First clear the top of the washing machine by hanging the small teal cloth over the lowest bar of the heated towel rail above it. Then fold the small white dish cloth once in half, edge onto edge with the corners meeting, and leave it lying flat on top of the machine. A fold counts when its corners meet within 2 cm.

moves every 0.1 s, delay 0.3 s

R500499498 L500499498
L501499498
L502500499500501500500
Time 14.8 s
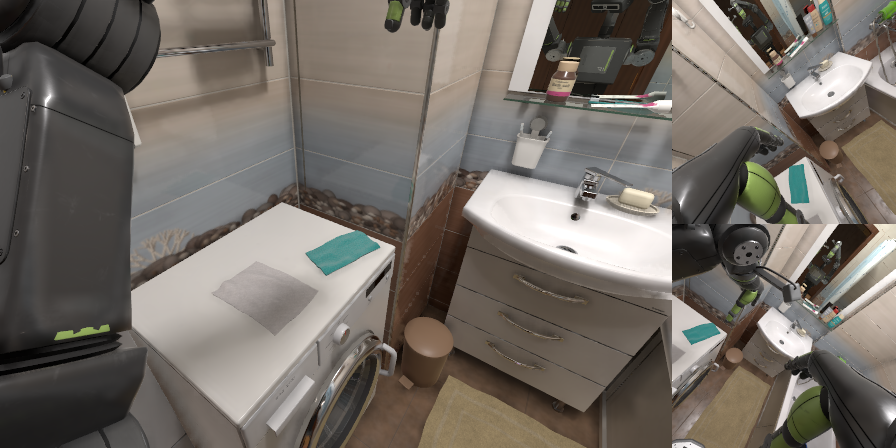C534 R527479290500600500557500582096t515488623i521606624m504606625r487607622l472604602e547483226 L522501356500600500443500418096t515512623i521394624m504394625r487393622l472396602e452500317

L505502502501503500500
L508504505502505500500e505508509
L510506508502507500500e508512512
L512509511502508500500e509515514
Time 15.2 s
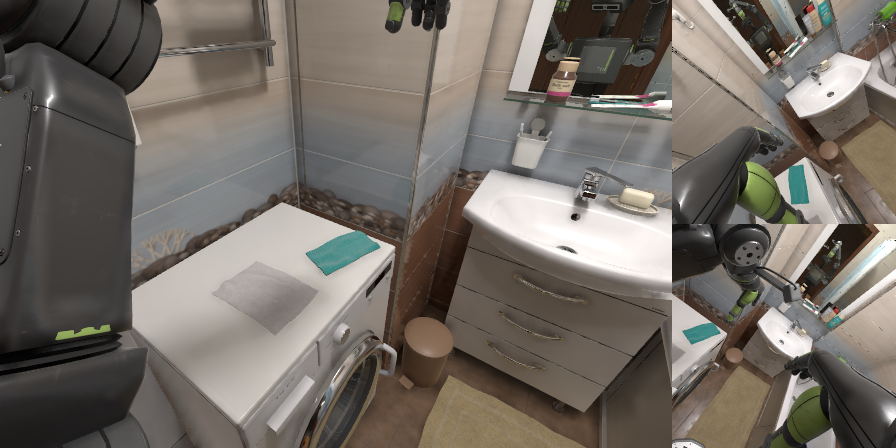C534 R527479290500600500557500582096t515488623i521606624m504606625r487607622l472604602e547483226 L523502356500600500442500419096t515512623i521394624m504394625r487393622l472396602e452501318

L514511513503509499500e510518516
L515514516503510499500e510521517
L514517519503510498500e511525519
L513520523503510498500e511529519
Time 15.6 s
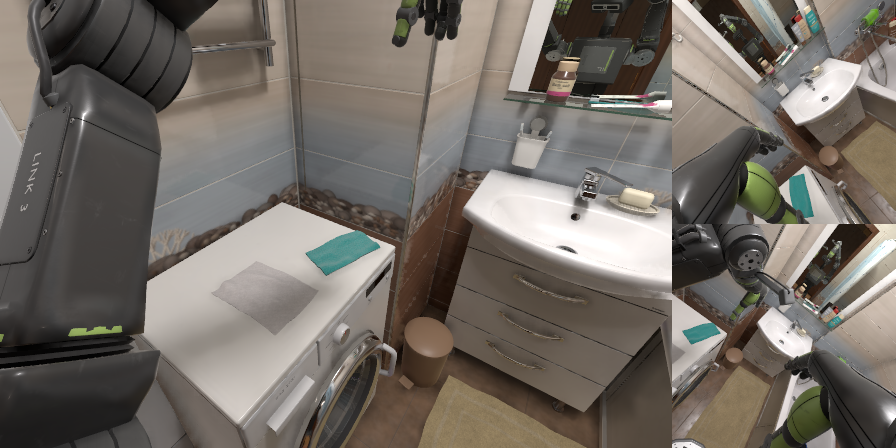C534 R527479290500600500557500582096t515488623i521606624m504606625r487607622l472604602e547483226 L527505361500600503434502425096t515512623i521394624m504394625r487393622l472396602e455505322

L511524527503510497500e511532519
L509528530502509497500e510536518
L505533534502508497500e509539517
L501537536503506497500e507541516
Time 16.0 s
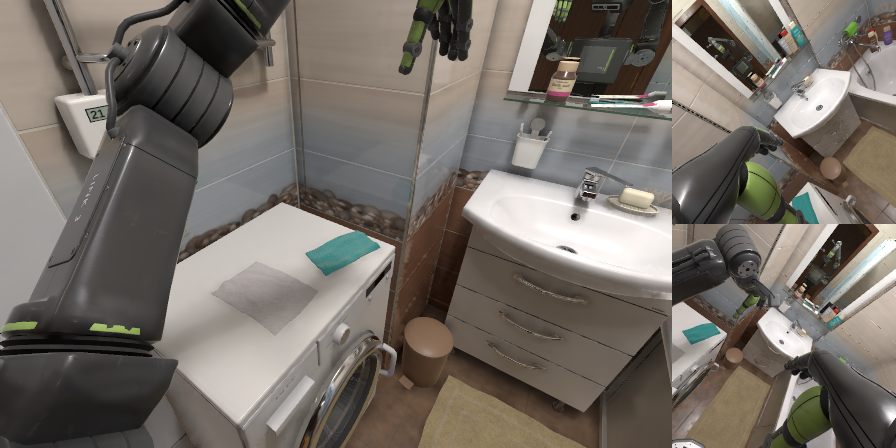C534 R527479290500600500557500582096t515488623i521606624m504606625r487607622l472604602e547483226 L533514371504600507423507437096t515512623i521394624m504394625r487393622l472396602e460516330

L496543538502504497500e506544514
L490548539502503498500e504547511
L485553539e502546508
L480558538e499545505
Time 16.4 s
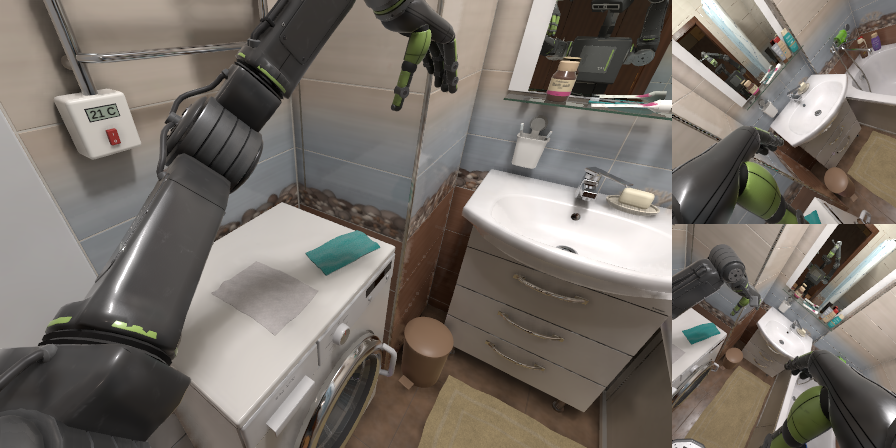C534 R524483289500600500558500582096t515488623i521606624m504606625r487607622l472604602e544487225 L534535386509599509416513447096t515512623i521394624m504394625r487393622l472396602e462537337

Re499500502 L475562536500499500500e498545503
L471564532500497501500e495543501
L468565527500497503500e496541498
L465564522499497504500e495537496
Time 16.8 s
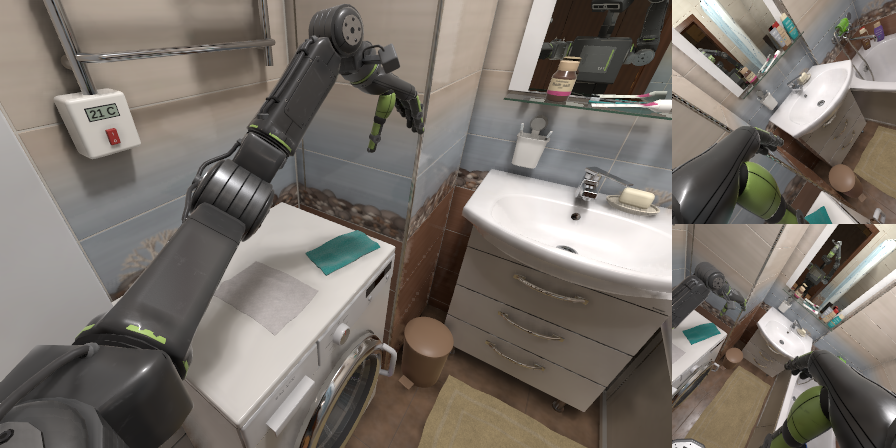C534 R524483289500600500558500582096t515488623i521606624m504606625r487607622l472604602e544487225 L526560404511599510415514449096t515512623i521394624m504394625r487393622l472396602e463557341

L465561517499496505500e494533495
L464558512499496505500e492530495
L466552507498497505500e493526493
L469544504498497505500e494521493
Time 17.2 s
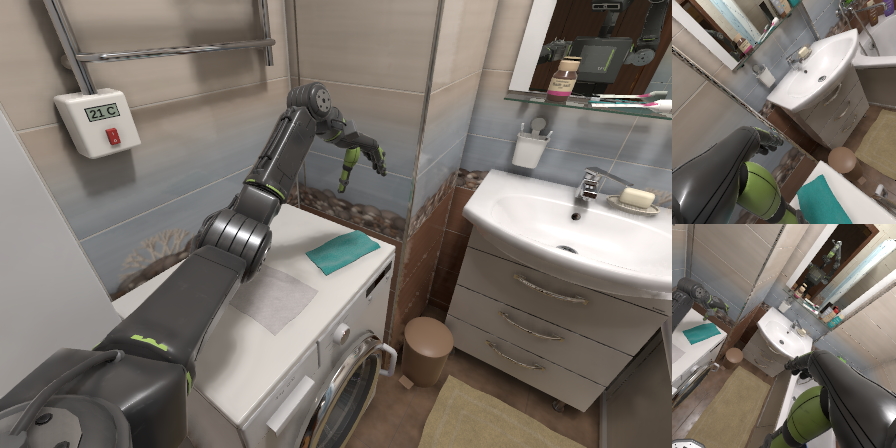C534 R524483289500600500558500582096t515488623i521606624m504606625r487607622l472604602e544487224 L512589416506599509417510445096t515512623i521394624m504394625r487393622l472396602e461575340

L475536501499498504500e495517495
L480527500499499504500e496511496
L486517499e497507497
L493508499500499501500
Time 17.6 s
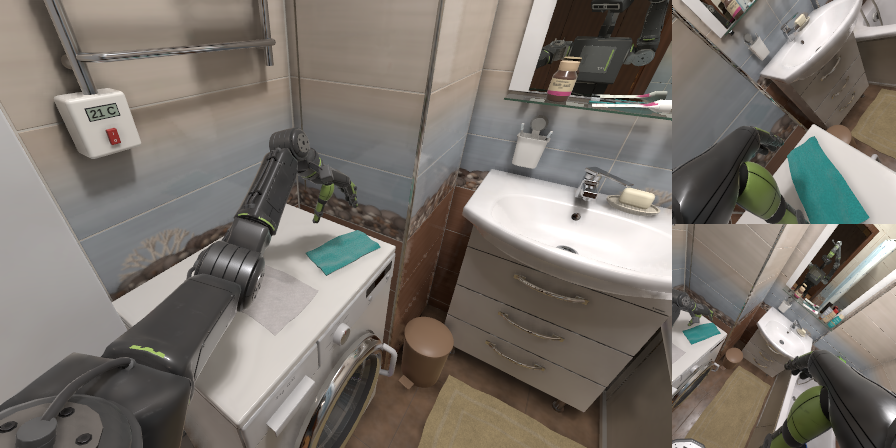C534 R524483289500600500558500582096t515488623i521606624m504606625r487607622l472604602e544487224 L497611420499600506419503441096t515512623i521394624m504394625r487393622l472396602e458588337

hold
hold
hold
hold
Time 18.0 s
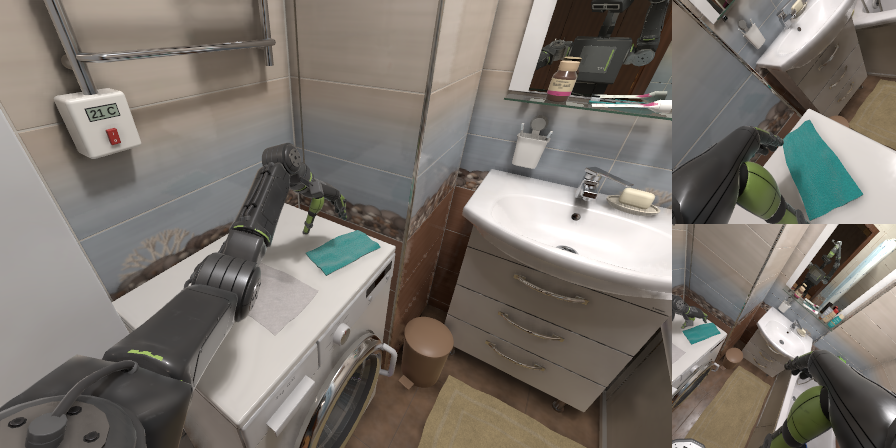C534 R525483289500600500558500582096t515488623i521606624m504606625r487607622l472604602e544487224 L492618420496600505420500440096t515512623i521394624m504394625r487393622l472396602e456592336

hold
L501497497
L501496496
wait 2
L500509499t500496501i500504501m500505500r500505500l500503502
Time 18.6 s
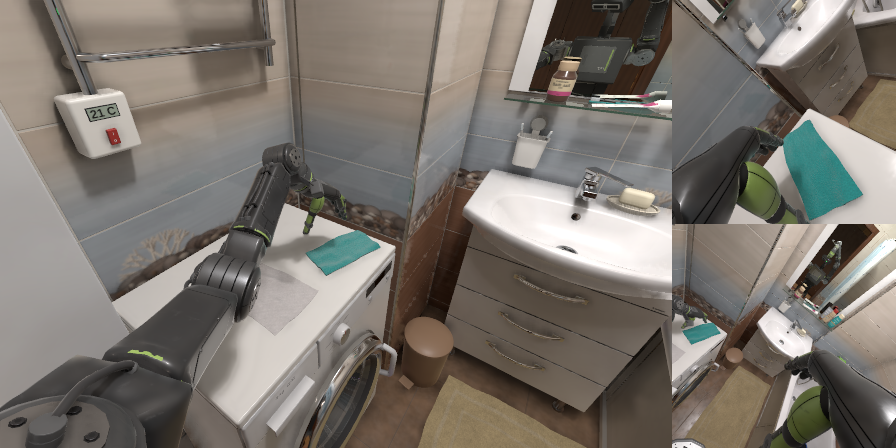C534 R525483289500600500558500582096t515488623i521606624m504606625r487607622l472604602e544487224 L492618420496600505420500440096t515512623i521394624m504394625r487393622l472396602e456592336

L500520499501500500500t500490501i500510501m500511500r500511500l500508504
L501530499501500499500t500489501i500513501m500512500r500512500l500509504
L501536499t500487500i500512500m500512500r500512500l501508504
L500537499501500499500t500488500i500511500m500512500r500512500l501507503
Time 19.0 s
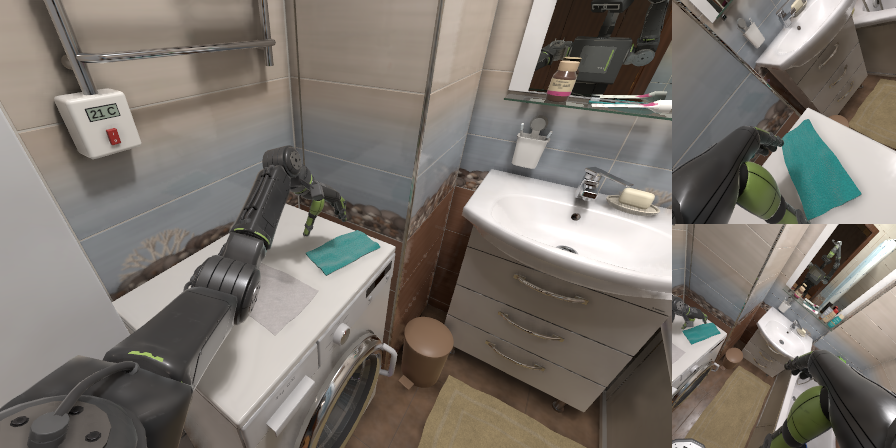C534 R525483289500600500558500582096t515488623i521606624m504606625r487607622l472604602e544487225 L492622420496600506420500440094t515508624i521399625m504399625r488398622l472399604e456594335

L500533499t500488500i500511500m500512500r500512500l500517503
L501525498501500499500t500487500i500512500m500512500r500512500l500516502
L501517498t500488500i500511500m500512500r500512500l500512500
L500512498t500497500i500502500m500501500r500506500l500501499
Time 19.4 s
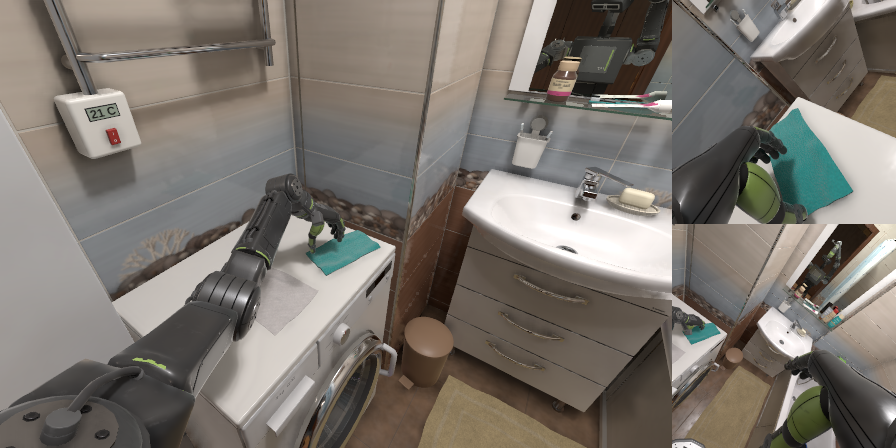C534 R524483289500600500558500582096t515488623i521606624m504606625r487607622l472604602e544487224 L492638420498600507420502440063t515492624i521415626m504414625r488414622l473411609e456600332

L500508499t501483497i500509499m500505499r500505500l500502500
L500504498t500498500i500503500m500503500
Lt500497500
Lt501488497i500509498m500505499r500506500l500506500
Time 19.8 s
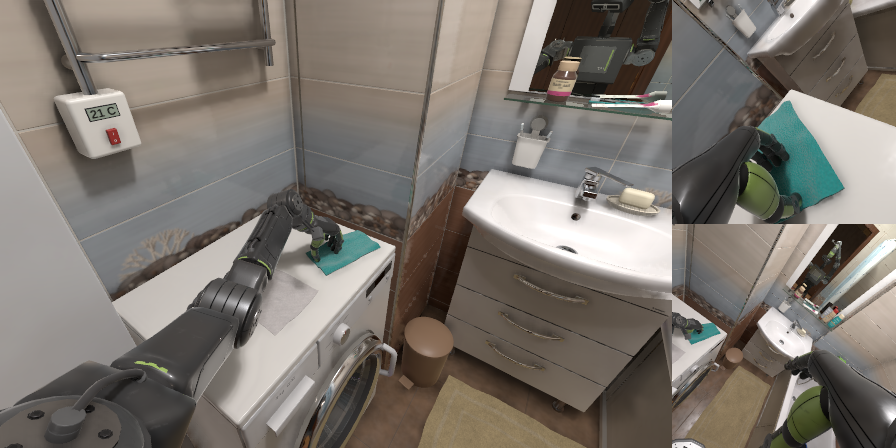C534 R525483289500600500558500582096t515488623i521606624m504606625r487607622l472604602e544487224 L492645420498600507420503440044t515482624i521424625m504422625r488424622l472422609e456601331

Lt503472491i500517496m500509498r500506500
Ll500505500
Lt501490498i500507499r500505500l500505500
L500500498t499503503i500502501m500501501r500505500l500506500
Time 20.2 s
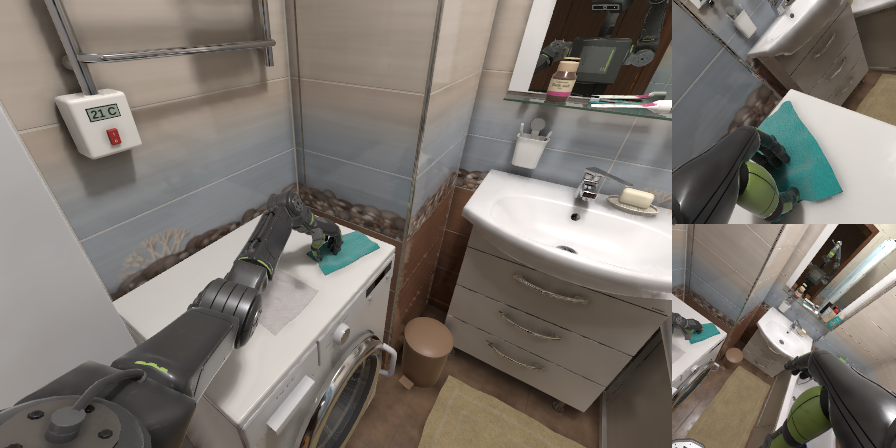C534 R527478290500600500557500582096t515488623i521606624m504606625r487607622l472604602e547483226 L493640421498600507421503439027t515472622i521431624m504428625r488429622l472427610e458596332

L500499498t499505503i500501501l500504500
L500499498t499510503i500496501m500498501r500499500l500499500
L500499498t499512503i500494501m500498501r500497500l500497500
Lt499512503r500496500l500496500
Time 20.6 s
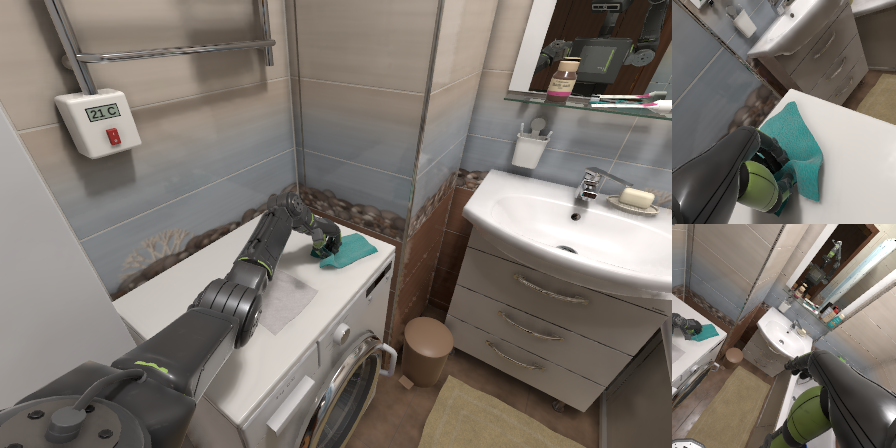C534 R527478290500600500557500582096t515488623i521606624m504606625r487607622l472604602e547483226 L493640421499600507421503439007t516459620i521439624m504435624r488435622l472434610e458596331

Lt499510502i500494501m500499501r500498500
Lt500504501i500497501r500503500l500503500
Lt501495499i500501500m500501500r500505500l500505500
Lt501487497i500506499m500503499
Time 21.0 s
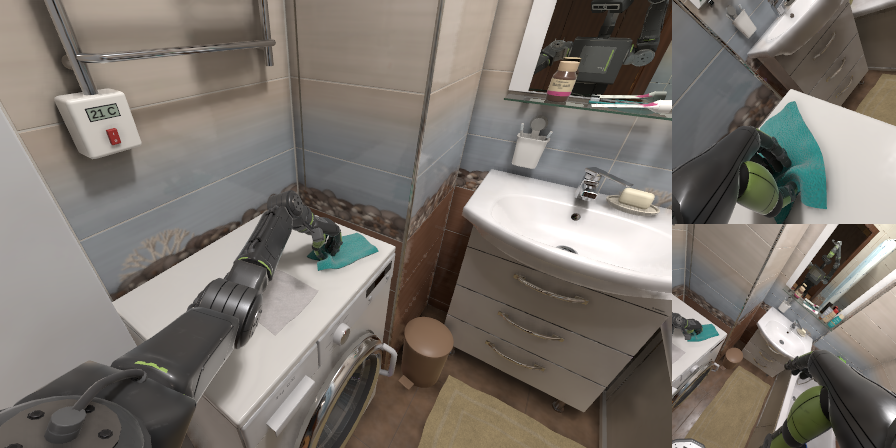C534 R527478290500600500557500582096t515488623i521606624m504606625r487607622l472604602e547483226 L493640421499600507421503439022t515471624i521434624m504433625r488432622l472430610e458596331

Lt502483496i500508499m500504499
Li500506499
Li500504499m500503499r500502500l500501500
Lt500494499i500505499m500503500r500503500l500503500
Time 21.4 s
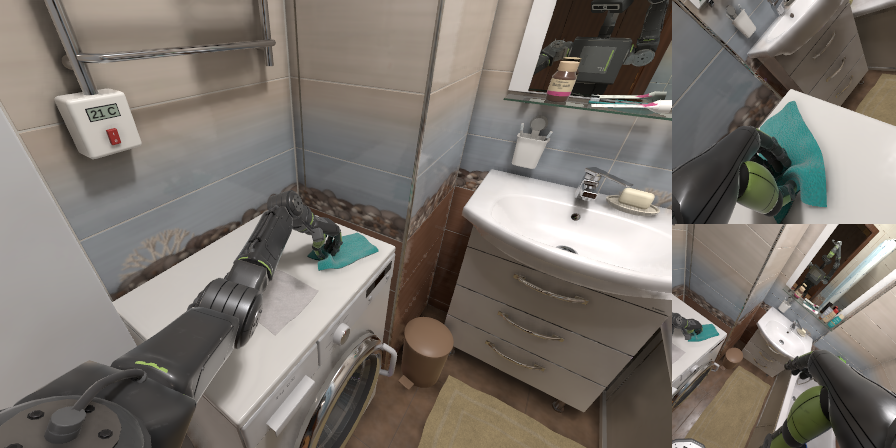C534 R527478290500600500557500582096t515488623i521606624m504606625r487607622l472604602e547483226 L493640421498600507421503439014t515464622i521436624m504435625r488437622l472435610e458596331

Lt500494498
Lm500503500r500502500
Lt501493497i500506498m500504499r500502500l501502500
hold
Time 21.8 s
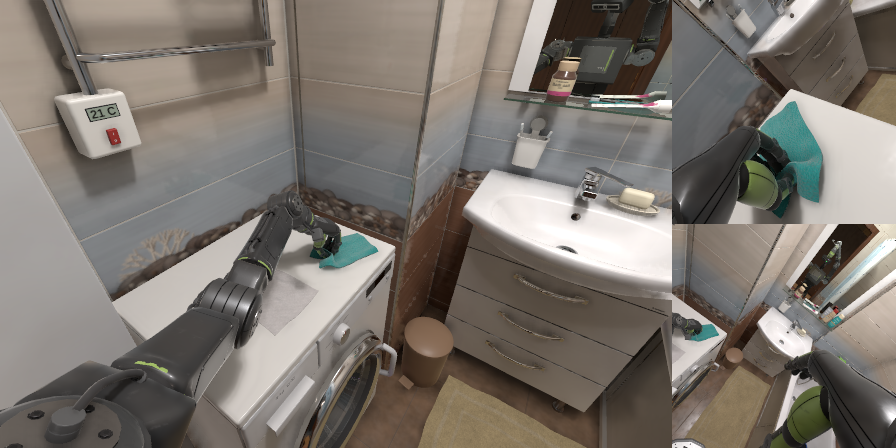C534 R527478290500600500557500582096t515488623i521606624m504606625r487607622l472604602e547483226 L493640421498600507421503439005t516458621i521439624m504437624r488439622l472437610e458596331

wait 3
L500491498i499506498
L500481498
L499473498501499500500r500501500
L499470497501497499500l500501500
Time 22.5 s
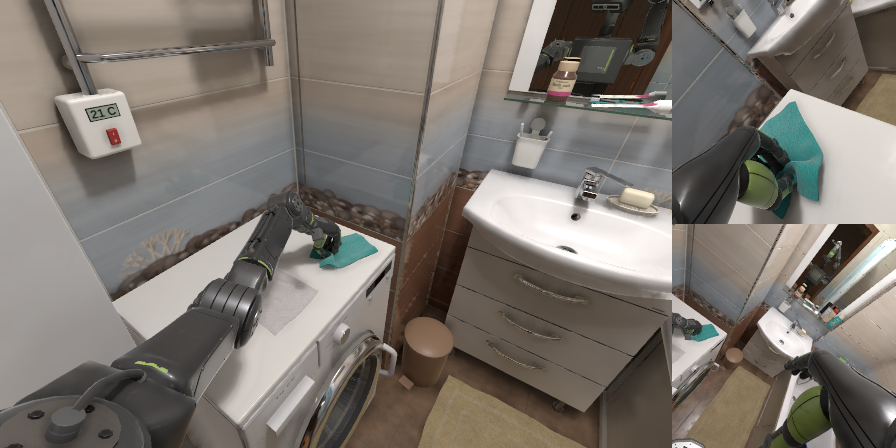C534 R527478290500600500557500582096t515488623i521606624m504606625r487607622l472604602e547483226 L493640421498600507421503439004t516458621i521439624m504439624r488441622l473440610e458596331

L497466494501492498500
L495463492502487497500
L494463491503484496500
L493463490504483496500
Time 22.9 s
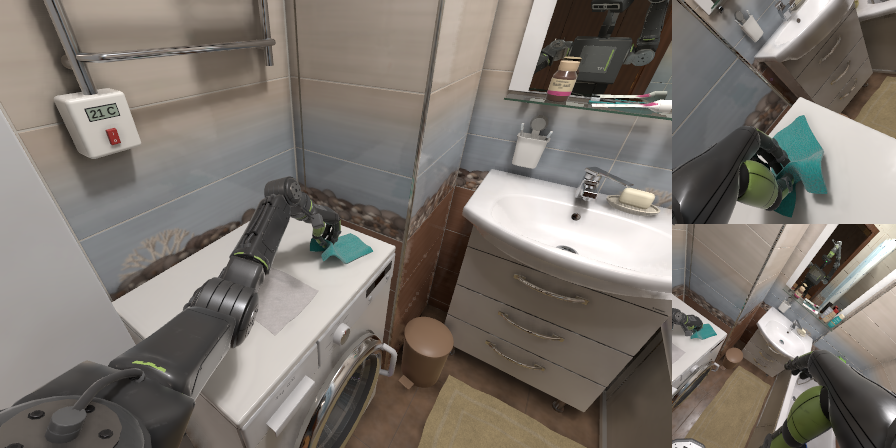C534 R525483289500600500558500582096t515488623i521606624m504606625r487607622l472604602e544487224 L492631419499600509424505435004t516458621i521439624m504439624r488442622l473440610e454602331

L494464490504483496500i500507498
L494465490504482496500
L494465490504482496500
L494464490504483497500
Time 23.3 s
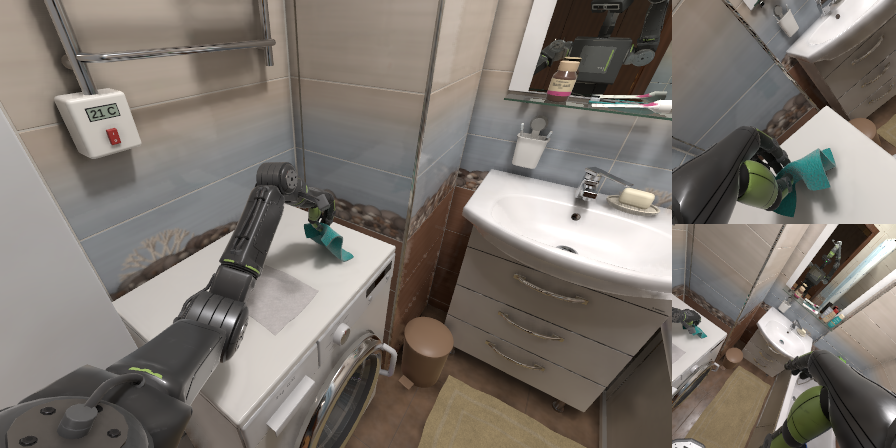C534 R527478290500600500557500582096t515488623i521606624m504606625r487607622l472604602e547483226 L490611416503599515444514418004t515458621i521439624m504439624r488442622l473441610e452601328

L493463490505483498500
L493462491506483498500
L492462492506483498500t502493498
L490462492506483498500
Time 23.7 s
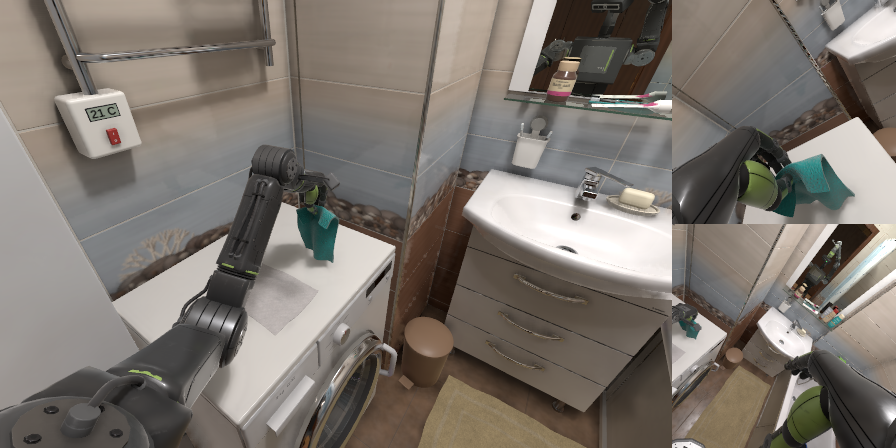C534 R527478290500600500557500582096t515488623i521606624m504606625r487607622l472604602e547483226 L487595413503597523469522408003t514458621i521439624m504439624r488442622l473441610e452602327

L488461493506483499500
L487460494507483500500t503493498m500503499
L485459495508484500500
L484458496509484500500t503493498
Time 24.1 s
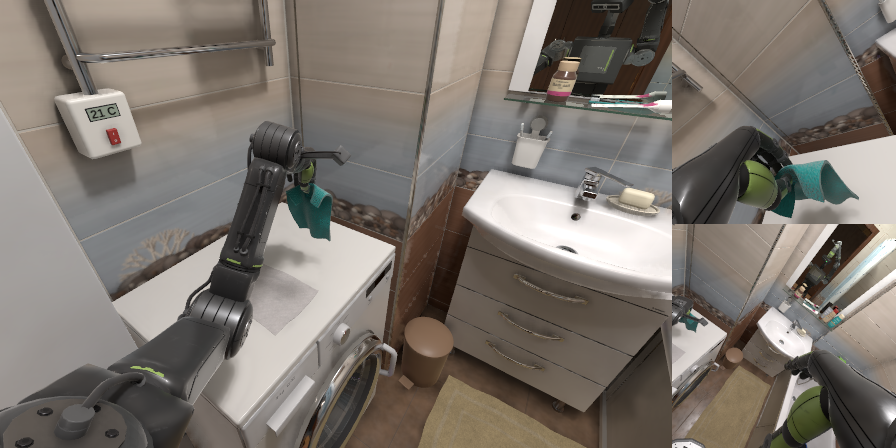C534 R527478290500600500557500582096t515488623i521606624m504606625r487607622l472604602e547483226 L483581411500595531491531405003t514457621i521439625m504439625r488442622l473441610e454600329

L482457498509484501500
L480456499509484502500t503493497r500501500
L478455500509485502500i499508498m500504498l500501500
L478455500509485503500
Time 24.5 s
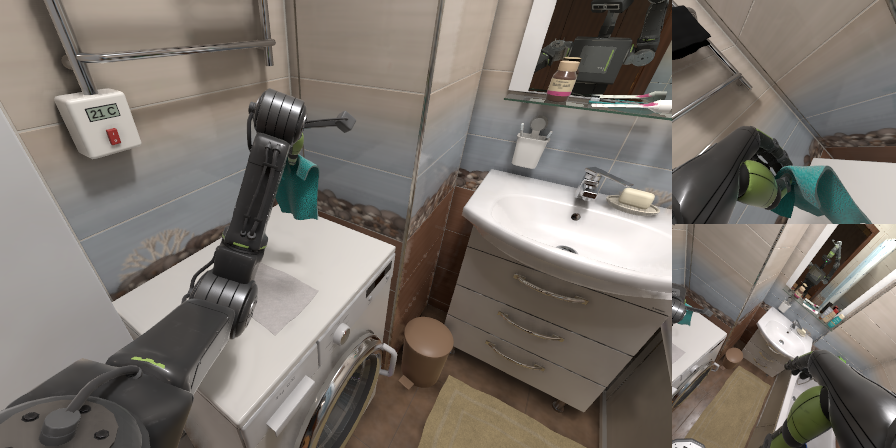C534 R527478290500600500557500582096t515488623i521606624m504606625r487607622l472604602e547483226 L474561410489590543517544412003t513457621i521439625m504438625r488442622l473441610e457591334

L478455500509484504500
L479455500509484504500t504492498
L479455501509485504500
L479455501509485505500
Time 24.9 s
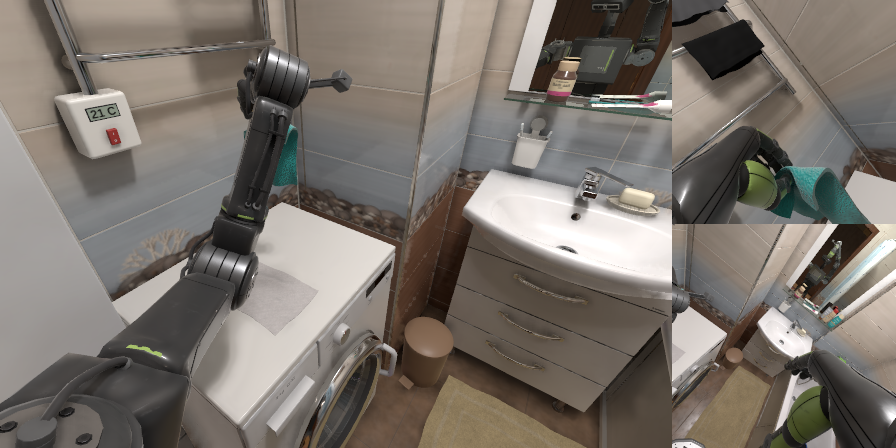C534 R527478290500600500557500582096t515488623i521606624m504606625r487607622l472604602e547483226 L464541411474582550535557425003t512457621i521440625m504439625r488443622l473441610e457579338

L478455501509485506500i500508497
L478456501509485506500t504492497m500505499r500501500
L474459504508486506500l500501500
L469462508507488506500
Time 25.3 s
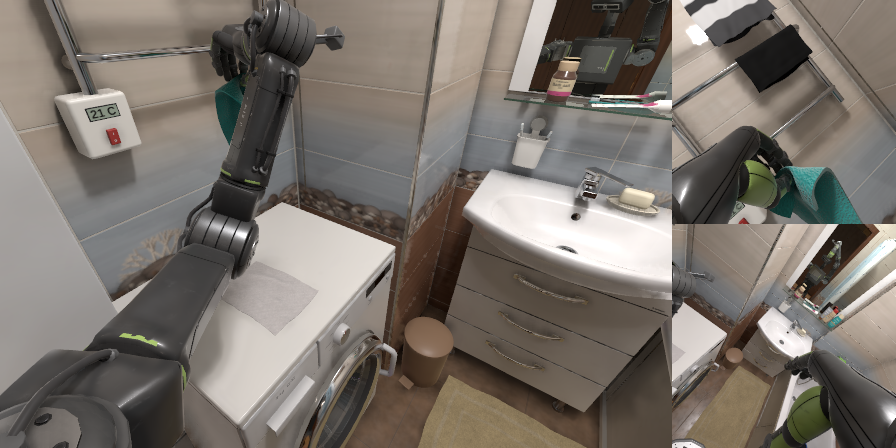C534 R527478290500600500557500582096t515488623i521606624m504606625r487607622l472604602e547483226 L453521412456573552546568443003t512457621i521439625m504439625r488443622l473441610e459566341

L464473512505492505500i499509497
L463484515503496503500
L470492513502499502500
L480495508
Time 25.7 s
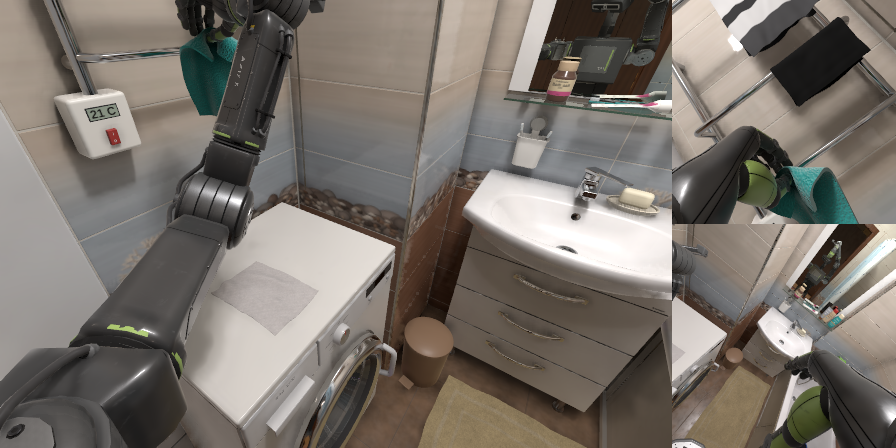C534 R525483289500600500558500582096t515488623i521606624m504606625r487607622l472604602e544487225 L438510416442564550548577458002t512457621i521439625m504439626r488444622l473442610e455559341

L492497504502501501500
hold
L501498498
hold
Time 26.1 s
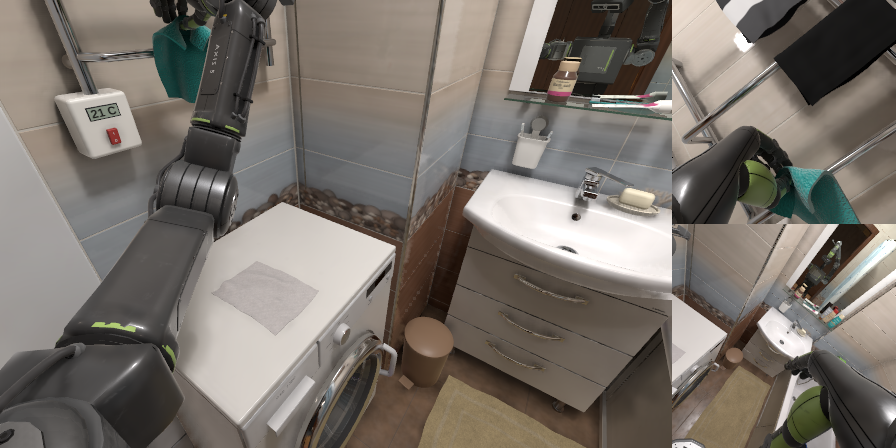C534 R531478290500600500557500582096t515488623i521606624m504606625r487607622l472604602e551482225 L434503422440562551547578460002t512457621i521439625m504439626r488444622l473442610e458551342

hold
hold
L500499498
L500499497
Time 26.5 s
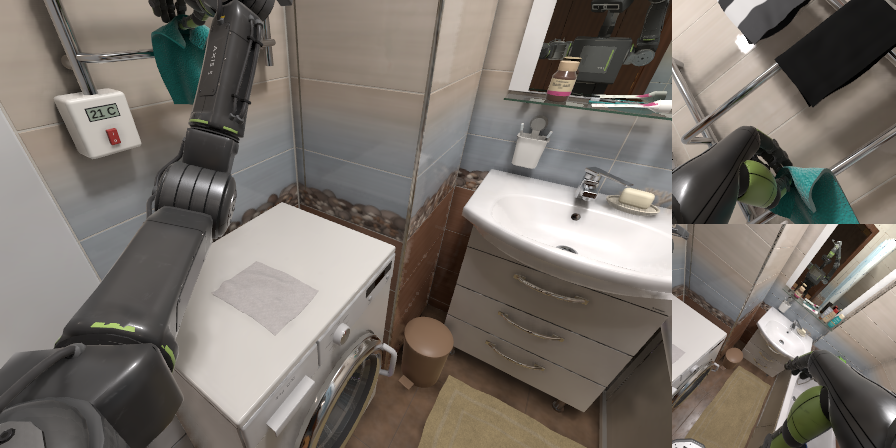C534 R525483289500600500558500582096t515488623i521606624m504606625r487607622l472604602e544487224 L429508421440562552547579460002t512457621i521439625m504439626r488444622l473442610e452557341

hold
hold
hold
hold
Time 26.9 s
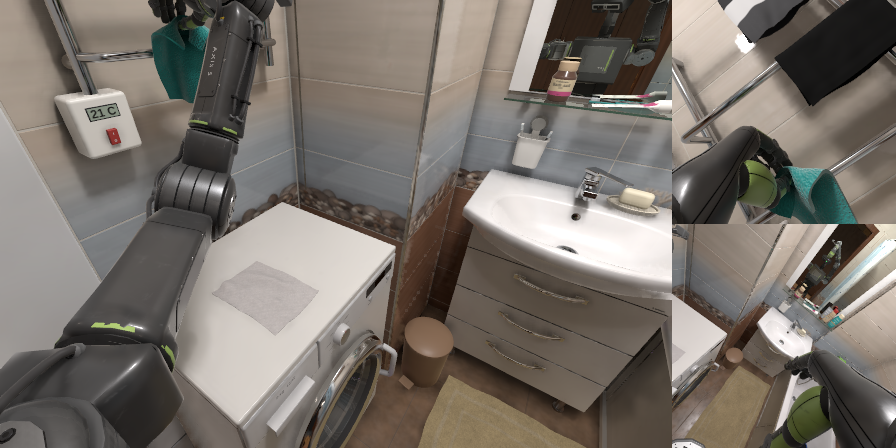C534 R527478290500600500557500582096t515488623i521606624m504606625r487607622l472604602e547483226 L429504421440562551547579460002t512457621i521439625m504439626r488444622l473442610e453553341

hold
hold
hold
hold
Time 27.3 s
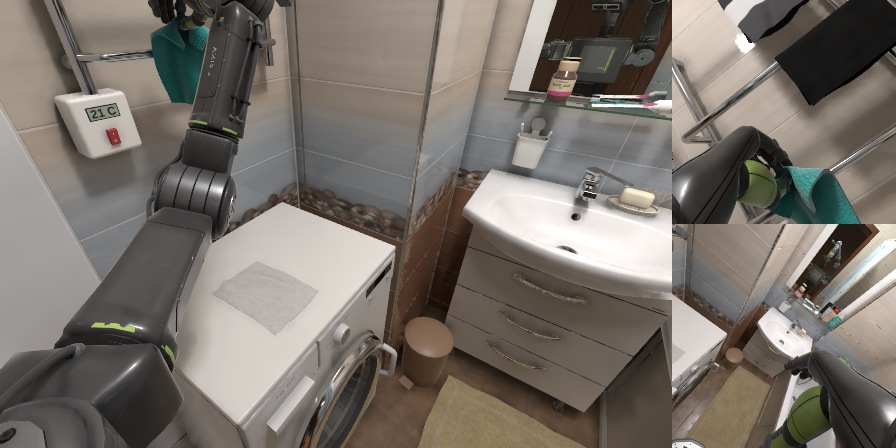C534 R527478290500600500557500582096t515488623i521606624m504606625r487607622l472604602e547483226 L429504421440562551547579460002t512457621i521439625m504439626r488444622l473442610e453553341

hold
hold
hold
hold
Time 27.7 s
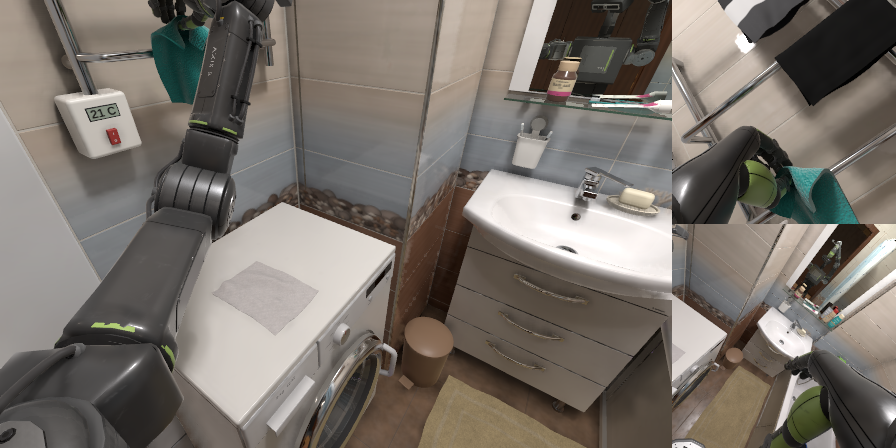C534 R527478290500600500557500582096t515488623i521606624m504606625r487607622l472604602e547483226 L429504421440562551547579460002t512457621i521439625m504439626r488444622l473442610e453553341

hold
hold
hold
hold
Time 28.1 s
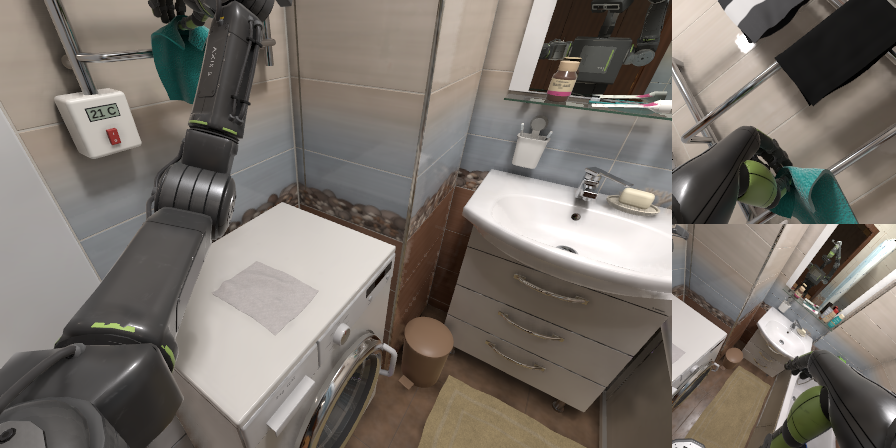C534 R527478290500600500557500582096t515488623i521606624m504606625r487607622l472604602e547483226 L429504421440562551547579460002t512457621i521439625m504439626r488444622l473442610e453553341

hold
hold
hold
hold
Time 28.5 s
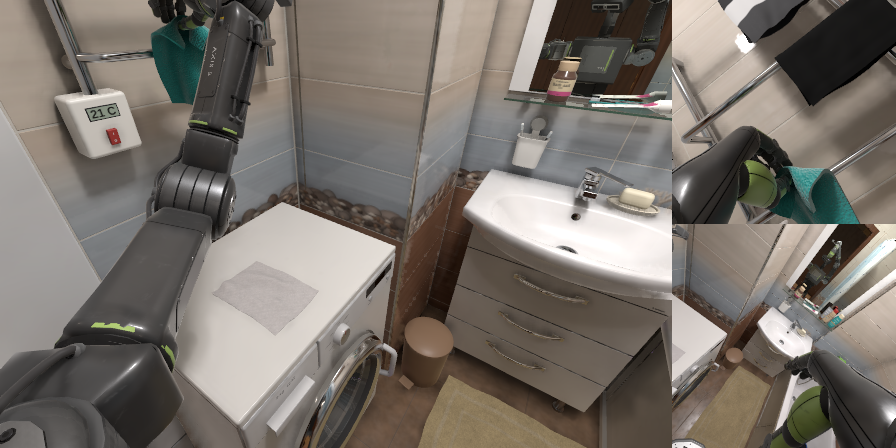C534 R527478290500600500557500582096t515488623i521606624m504606625r487607622l472604602e547483226 L429504421440562551547579460002t512457621i521439625m504439626r488444622l473442610e453553341

hold
hold
hold
hold
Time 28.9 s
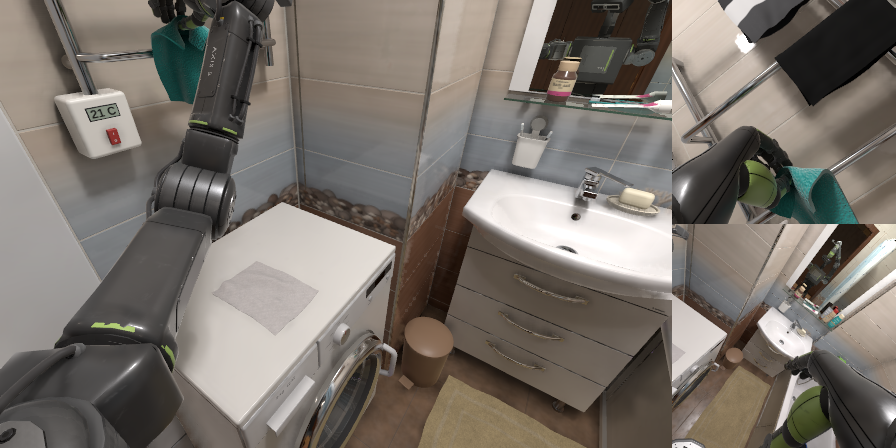C534 R527478290500600500557500582096t515488623i521606624m504606625r487607622l472604602e547483226 L429504421440562551547579460002t512457621i521439625m504439626r488444622l473442610e453553341

hold
hold
hold
hold
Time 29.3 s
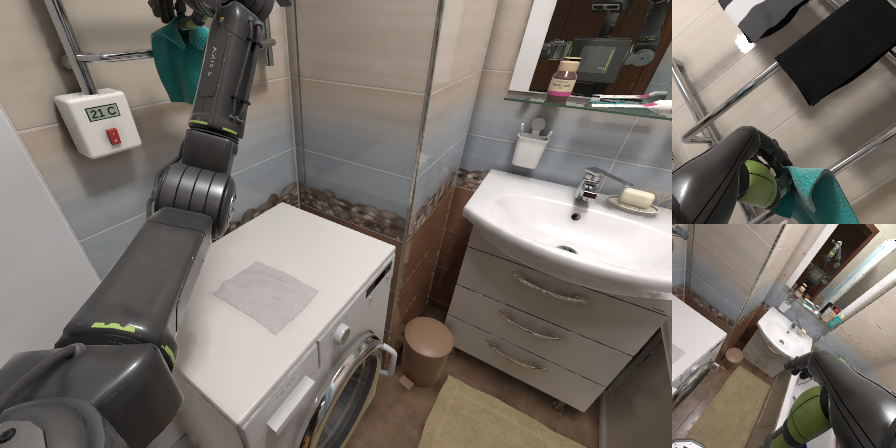C534 R527478290500600500557500582096t515488623i521606624m504606625r487607622l472604602e547483226 L429504421440562551547579460002t512457621i521439625m504439626r488444622l473442610e453553341

hold
hold
hold
L494499503
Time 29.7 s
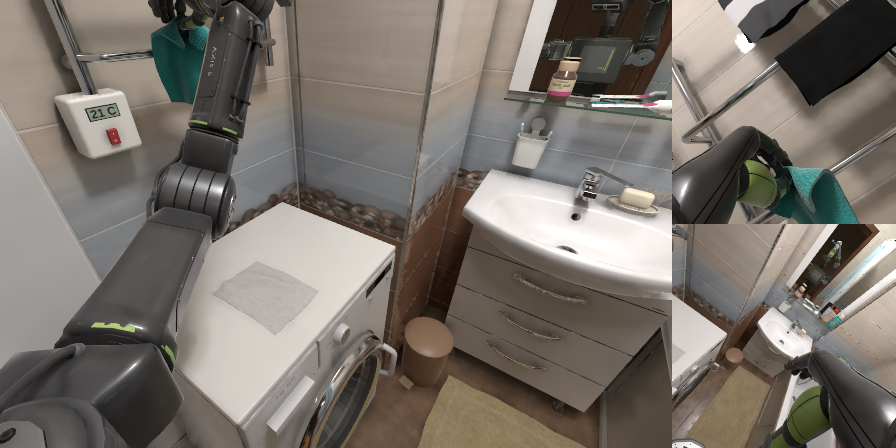C534 R527478290500600500557500582096t515488623i521606624m504606625r487607622l472604602e547483226 L429504421440562551547579460002t512457621i521439625m504439626r488444622l473442610e453553341

L486500508
L482501510
L482500511
L482499511
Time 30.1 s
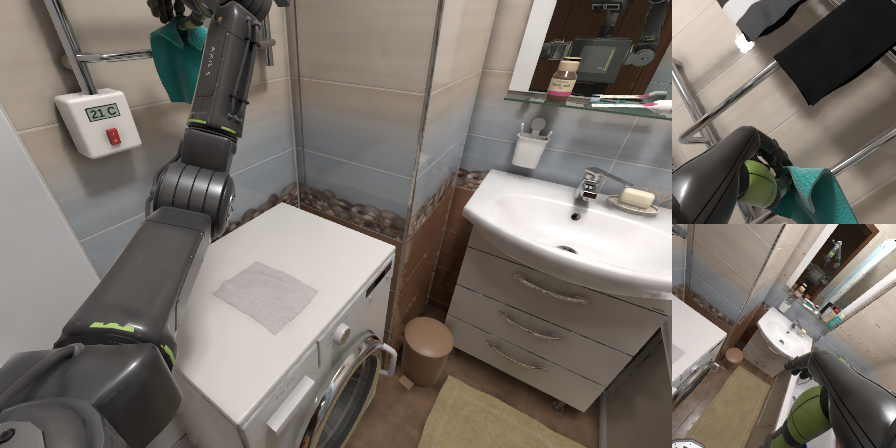C534 R527478290500600500557500582096t515488623i521606624m504606625r487607622l472604602e547483226 L426504423440562551547579460002t512457621i521439625m504439626r488444622l473442610e452552341

L483499510
L483499510
L484500510
L485502509
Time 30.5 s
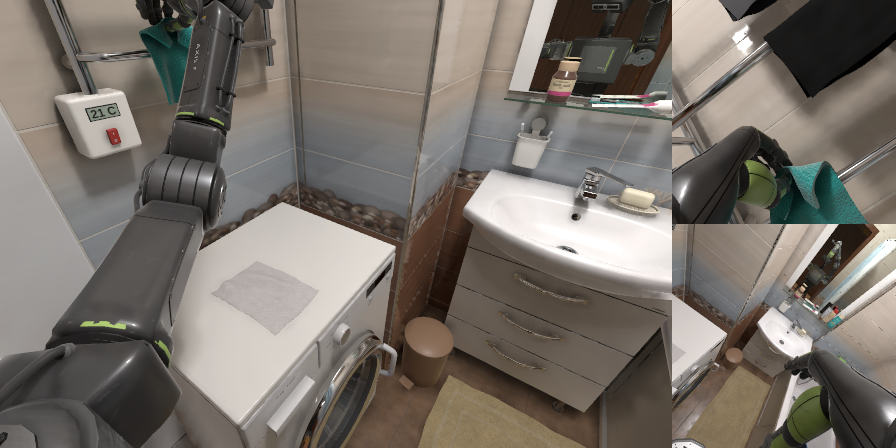C534 R527478290500600500557500582096t515488623i521606624m504606625r487607622l472604602e547483226 L419505428440562550547579460002t512457621i521439625m504439626r488444622l473442610e451549341

L487505507
L490507505
L493507503
hold
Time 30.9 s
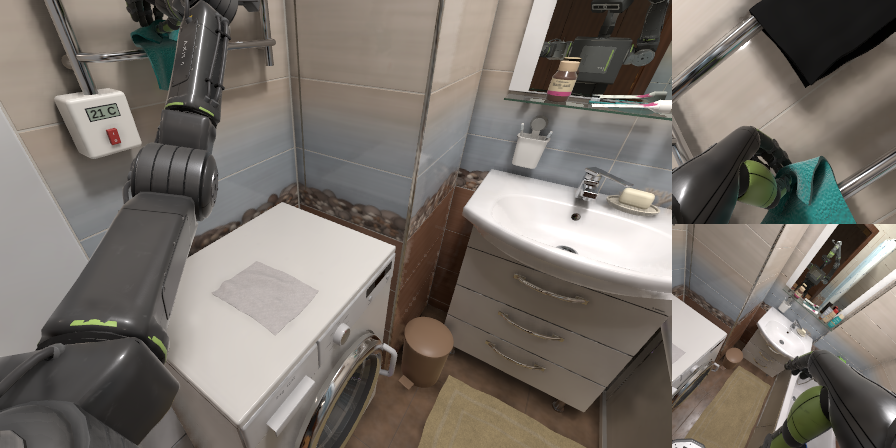C534 R527478290500600500557500582096t515488623i521606624m504606625r487607622l472604602e547482226 L412506433440562551547579460002t512457621i521439625m504439626r488444622l473442610e449545340

hold
L501498497
hold
hold
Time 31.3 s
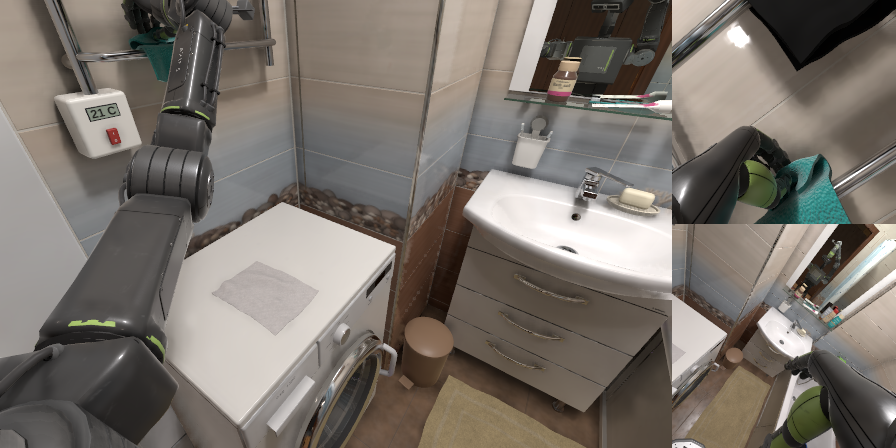C534 R531478290500600500557500582096t515488623i521606624m504606625r487607622l472604602e551482225 L414508436440562551547579460002t512457621i521439625m504439626r488444622l473442610e452545340

hold
hold
hold
hold
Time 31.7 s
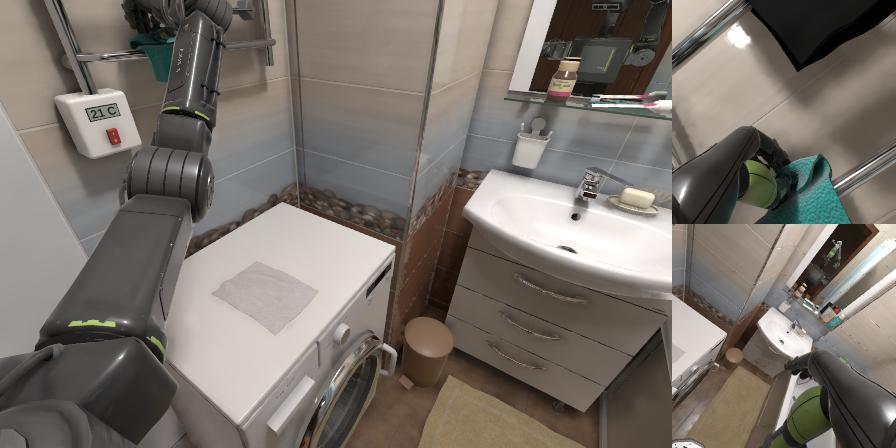C534 R527478290500600500557500582096t515488623i521606624m504606625r487607622l472604602e547482226 L409509435440562551547579460002t512457621i521439625m504439626r488444622l473442610e448546340

hold
hold
hold
hold
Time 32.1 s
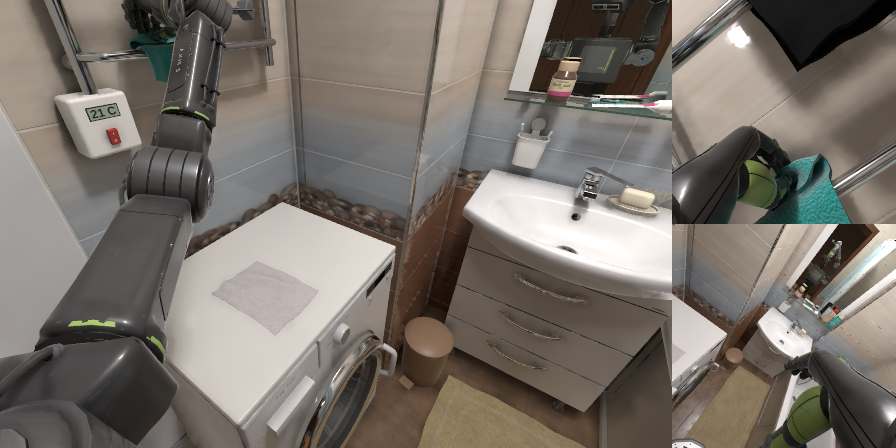C534 R527478290500600500557500582096t515488623i521606624m504606625r487607622l472604602e548482226 L409509435440562551547579460002t512457621i521439625m504439626r488444622l473442610e448546340

hold
hold
hold
hold
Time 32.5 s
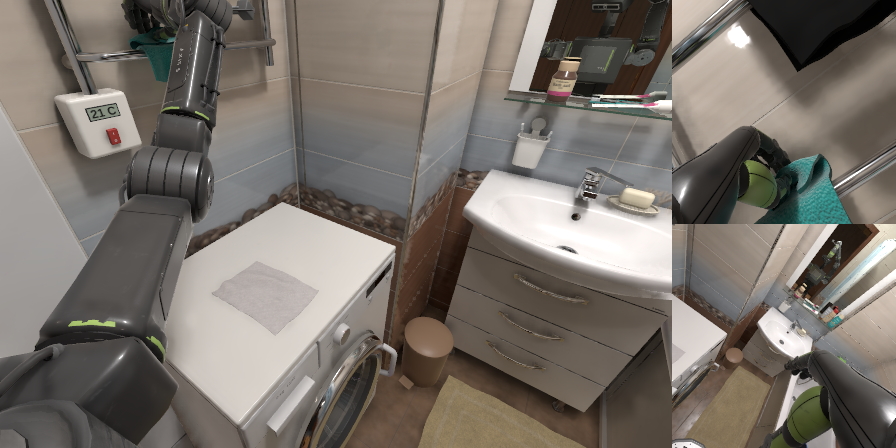C534 R527478290500600500557500582096t515488623i521606624m504606625r487607622l472604602e548482226 L409509435440562551547579460002t512457621i521439625m504439626r488444622l473442610e448546340

hold
hold
hold
hold
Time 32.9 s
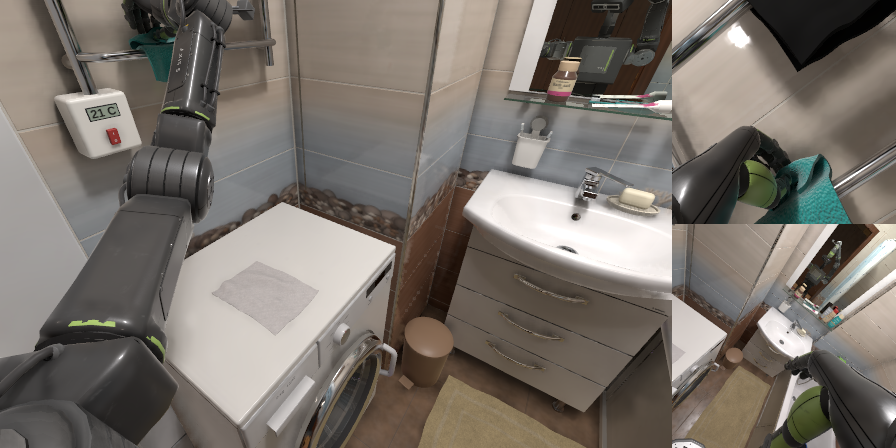C534 R527478290500600500557500582096t515488623i521606624m504606625r487607622l472604602e548482226 L409509435440562551547579460002t512457621i521439625m504439626r488444622l473442610e448546340

hold
hold
hold
hold
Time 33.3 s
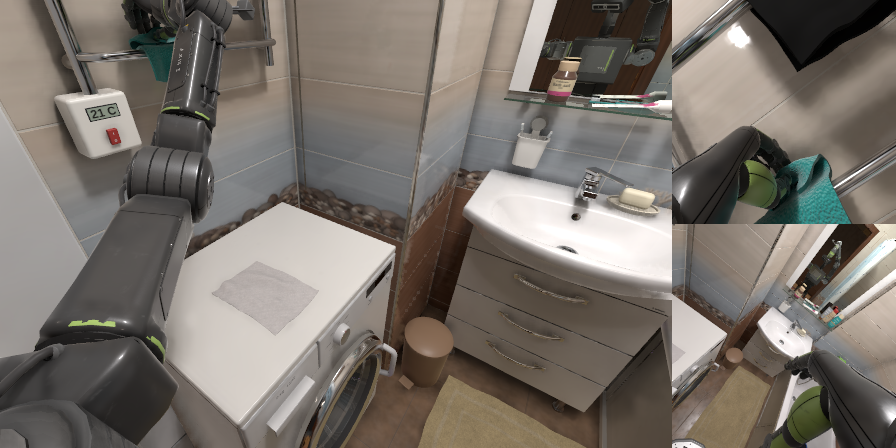C534 R527478290500600500557500582096t515488623i521606624m504606625r487607622l472604602e548482226 L409509435440562551547579460002t512457621i521439625m504439626r488444622l473442610e448546340

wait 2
Lt504493498i500508498l500499500
Lt504501501i500504499m500501499r500496500l500496500
Lt503510503i500498500m500498500r500492500l500493500
Lt503514503i500496500m500496500r500491500l500493500
Lt501514502i500495500l500494500
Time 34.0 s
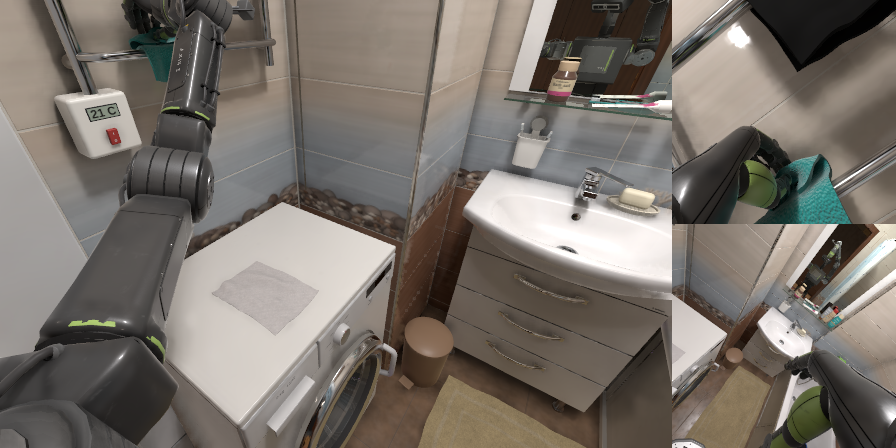C534 R527478290500600500557500582096t515488623i521606624m504606625r487607622l472604602e548482226 L409509435440562551547579460002t512457621i521439625m504439626r488444622l473442610e448546340

Lt500508501
Lt500502500i500499500
hold
L501494497t500501500r500499500l500499500
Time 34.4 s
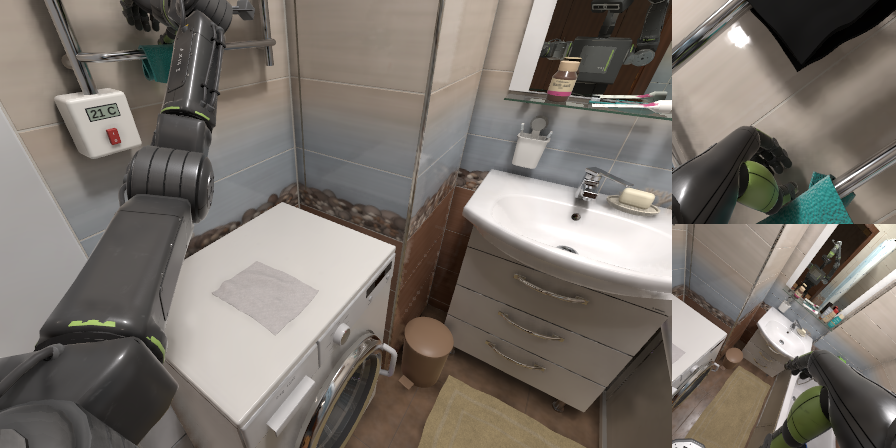C534 R527478290500600500557500582096t515488623i521606624m504606625r487607622l472604602e548482226 L409509435440562551547579460020t515471625i521436625m504435626r488435622l473434610e448546340

L504484496t500501500
L511479490i500499500m500499500r500499500l500498500
L523482481499500500500t500501500
L533488475499500499500m500498500r500499500
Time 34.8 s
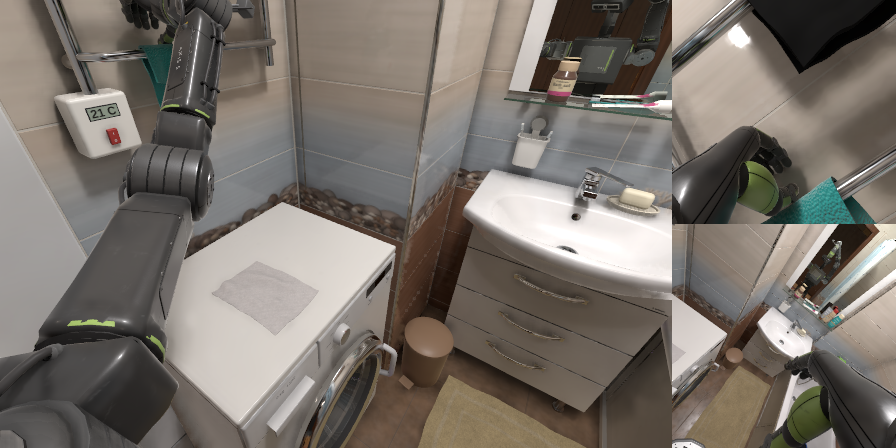C534 R531478290500600500557500582096t515488623i521606624m504606625r487607622l472604602e551482225 L415506436440562551547579460022t515472624i521435625m504435626r488434622l473432610e453543340

L539494472499500498500i500499500e508513503
L540499470498500498500t500501500i500499500r500499500l500499500
L541504470497501498500r500499500
L538513473497502497500t500502500i500498500m500499500r500499500l500499500
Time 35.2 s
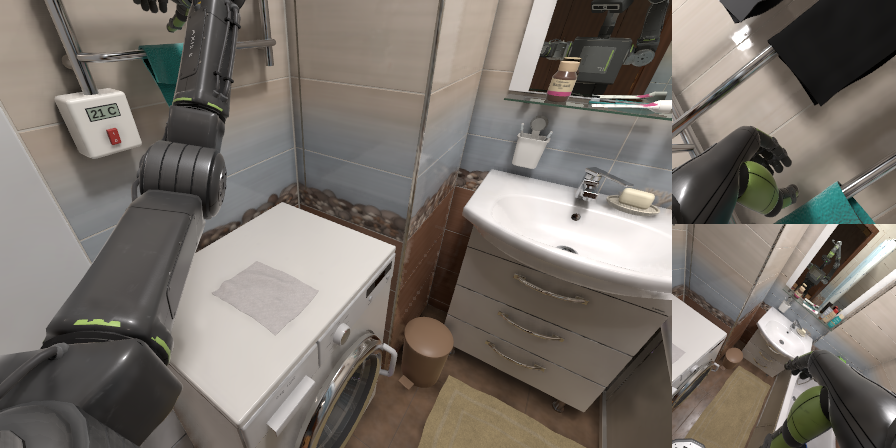C534 R527478290500600500557500582096t515488623i521606624m504606625r487607622l472604602e548482226 L423501425441563550548578460024t515473624i521434625m504433626r488433622l472431610e453546340

L533525479496504495500i500499500r500499500
L524527486495505495500
L510515493
hold
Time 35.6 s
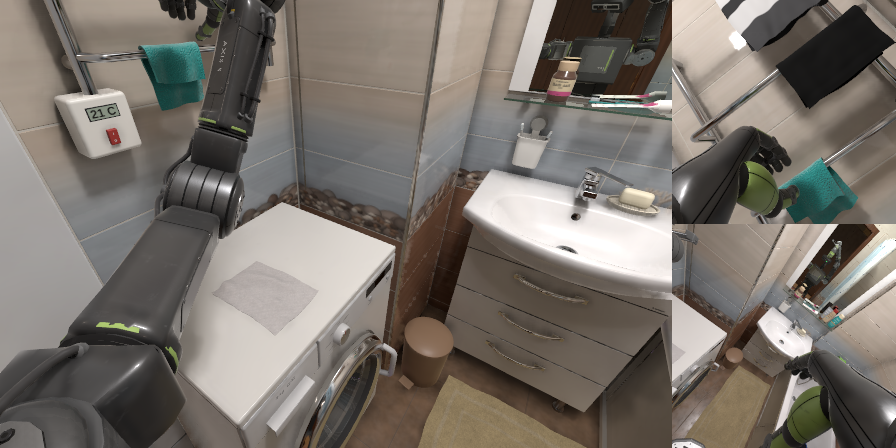C534 R527478290500600500557500582096t515488623i521606624m504606625r487607622l472604602e547483226 L438505415444566550550575456026t515474624i521433625m504432626r488432622l472430610e456552341

L500499498
hold
hold
hold
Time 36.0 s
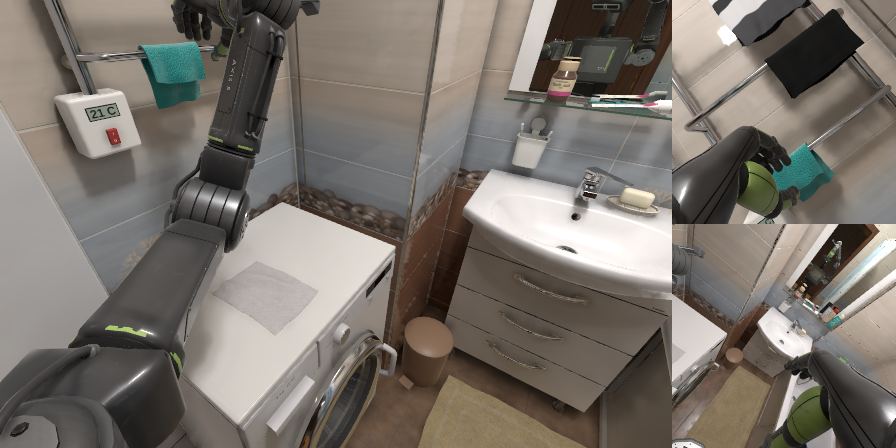C534 R524483289500600500558500582096t515488623i521606624m504606625r487607622l472604602e544487225 L442516414449570550550571451027t515475624i521432625m504432626r488432622l472430610e455563341

L501498499
L501498499
L501498498
hold
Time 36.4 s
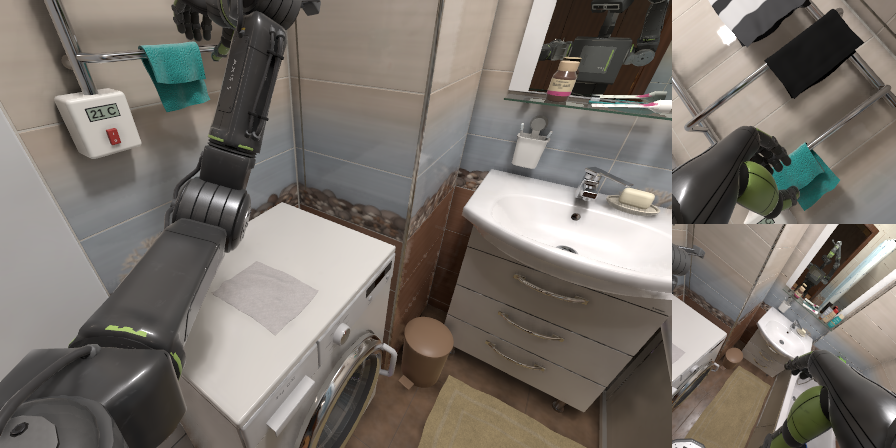C534 R527478290500600500557500582096t515488623i521606624m504606625r487607622l472604602e547482226 L443511414448570549551571451027t515475624i521432625m504432626r488432622l472430610e457558341

hold
hold
hold
L505519498498504497500i500499500m500499500r500499500l500499500
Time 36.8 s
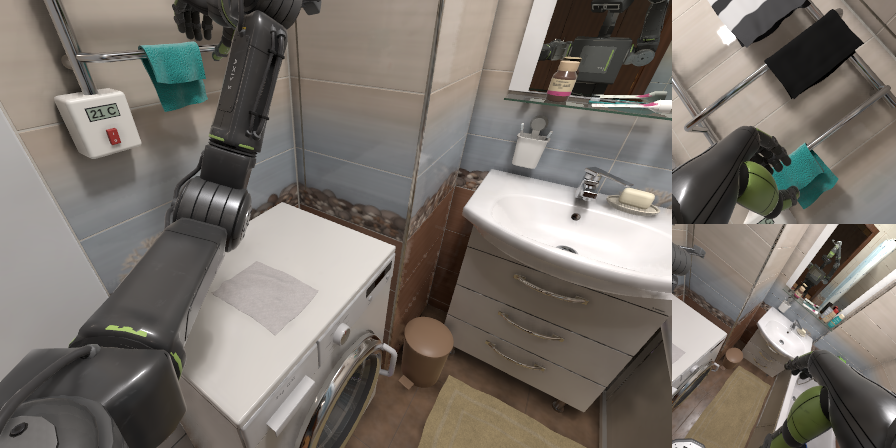C534 R525483289500600500558500582096t515488623i521606624m504606625r487607622l472604602e544487225 L442516414449570550550571451027t515475624i521432625m504432626r488432622l472430610e456563341

L509540499495508495500t500501500r500498500l500498500
L510548500494509495500
L509548500494509495500t500502500i500498500m500498500l500498500
L509547500494509495500e489532493
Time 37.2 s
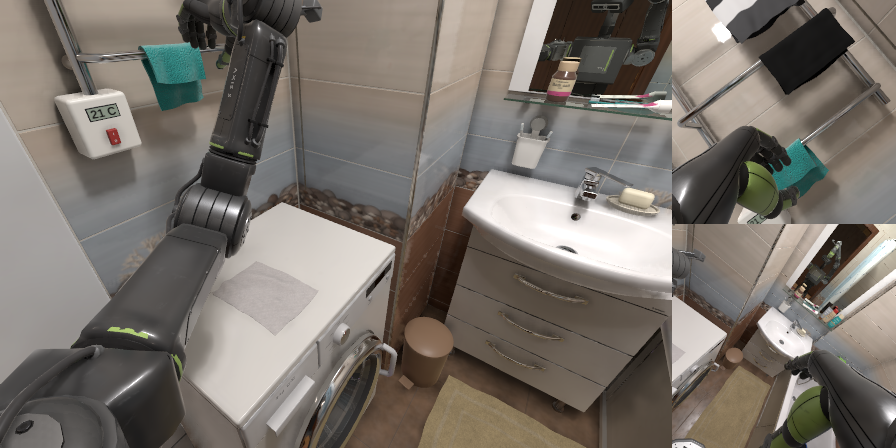C534 R527478290500600500557500582096t515488623i521606624m504606625r487607622l472604602e547483226 L445518414453573550550569447028t515475624i521432625m504432626r488431622l472430610e457560342

L510547499493509495500t500502500r500499500
L510547499493509495500i500499500l500499500
L511547500493509495500i500499500m500499499r500498500l500498500
L510547501493509496500r500499500
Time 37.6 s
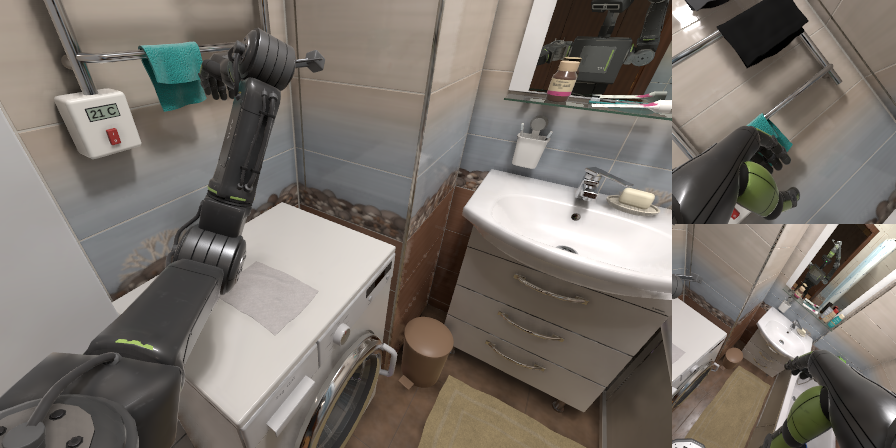C534 R525483289500600500558500582096t515488623i521606624m504606625r487607622l472604602e544487224 L449548414467581548545558432031t515476624i521430625m504430626r488430622l472428610e451584338

L509547501493509496500t500501500i500499500m500499500r500499500
L508548500492509496500
L506548499492508496500t500502500i500499500m500499500r500499500e491524486
L501548498491507496500
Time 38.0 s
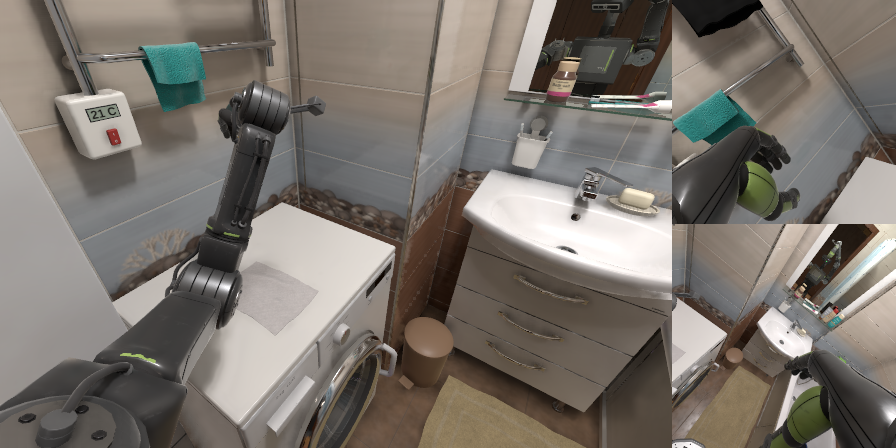C534 R527479290500600500557500582096t515488623i521606624m504606625r487607622l472604602e548482226 L455565415479588542539547421033t515477624i521429625m504429625r487428622l472426610e450592333

L497548497490507497500
L494548496490506497500
L491547495490505496500
L488546493489504496500
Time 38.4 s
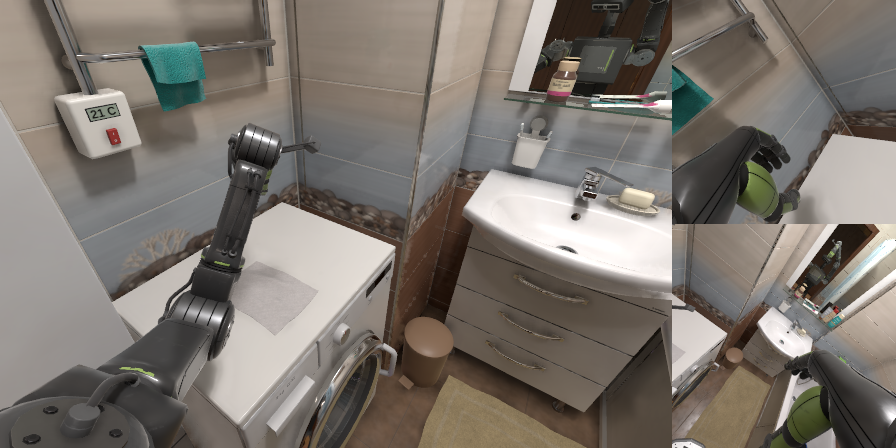C534 R527478290500600500557500582096t515488623i521606624m504606625r487607622l472604602e547483226 L456584415488593533533535412036t514479624i521428625m504428625r487427622l472426610e447600328

L485546493488503497500
L485543494489503497500
L487537494491503497500
L490527495493502498500
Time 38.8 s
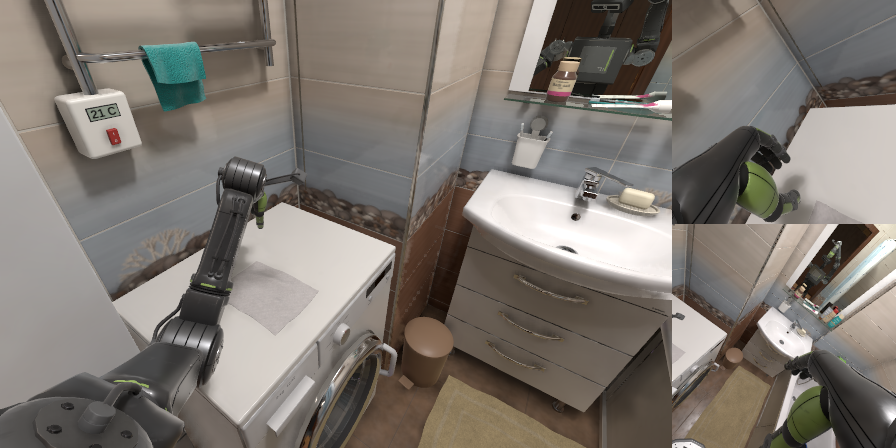C534 R527478290500600500557500582096t515488623i521606624m504606625r487607622l472604602e547483226 L451609412495599515527516405036t514479624i521428625m504428625r487427622l472426610e442609321

L493518496495501499500
L497508497
hold
L500498499500500500500
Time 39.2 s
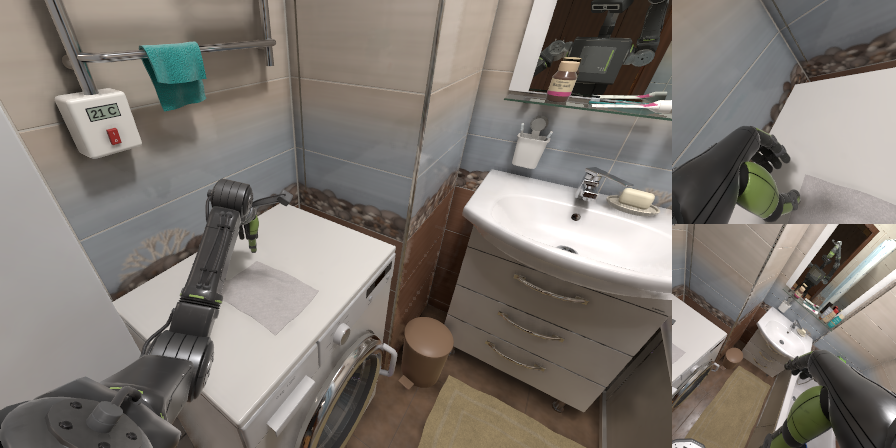C534 R527478290500600500557500582096t515488623i521606624m504606625r487607622l472604602e548483226 L446623410499600504525504403036t514479624i521428625m504428625r487427622l472426610e440611318

L500498499
L500500498
L500508497
L501517497
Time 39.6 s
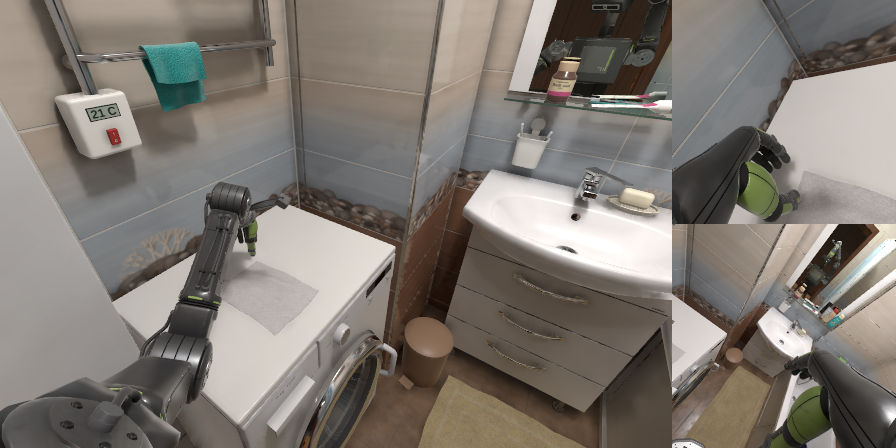C534 R527478290500600500557500582096t515488623i521606624m504606625r487607622l472604602e548483226 L446623410499600503525503403036t514479624i521428625m504428625r487427622l472426610e440611318

L501525496499500500500
L500528495
L500523496
L500516498
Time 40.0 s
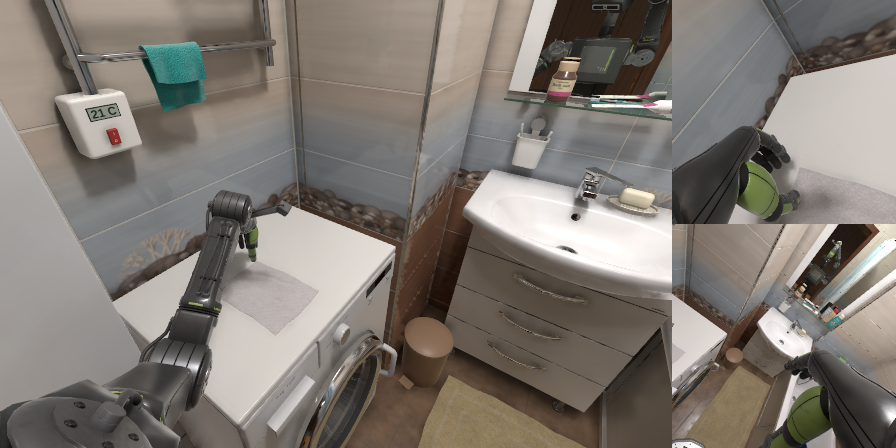C534 R527478290500600500557500582096t515488623i521606624m504606625r487607622l472604602e548483226 L446631409499600503524503403036t514479624i521428625m504428625r487427622l472426610e440614315

L501511499
L500508498
L500504498
hold
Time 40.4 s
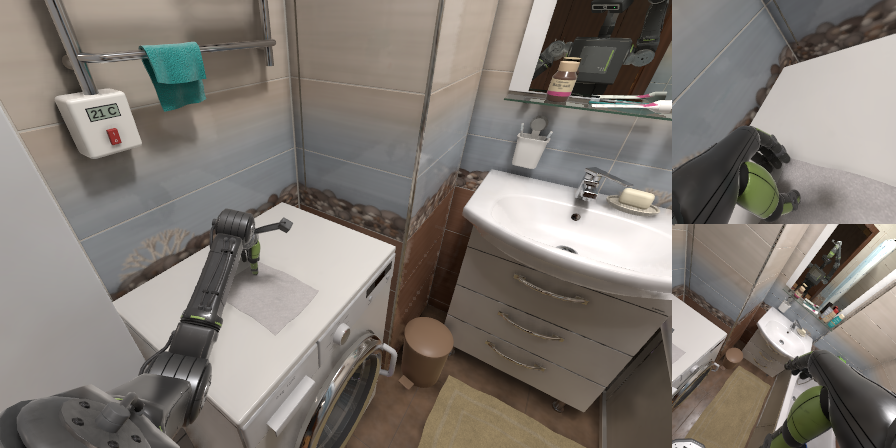C534 R527478290500600500557500582096t515488623i521606624m504606625r487607622l472604602e548483226 L446639408500600502524502403036t514479624i521428625m504428625r487427622l472426610e440616312

hold
Lt501500500
Lr500504500l500504500
Lt501491499i500504500m501502500r500506500l500505500
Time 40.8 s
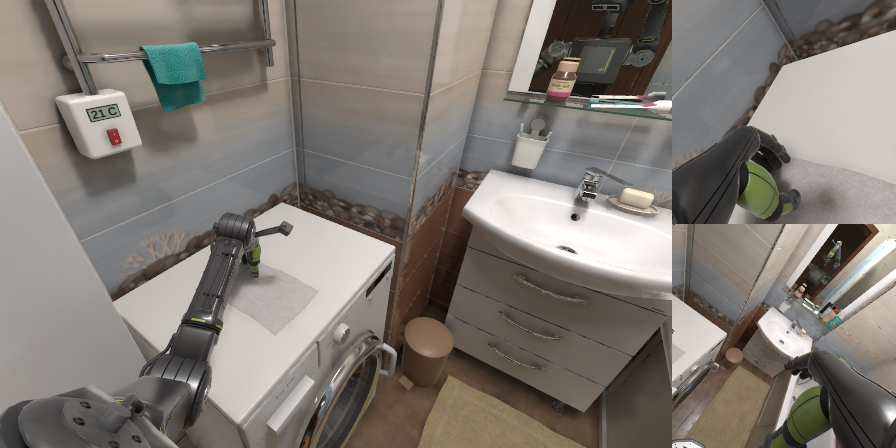C534 R527479290500600500557500582096t515488623i521606624m504606625r487607622l472604602e547483226 L446640409500600502525502403036t515479624i521428625m504428625r487427622l472426610e440617312

L500500499t501483496i500509498m501504499
Lt502477494i499512497m500506498
Lt502482495i499510498m500506499r500503500l500503500
Lt501489497i500507499m500505500r500503500l500504500
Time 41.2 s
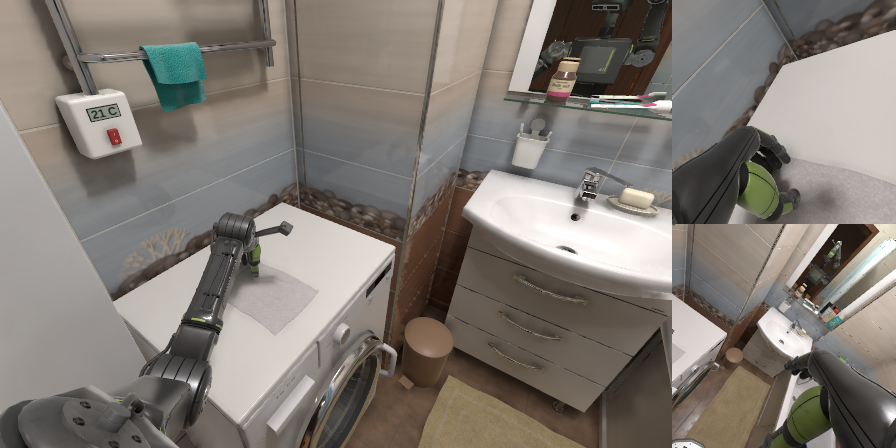C534 R527479290500600500557500582096t515488623i521606624m504606625r487607622l472604602e547483226 L446640408500600502524502403026t515472623i521431625m504429625r487432622l472430610e440617312

Lt500494499i500505499m500504500r500504500l500504500
Lt500496499i500505499m500504500r500504500l500504500
Lt500495499i500506499m500504500r500504500l500504500
Lt500494498m500504499r500504500l500504500
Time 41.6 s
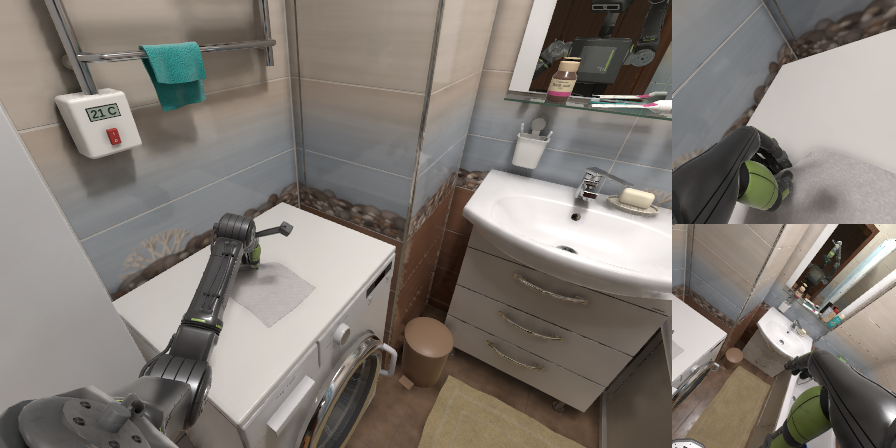C534 R527478290500600500557500582096t515488623i521606624m504606625r487607622l472604602e547483226 L446641408499600502524502403002t517455619i521441623m504436624r487435622l472433610e440617312

Lt500493498i500507498m500504499r500503500l500503500
Li500508497m500504499r500503500l501503500
Lt500492497
Li499509497m500504499r500502500l500502500
hold
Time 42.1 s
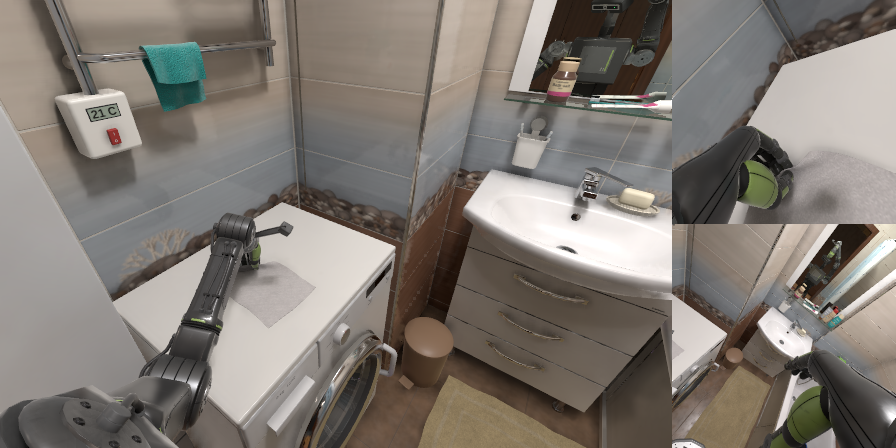C534 R527478290500600500557500582096t515488623i521606624m504606625r487607622l472604602e547483226 L446640408499600502524502403000t517455620i521441624m504440624r487441622l472439610e440617312

Lt500491497i499510497
Lr500501500l500501500
hold
Lt500490496i500511497m500504499r500502500l500502500
hold
Lm501505499
Lt500489495i500512496r500501500l500501500
Lt500488495m501505498r500501500
L501498498m500505498
L503491498503501501500r500501500l501501500
L505483497507502502500
L506478496509501502500m500505498
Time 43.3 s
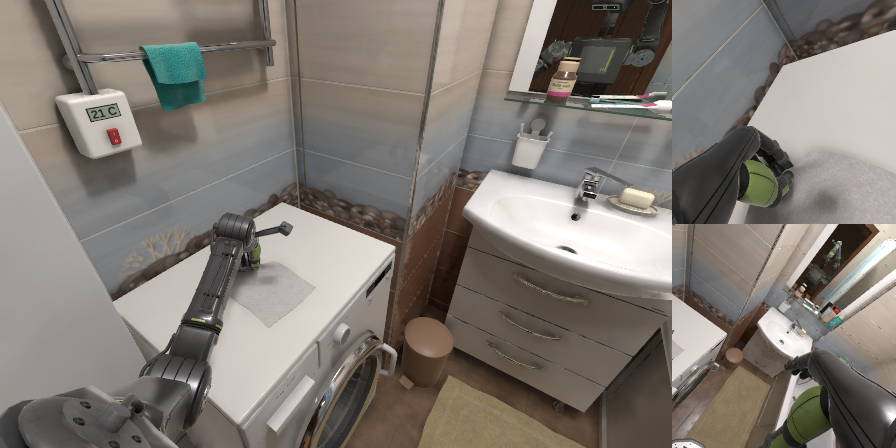C534 R527479290500600500557500582096t515488623i521606624m504606625r487607622l472604602e547483226 L446640408499600503524503403000t517455621i521441625m505442625r487446622l472444610e440617312

L507477494510499502500
L508482493509496502500
L509489493508493502500i499513496
L509494493507491502500t500487495
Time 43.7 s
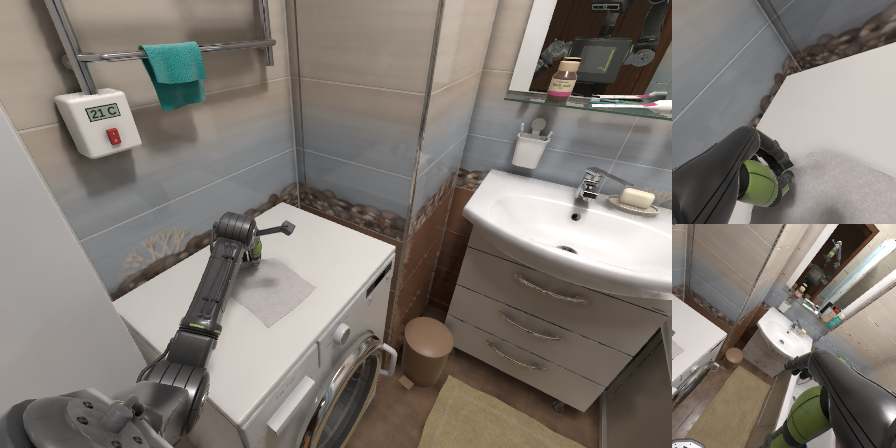C534 R527478290500600500557500582096t515488623i521606624m504606625r487607622l472604602e548483226 L448633408497599513523513404000t518455621i522441625m504442625r487446622l473445610e440619309

L509496492506491502500i499513495m500505498r500501500l500501500
L509496492505491502500t500486494m500506498e508505495
L509496491505490503500i499514495r500502500
L508497491505490503500
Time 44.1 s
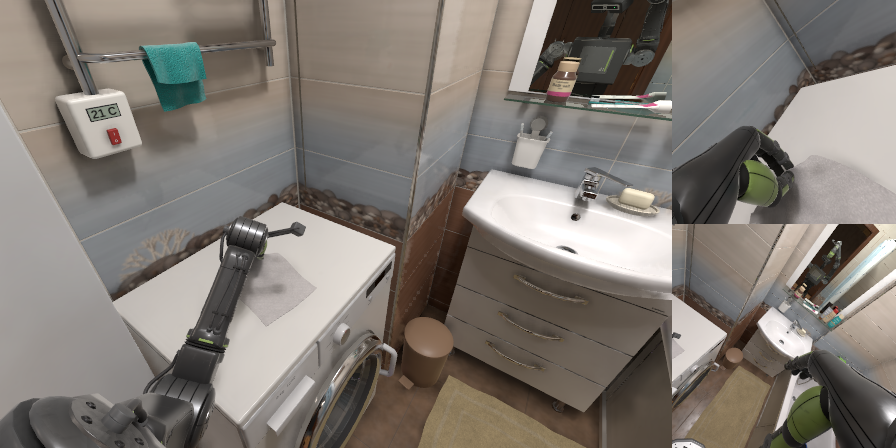C534 R527478290500600500557500582096t515488623i521606624m504606625r487607622l472604602e547483226 L452629406492597524533525409000t518455621i521442626m504443625r487446622l473445610e444623305

L509497492505491503500l500501500
L510496492505490503500t500486494
L509496492505490503500t500485494
L508498493504490503500m501506498
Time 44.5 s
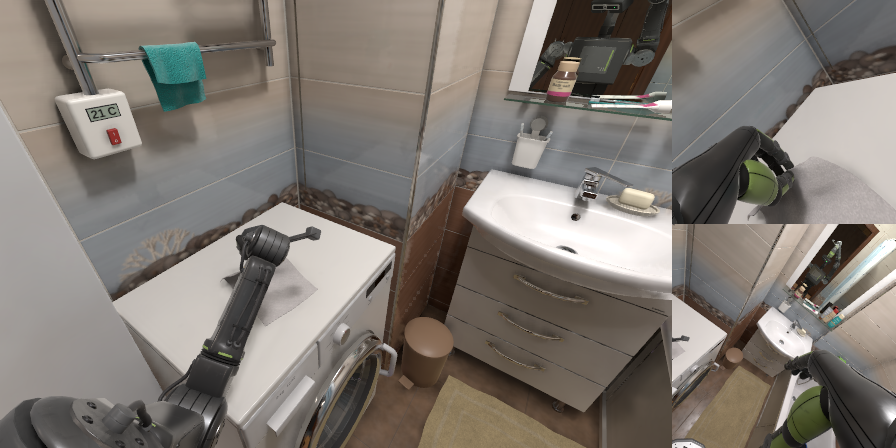C534 R527479290500600500557500582096t515488623i521606624m504606625r487607622l472604602e547483226 L455628403485594529543533416000t518455622i522441626m504443625r487448622l473446610e447624303

L508498493504490503500
L508498493504490503500i498515494m501507497r500501500l500501500
L507499493503490503500t500485493
L506500493503490503500
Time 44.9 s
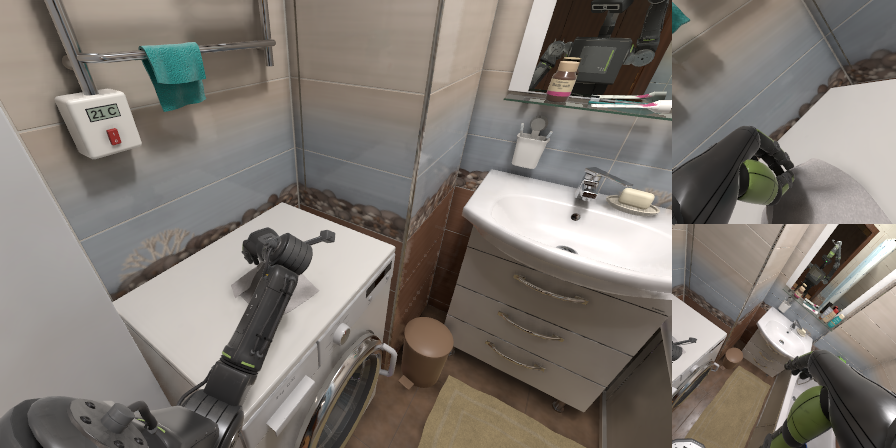C534 R527479290500600500557500582096t515488623i521606624m504606625r487607622l472604602e547483226 L458627400475591533554541427000t518455622i522441626m504443626r487448622l473446610e455626302

L507500493503490503500
L507500494503489503500
L507500494502489503500
L506500494502490504500
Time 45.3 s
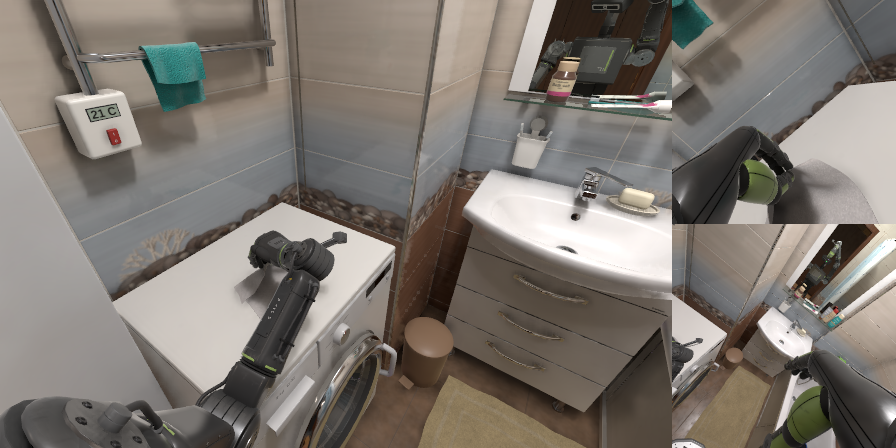C534 R527479290500600500557500582096t515488623i521606624m504606625r487607622l472604602e547483226 L461627398467588534562547437000t517455622i520441626m504443625r487449622l473447610e459626302

L506500494502490504500
L506500493502490503500
L507500493502490503500
L507501493502489504500
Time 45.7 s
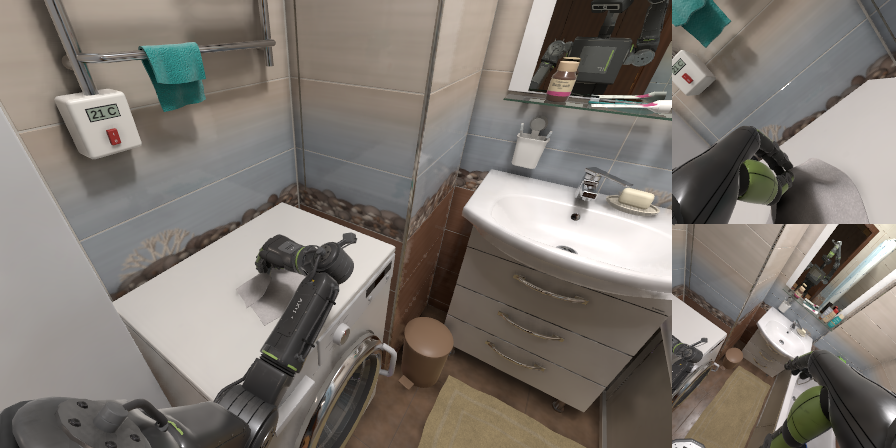C534 R527479290500600500557500582096t515488623i521606624m504606625r487607622l472604602e547483226 L463628395456585531569553451000t517455622i520441626m504443625r487449622l473447610e467624304

L506501493502489504500
L506501493501490503500
L506501493501490503500
L506501493501489503500
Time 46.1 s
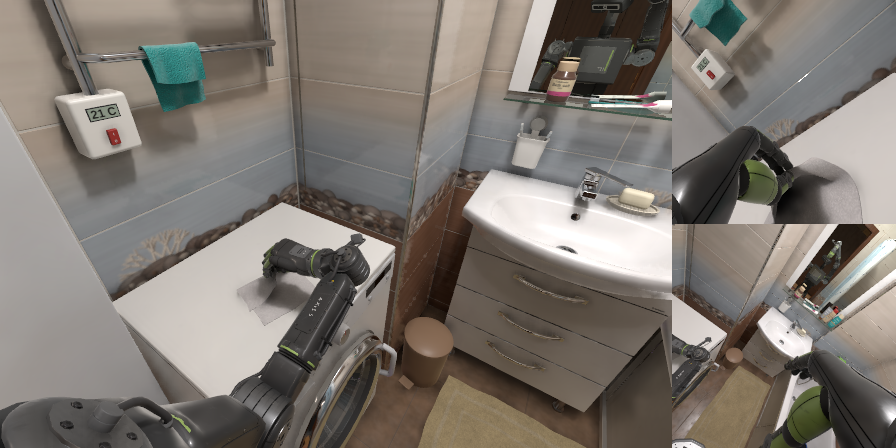C534 R527479290500600500557500582096t515488623i521606624m504606625r487607622l472604602e547483226 L466628392447581526573559464000t517455622i520441626m504443625r487449622l473447610e473622306

L506501493501489503500
L505501493500491502500
L504501494500494502500
L502500497500497501500
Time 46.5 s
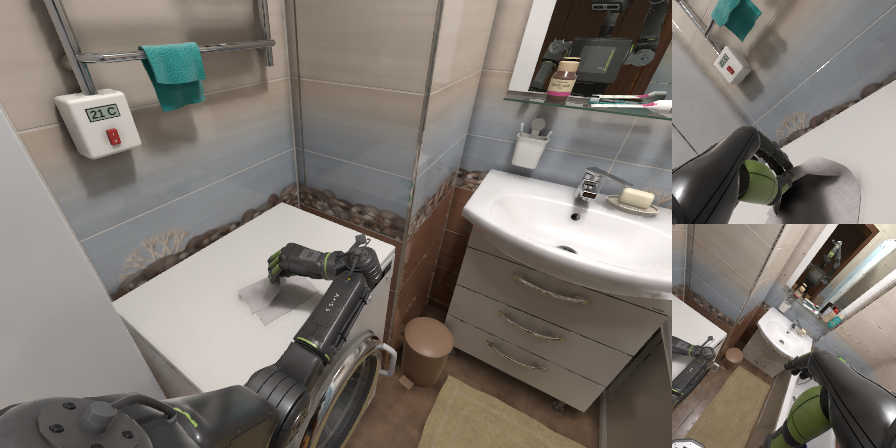C534 R527479290500600500557500582096t515488623i521606624m504606625r487607622l472604602e547483226 L467629390441578519575562476000t517455622i520441626m504443625r487449622l473447610e477619308

L501499499500499500500
hold
L500498498
hold
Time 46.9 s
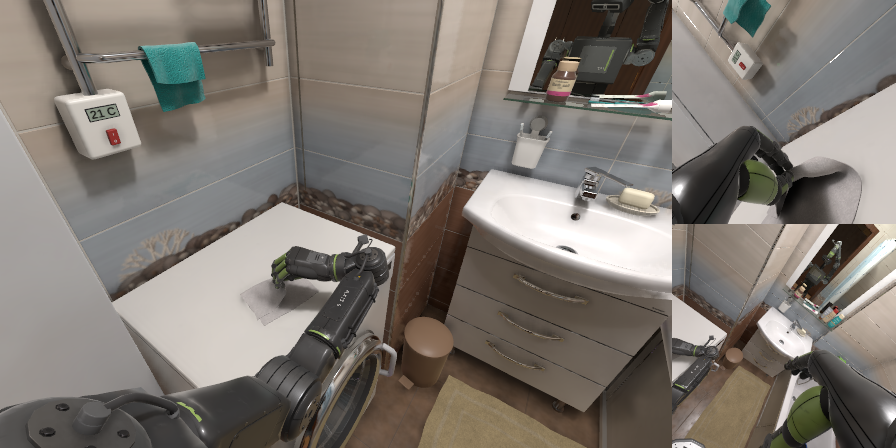C534 R524483289500600500558500582096t515488623i521606624m504606625r487607622l472604602e544487225 L468635388437577514575564483000t517455622i520441626m504443625r487449622l473447610e479621310

hold
hold
hold
L499499499
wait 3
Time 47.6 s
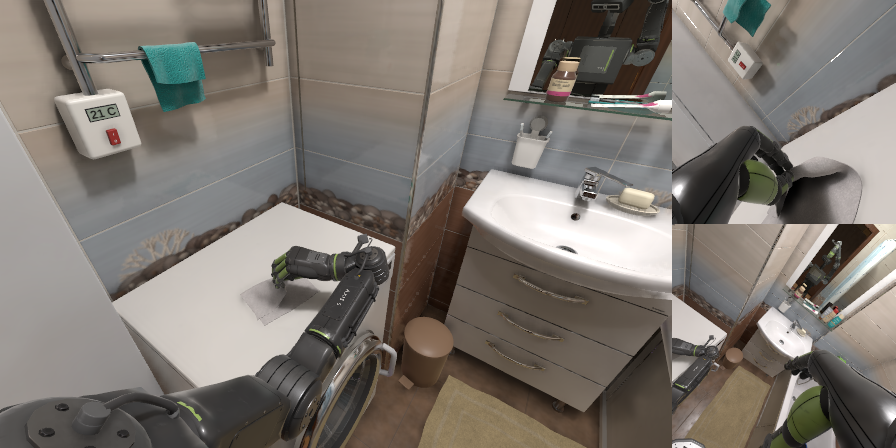C534 R527479290500600500557500582096t515488623i521606624m504606625r487607622l472604602e547483226 L469630388437577513575564484000t517455622i520441626m504443625r487449622l473447610e481616310

L506503496501499500500
L512508493
L514511493500499500500
L512511494
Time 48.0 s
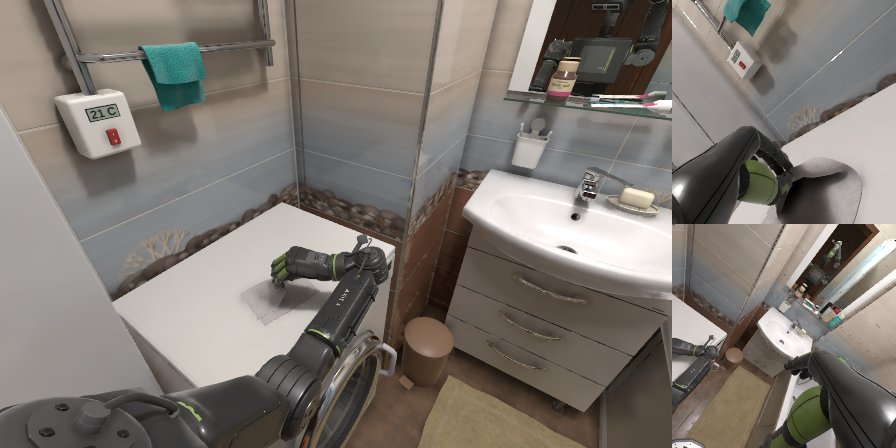C534 R527479290500600500557500582096t515488623i521606624m504606625r487607622l472604602e547483226 L469630388437577513575564484000t517455622i520441626m504443625r487449622l473447610e481616310

L509511496500499500500
L506510498
L503506499
hold
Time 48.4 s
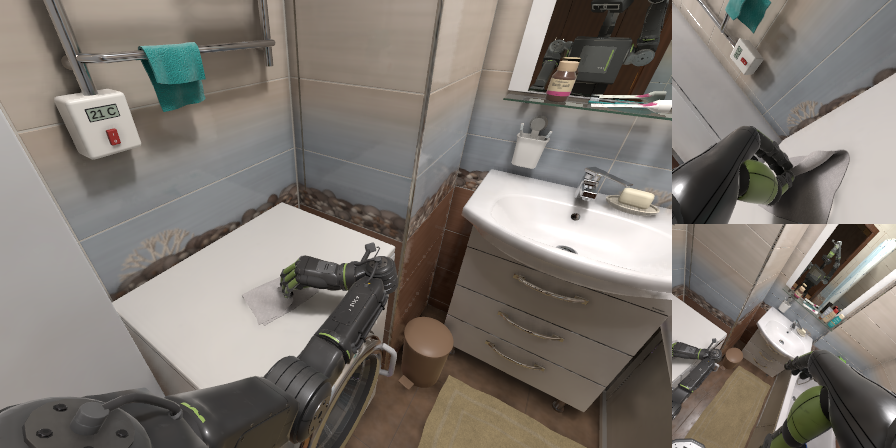C534 R524483289500600500558500582096t515488623i521606624m504606625r487607622l472604602e544487225 L473641385437577513575564484000t517455622i520441626m504443625r487449622l473447610e482621309

hold
hold
hold
L500496499t500487494i500513495m500506497r500499500l500499500
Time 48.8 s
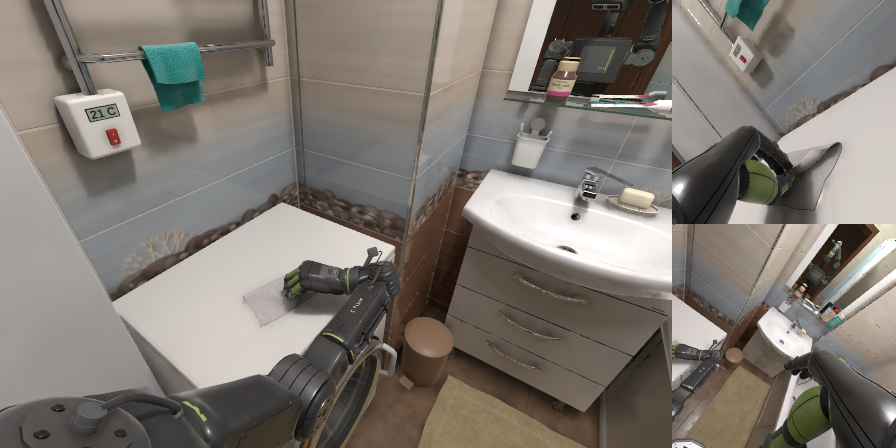C534 R524483289500600500558500582096t515488623i521606624m504606625r487607622l472604602e544487225 L474643385437577513575564485000t517455622i520441626m504443625r487449622l473447610e484620309

L500493499t499498498i501506497m500501498r500494500l499494500
Lt498510502i501499499m500496500r500492500l499490500
L500497499t498514502i500496499m500494500r500492499l500492500
Lt498515503i500494501m500494501r500492500l500493500
Lt500508501r500494500l501495500
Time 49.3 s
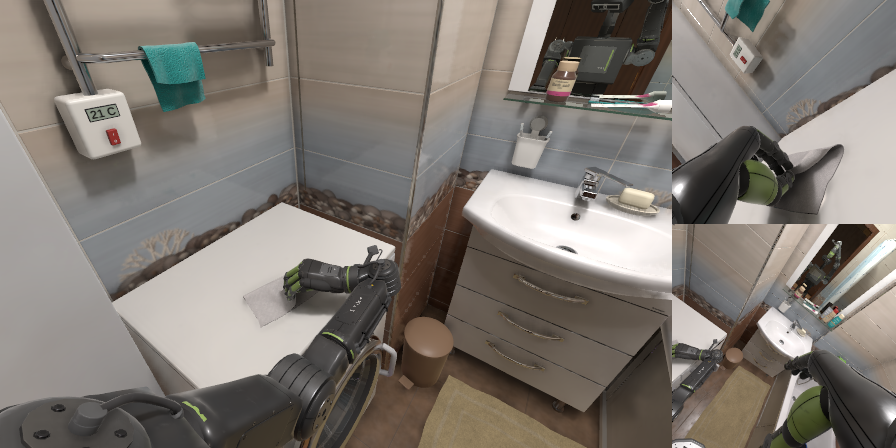C534 R524483289500600500558500582096t515488623i521606624m504606625r487607622l472604602e544487225 L474642385437577513575564485000t517456622i521442626m504443625r487446622l472444610e484620309

Li500499500m500499500
hold
Li500500499r500499500
L500498499499500497500i500499500
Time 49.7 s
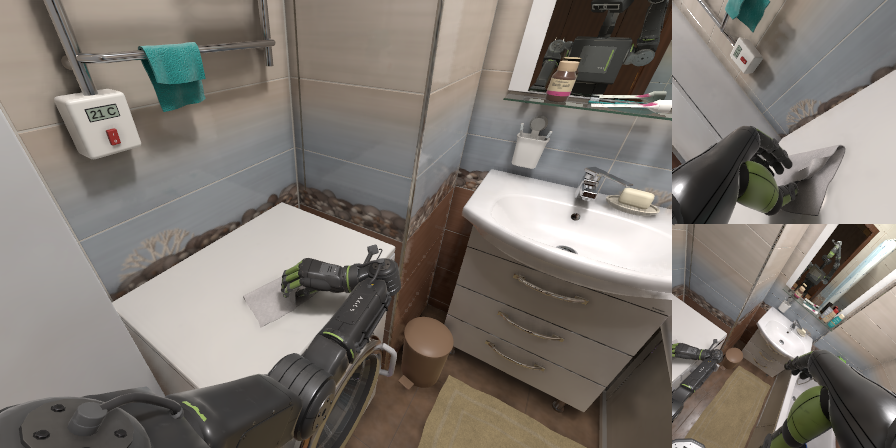C534 R524483289500600500558500582096t515488623i521606624m504606625r487607622l472604602e544487225 L474642385437577513575564485018t515470624i521437626m504437625r487437622l472435610e484620309

L499498499499500493500t500501500i500498500m500498500r500498500l500498500
L499498499499500490500r500499500
L498498499498500487500t500502500i500498500m500498500r500498500l500498500
L498497499497500486500
L498497499497500486500t500502500i500498500m500498500r500498500l500498500
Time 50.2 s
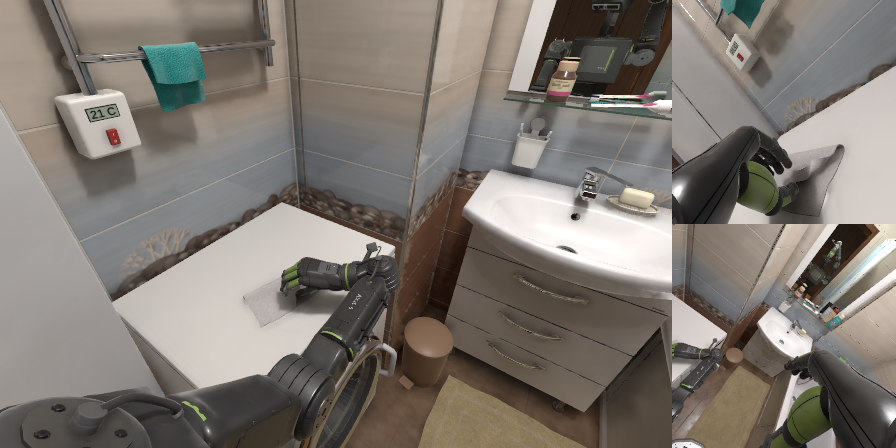C534 R524483289500600500558500582096t515488623i521606624m504606625r487607622l472604602e544487225 L474642385443581512579559484019t515470624i521436625m504436625r487435622l473433610e483620309

L498497499497500485500t500502500
L498498499497500485500t500502500i500498500m500498500r500498500l500498500
L498498499498500487500
L499498499498500488500t500502500i500498500m500499500l500499500
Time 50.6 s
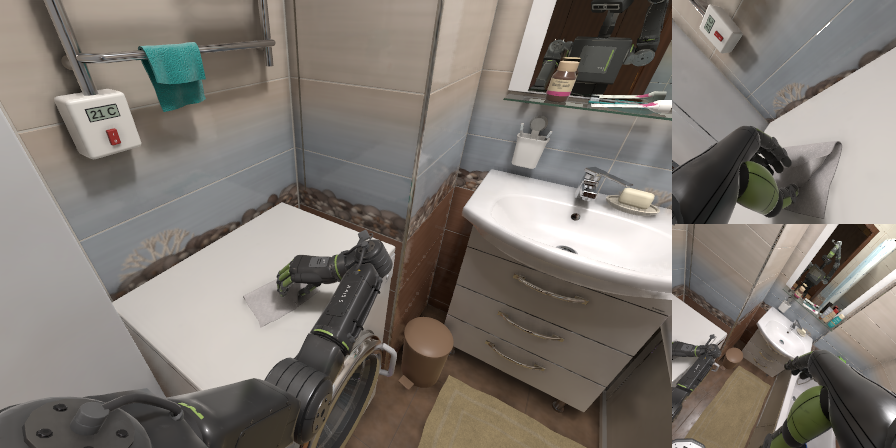C534 R526479290500600500557500582096t515488623i521606624m504606625r487607622l472604602e547483226 L475637386461592507590539482023t515472624i521434625m504434625r487433622l473431610e485616309

L499498499498500490500t500501500m500499500r500499500
L499498499499500494500
L500498499500500497500
hold
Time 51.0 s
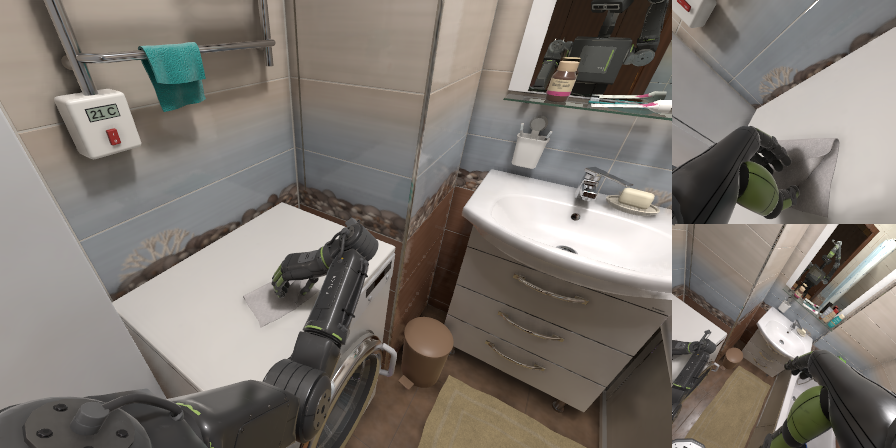C534 R527479290500600500557500582096t515488623i521606624m504606625r487607622l472604602e547483226 L475637386479598504596522481026t515474624i521432625m504432625r487432622l473430610e485616309

hold
L496496498500498497500t500497500m500501500r500501500l500501500
L492494499499496494500t501491498i500504499m500502499r500503500l500503500
L487493499499494492500t500497500i500501500m500501500
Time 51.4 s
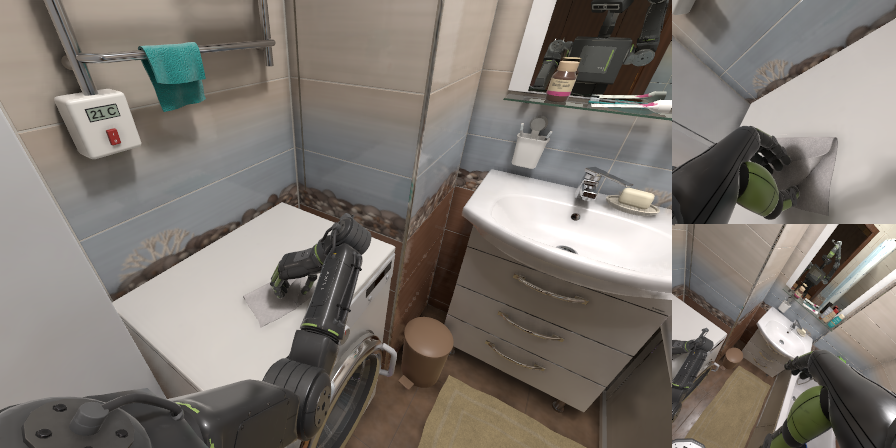C534 R527479290500600500557500582096t515488623i521606624m504606625r487607622l472604602e547483226 L475637386485599503597515481028t515474624i521431625m504432625r487431622l473430610e485616309

L484494499499493491500t501492498i500504499m500503499r500504500l500504500
L482496499499493491500t499501501i500502501m500504501
L483499499499493492500t500500501i500503501r500503500
L487504499499495494500i500502501
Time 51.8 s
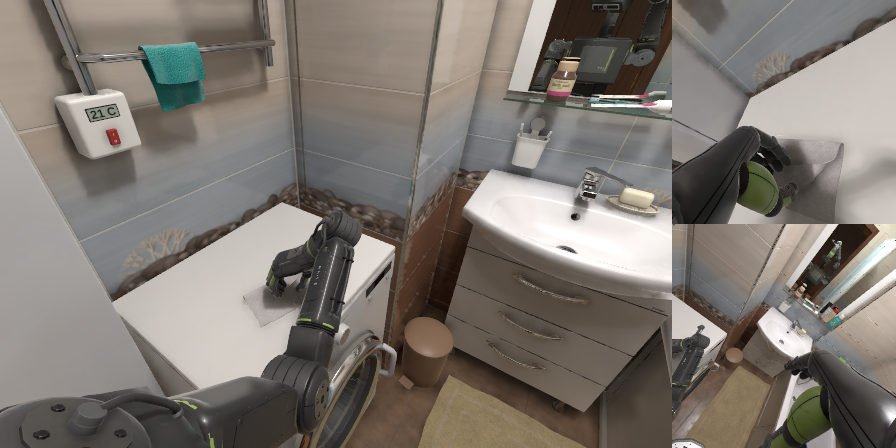C534 R527479290500600500557500582096t515488623i521606624m504606625r487607622l472604602e547483226 L471635386494600501599506488021t515469623i521433625m504433625r487434622l472432610e483614312

L493508499500497497500t500497499i500502499m500501499r500501500
L497510499t499500500i500501500m500501500
L500509499t500501500
Lt500502501
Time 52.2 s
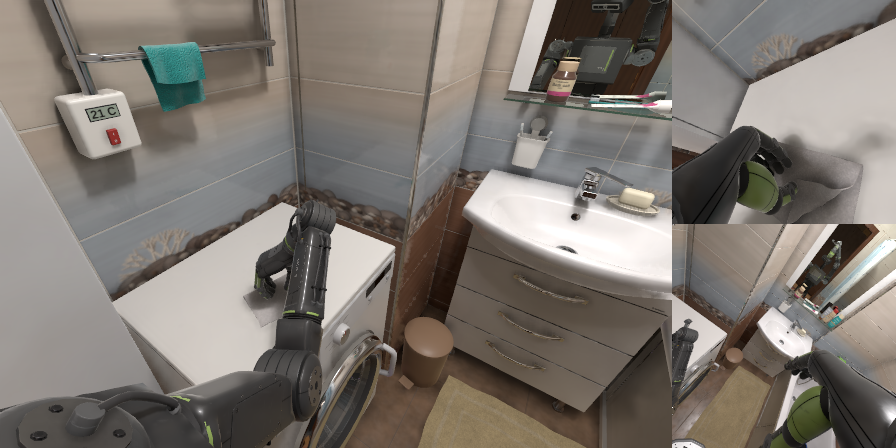C534 R527479290500600500557500582096t515488623i521606624m504606625r487607622l472604602e547483226 L465636386505600500600495496017t515469624i521436626m504437626r487437622l472435610e482613313

L500500498
hold
Lm500499500
L501500499t500503500i500497500m500496500r500497500l500498500
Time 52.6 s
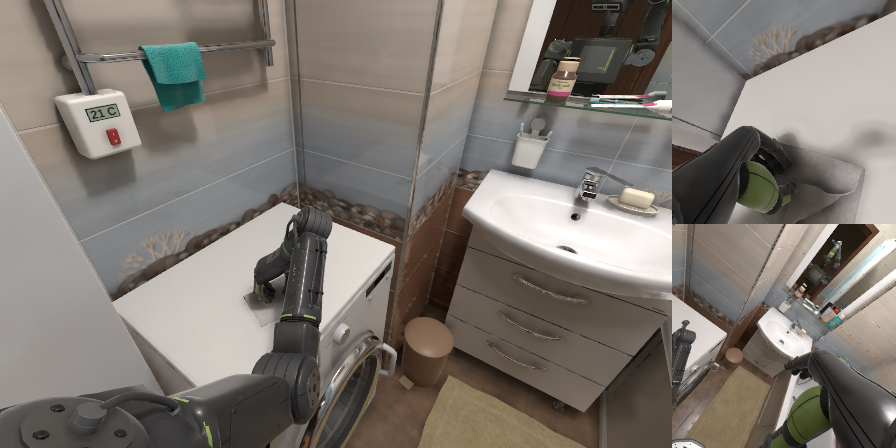C534 R527479290500600500557500582096t515488623i521606624m504606625r487607622l472604602e547483226 L465639386506600500600494497016t515469624i521437626m504438626r487437622l472435610e481614312

L502500499
L503500499t500505500i500494500m500493500r500495500l500495500
L504500499500500501500i500494500m500494500
L504500498t500505500i500492500m500492500r500495500l500495500
L503500498i500493500m500493500
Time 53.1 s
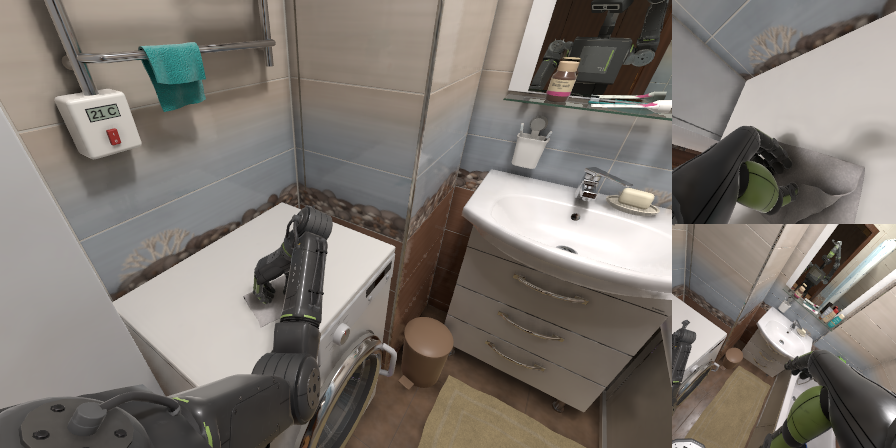C534 R527479290500600500557500582096t515488623i521606624m504606625r487607622l472604602e547483226 L465639386505600500600495497021t515471625i521436625m504435625r487434622l472433610e481614313

L503500499t500505500i500491500m499492500r500495500l500495500
L503500499500500501500m499493500
L503499498t500505500i500491500m500492500r500495500l500495500
L503499498
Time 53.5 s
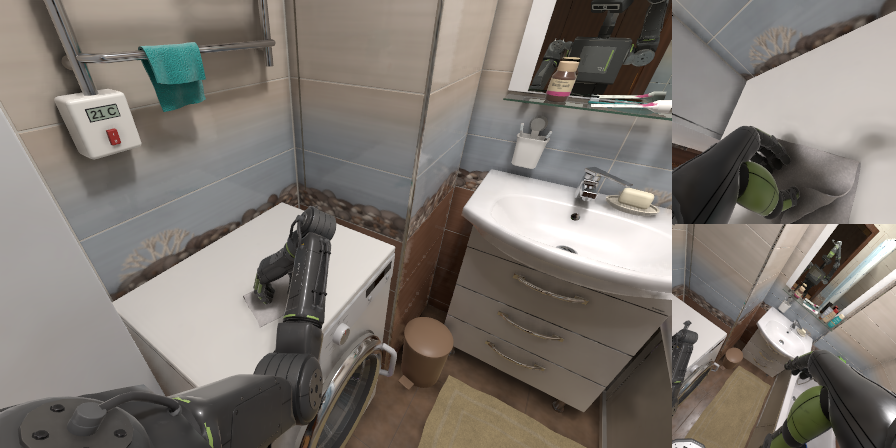C534 R527479290500600500557500582096t515488623i521606624m504606625r487607622l472604602e547483226 L466639386504600500600496497033t515476624i521429625m504428625r487429622l472428610e482614312

L503500499t500506500i500493500m500494500r500495500l500495500
L503500499
L503499499
Li501498501m500499501
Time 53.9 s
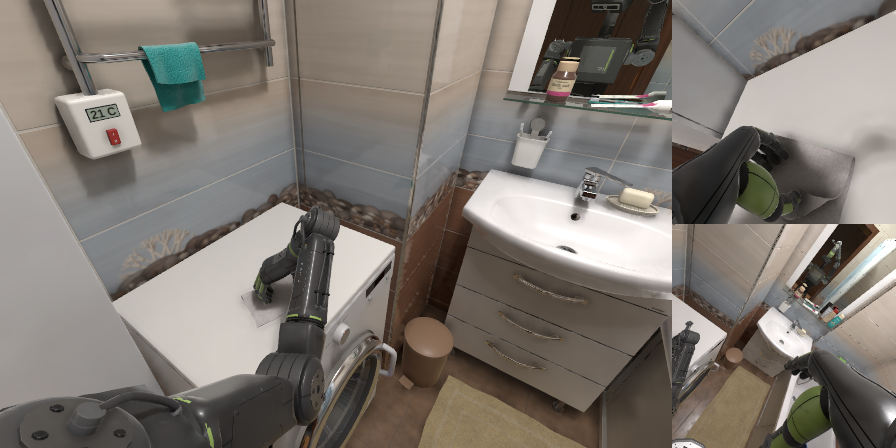C534 R527479290500600500557500582096t515488623i521606624m504606625r487607622l472604602e547483226 L467639386503600500600497497045t515480624i521421625m504420625r487424622l472423610e483614312

Lt501496500m500498501r500501500l500501500
Lt501488498i500505500m500502500
L501500499500501500500t502479496i500511499m501505499
Lt502478495i499513499m501507499r500501500
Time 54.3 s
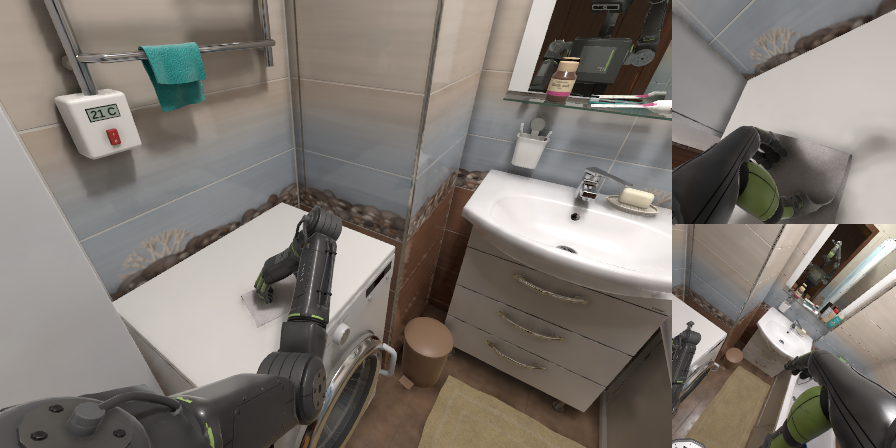C534 R527479290500600500557500582096t515488623i521606624m504606625r487607622l472604602e547483226 L468639386503600500600497497052t515485624i521417625m504417625r487421622l472419610e483614312

L500500498500500500500t501488498r500503500l500503500
L500499498t500498501m500504501r500505500l500505500
Lt498523504i501493501m499498501r500498500l500498500
Li501490501
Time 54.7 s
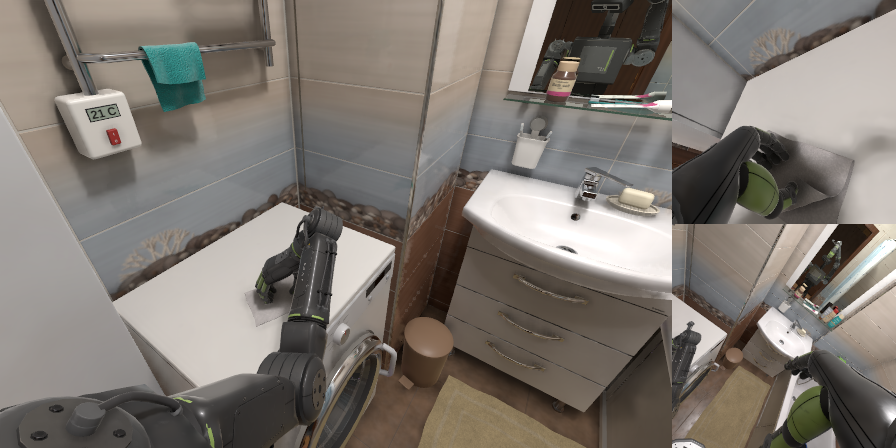C534 R527479290500600500557500582096t515488623i521606624m504606625r487607622l472604602e547483226 L469640386503600500600497496027t516466621i521426625m504421624r487422622l472420610e483614312

Li501489501
Li500492501m500498501
hold
Li500496500
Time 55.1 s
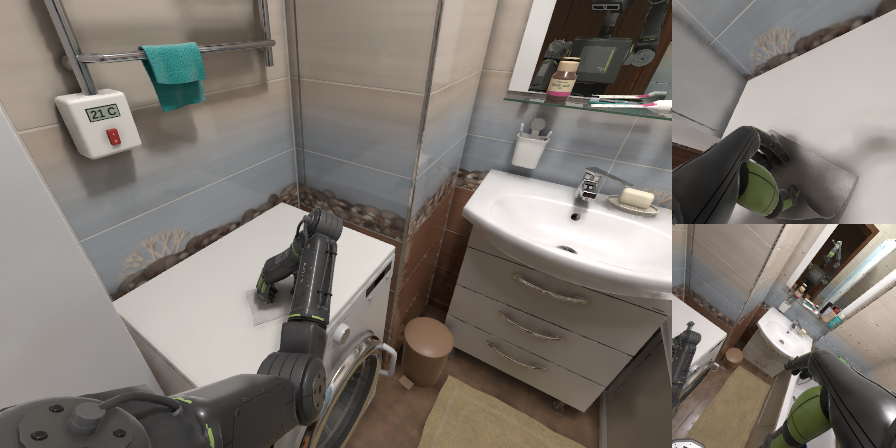C534 R527479290500600500557500582096t515488623i521606624m504606625r487607622l472604602e547483226 L469639386503600500600497497039t515478624i521425625m504423625r487423622l472420610e483614312

hold
L500500499t500503500i500495499m500497500r500497500l500498500
L501500499
L502500499t500505500i500494500m500494500r500495500l500495500
L503500499i500495500
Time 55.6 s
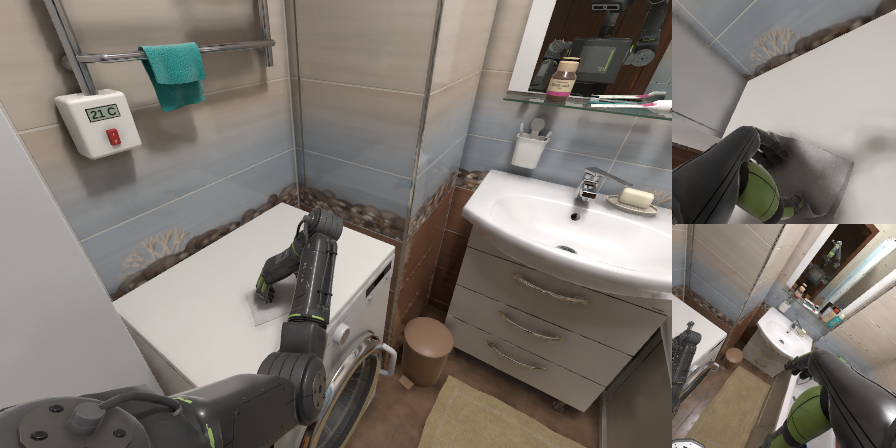C534 R527479290500600500557500582096t515488623i521606624m504606625r487607622l472604602e547483226 L469639386503600500600497497050t515485624i521419625m504421626r487421622l472419610e483614312

L503499499t500505500i500494500m501492500r500495500l501495499
L503499498
L503500498t500505500i500494500m501492500r500495500l501499500
L503500499m500494500
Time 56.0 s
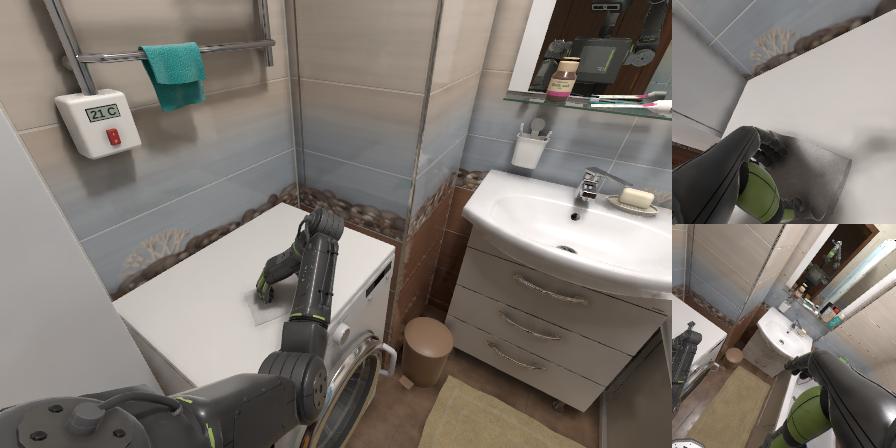C534 R527479290500600500557500582096t515488623i521606624m504606625r487607622l472604602e547483226 L469639386503600500600497497058t515489624i521414625m504417625r487417622l472414610e484614312

L503499499500500499500t500506500i500495500m500492500r500495500l500498500
L503499499l500496499
L503499499t500506500i500495500m499493500r500495500l499493498
L503499498i500499500
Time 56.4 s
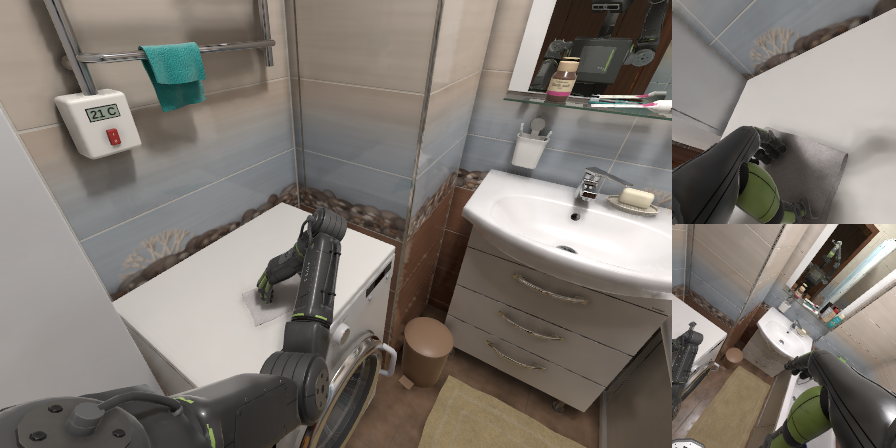C534 R527479290500600500557500582096t515488623i521606624m504606625r487607622l472604602e547483226 L471639386503600500600497497070t515493624i521408625m505410625r487411622l473412609e484613312

L503499498t500505500i500499500m499493500r500495500l500495498
L503499499i500501500l500496498
L503499499t500505500i500498500m500494500r500495500l500495498
L503499499
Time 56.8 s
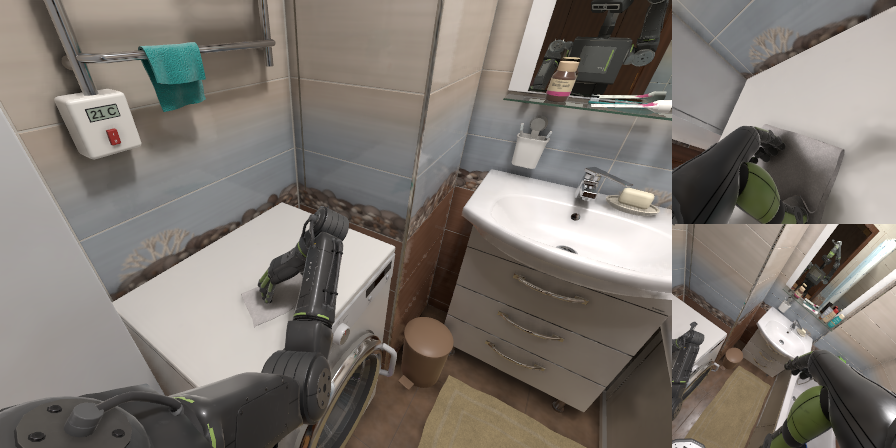C534 R527479290500600500557500582096t515488623i521606624m504606625r487607622l472604602e547483226 L472639386504600500600496497082t515500624i521403625m504402625r487406622l472407608e485613312

L503499499m500497501
Lm500500501
hold
Lm500503500
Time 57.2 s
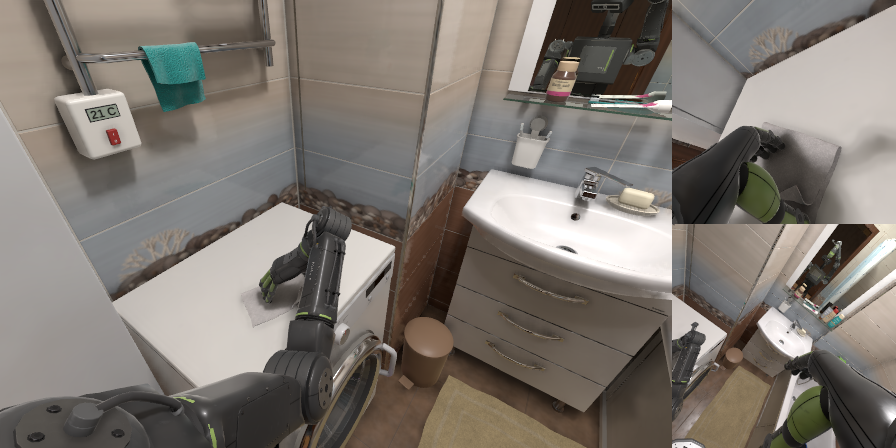C534 R527479290500600500557500582096t515488623i521606624m504606625r487607622l472604602e547483226 L474639386503600500600497497092t515506624i521401625m504396625r487401622l472402606e486613312

hold
L500498499t500498500i500501500m500505500r500501500
L500491498500500500500t500495501i500504501m500501501r500505500l500503501
L500484499500501501500t501489502i500507501m500502501
L499485500501503501500t500499500i500502500m500501500r500505500l500503502
L498491500500504501500t500494501i500503501m500504500
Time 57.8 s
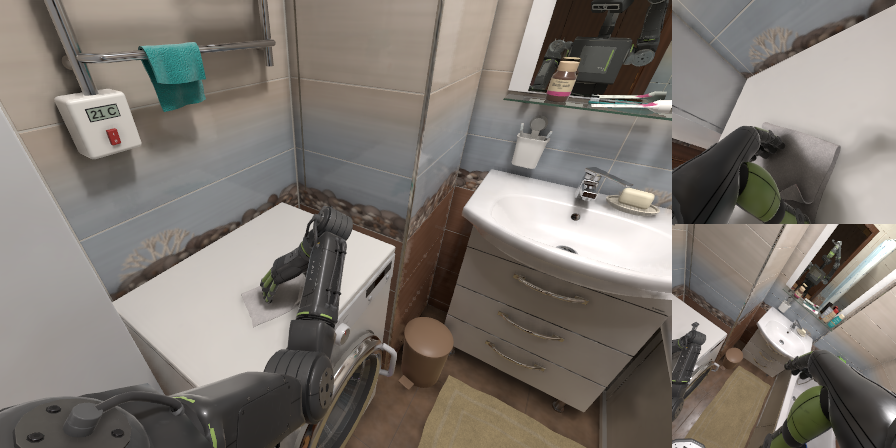C534 R527479290500600500557500582096t515488623i521606624m504606625r487607622l472604602e547483226 L474638386503600500600497497088t515504625i521402625m504400625r487402622l472402606e486612312

L497495500500505500500t500502499i500501500e493502501
L497497501500505500500t500500499i500503500m500505500r500503500l500501501
L497499500500504500500t500501499i500501499m500504500
L498499500500504500500t500498499i500502499m500504499r500504500l500504502
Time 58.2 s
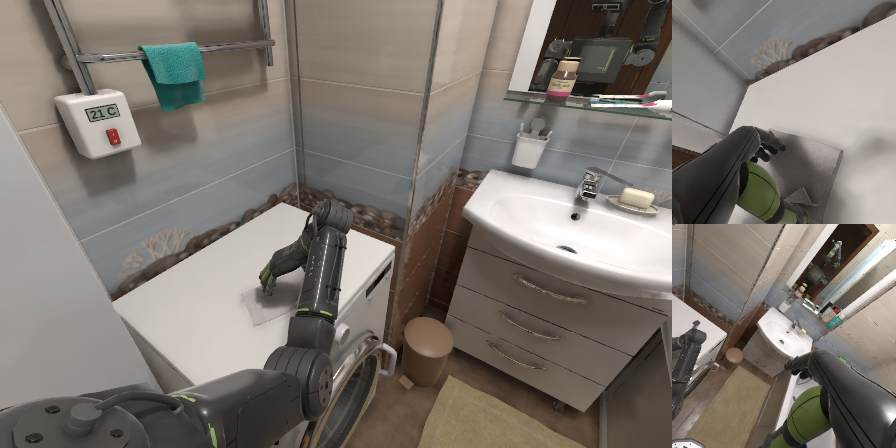C534 R524483289500600500558500582096t515488623i521606624m504606625r487607622l472604602e544487225 L472639386502600500599498490078t515498626i521407626m504402626r487406622l472406607e483617313

L497499501501505500500t500497500i500503500m500505500r500503500
L497499501501505499500t500496500i500505500m500505500r500504500l500503501
L497498500500505499500t500495500i500505500m500505500r500504500
L497498500500505500500i500504500m500505500r500504500l500505500
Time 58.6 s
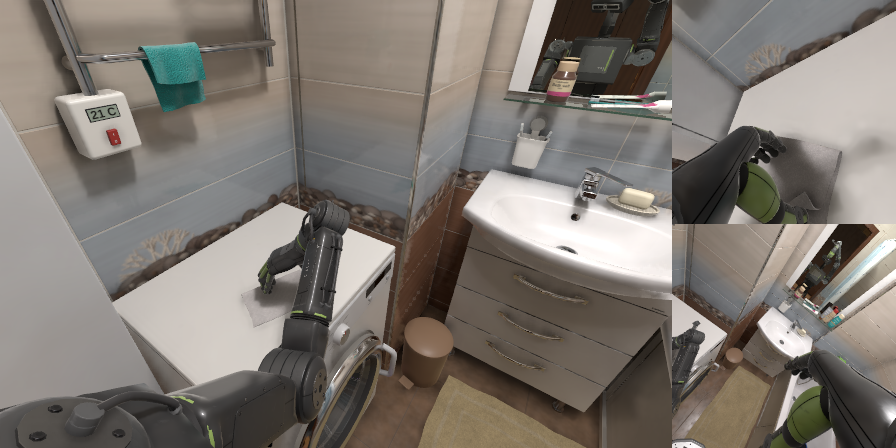C534 R527479290500600500557500582096t515488623i521606624m504606625r487607622l472604602e547483226 L472634387502600499599498485075t515498624i521409625m504407625r487410622l473409609e483613313

L498499501500505500500t500496500i500504500m500505500r500504500
L498499501500504500500t500496500i500505500m500505500r500505500l500503500
L497498500500504500500t500496500m500505500l500502500
L497498500500505500500t500496500i500505500m500505500r500505500l500504500
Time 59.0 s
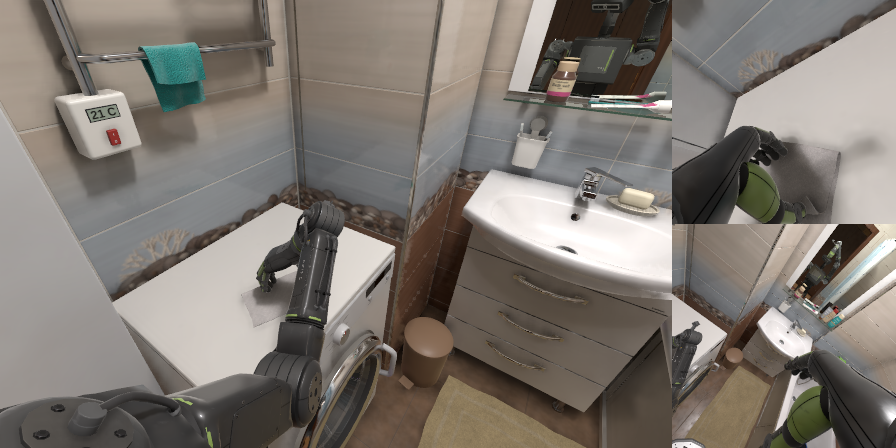C534 R527479290500600500557500582096t515488623i521606624m504606625r487607622l472604602e547483226 L470634388503600499597497476063t515493624i521415625m504414625r487415622l473415609e481615312

L497499500500505500500t500496500m500505500
L498499500500505500500t500496500i500505500m500505500r500505500l500504500
L498498501501505500500t500496500m500505500l500503500
L497498501501504499500t500496500i500505500m500505500r500505500l500505500
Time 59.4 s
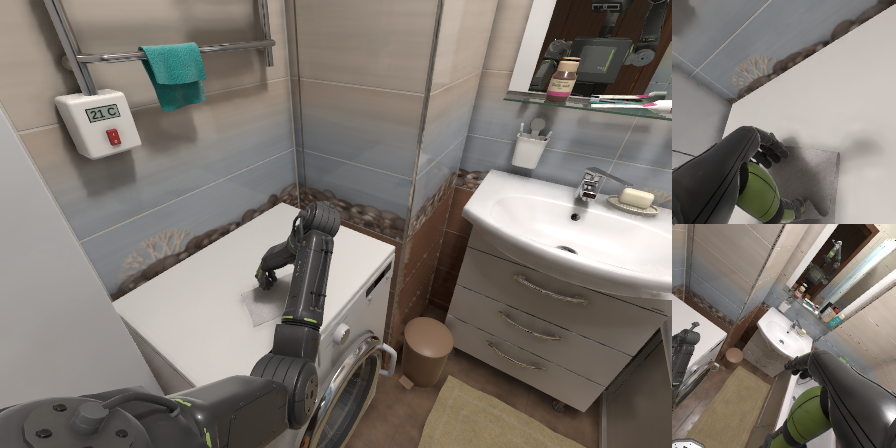C534 R527479290500600500557500582096t515488623i521606624m504606625r487607622l472604602e547483226 L469634388503600499595497470052t515488624i521421625m504420625r487421622l473419609e480616312

L497499500500504499500t500496500m500504500
L497499500500504500500t500496500
Li500502500
L500498499500501500500t500490498i500505499m500503499
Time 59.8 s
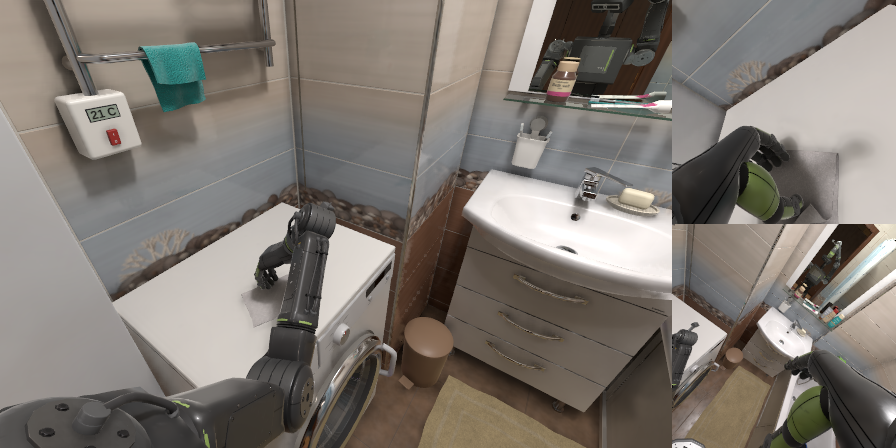C534 R527479290500600500557500582096t515488623i521606624m504606625r487607622l472604602e547483226 L468634389504600499593496464043t515484624i521426625m504425625r487425622l473423609e479616311

Lt500496500i500502500m500501500
Lt499500500i500498500m500499500
Lt500502501i500499501m500499501r500502500l500502500
L502499501502501503500m500501500
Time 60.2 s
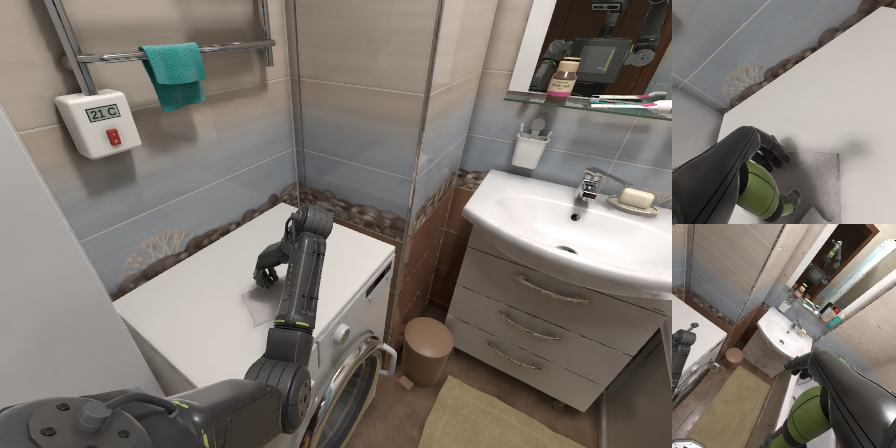C534 R527479290500600500557500582096t515488623i521606624m504606625r487607622l472604602e547483226 L468634389503600498592496461031t515476624i521430625m504428625r487427622l472424609e478617311

L503499503503502506500t500498500i500503500m500504500r500503500l500503500
L504499503503502508500t500494499i500504499m500502499
L503500503503502508500t500498500i500502500m500502500r500502500l500502500
L504505502503501506500t500494499i500504499m500501500
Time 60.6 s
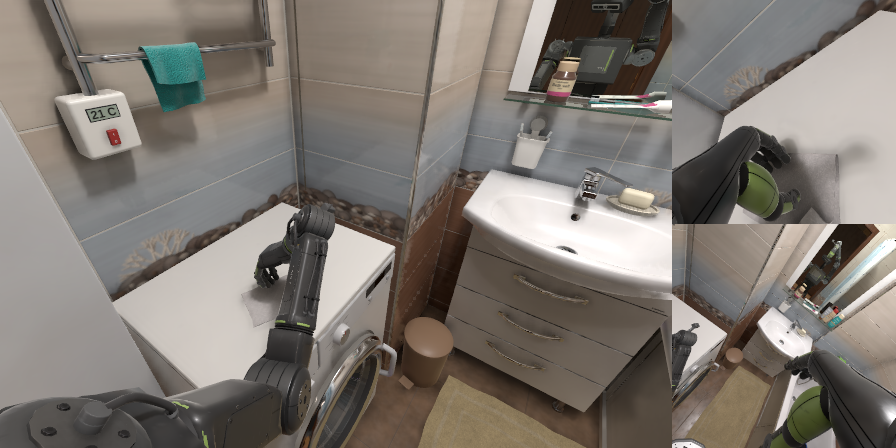C534 R527479290500600500557500582096t515488623i521606624m504606625r487607622l472604602e547483226 L468634390500600500592500460034t515478624i521429626m504428625r487428622l472426609e478617311

L504509500503501505500t500501500i500499500m500499500
L508508495502500503500i500499500m500501500
L512503492501500502500
L515500491
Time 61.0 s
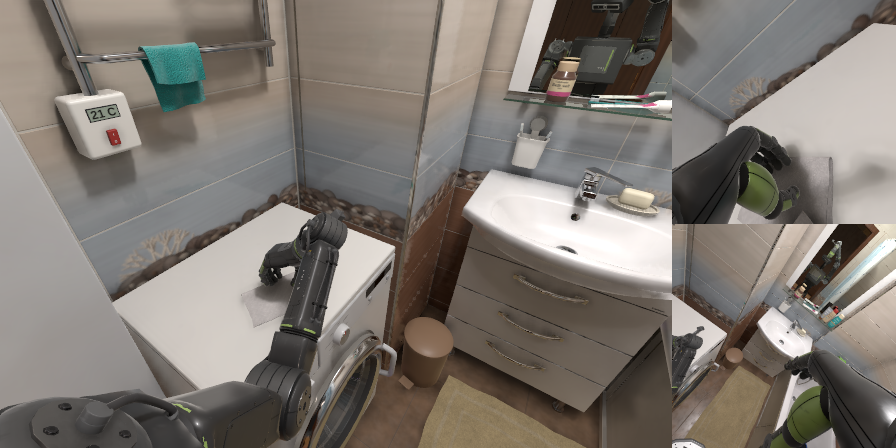C534 R527479290500600500557500582096t515488623i521606624m504606625r487607622l472604602e547483226 L469637392489599505590512458026t515473624i521433625m504430625r487430622l472428609e478618309

L516499490
L516499490
L516499490
L516498490
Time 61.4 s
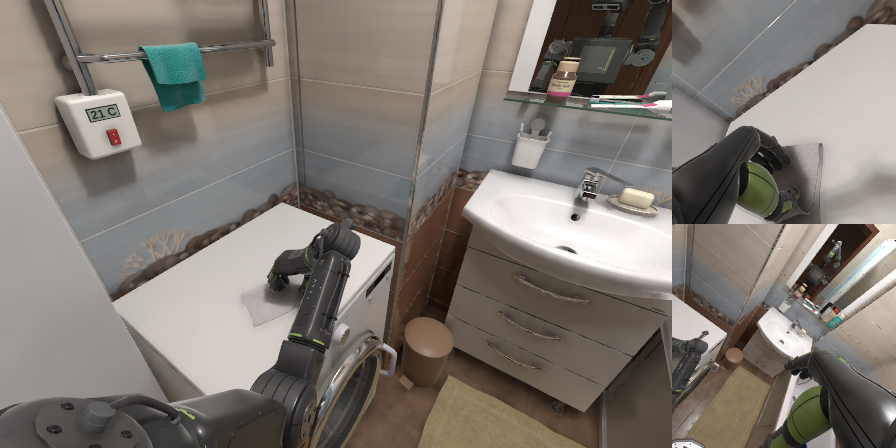C534 R527479290500600500557500582096t515488623i521606624m504606625r487607622l472604602e547483226 L475638389487599506590514458029t515475624i521431625m504431625r487431622l472428609e481619306

L515495491t500503500i500497500m500497500r500497500l500497500
L512483494501503501500
L508469497501507501500t500506500i500494500m500493500r500494500l500494500
L504460500501509502500t500505500i500495500r500495500l500495500
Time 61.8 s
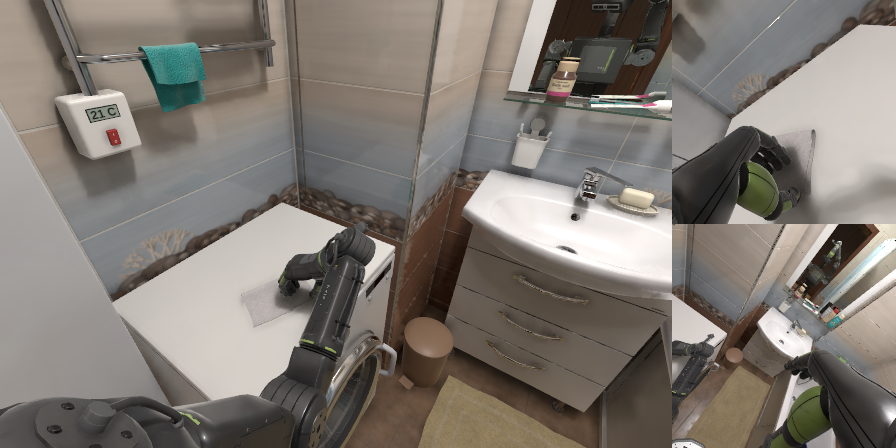C534 R527479290500600500557500582096t515488623i521606624m504606625r487607622l472604602e547483226 L482638385487599506590514458030t515476624i521431625m504431625r487430622l472428609e484620304

L502456502501509502500t500506500i500494500m500494500r500494500l500495500
L501456502501510502500t500506500i500495500m500495500r500495500l500495500e497491515
L502458502502509502500t500506500i500495500m500495500r500495500l500495500
L502467501502507502500
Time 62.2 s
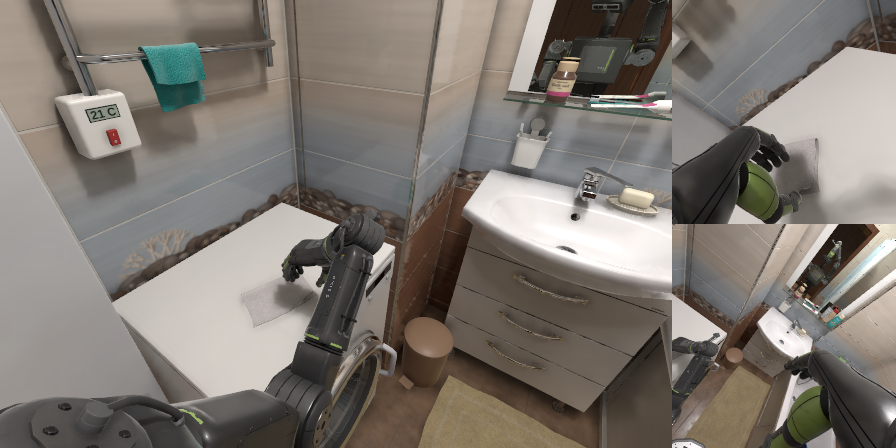C534 R526479290500600500557500582096t515488623i521606624m504606625r487607622l472604602e547483226 L484624385485599509584517449041t515481624i521425625m504424625r487424622l472422609e485618306

L501476500501505501500
L501487499i500499500
L501495499500501500500
L500499499
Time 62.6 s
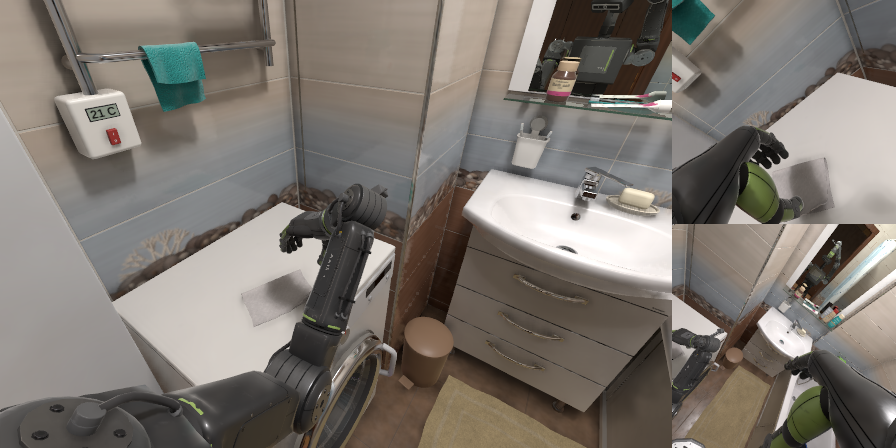C534 R527479290500600500557500582096t515488623i521606624m504606625r487607622l472604602e547483226 L485607386484598513577520439053t515487624i521419625m504419625r487419622l472417609e485613312

hold
hold
hold
L501510496501499502500t501496500i500502500m500501500r500503500l500503500
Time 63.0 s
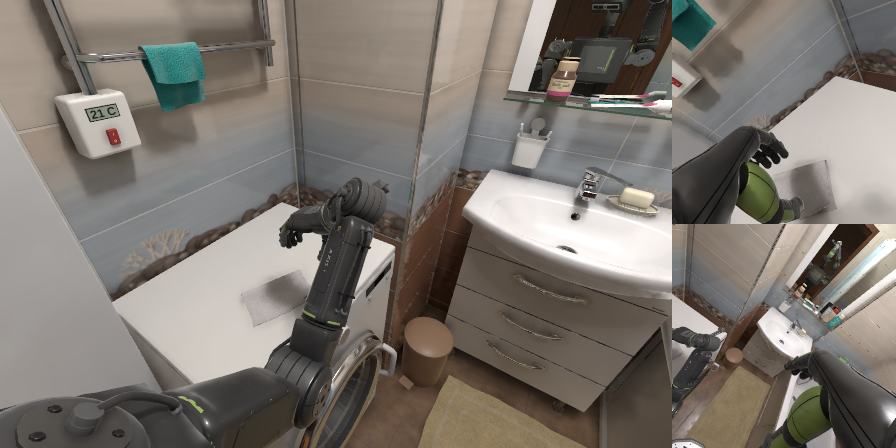C534 R527478290500600500557500582096t515488623i521606624m504606625r487607622l472604602e547483226 L485607387484598513576520438054t515488624i521419625m504419625r487419622l472417609e485613312

L502522493503497503500t501490500i500505500m500502500r500506500l500506500
L503530490504496504500t500495500m500505500l500504500
L503533489504496505500t500491500i500510500m500510500r500510500l500509500
L503535490503497505500t500497500i500507500m500512500r500506500l500504500
L502535491503497505500t500492500m500510500r500506500l500504500
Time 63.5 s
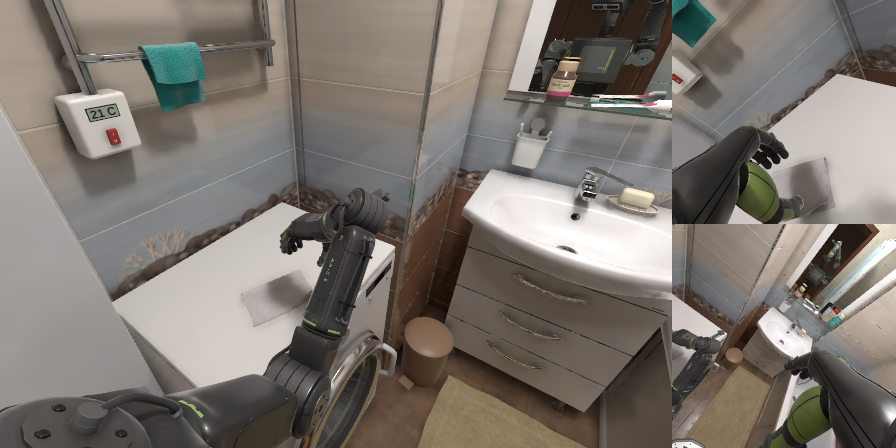C534 R527479290500600500557500582096t515488623i521606624m504606625r487607622l472604602e547483226 L485613385481597515577524441046t515482624i521422625m504420625r487423622l472421609e484618307

L500530494503497504500t500498500i500505500m500505500r500505500l500505500
L498522497t500498500i500505500m500502500
L497516500t500497500m500501500
L496513501m500502500
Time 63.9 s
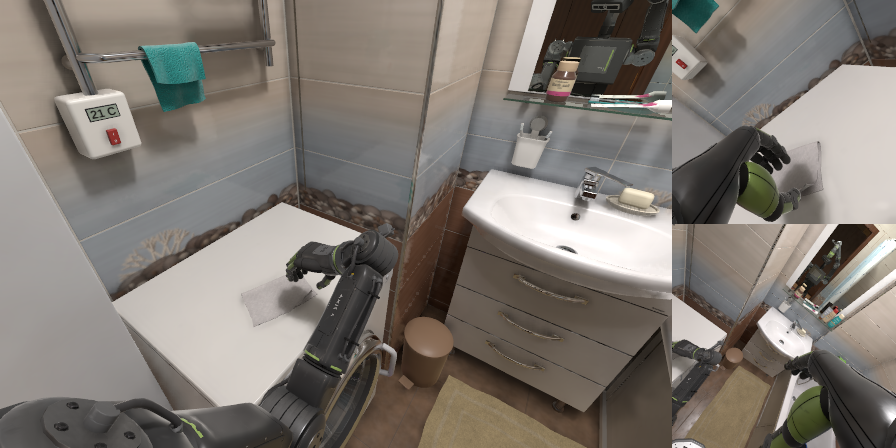C534 R527478290500600500557500582096t515488623i521606624m504606625r487607622l472604602e547483226 L486629382473594518578533446029t515476624i521430625m504433625r487431622l472426609e481624299

L496511501t501489498i500505499m500504499
L497509501t500498500i500502500m500501500
L498505500t499501500i500499500m500499500
Lt499504501
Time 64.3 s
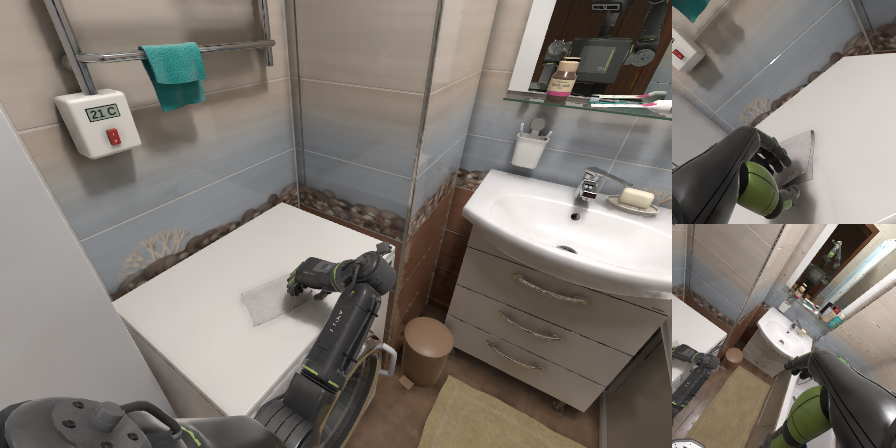C534 R527479290500600500557500582096t515488623i521606624m504606625r487607622l472604602e547483226 L484637382472594519578534447023t515473624i521435625m504435625r487434622l472431609e480625297

Lt499504501
hold
Lt499503501i500501500r500503500l501504500
L501499499t500499500i500502500m500501500
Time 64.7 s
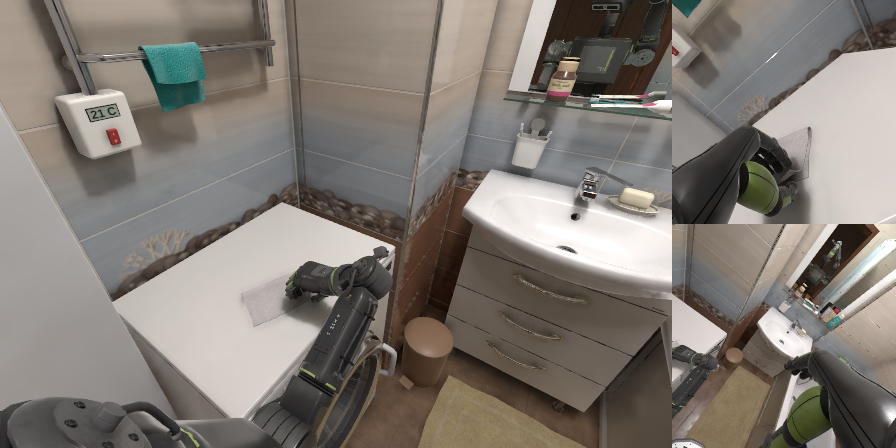C534 R527479290500600500557500582096t515488623i521606624m504606625r487607622l472604602e547483226 L484639383472594519578534447019t516469623i521435625m504435625r487434622l472431609e479626297

Lt500494499i500505499m500502500r500505500l500506500
L502499499t501489497i500506498m500504499
L502499500t500493498i500504499m500503499r500504500l500503500
Lt500493498i500504499m500503499l500502500e498499503
Lt499505503i500500502m500503501r500504500l500503500
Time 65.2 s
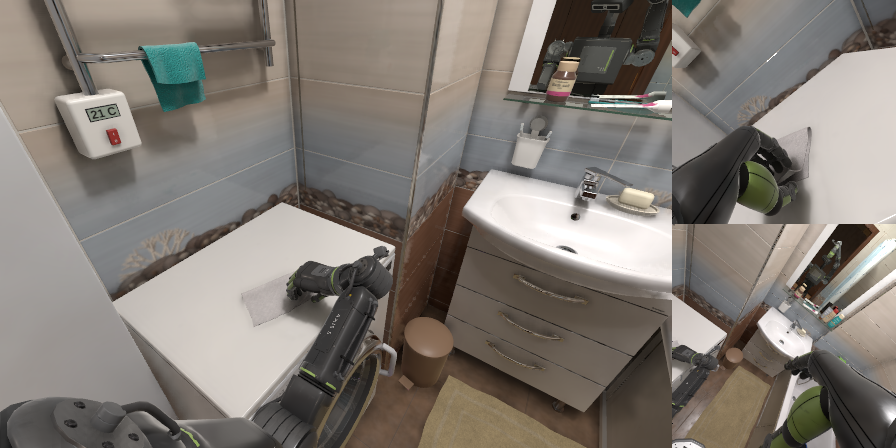C534 R527479290500600500557500582096t515488623i521606624m504606625r487607622l472604602e547483226 L484639383472594519578534447017t516468624i521437625m504435625r487437622l473435609e480626297

Lt499505503i500500501l500503500
Lt499503502i500501501m500503501
Li500501500m500501500
Lt501493498i500504499m500502499
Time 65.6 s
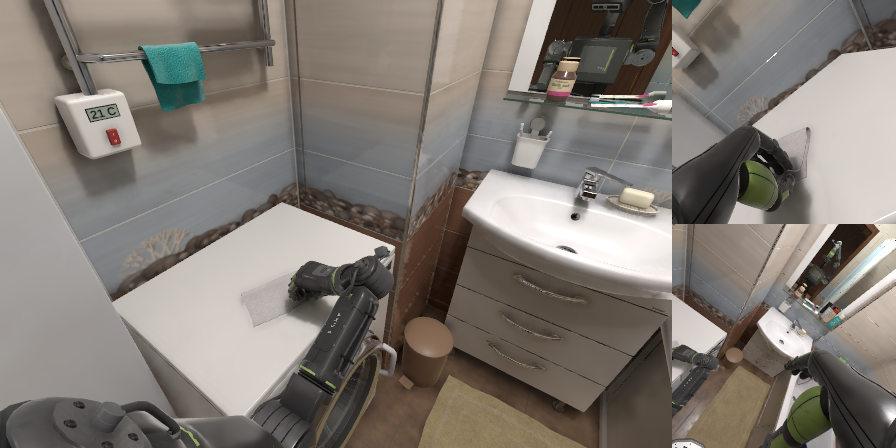C534 R527479290500600500557500582096t515488623i521606624m504606625r487607622l472604602e547483226 L484639383472594519578534447005t516460622i521442624m504439624r487441622l472439609e479625298

Lt501488496i500507498m500503499
Lt500502500i500500501m500499500
Lt500500501i500499500m500501500r500503500l500504500
Lt501495499i500503499m500502500r500504500
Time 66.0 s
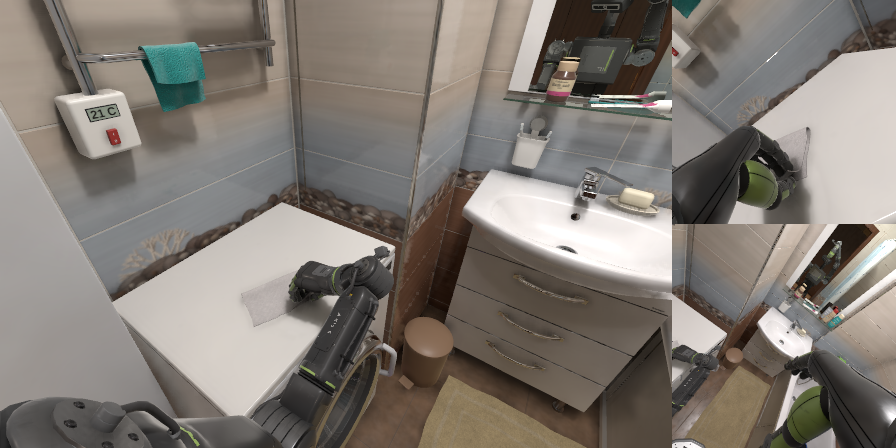C534 R527479290500600500557500582096t515488623i521606624m504606625r487607622l472604602e547483226 L484639383472594519578534447003t515461623i521443625m504442625r487443622l472441609e479625298

Lt501489497i500506498m500504499
Lt501490496l500502500
Li499506498m500503499r500502500l500502500
Lt501491497
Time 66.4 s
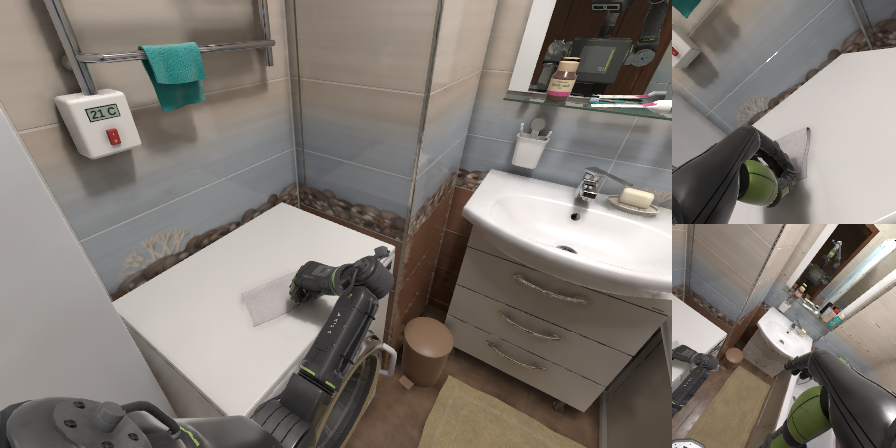C534 R527479290500600500557500582096t515488623i521606624m504606625r487607622l472604602e547483226 L484639383472594519578534447000t516458623i521444625m504444625r487447622l472445609e479625298

hold
hold
L500497500502500503500i500507498
L501495502503500505500l500501500
L501494503504500506500
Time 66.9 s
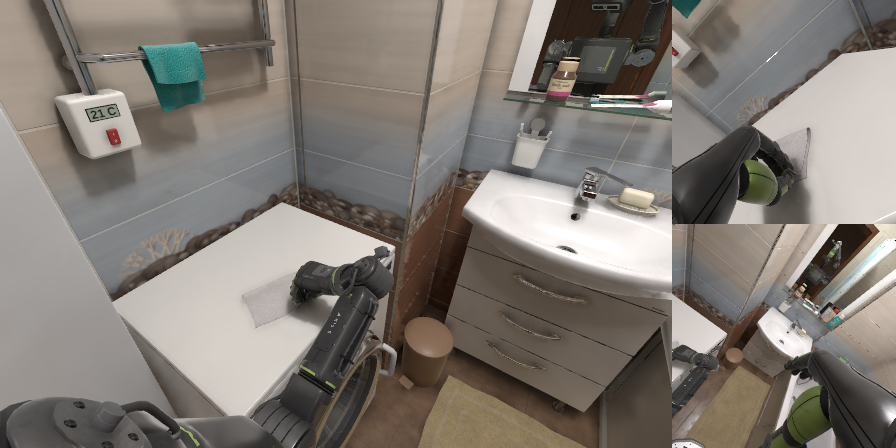C534 R527479290500600500557500582096t515488623i521606624m504606625r487607622l472604602e547483226 L484639383472594519578534447000t515456623i521444625m504445624r487449622l472447609e479625298

L501494503504500506500t501491496m500503499r500501500
L501496503504500505500i499507497
L501498503504500505500
L501500502503500505500
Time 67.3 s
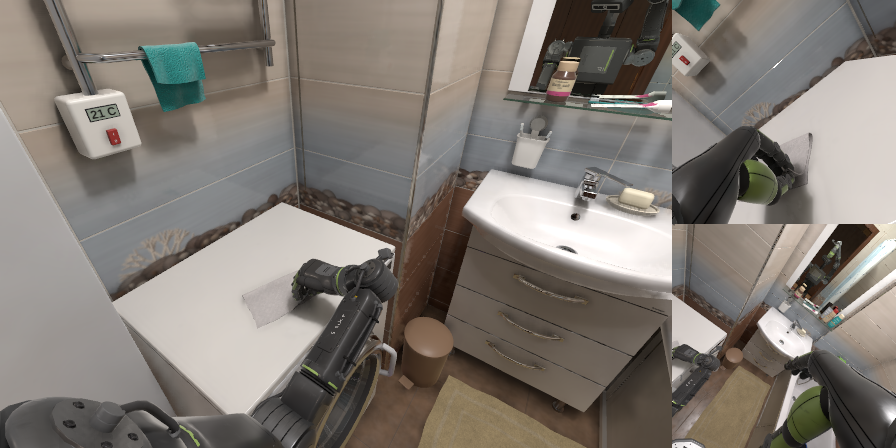C534 R527479290500600500557500582096t515488623i521606624m504606625r487607622l472604602e547483226 L484637384465591523575542449000t516457623i521445625m504445624r487449622l472447609e479625298

L501501502503500504500
L501501502503500504500
L501501502503500504500
hold
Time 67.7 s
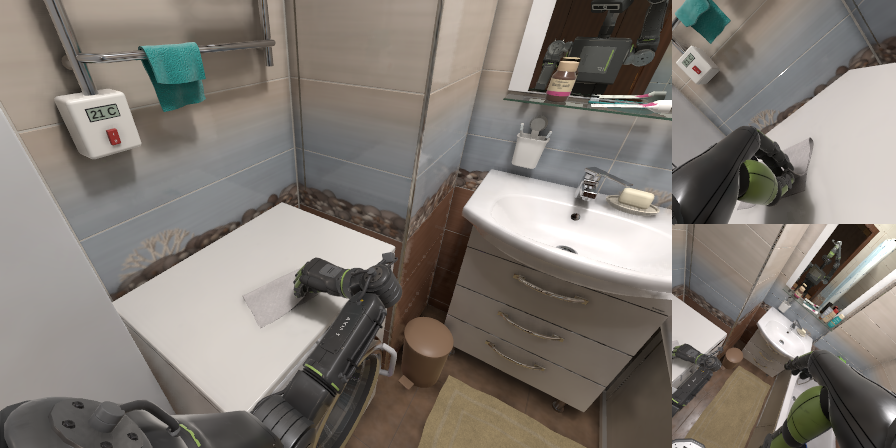C534 R527479290500600500557500582096t515488623i521606624m504606625r487607622l472604602e547483226 L484637386458586528571550452000t515457623i521445625m504446624r487450622l472448609e479625299

hold
hold
Lt501493497i500506498m501501499r500499500l500499500
Lt500501500i500500499m501496500r500493500l499494500
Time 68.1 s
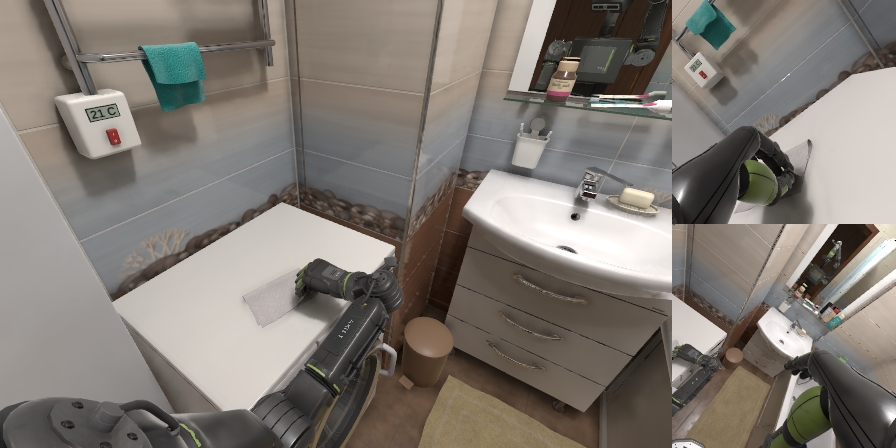C534 R527479290500600500557500582096t515488623i521606624m504606625r487607622l472604602e547483226 L484638387455584530570554453000t515457623i521445625m504446624r487450622l472448609e479624299

Lt500511501i500493500m500491501r500489500l500489500
Lt500514502i500491500m500490501r501491499l500487500
Lt500513502i500491501r500491500l501492500
Li500496501l501495500
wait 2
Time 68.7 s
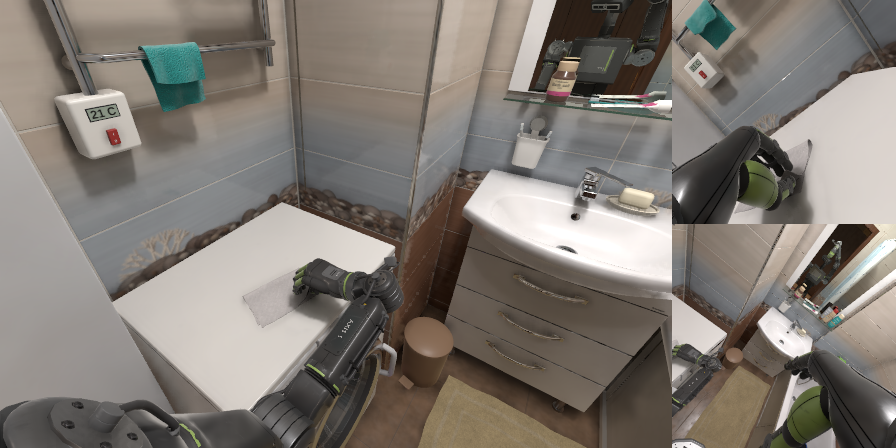C534 R527479290500600500557500582096t515488623i521606624m504606625r487607622l472604602e547483226 L484638387455584530570554453011t515465623i521439625m504438625r488440622l472438610e479625299

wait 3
Lt499503500
L500498499499500499500
L499498499497500495500
L498498499495500492500t500503500r500499500l500499500
L498497499493500489500
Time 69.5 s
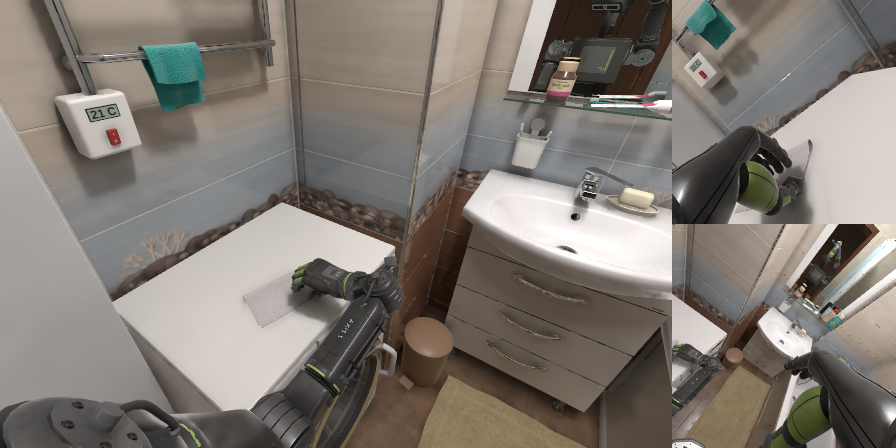C534 R527479290500600500557500582096t515488623i521606624m504606625r487607622l472604602e547483226 L484638387455584530570554453020t515470624i521435626m504435625r487435622l473433609e479624299

L498497499491500487500m500499500
L498497499491500486500t500500501
L498496499491500487500t500499500i500499499
L498497499492500487500i500499500
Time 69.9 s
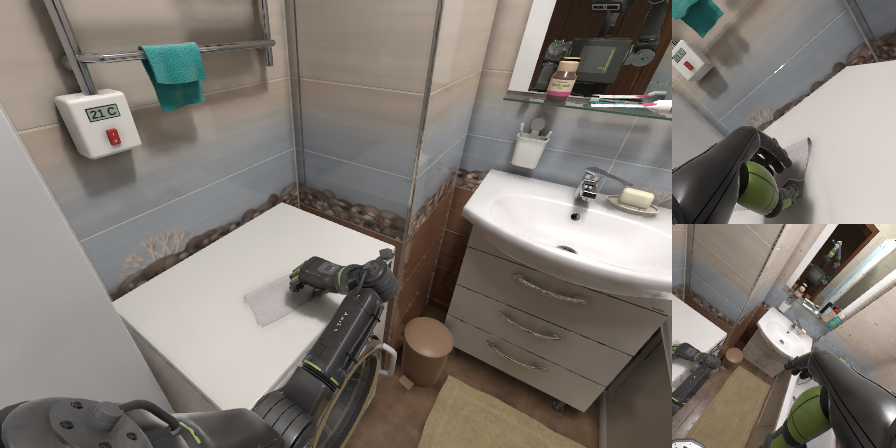C534 R527479290500600500557500582096t515488623i521606624m504606625r487607622l472604602e547483226 L484638387468592522576539449023t515473624i521435626m504435625r487434622l473432609e480623300

L498497499493500489500i500499500
L498497499494500492500
L499498499497500495500
L500499499499500498500
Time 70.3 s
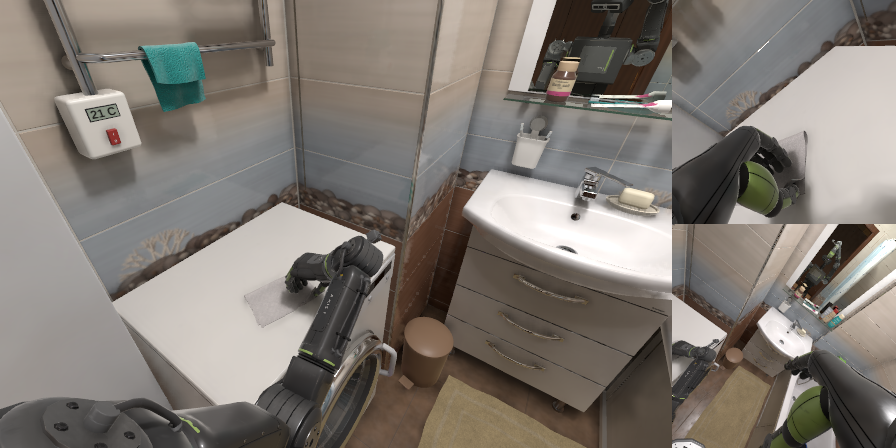C534 R527479290500600500557500582096t515488623i521606624m504606625r487607622l472604602e547483226 L484637387487599509582516445023t515473624i521434625m504434625r487434622l473432609e482621303

hold
L500498498
hold
hold
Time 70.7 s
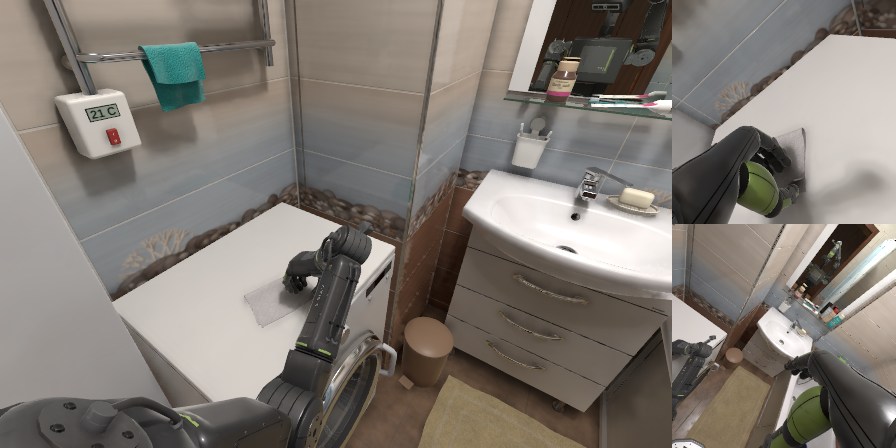C534 R527479290500600500557500582096t515488623i521606624m504606625r487607622l472604602e547483226 L484637387493600505583508444023t515472624i521434626m504434625r487434622l473432609e482621304

L502500498499500499500
L503502496498500497500
L505501494498500496500
L508501492498500497500
L509500491
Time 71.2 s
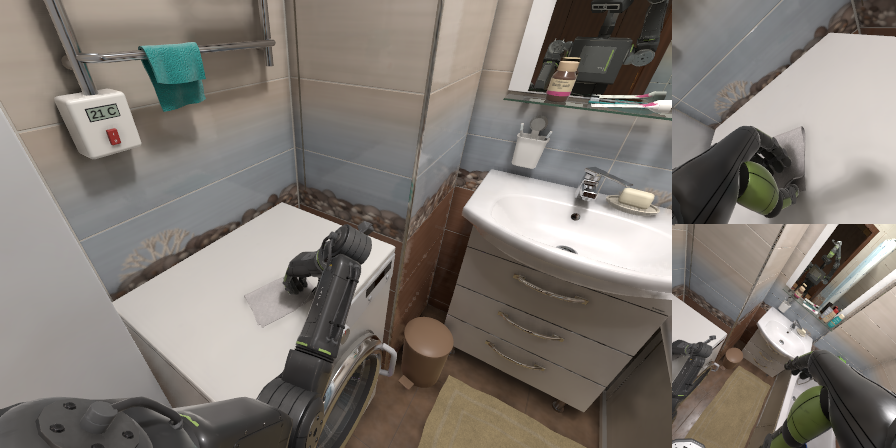C534 R527478290500600500557500582096t515488623i521606624m504606625r487607622l472604602e547483226 L484638386495600503583506444023t515472624i521434626m504434625r487434622l473432609e482621304

L509499491500500499500
L507501492
L504504495
L502503497
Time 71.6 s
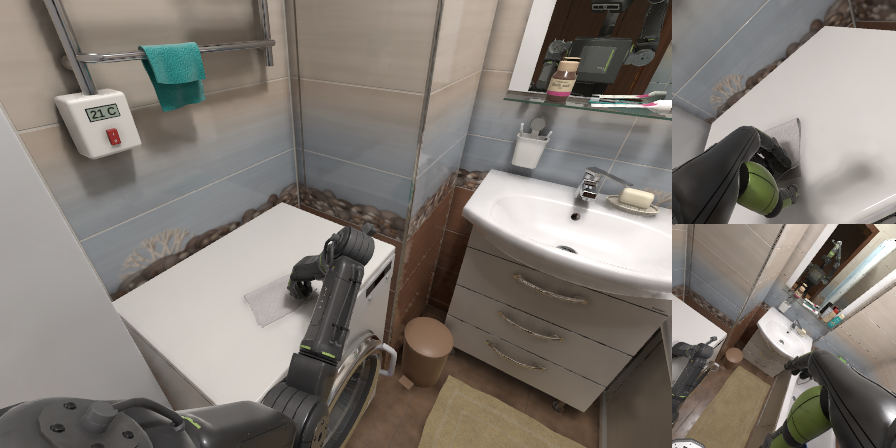C534 R527479290500600500557500582096t515488623i521606624m504606625r487607622l472604602e547483226 L488638383498600501583502444023t515472624i521434626m504434625r487434622l473432609e484621302

hold
hold
hold
hold
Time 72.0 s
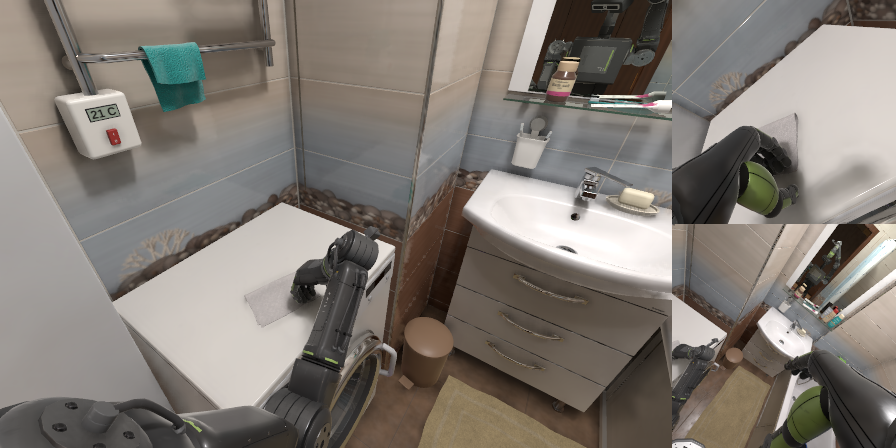C534 R526479290500600500557500582096t515488623i521606624m504606625r487607622l472604602e547483226 L489640382499600502583502444023t515472624i521434626m504434625r487434622l473432609e485622301

L500501499
hold
hold
L501501499499500500500
hold
L500501498
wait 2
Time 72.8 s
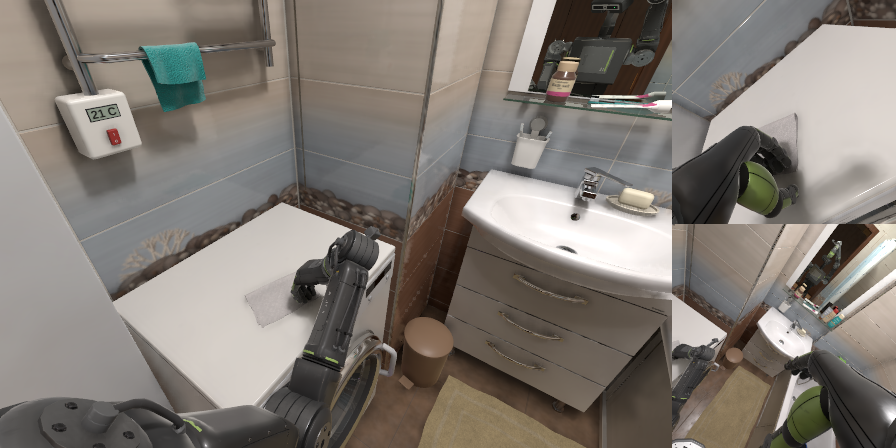C534 R527479290500600500557500582096t515488623i521606624m504606625r487607622l472604602e547483227 L489640382498600501583502444023t515472624i521434625m504434625r487434622l473432609e485621301

Lm499500501
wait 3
Li501500500m500499500
hold
L500500499t500501500i501499500m500497500r500498500l500498500
L500491499500500500500
L501482498501500501500t500502500i500498500m501496500r500498500l500498500
L501478498502500502500m501499500
L500480499501500502500i499499500
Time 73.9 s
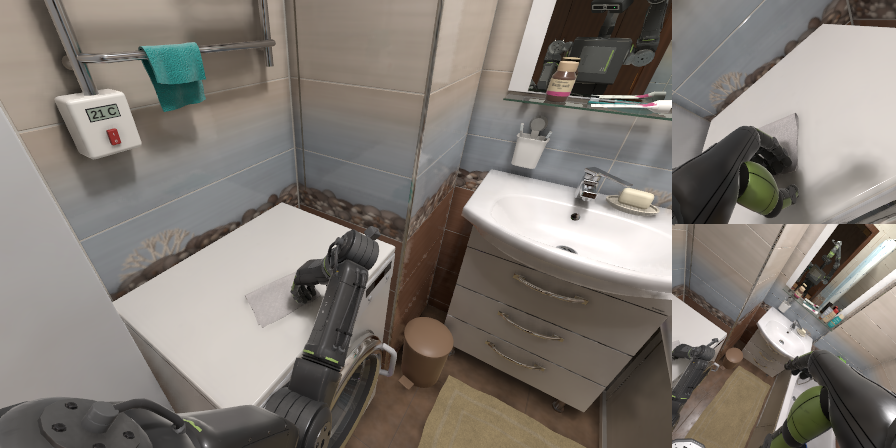C534 R527479290500600500557500582096t515488623i521606624m504606625r487607622l472604602e547483226 L489638382498600501583502444025t515473624i522434625m503433625r487433622l473431609e485621301

L500487499m500501500e498497506
hold
hold
hold
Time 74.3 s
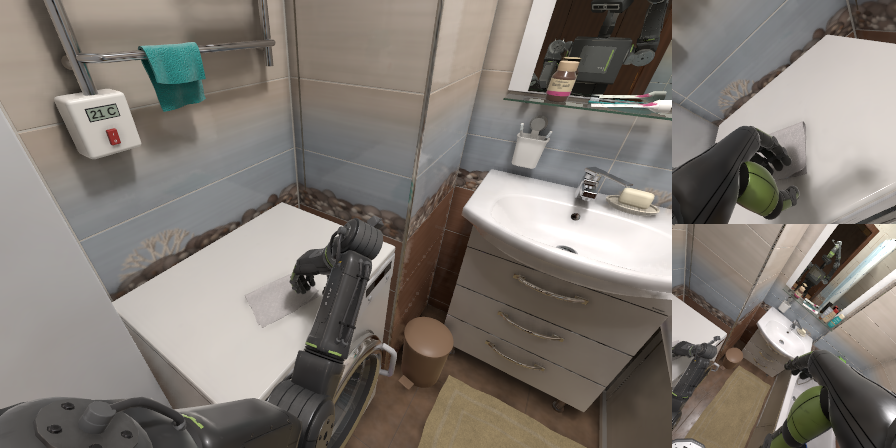C534 R527478290500600500557500582096t515488623i521606624m504606625r487607622l472604602e547483226 L489631382496600503583505444027t515474624i521432625m504432625r487432622l473430609e485620303

L498500501500499500500r500502500l500502500
L496501503t501496499i500502499m500501499r500504500l500504500
L495502505501498500500t500496500i500504500m500505500
L496502505i500504500r500505500l500505500
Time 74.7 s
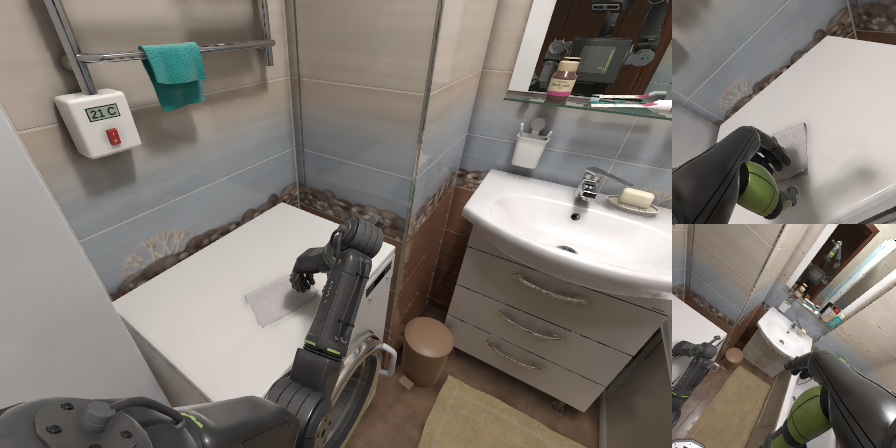C534 R527478290500600500557500582096t515488623i521606624m504606625r487607622l472604602e547483226 L489631382496600502583505444027t515474624i521432625m504432625r487432622l473430609e485619304

L496501504500499501500t500498501
L495501504500498501500t500497500i500504500m500505500r500505500l500505500
L495502504t500496500i500504500m500505500
L495502504501499500500t500495500i500505500m500505500r500503500l500503500
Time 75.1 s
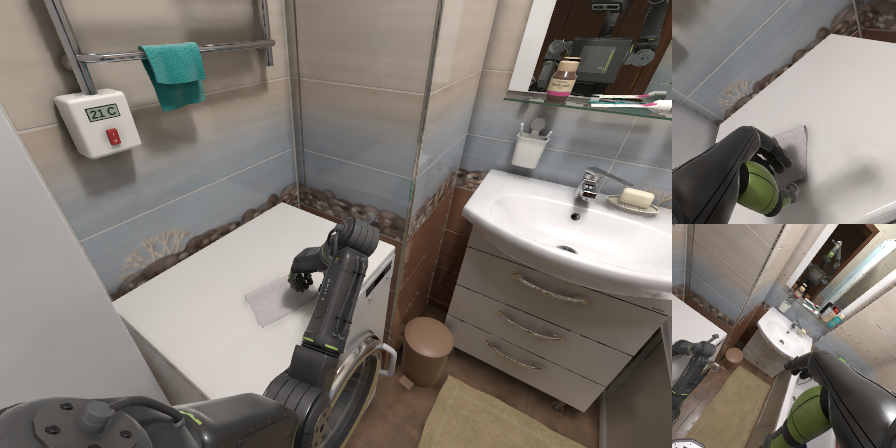C534 R527478290500600500557500582096t515488623i521606624m504606625r487607622l472604602e547483226 L487633384495600503584505446019t515471624i521436625m504437625r487438622l472436610e484619305

L497504503501499500500t500496500i500504500
L498507501500499500500t500499500i500501500
L500508500t501494498i500503499m500502499
L501508499t500497499i500501499m500501499
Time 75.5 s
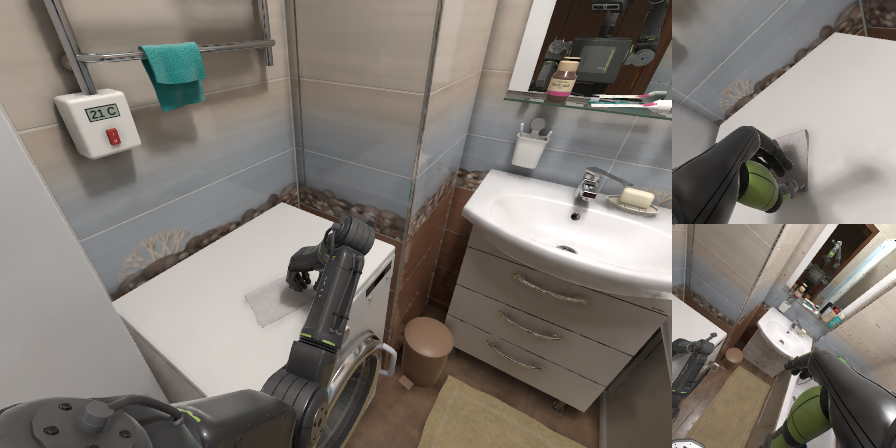C534 R527478290500600500557500582096t515488623i521606624m504606625r487607622l472604602e547483226 L485634387495600503585506448009t515466624i521441625m504442625r487441622l472440610e483618306

L501508498t501493498i500504499m500502499
L501507498t501490497i500505498m500503499r500505500l500503500
L501504498t501490496i500506498r500506500l500506500
Lt500493498
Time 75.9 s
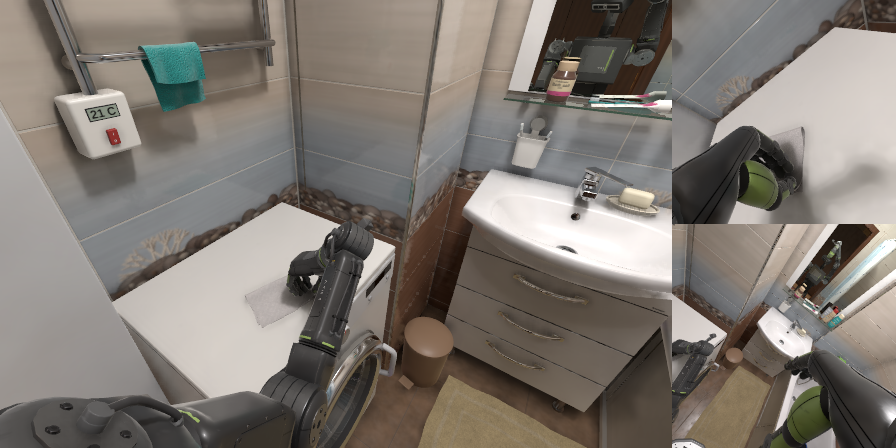C534 R527478290500600500557500582096t515488623i521606624m504606625r487607622l472604602e547483226 L485639387495600503586506449003t516461623i521444624m504444624r487442622l472440610e483619305

Lt499508503i500496502m500497501r500497499l500497500
L500499499i500495502
Li500495502
Lt500507502i500495502
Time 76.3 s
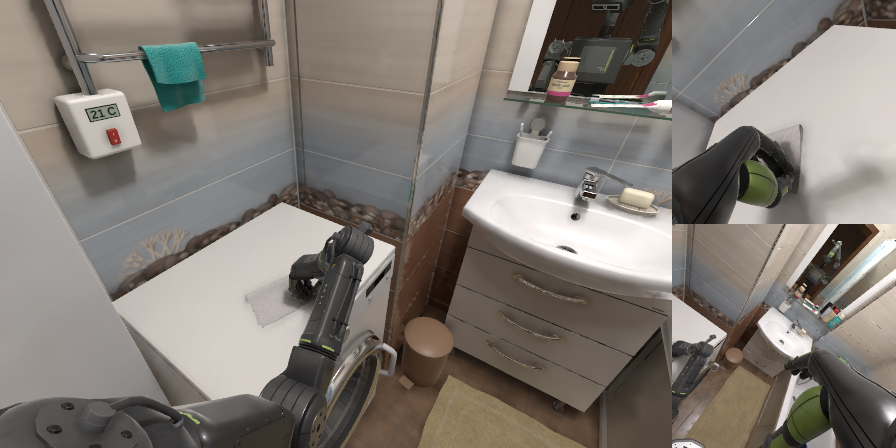C534 R527478290500600500557500582096t515488623i521606624m504606625r487607622l472604602e547483226 L485640387495600503586506449000t515457622i521446624m504446624r487447622l472445610e483620305

Li500495502
Lt499507502
Lt499507502i500496501
Lt499508502
L500501498
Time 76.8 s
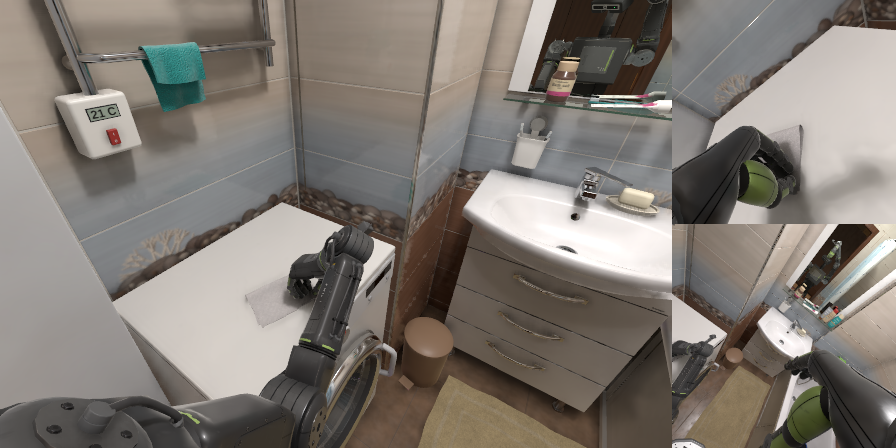C534 R527478290500600500557500582096t515488623i521606624m504606625r487607622l472604602e547483226 L485640387495600503586506449003t516461624i521443626m504443625r487442621l472440610e483620305

L500502498t499507502
Lt499507501
Li500499500
Lt499507501i501500500
hold
Li501500500
hold
Li499500500
hold
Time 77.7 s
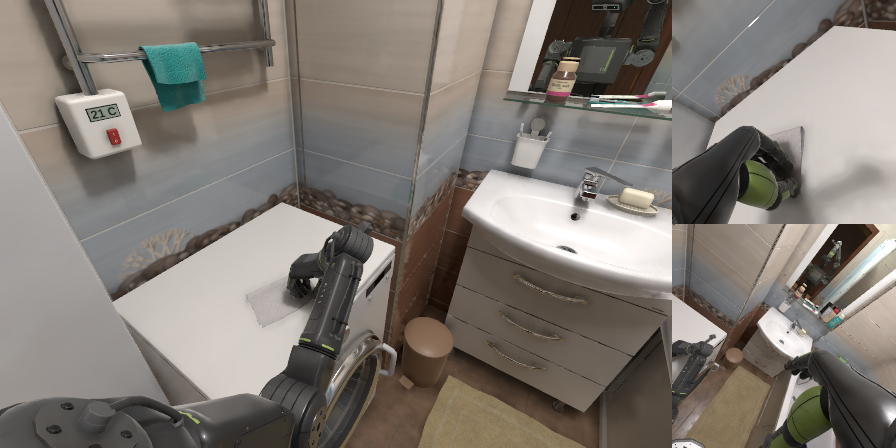C534 R527479290500600500557500582096t515488623i521606624m504606625r487607622l472604602e547483227 L485639387495600503586506449007t515464624i521442626m504443625r487442621l472440610e483620305

Li499501500
hold
hold
Lt500505502
Li501500499
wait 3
Li500500501
hold
Lt500505501
hold
hold
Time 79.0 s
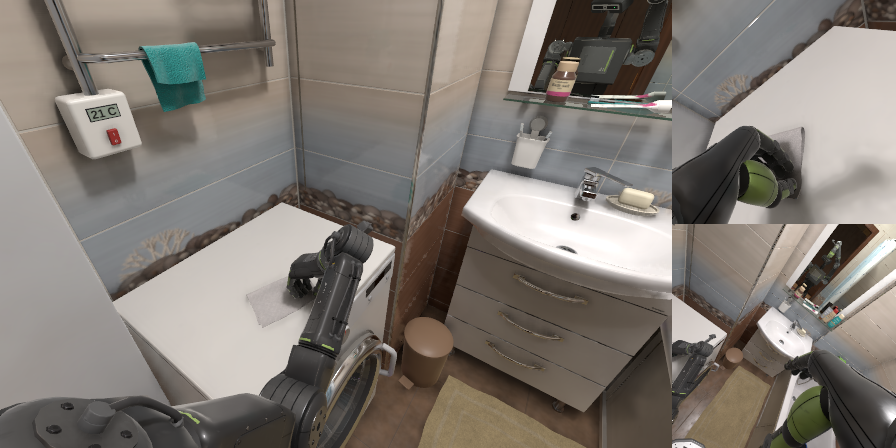C534 R527479290500600500557500582096t515488623i521606624m504606625r487607622l472604602e547483227 L485639387495600503586506449006t515464625i522442625m504443625r487442621l472440610e483619305

Lt500508501i500497500m500497501r500497500l500498500
L501501498
L501499498t500509500m500497500l500498500
L501498498t500510500i500497500m500496500r500497500l501497500
L500496498m500497500
L500491498t501508500i499496500m500496500r500495500l500495500
L500485498t501503500i499496500m500496500r500495500l500496500
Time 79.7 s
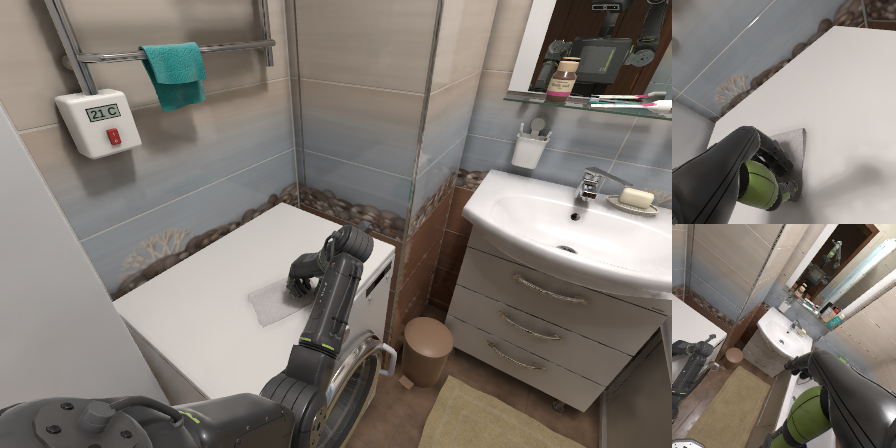C534 R527479290500600500557500582096t515488623i521606624m504606625r487607622l472604602e547483227 L485639387495600503586505449015t515470625i522440626m504440625r487440621l472438610e483619305

L499480498t500500499i500494500m500495500r500494500l500494500
L499478498m500496500
L500480498t500499500i500496500m500496500r500496500l500496500
L500485498500500499500
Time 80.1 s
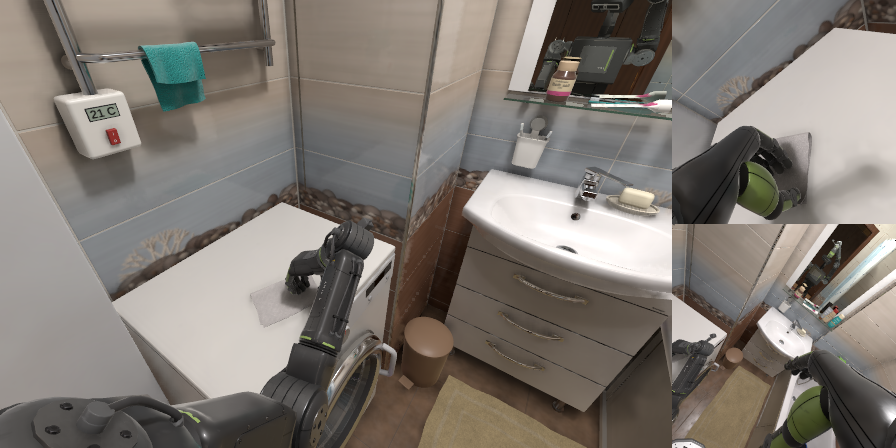C534 R524483289500600500558500582096t515488623i521606624m504606625r487607622l472604602e544487225 L484641386495600503585506447026t515477625i521436626m504436625r487435621l472433610e482624305

L500491498
L500496498i500499500
hold
hold
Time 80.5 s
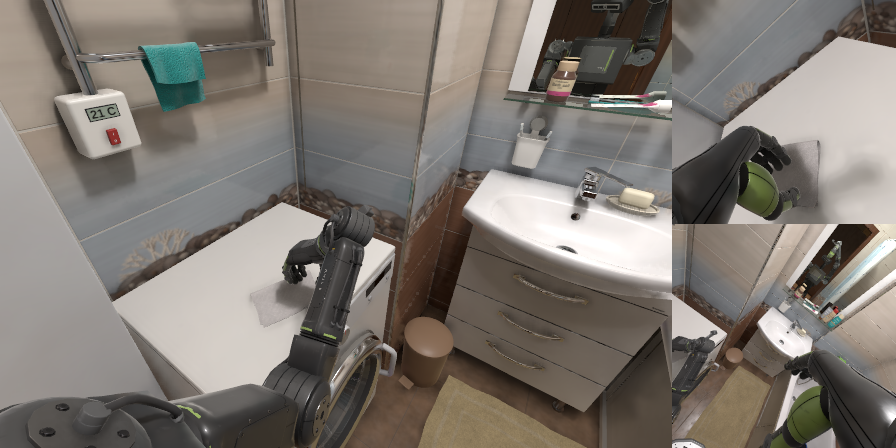C534 R527478290500600500557500582096t515488623i521606624m504606625r487607622l472604602e547483226 L484628386496600503586505449030t515476624i521431626m504430625r487430621l473428610e485617308

L498491500500504501500t500503500i500497500m500497500r500498500l500497500
L496482501500508501500t500505500i500495500m500495500r500495500l500495500
L493475502501511500500t500508500i500492500m500492500r500492500l500492500
L492471502501513500500t500505500i500496500m500496500r500496500l500496499
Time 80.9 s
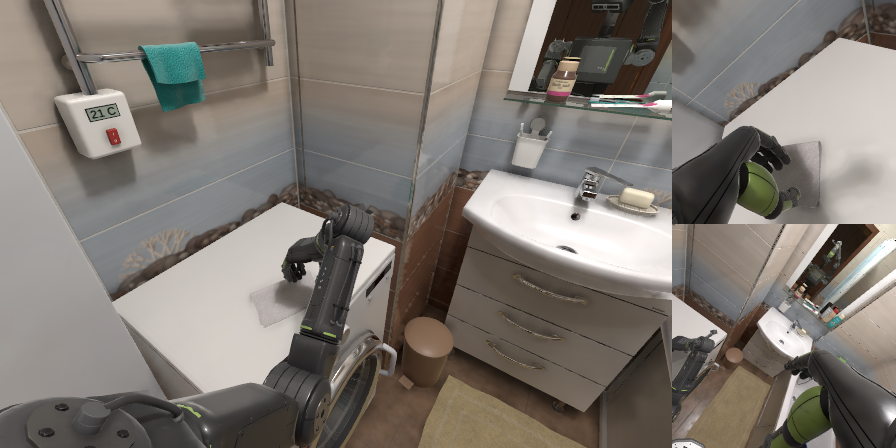C534 R527478290500600500557500582096t515488623i521606624m504606625r487607622l472604602e547483226 L484627386496600503585505448031t515476625i521430626m504430625r487429621l473428610e485617308

L492469502501514501500t500509500i500491500m500491500r500491500l500491499
L492467502501515501500t500504500i500496500m500496500r500496500l500496500
L492468502501515500500t500511500i500489500m500489500r500489500l501492500e488492514
L491468502501514500500t500504500i500497500m500497500r500497500l500497500
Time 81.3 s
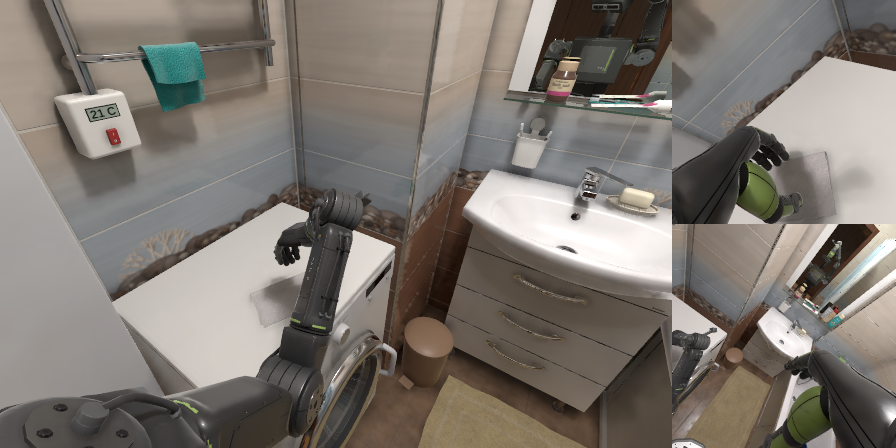C534 R526478290500600500557500582096t515488623i521606624m504606625r487607622l472604602e547483226 L481616387495600504575506434045t515483625i521423626m504423625r487423621l472421609e482616311

L492469502501514501500t500512500i500489500m500489500r500489500l500490498
L493471502501513501500t500505500i500495500m500495500r500495500l500495499
L494477501500511500500t500510500i500491500m500491500r500491500l500492498
L496483500500508500500l500496498e501492506
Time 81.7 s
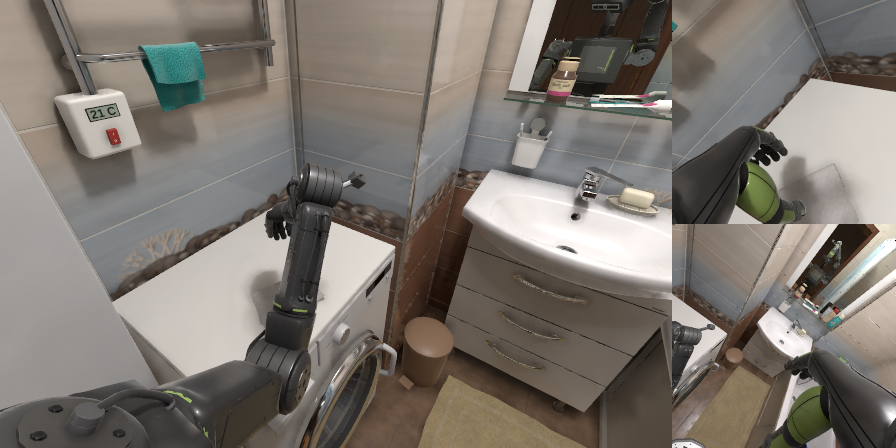C534 R527478290500600500557500582096t515488623i521606624m504606625r487607622l472604602e547483226 L478603389496600506558508419062t515492625i521414626m504414626r487414621l473413609e477612316

L498491499e504496502
L500496499
hold
hold
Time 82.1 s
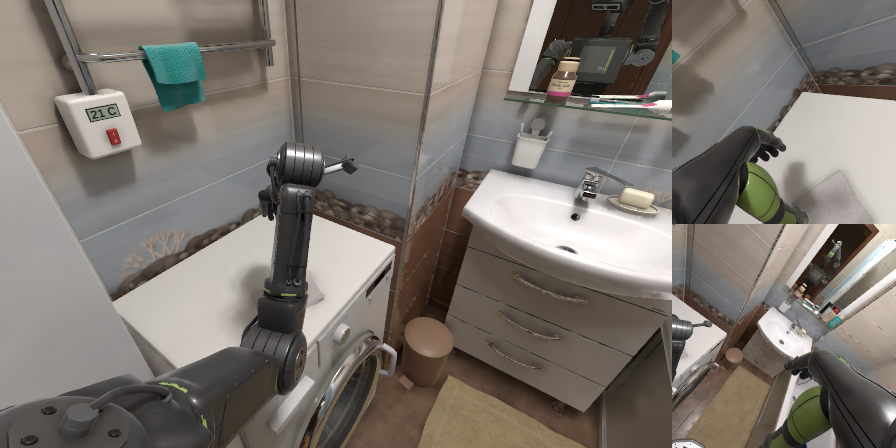C534 R527479290500600500557500582096t515488623i521606624m504606625r487607622l472604602e547483226 L475594390496600507545508411082t515502625i521405626m504405626r487405622l473406607e476608320

hold
hold
hold
hold
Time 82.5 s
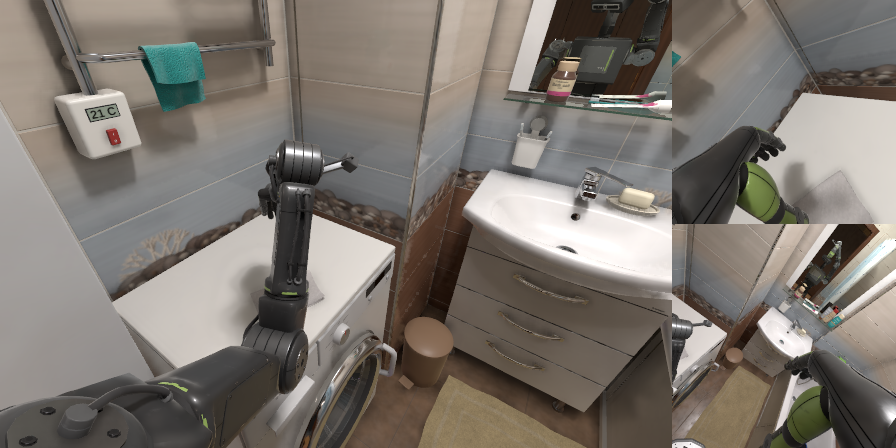C534 R527479290500600500557500582096t515488623i521606624m504606625r487607622l472604602e547483226 L475594390496600507545508411083t515503625i521405626m504405626r487404621l473407608e476608321

hold
hold
hold
hold
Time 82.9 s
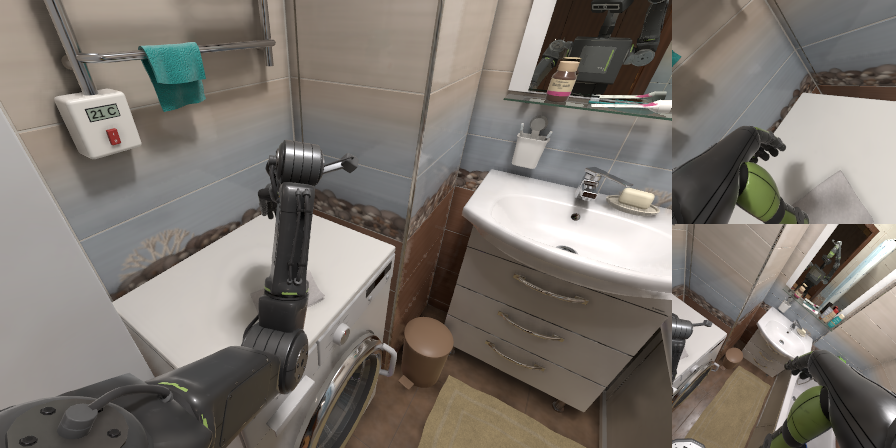C534 R527479290500600500557500582096t515488623i521606624m504606625r487607622l472604602e547483226 L475594390496600507545508411083t515503625i521405626m504405626r487404621l473407608e476608321

done
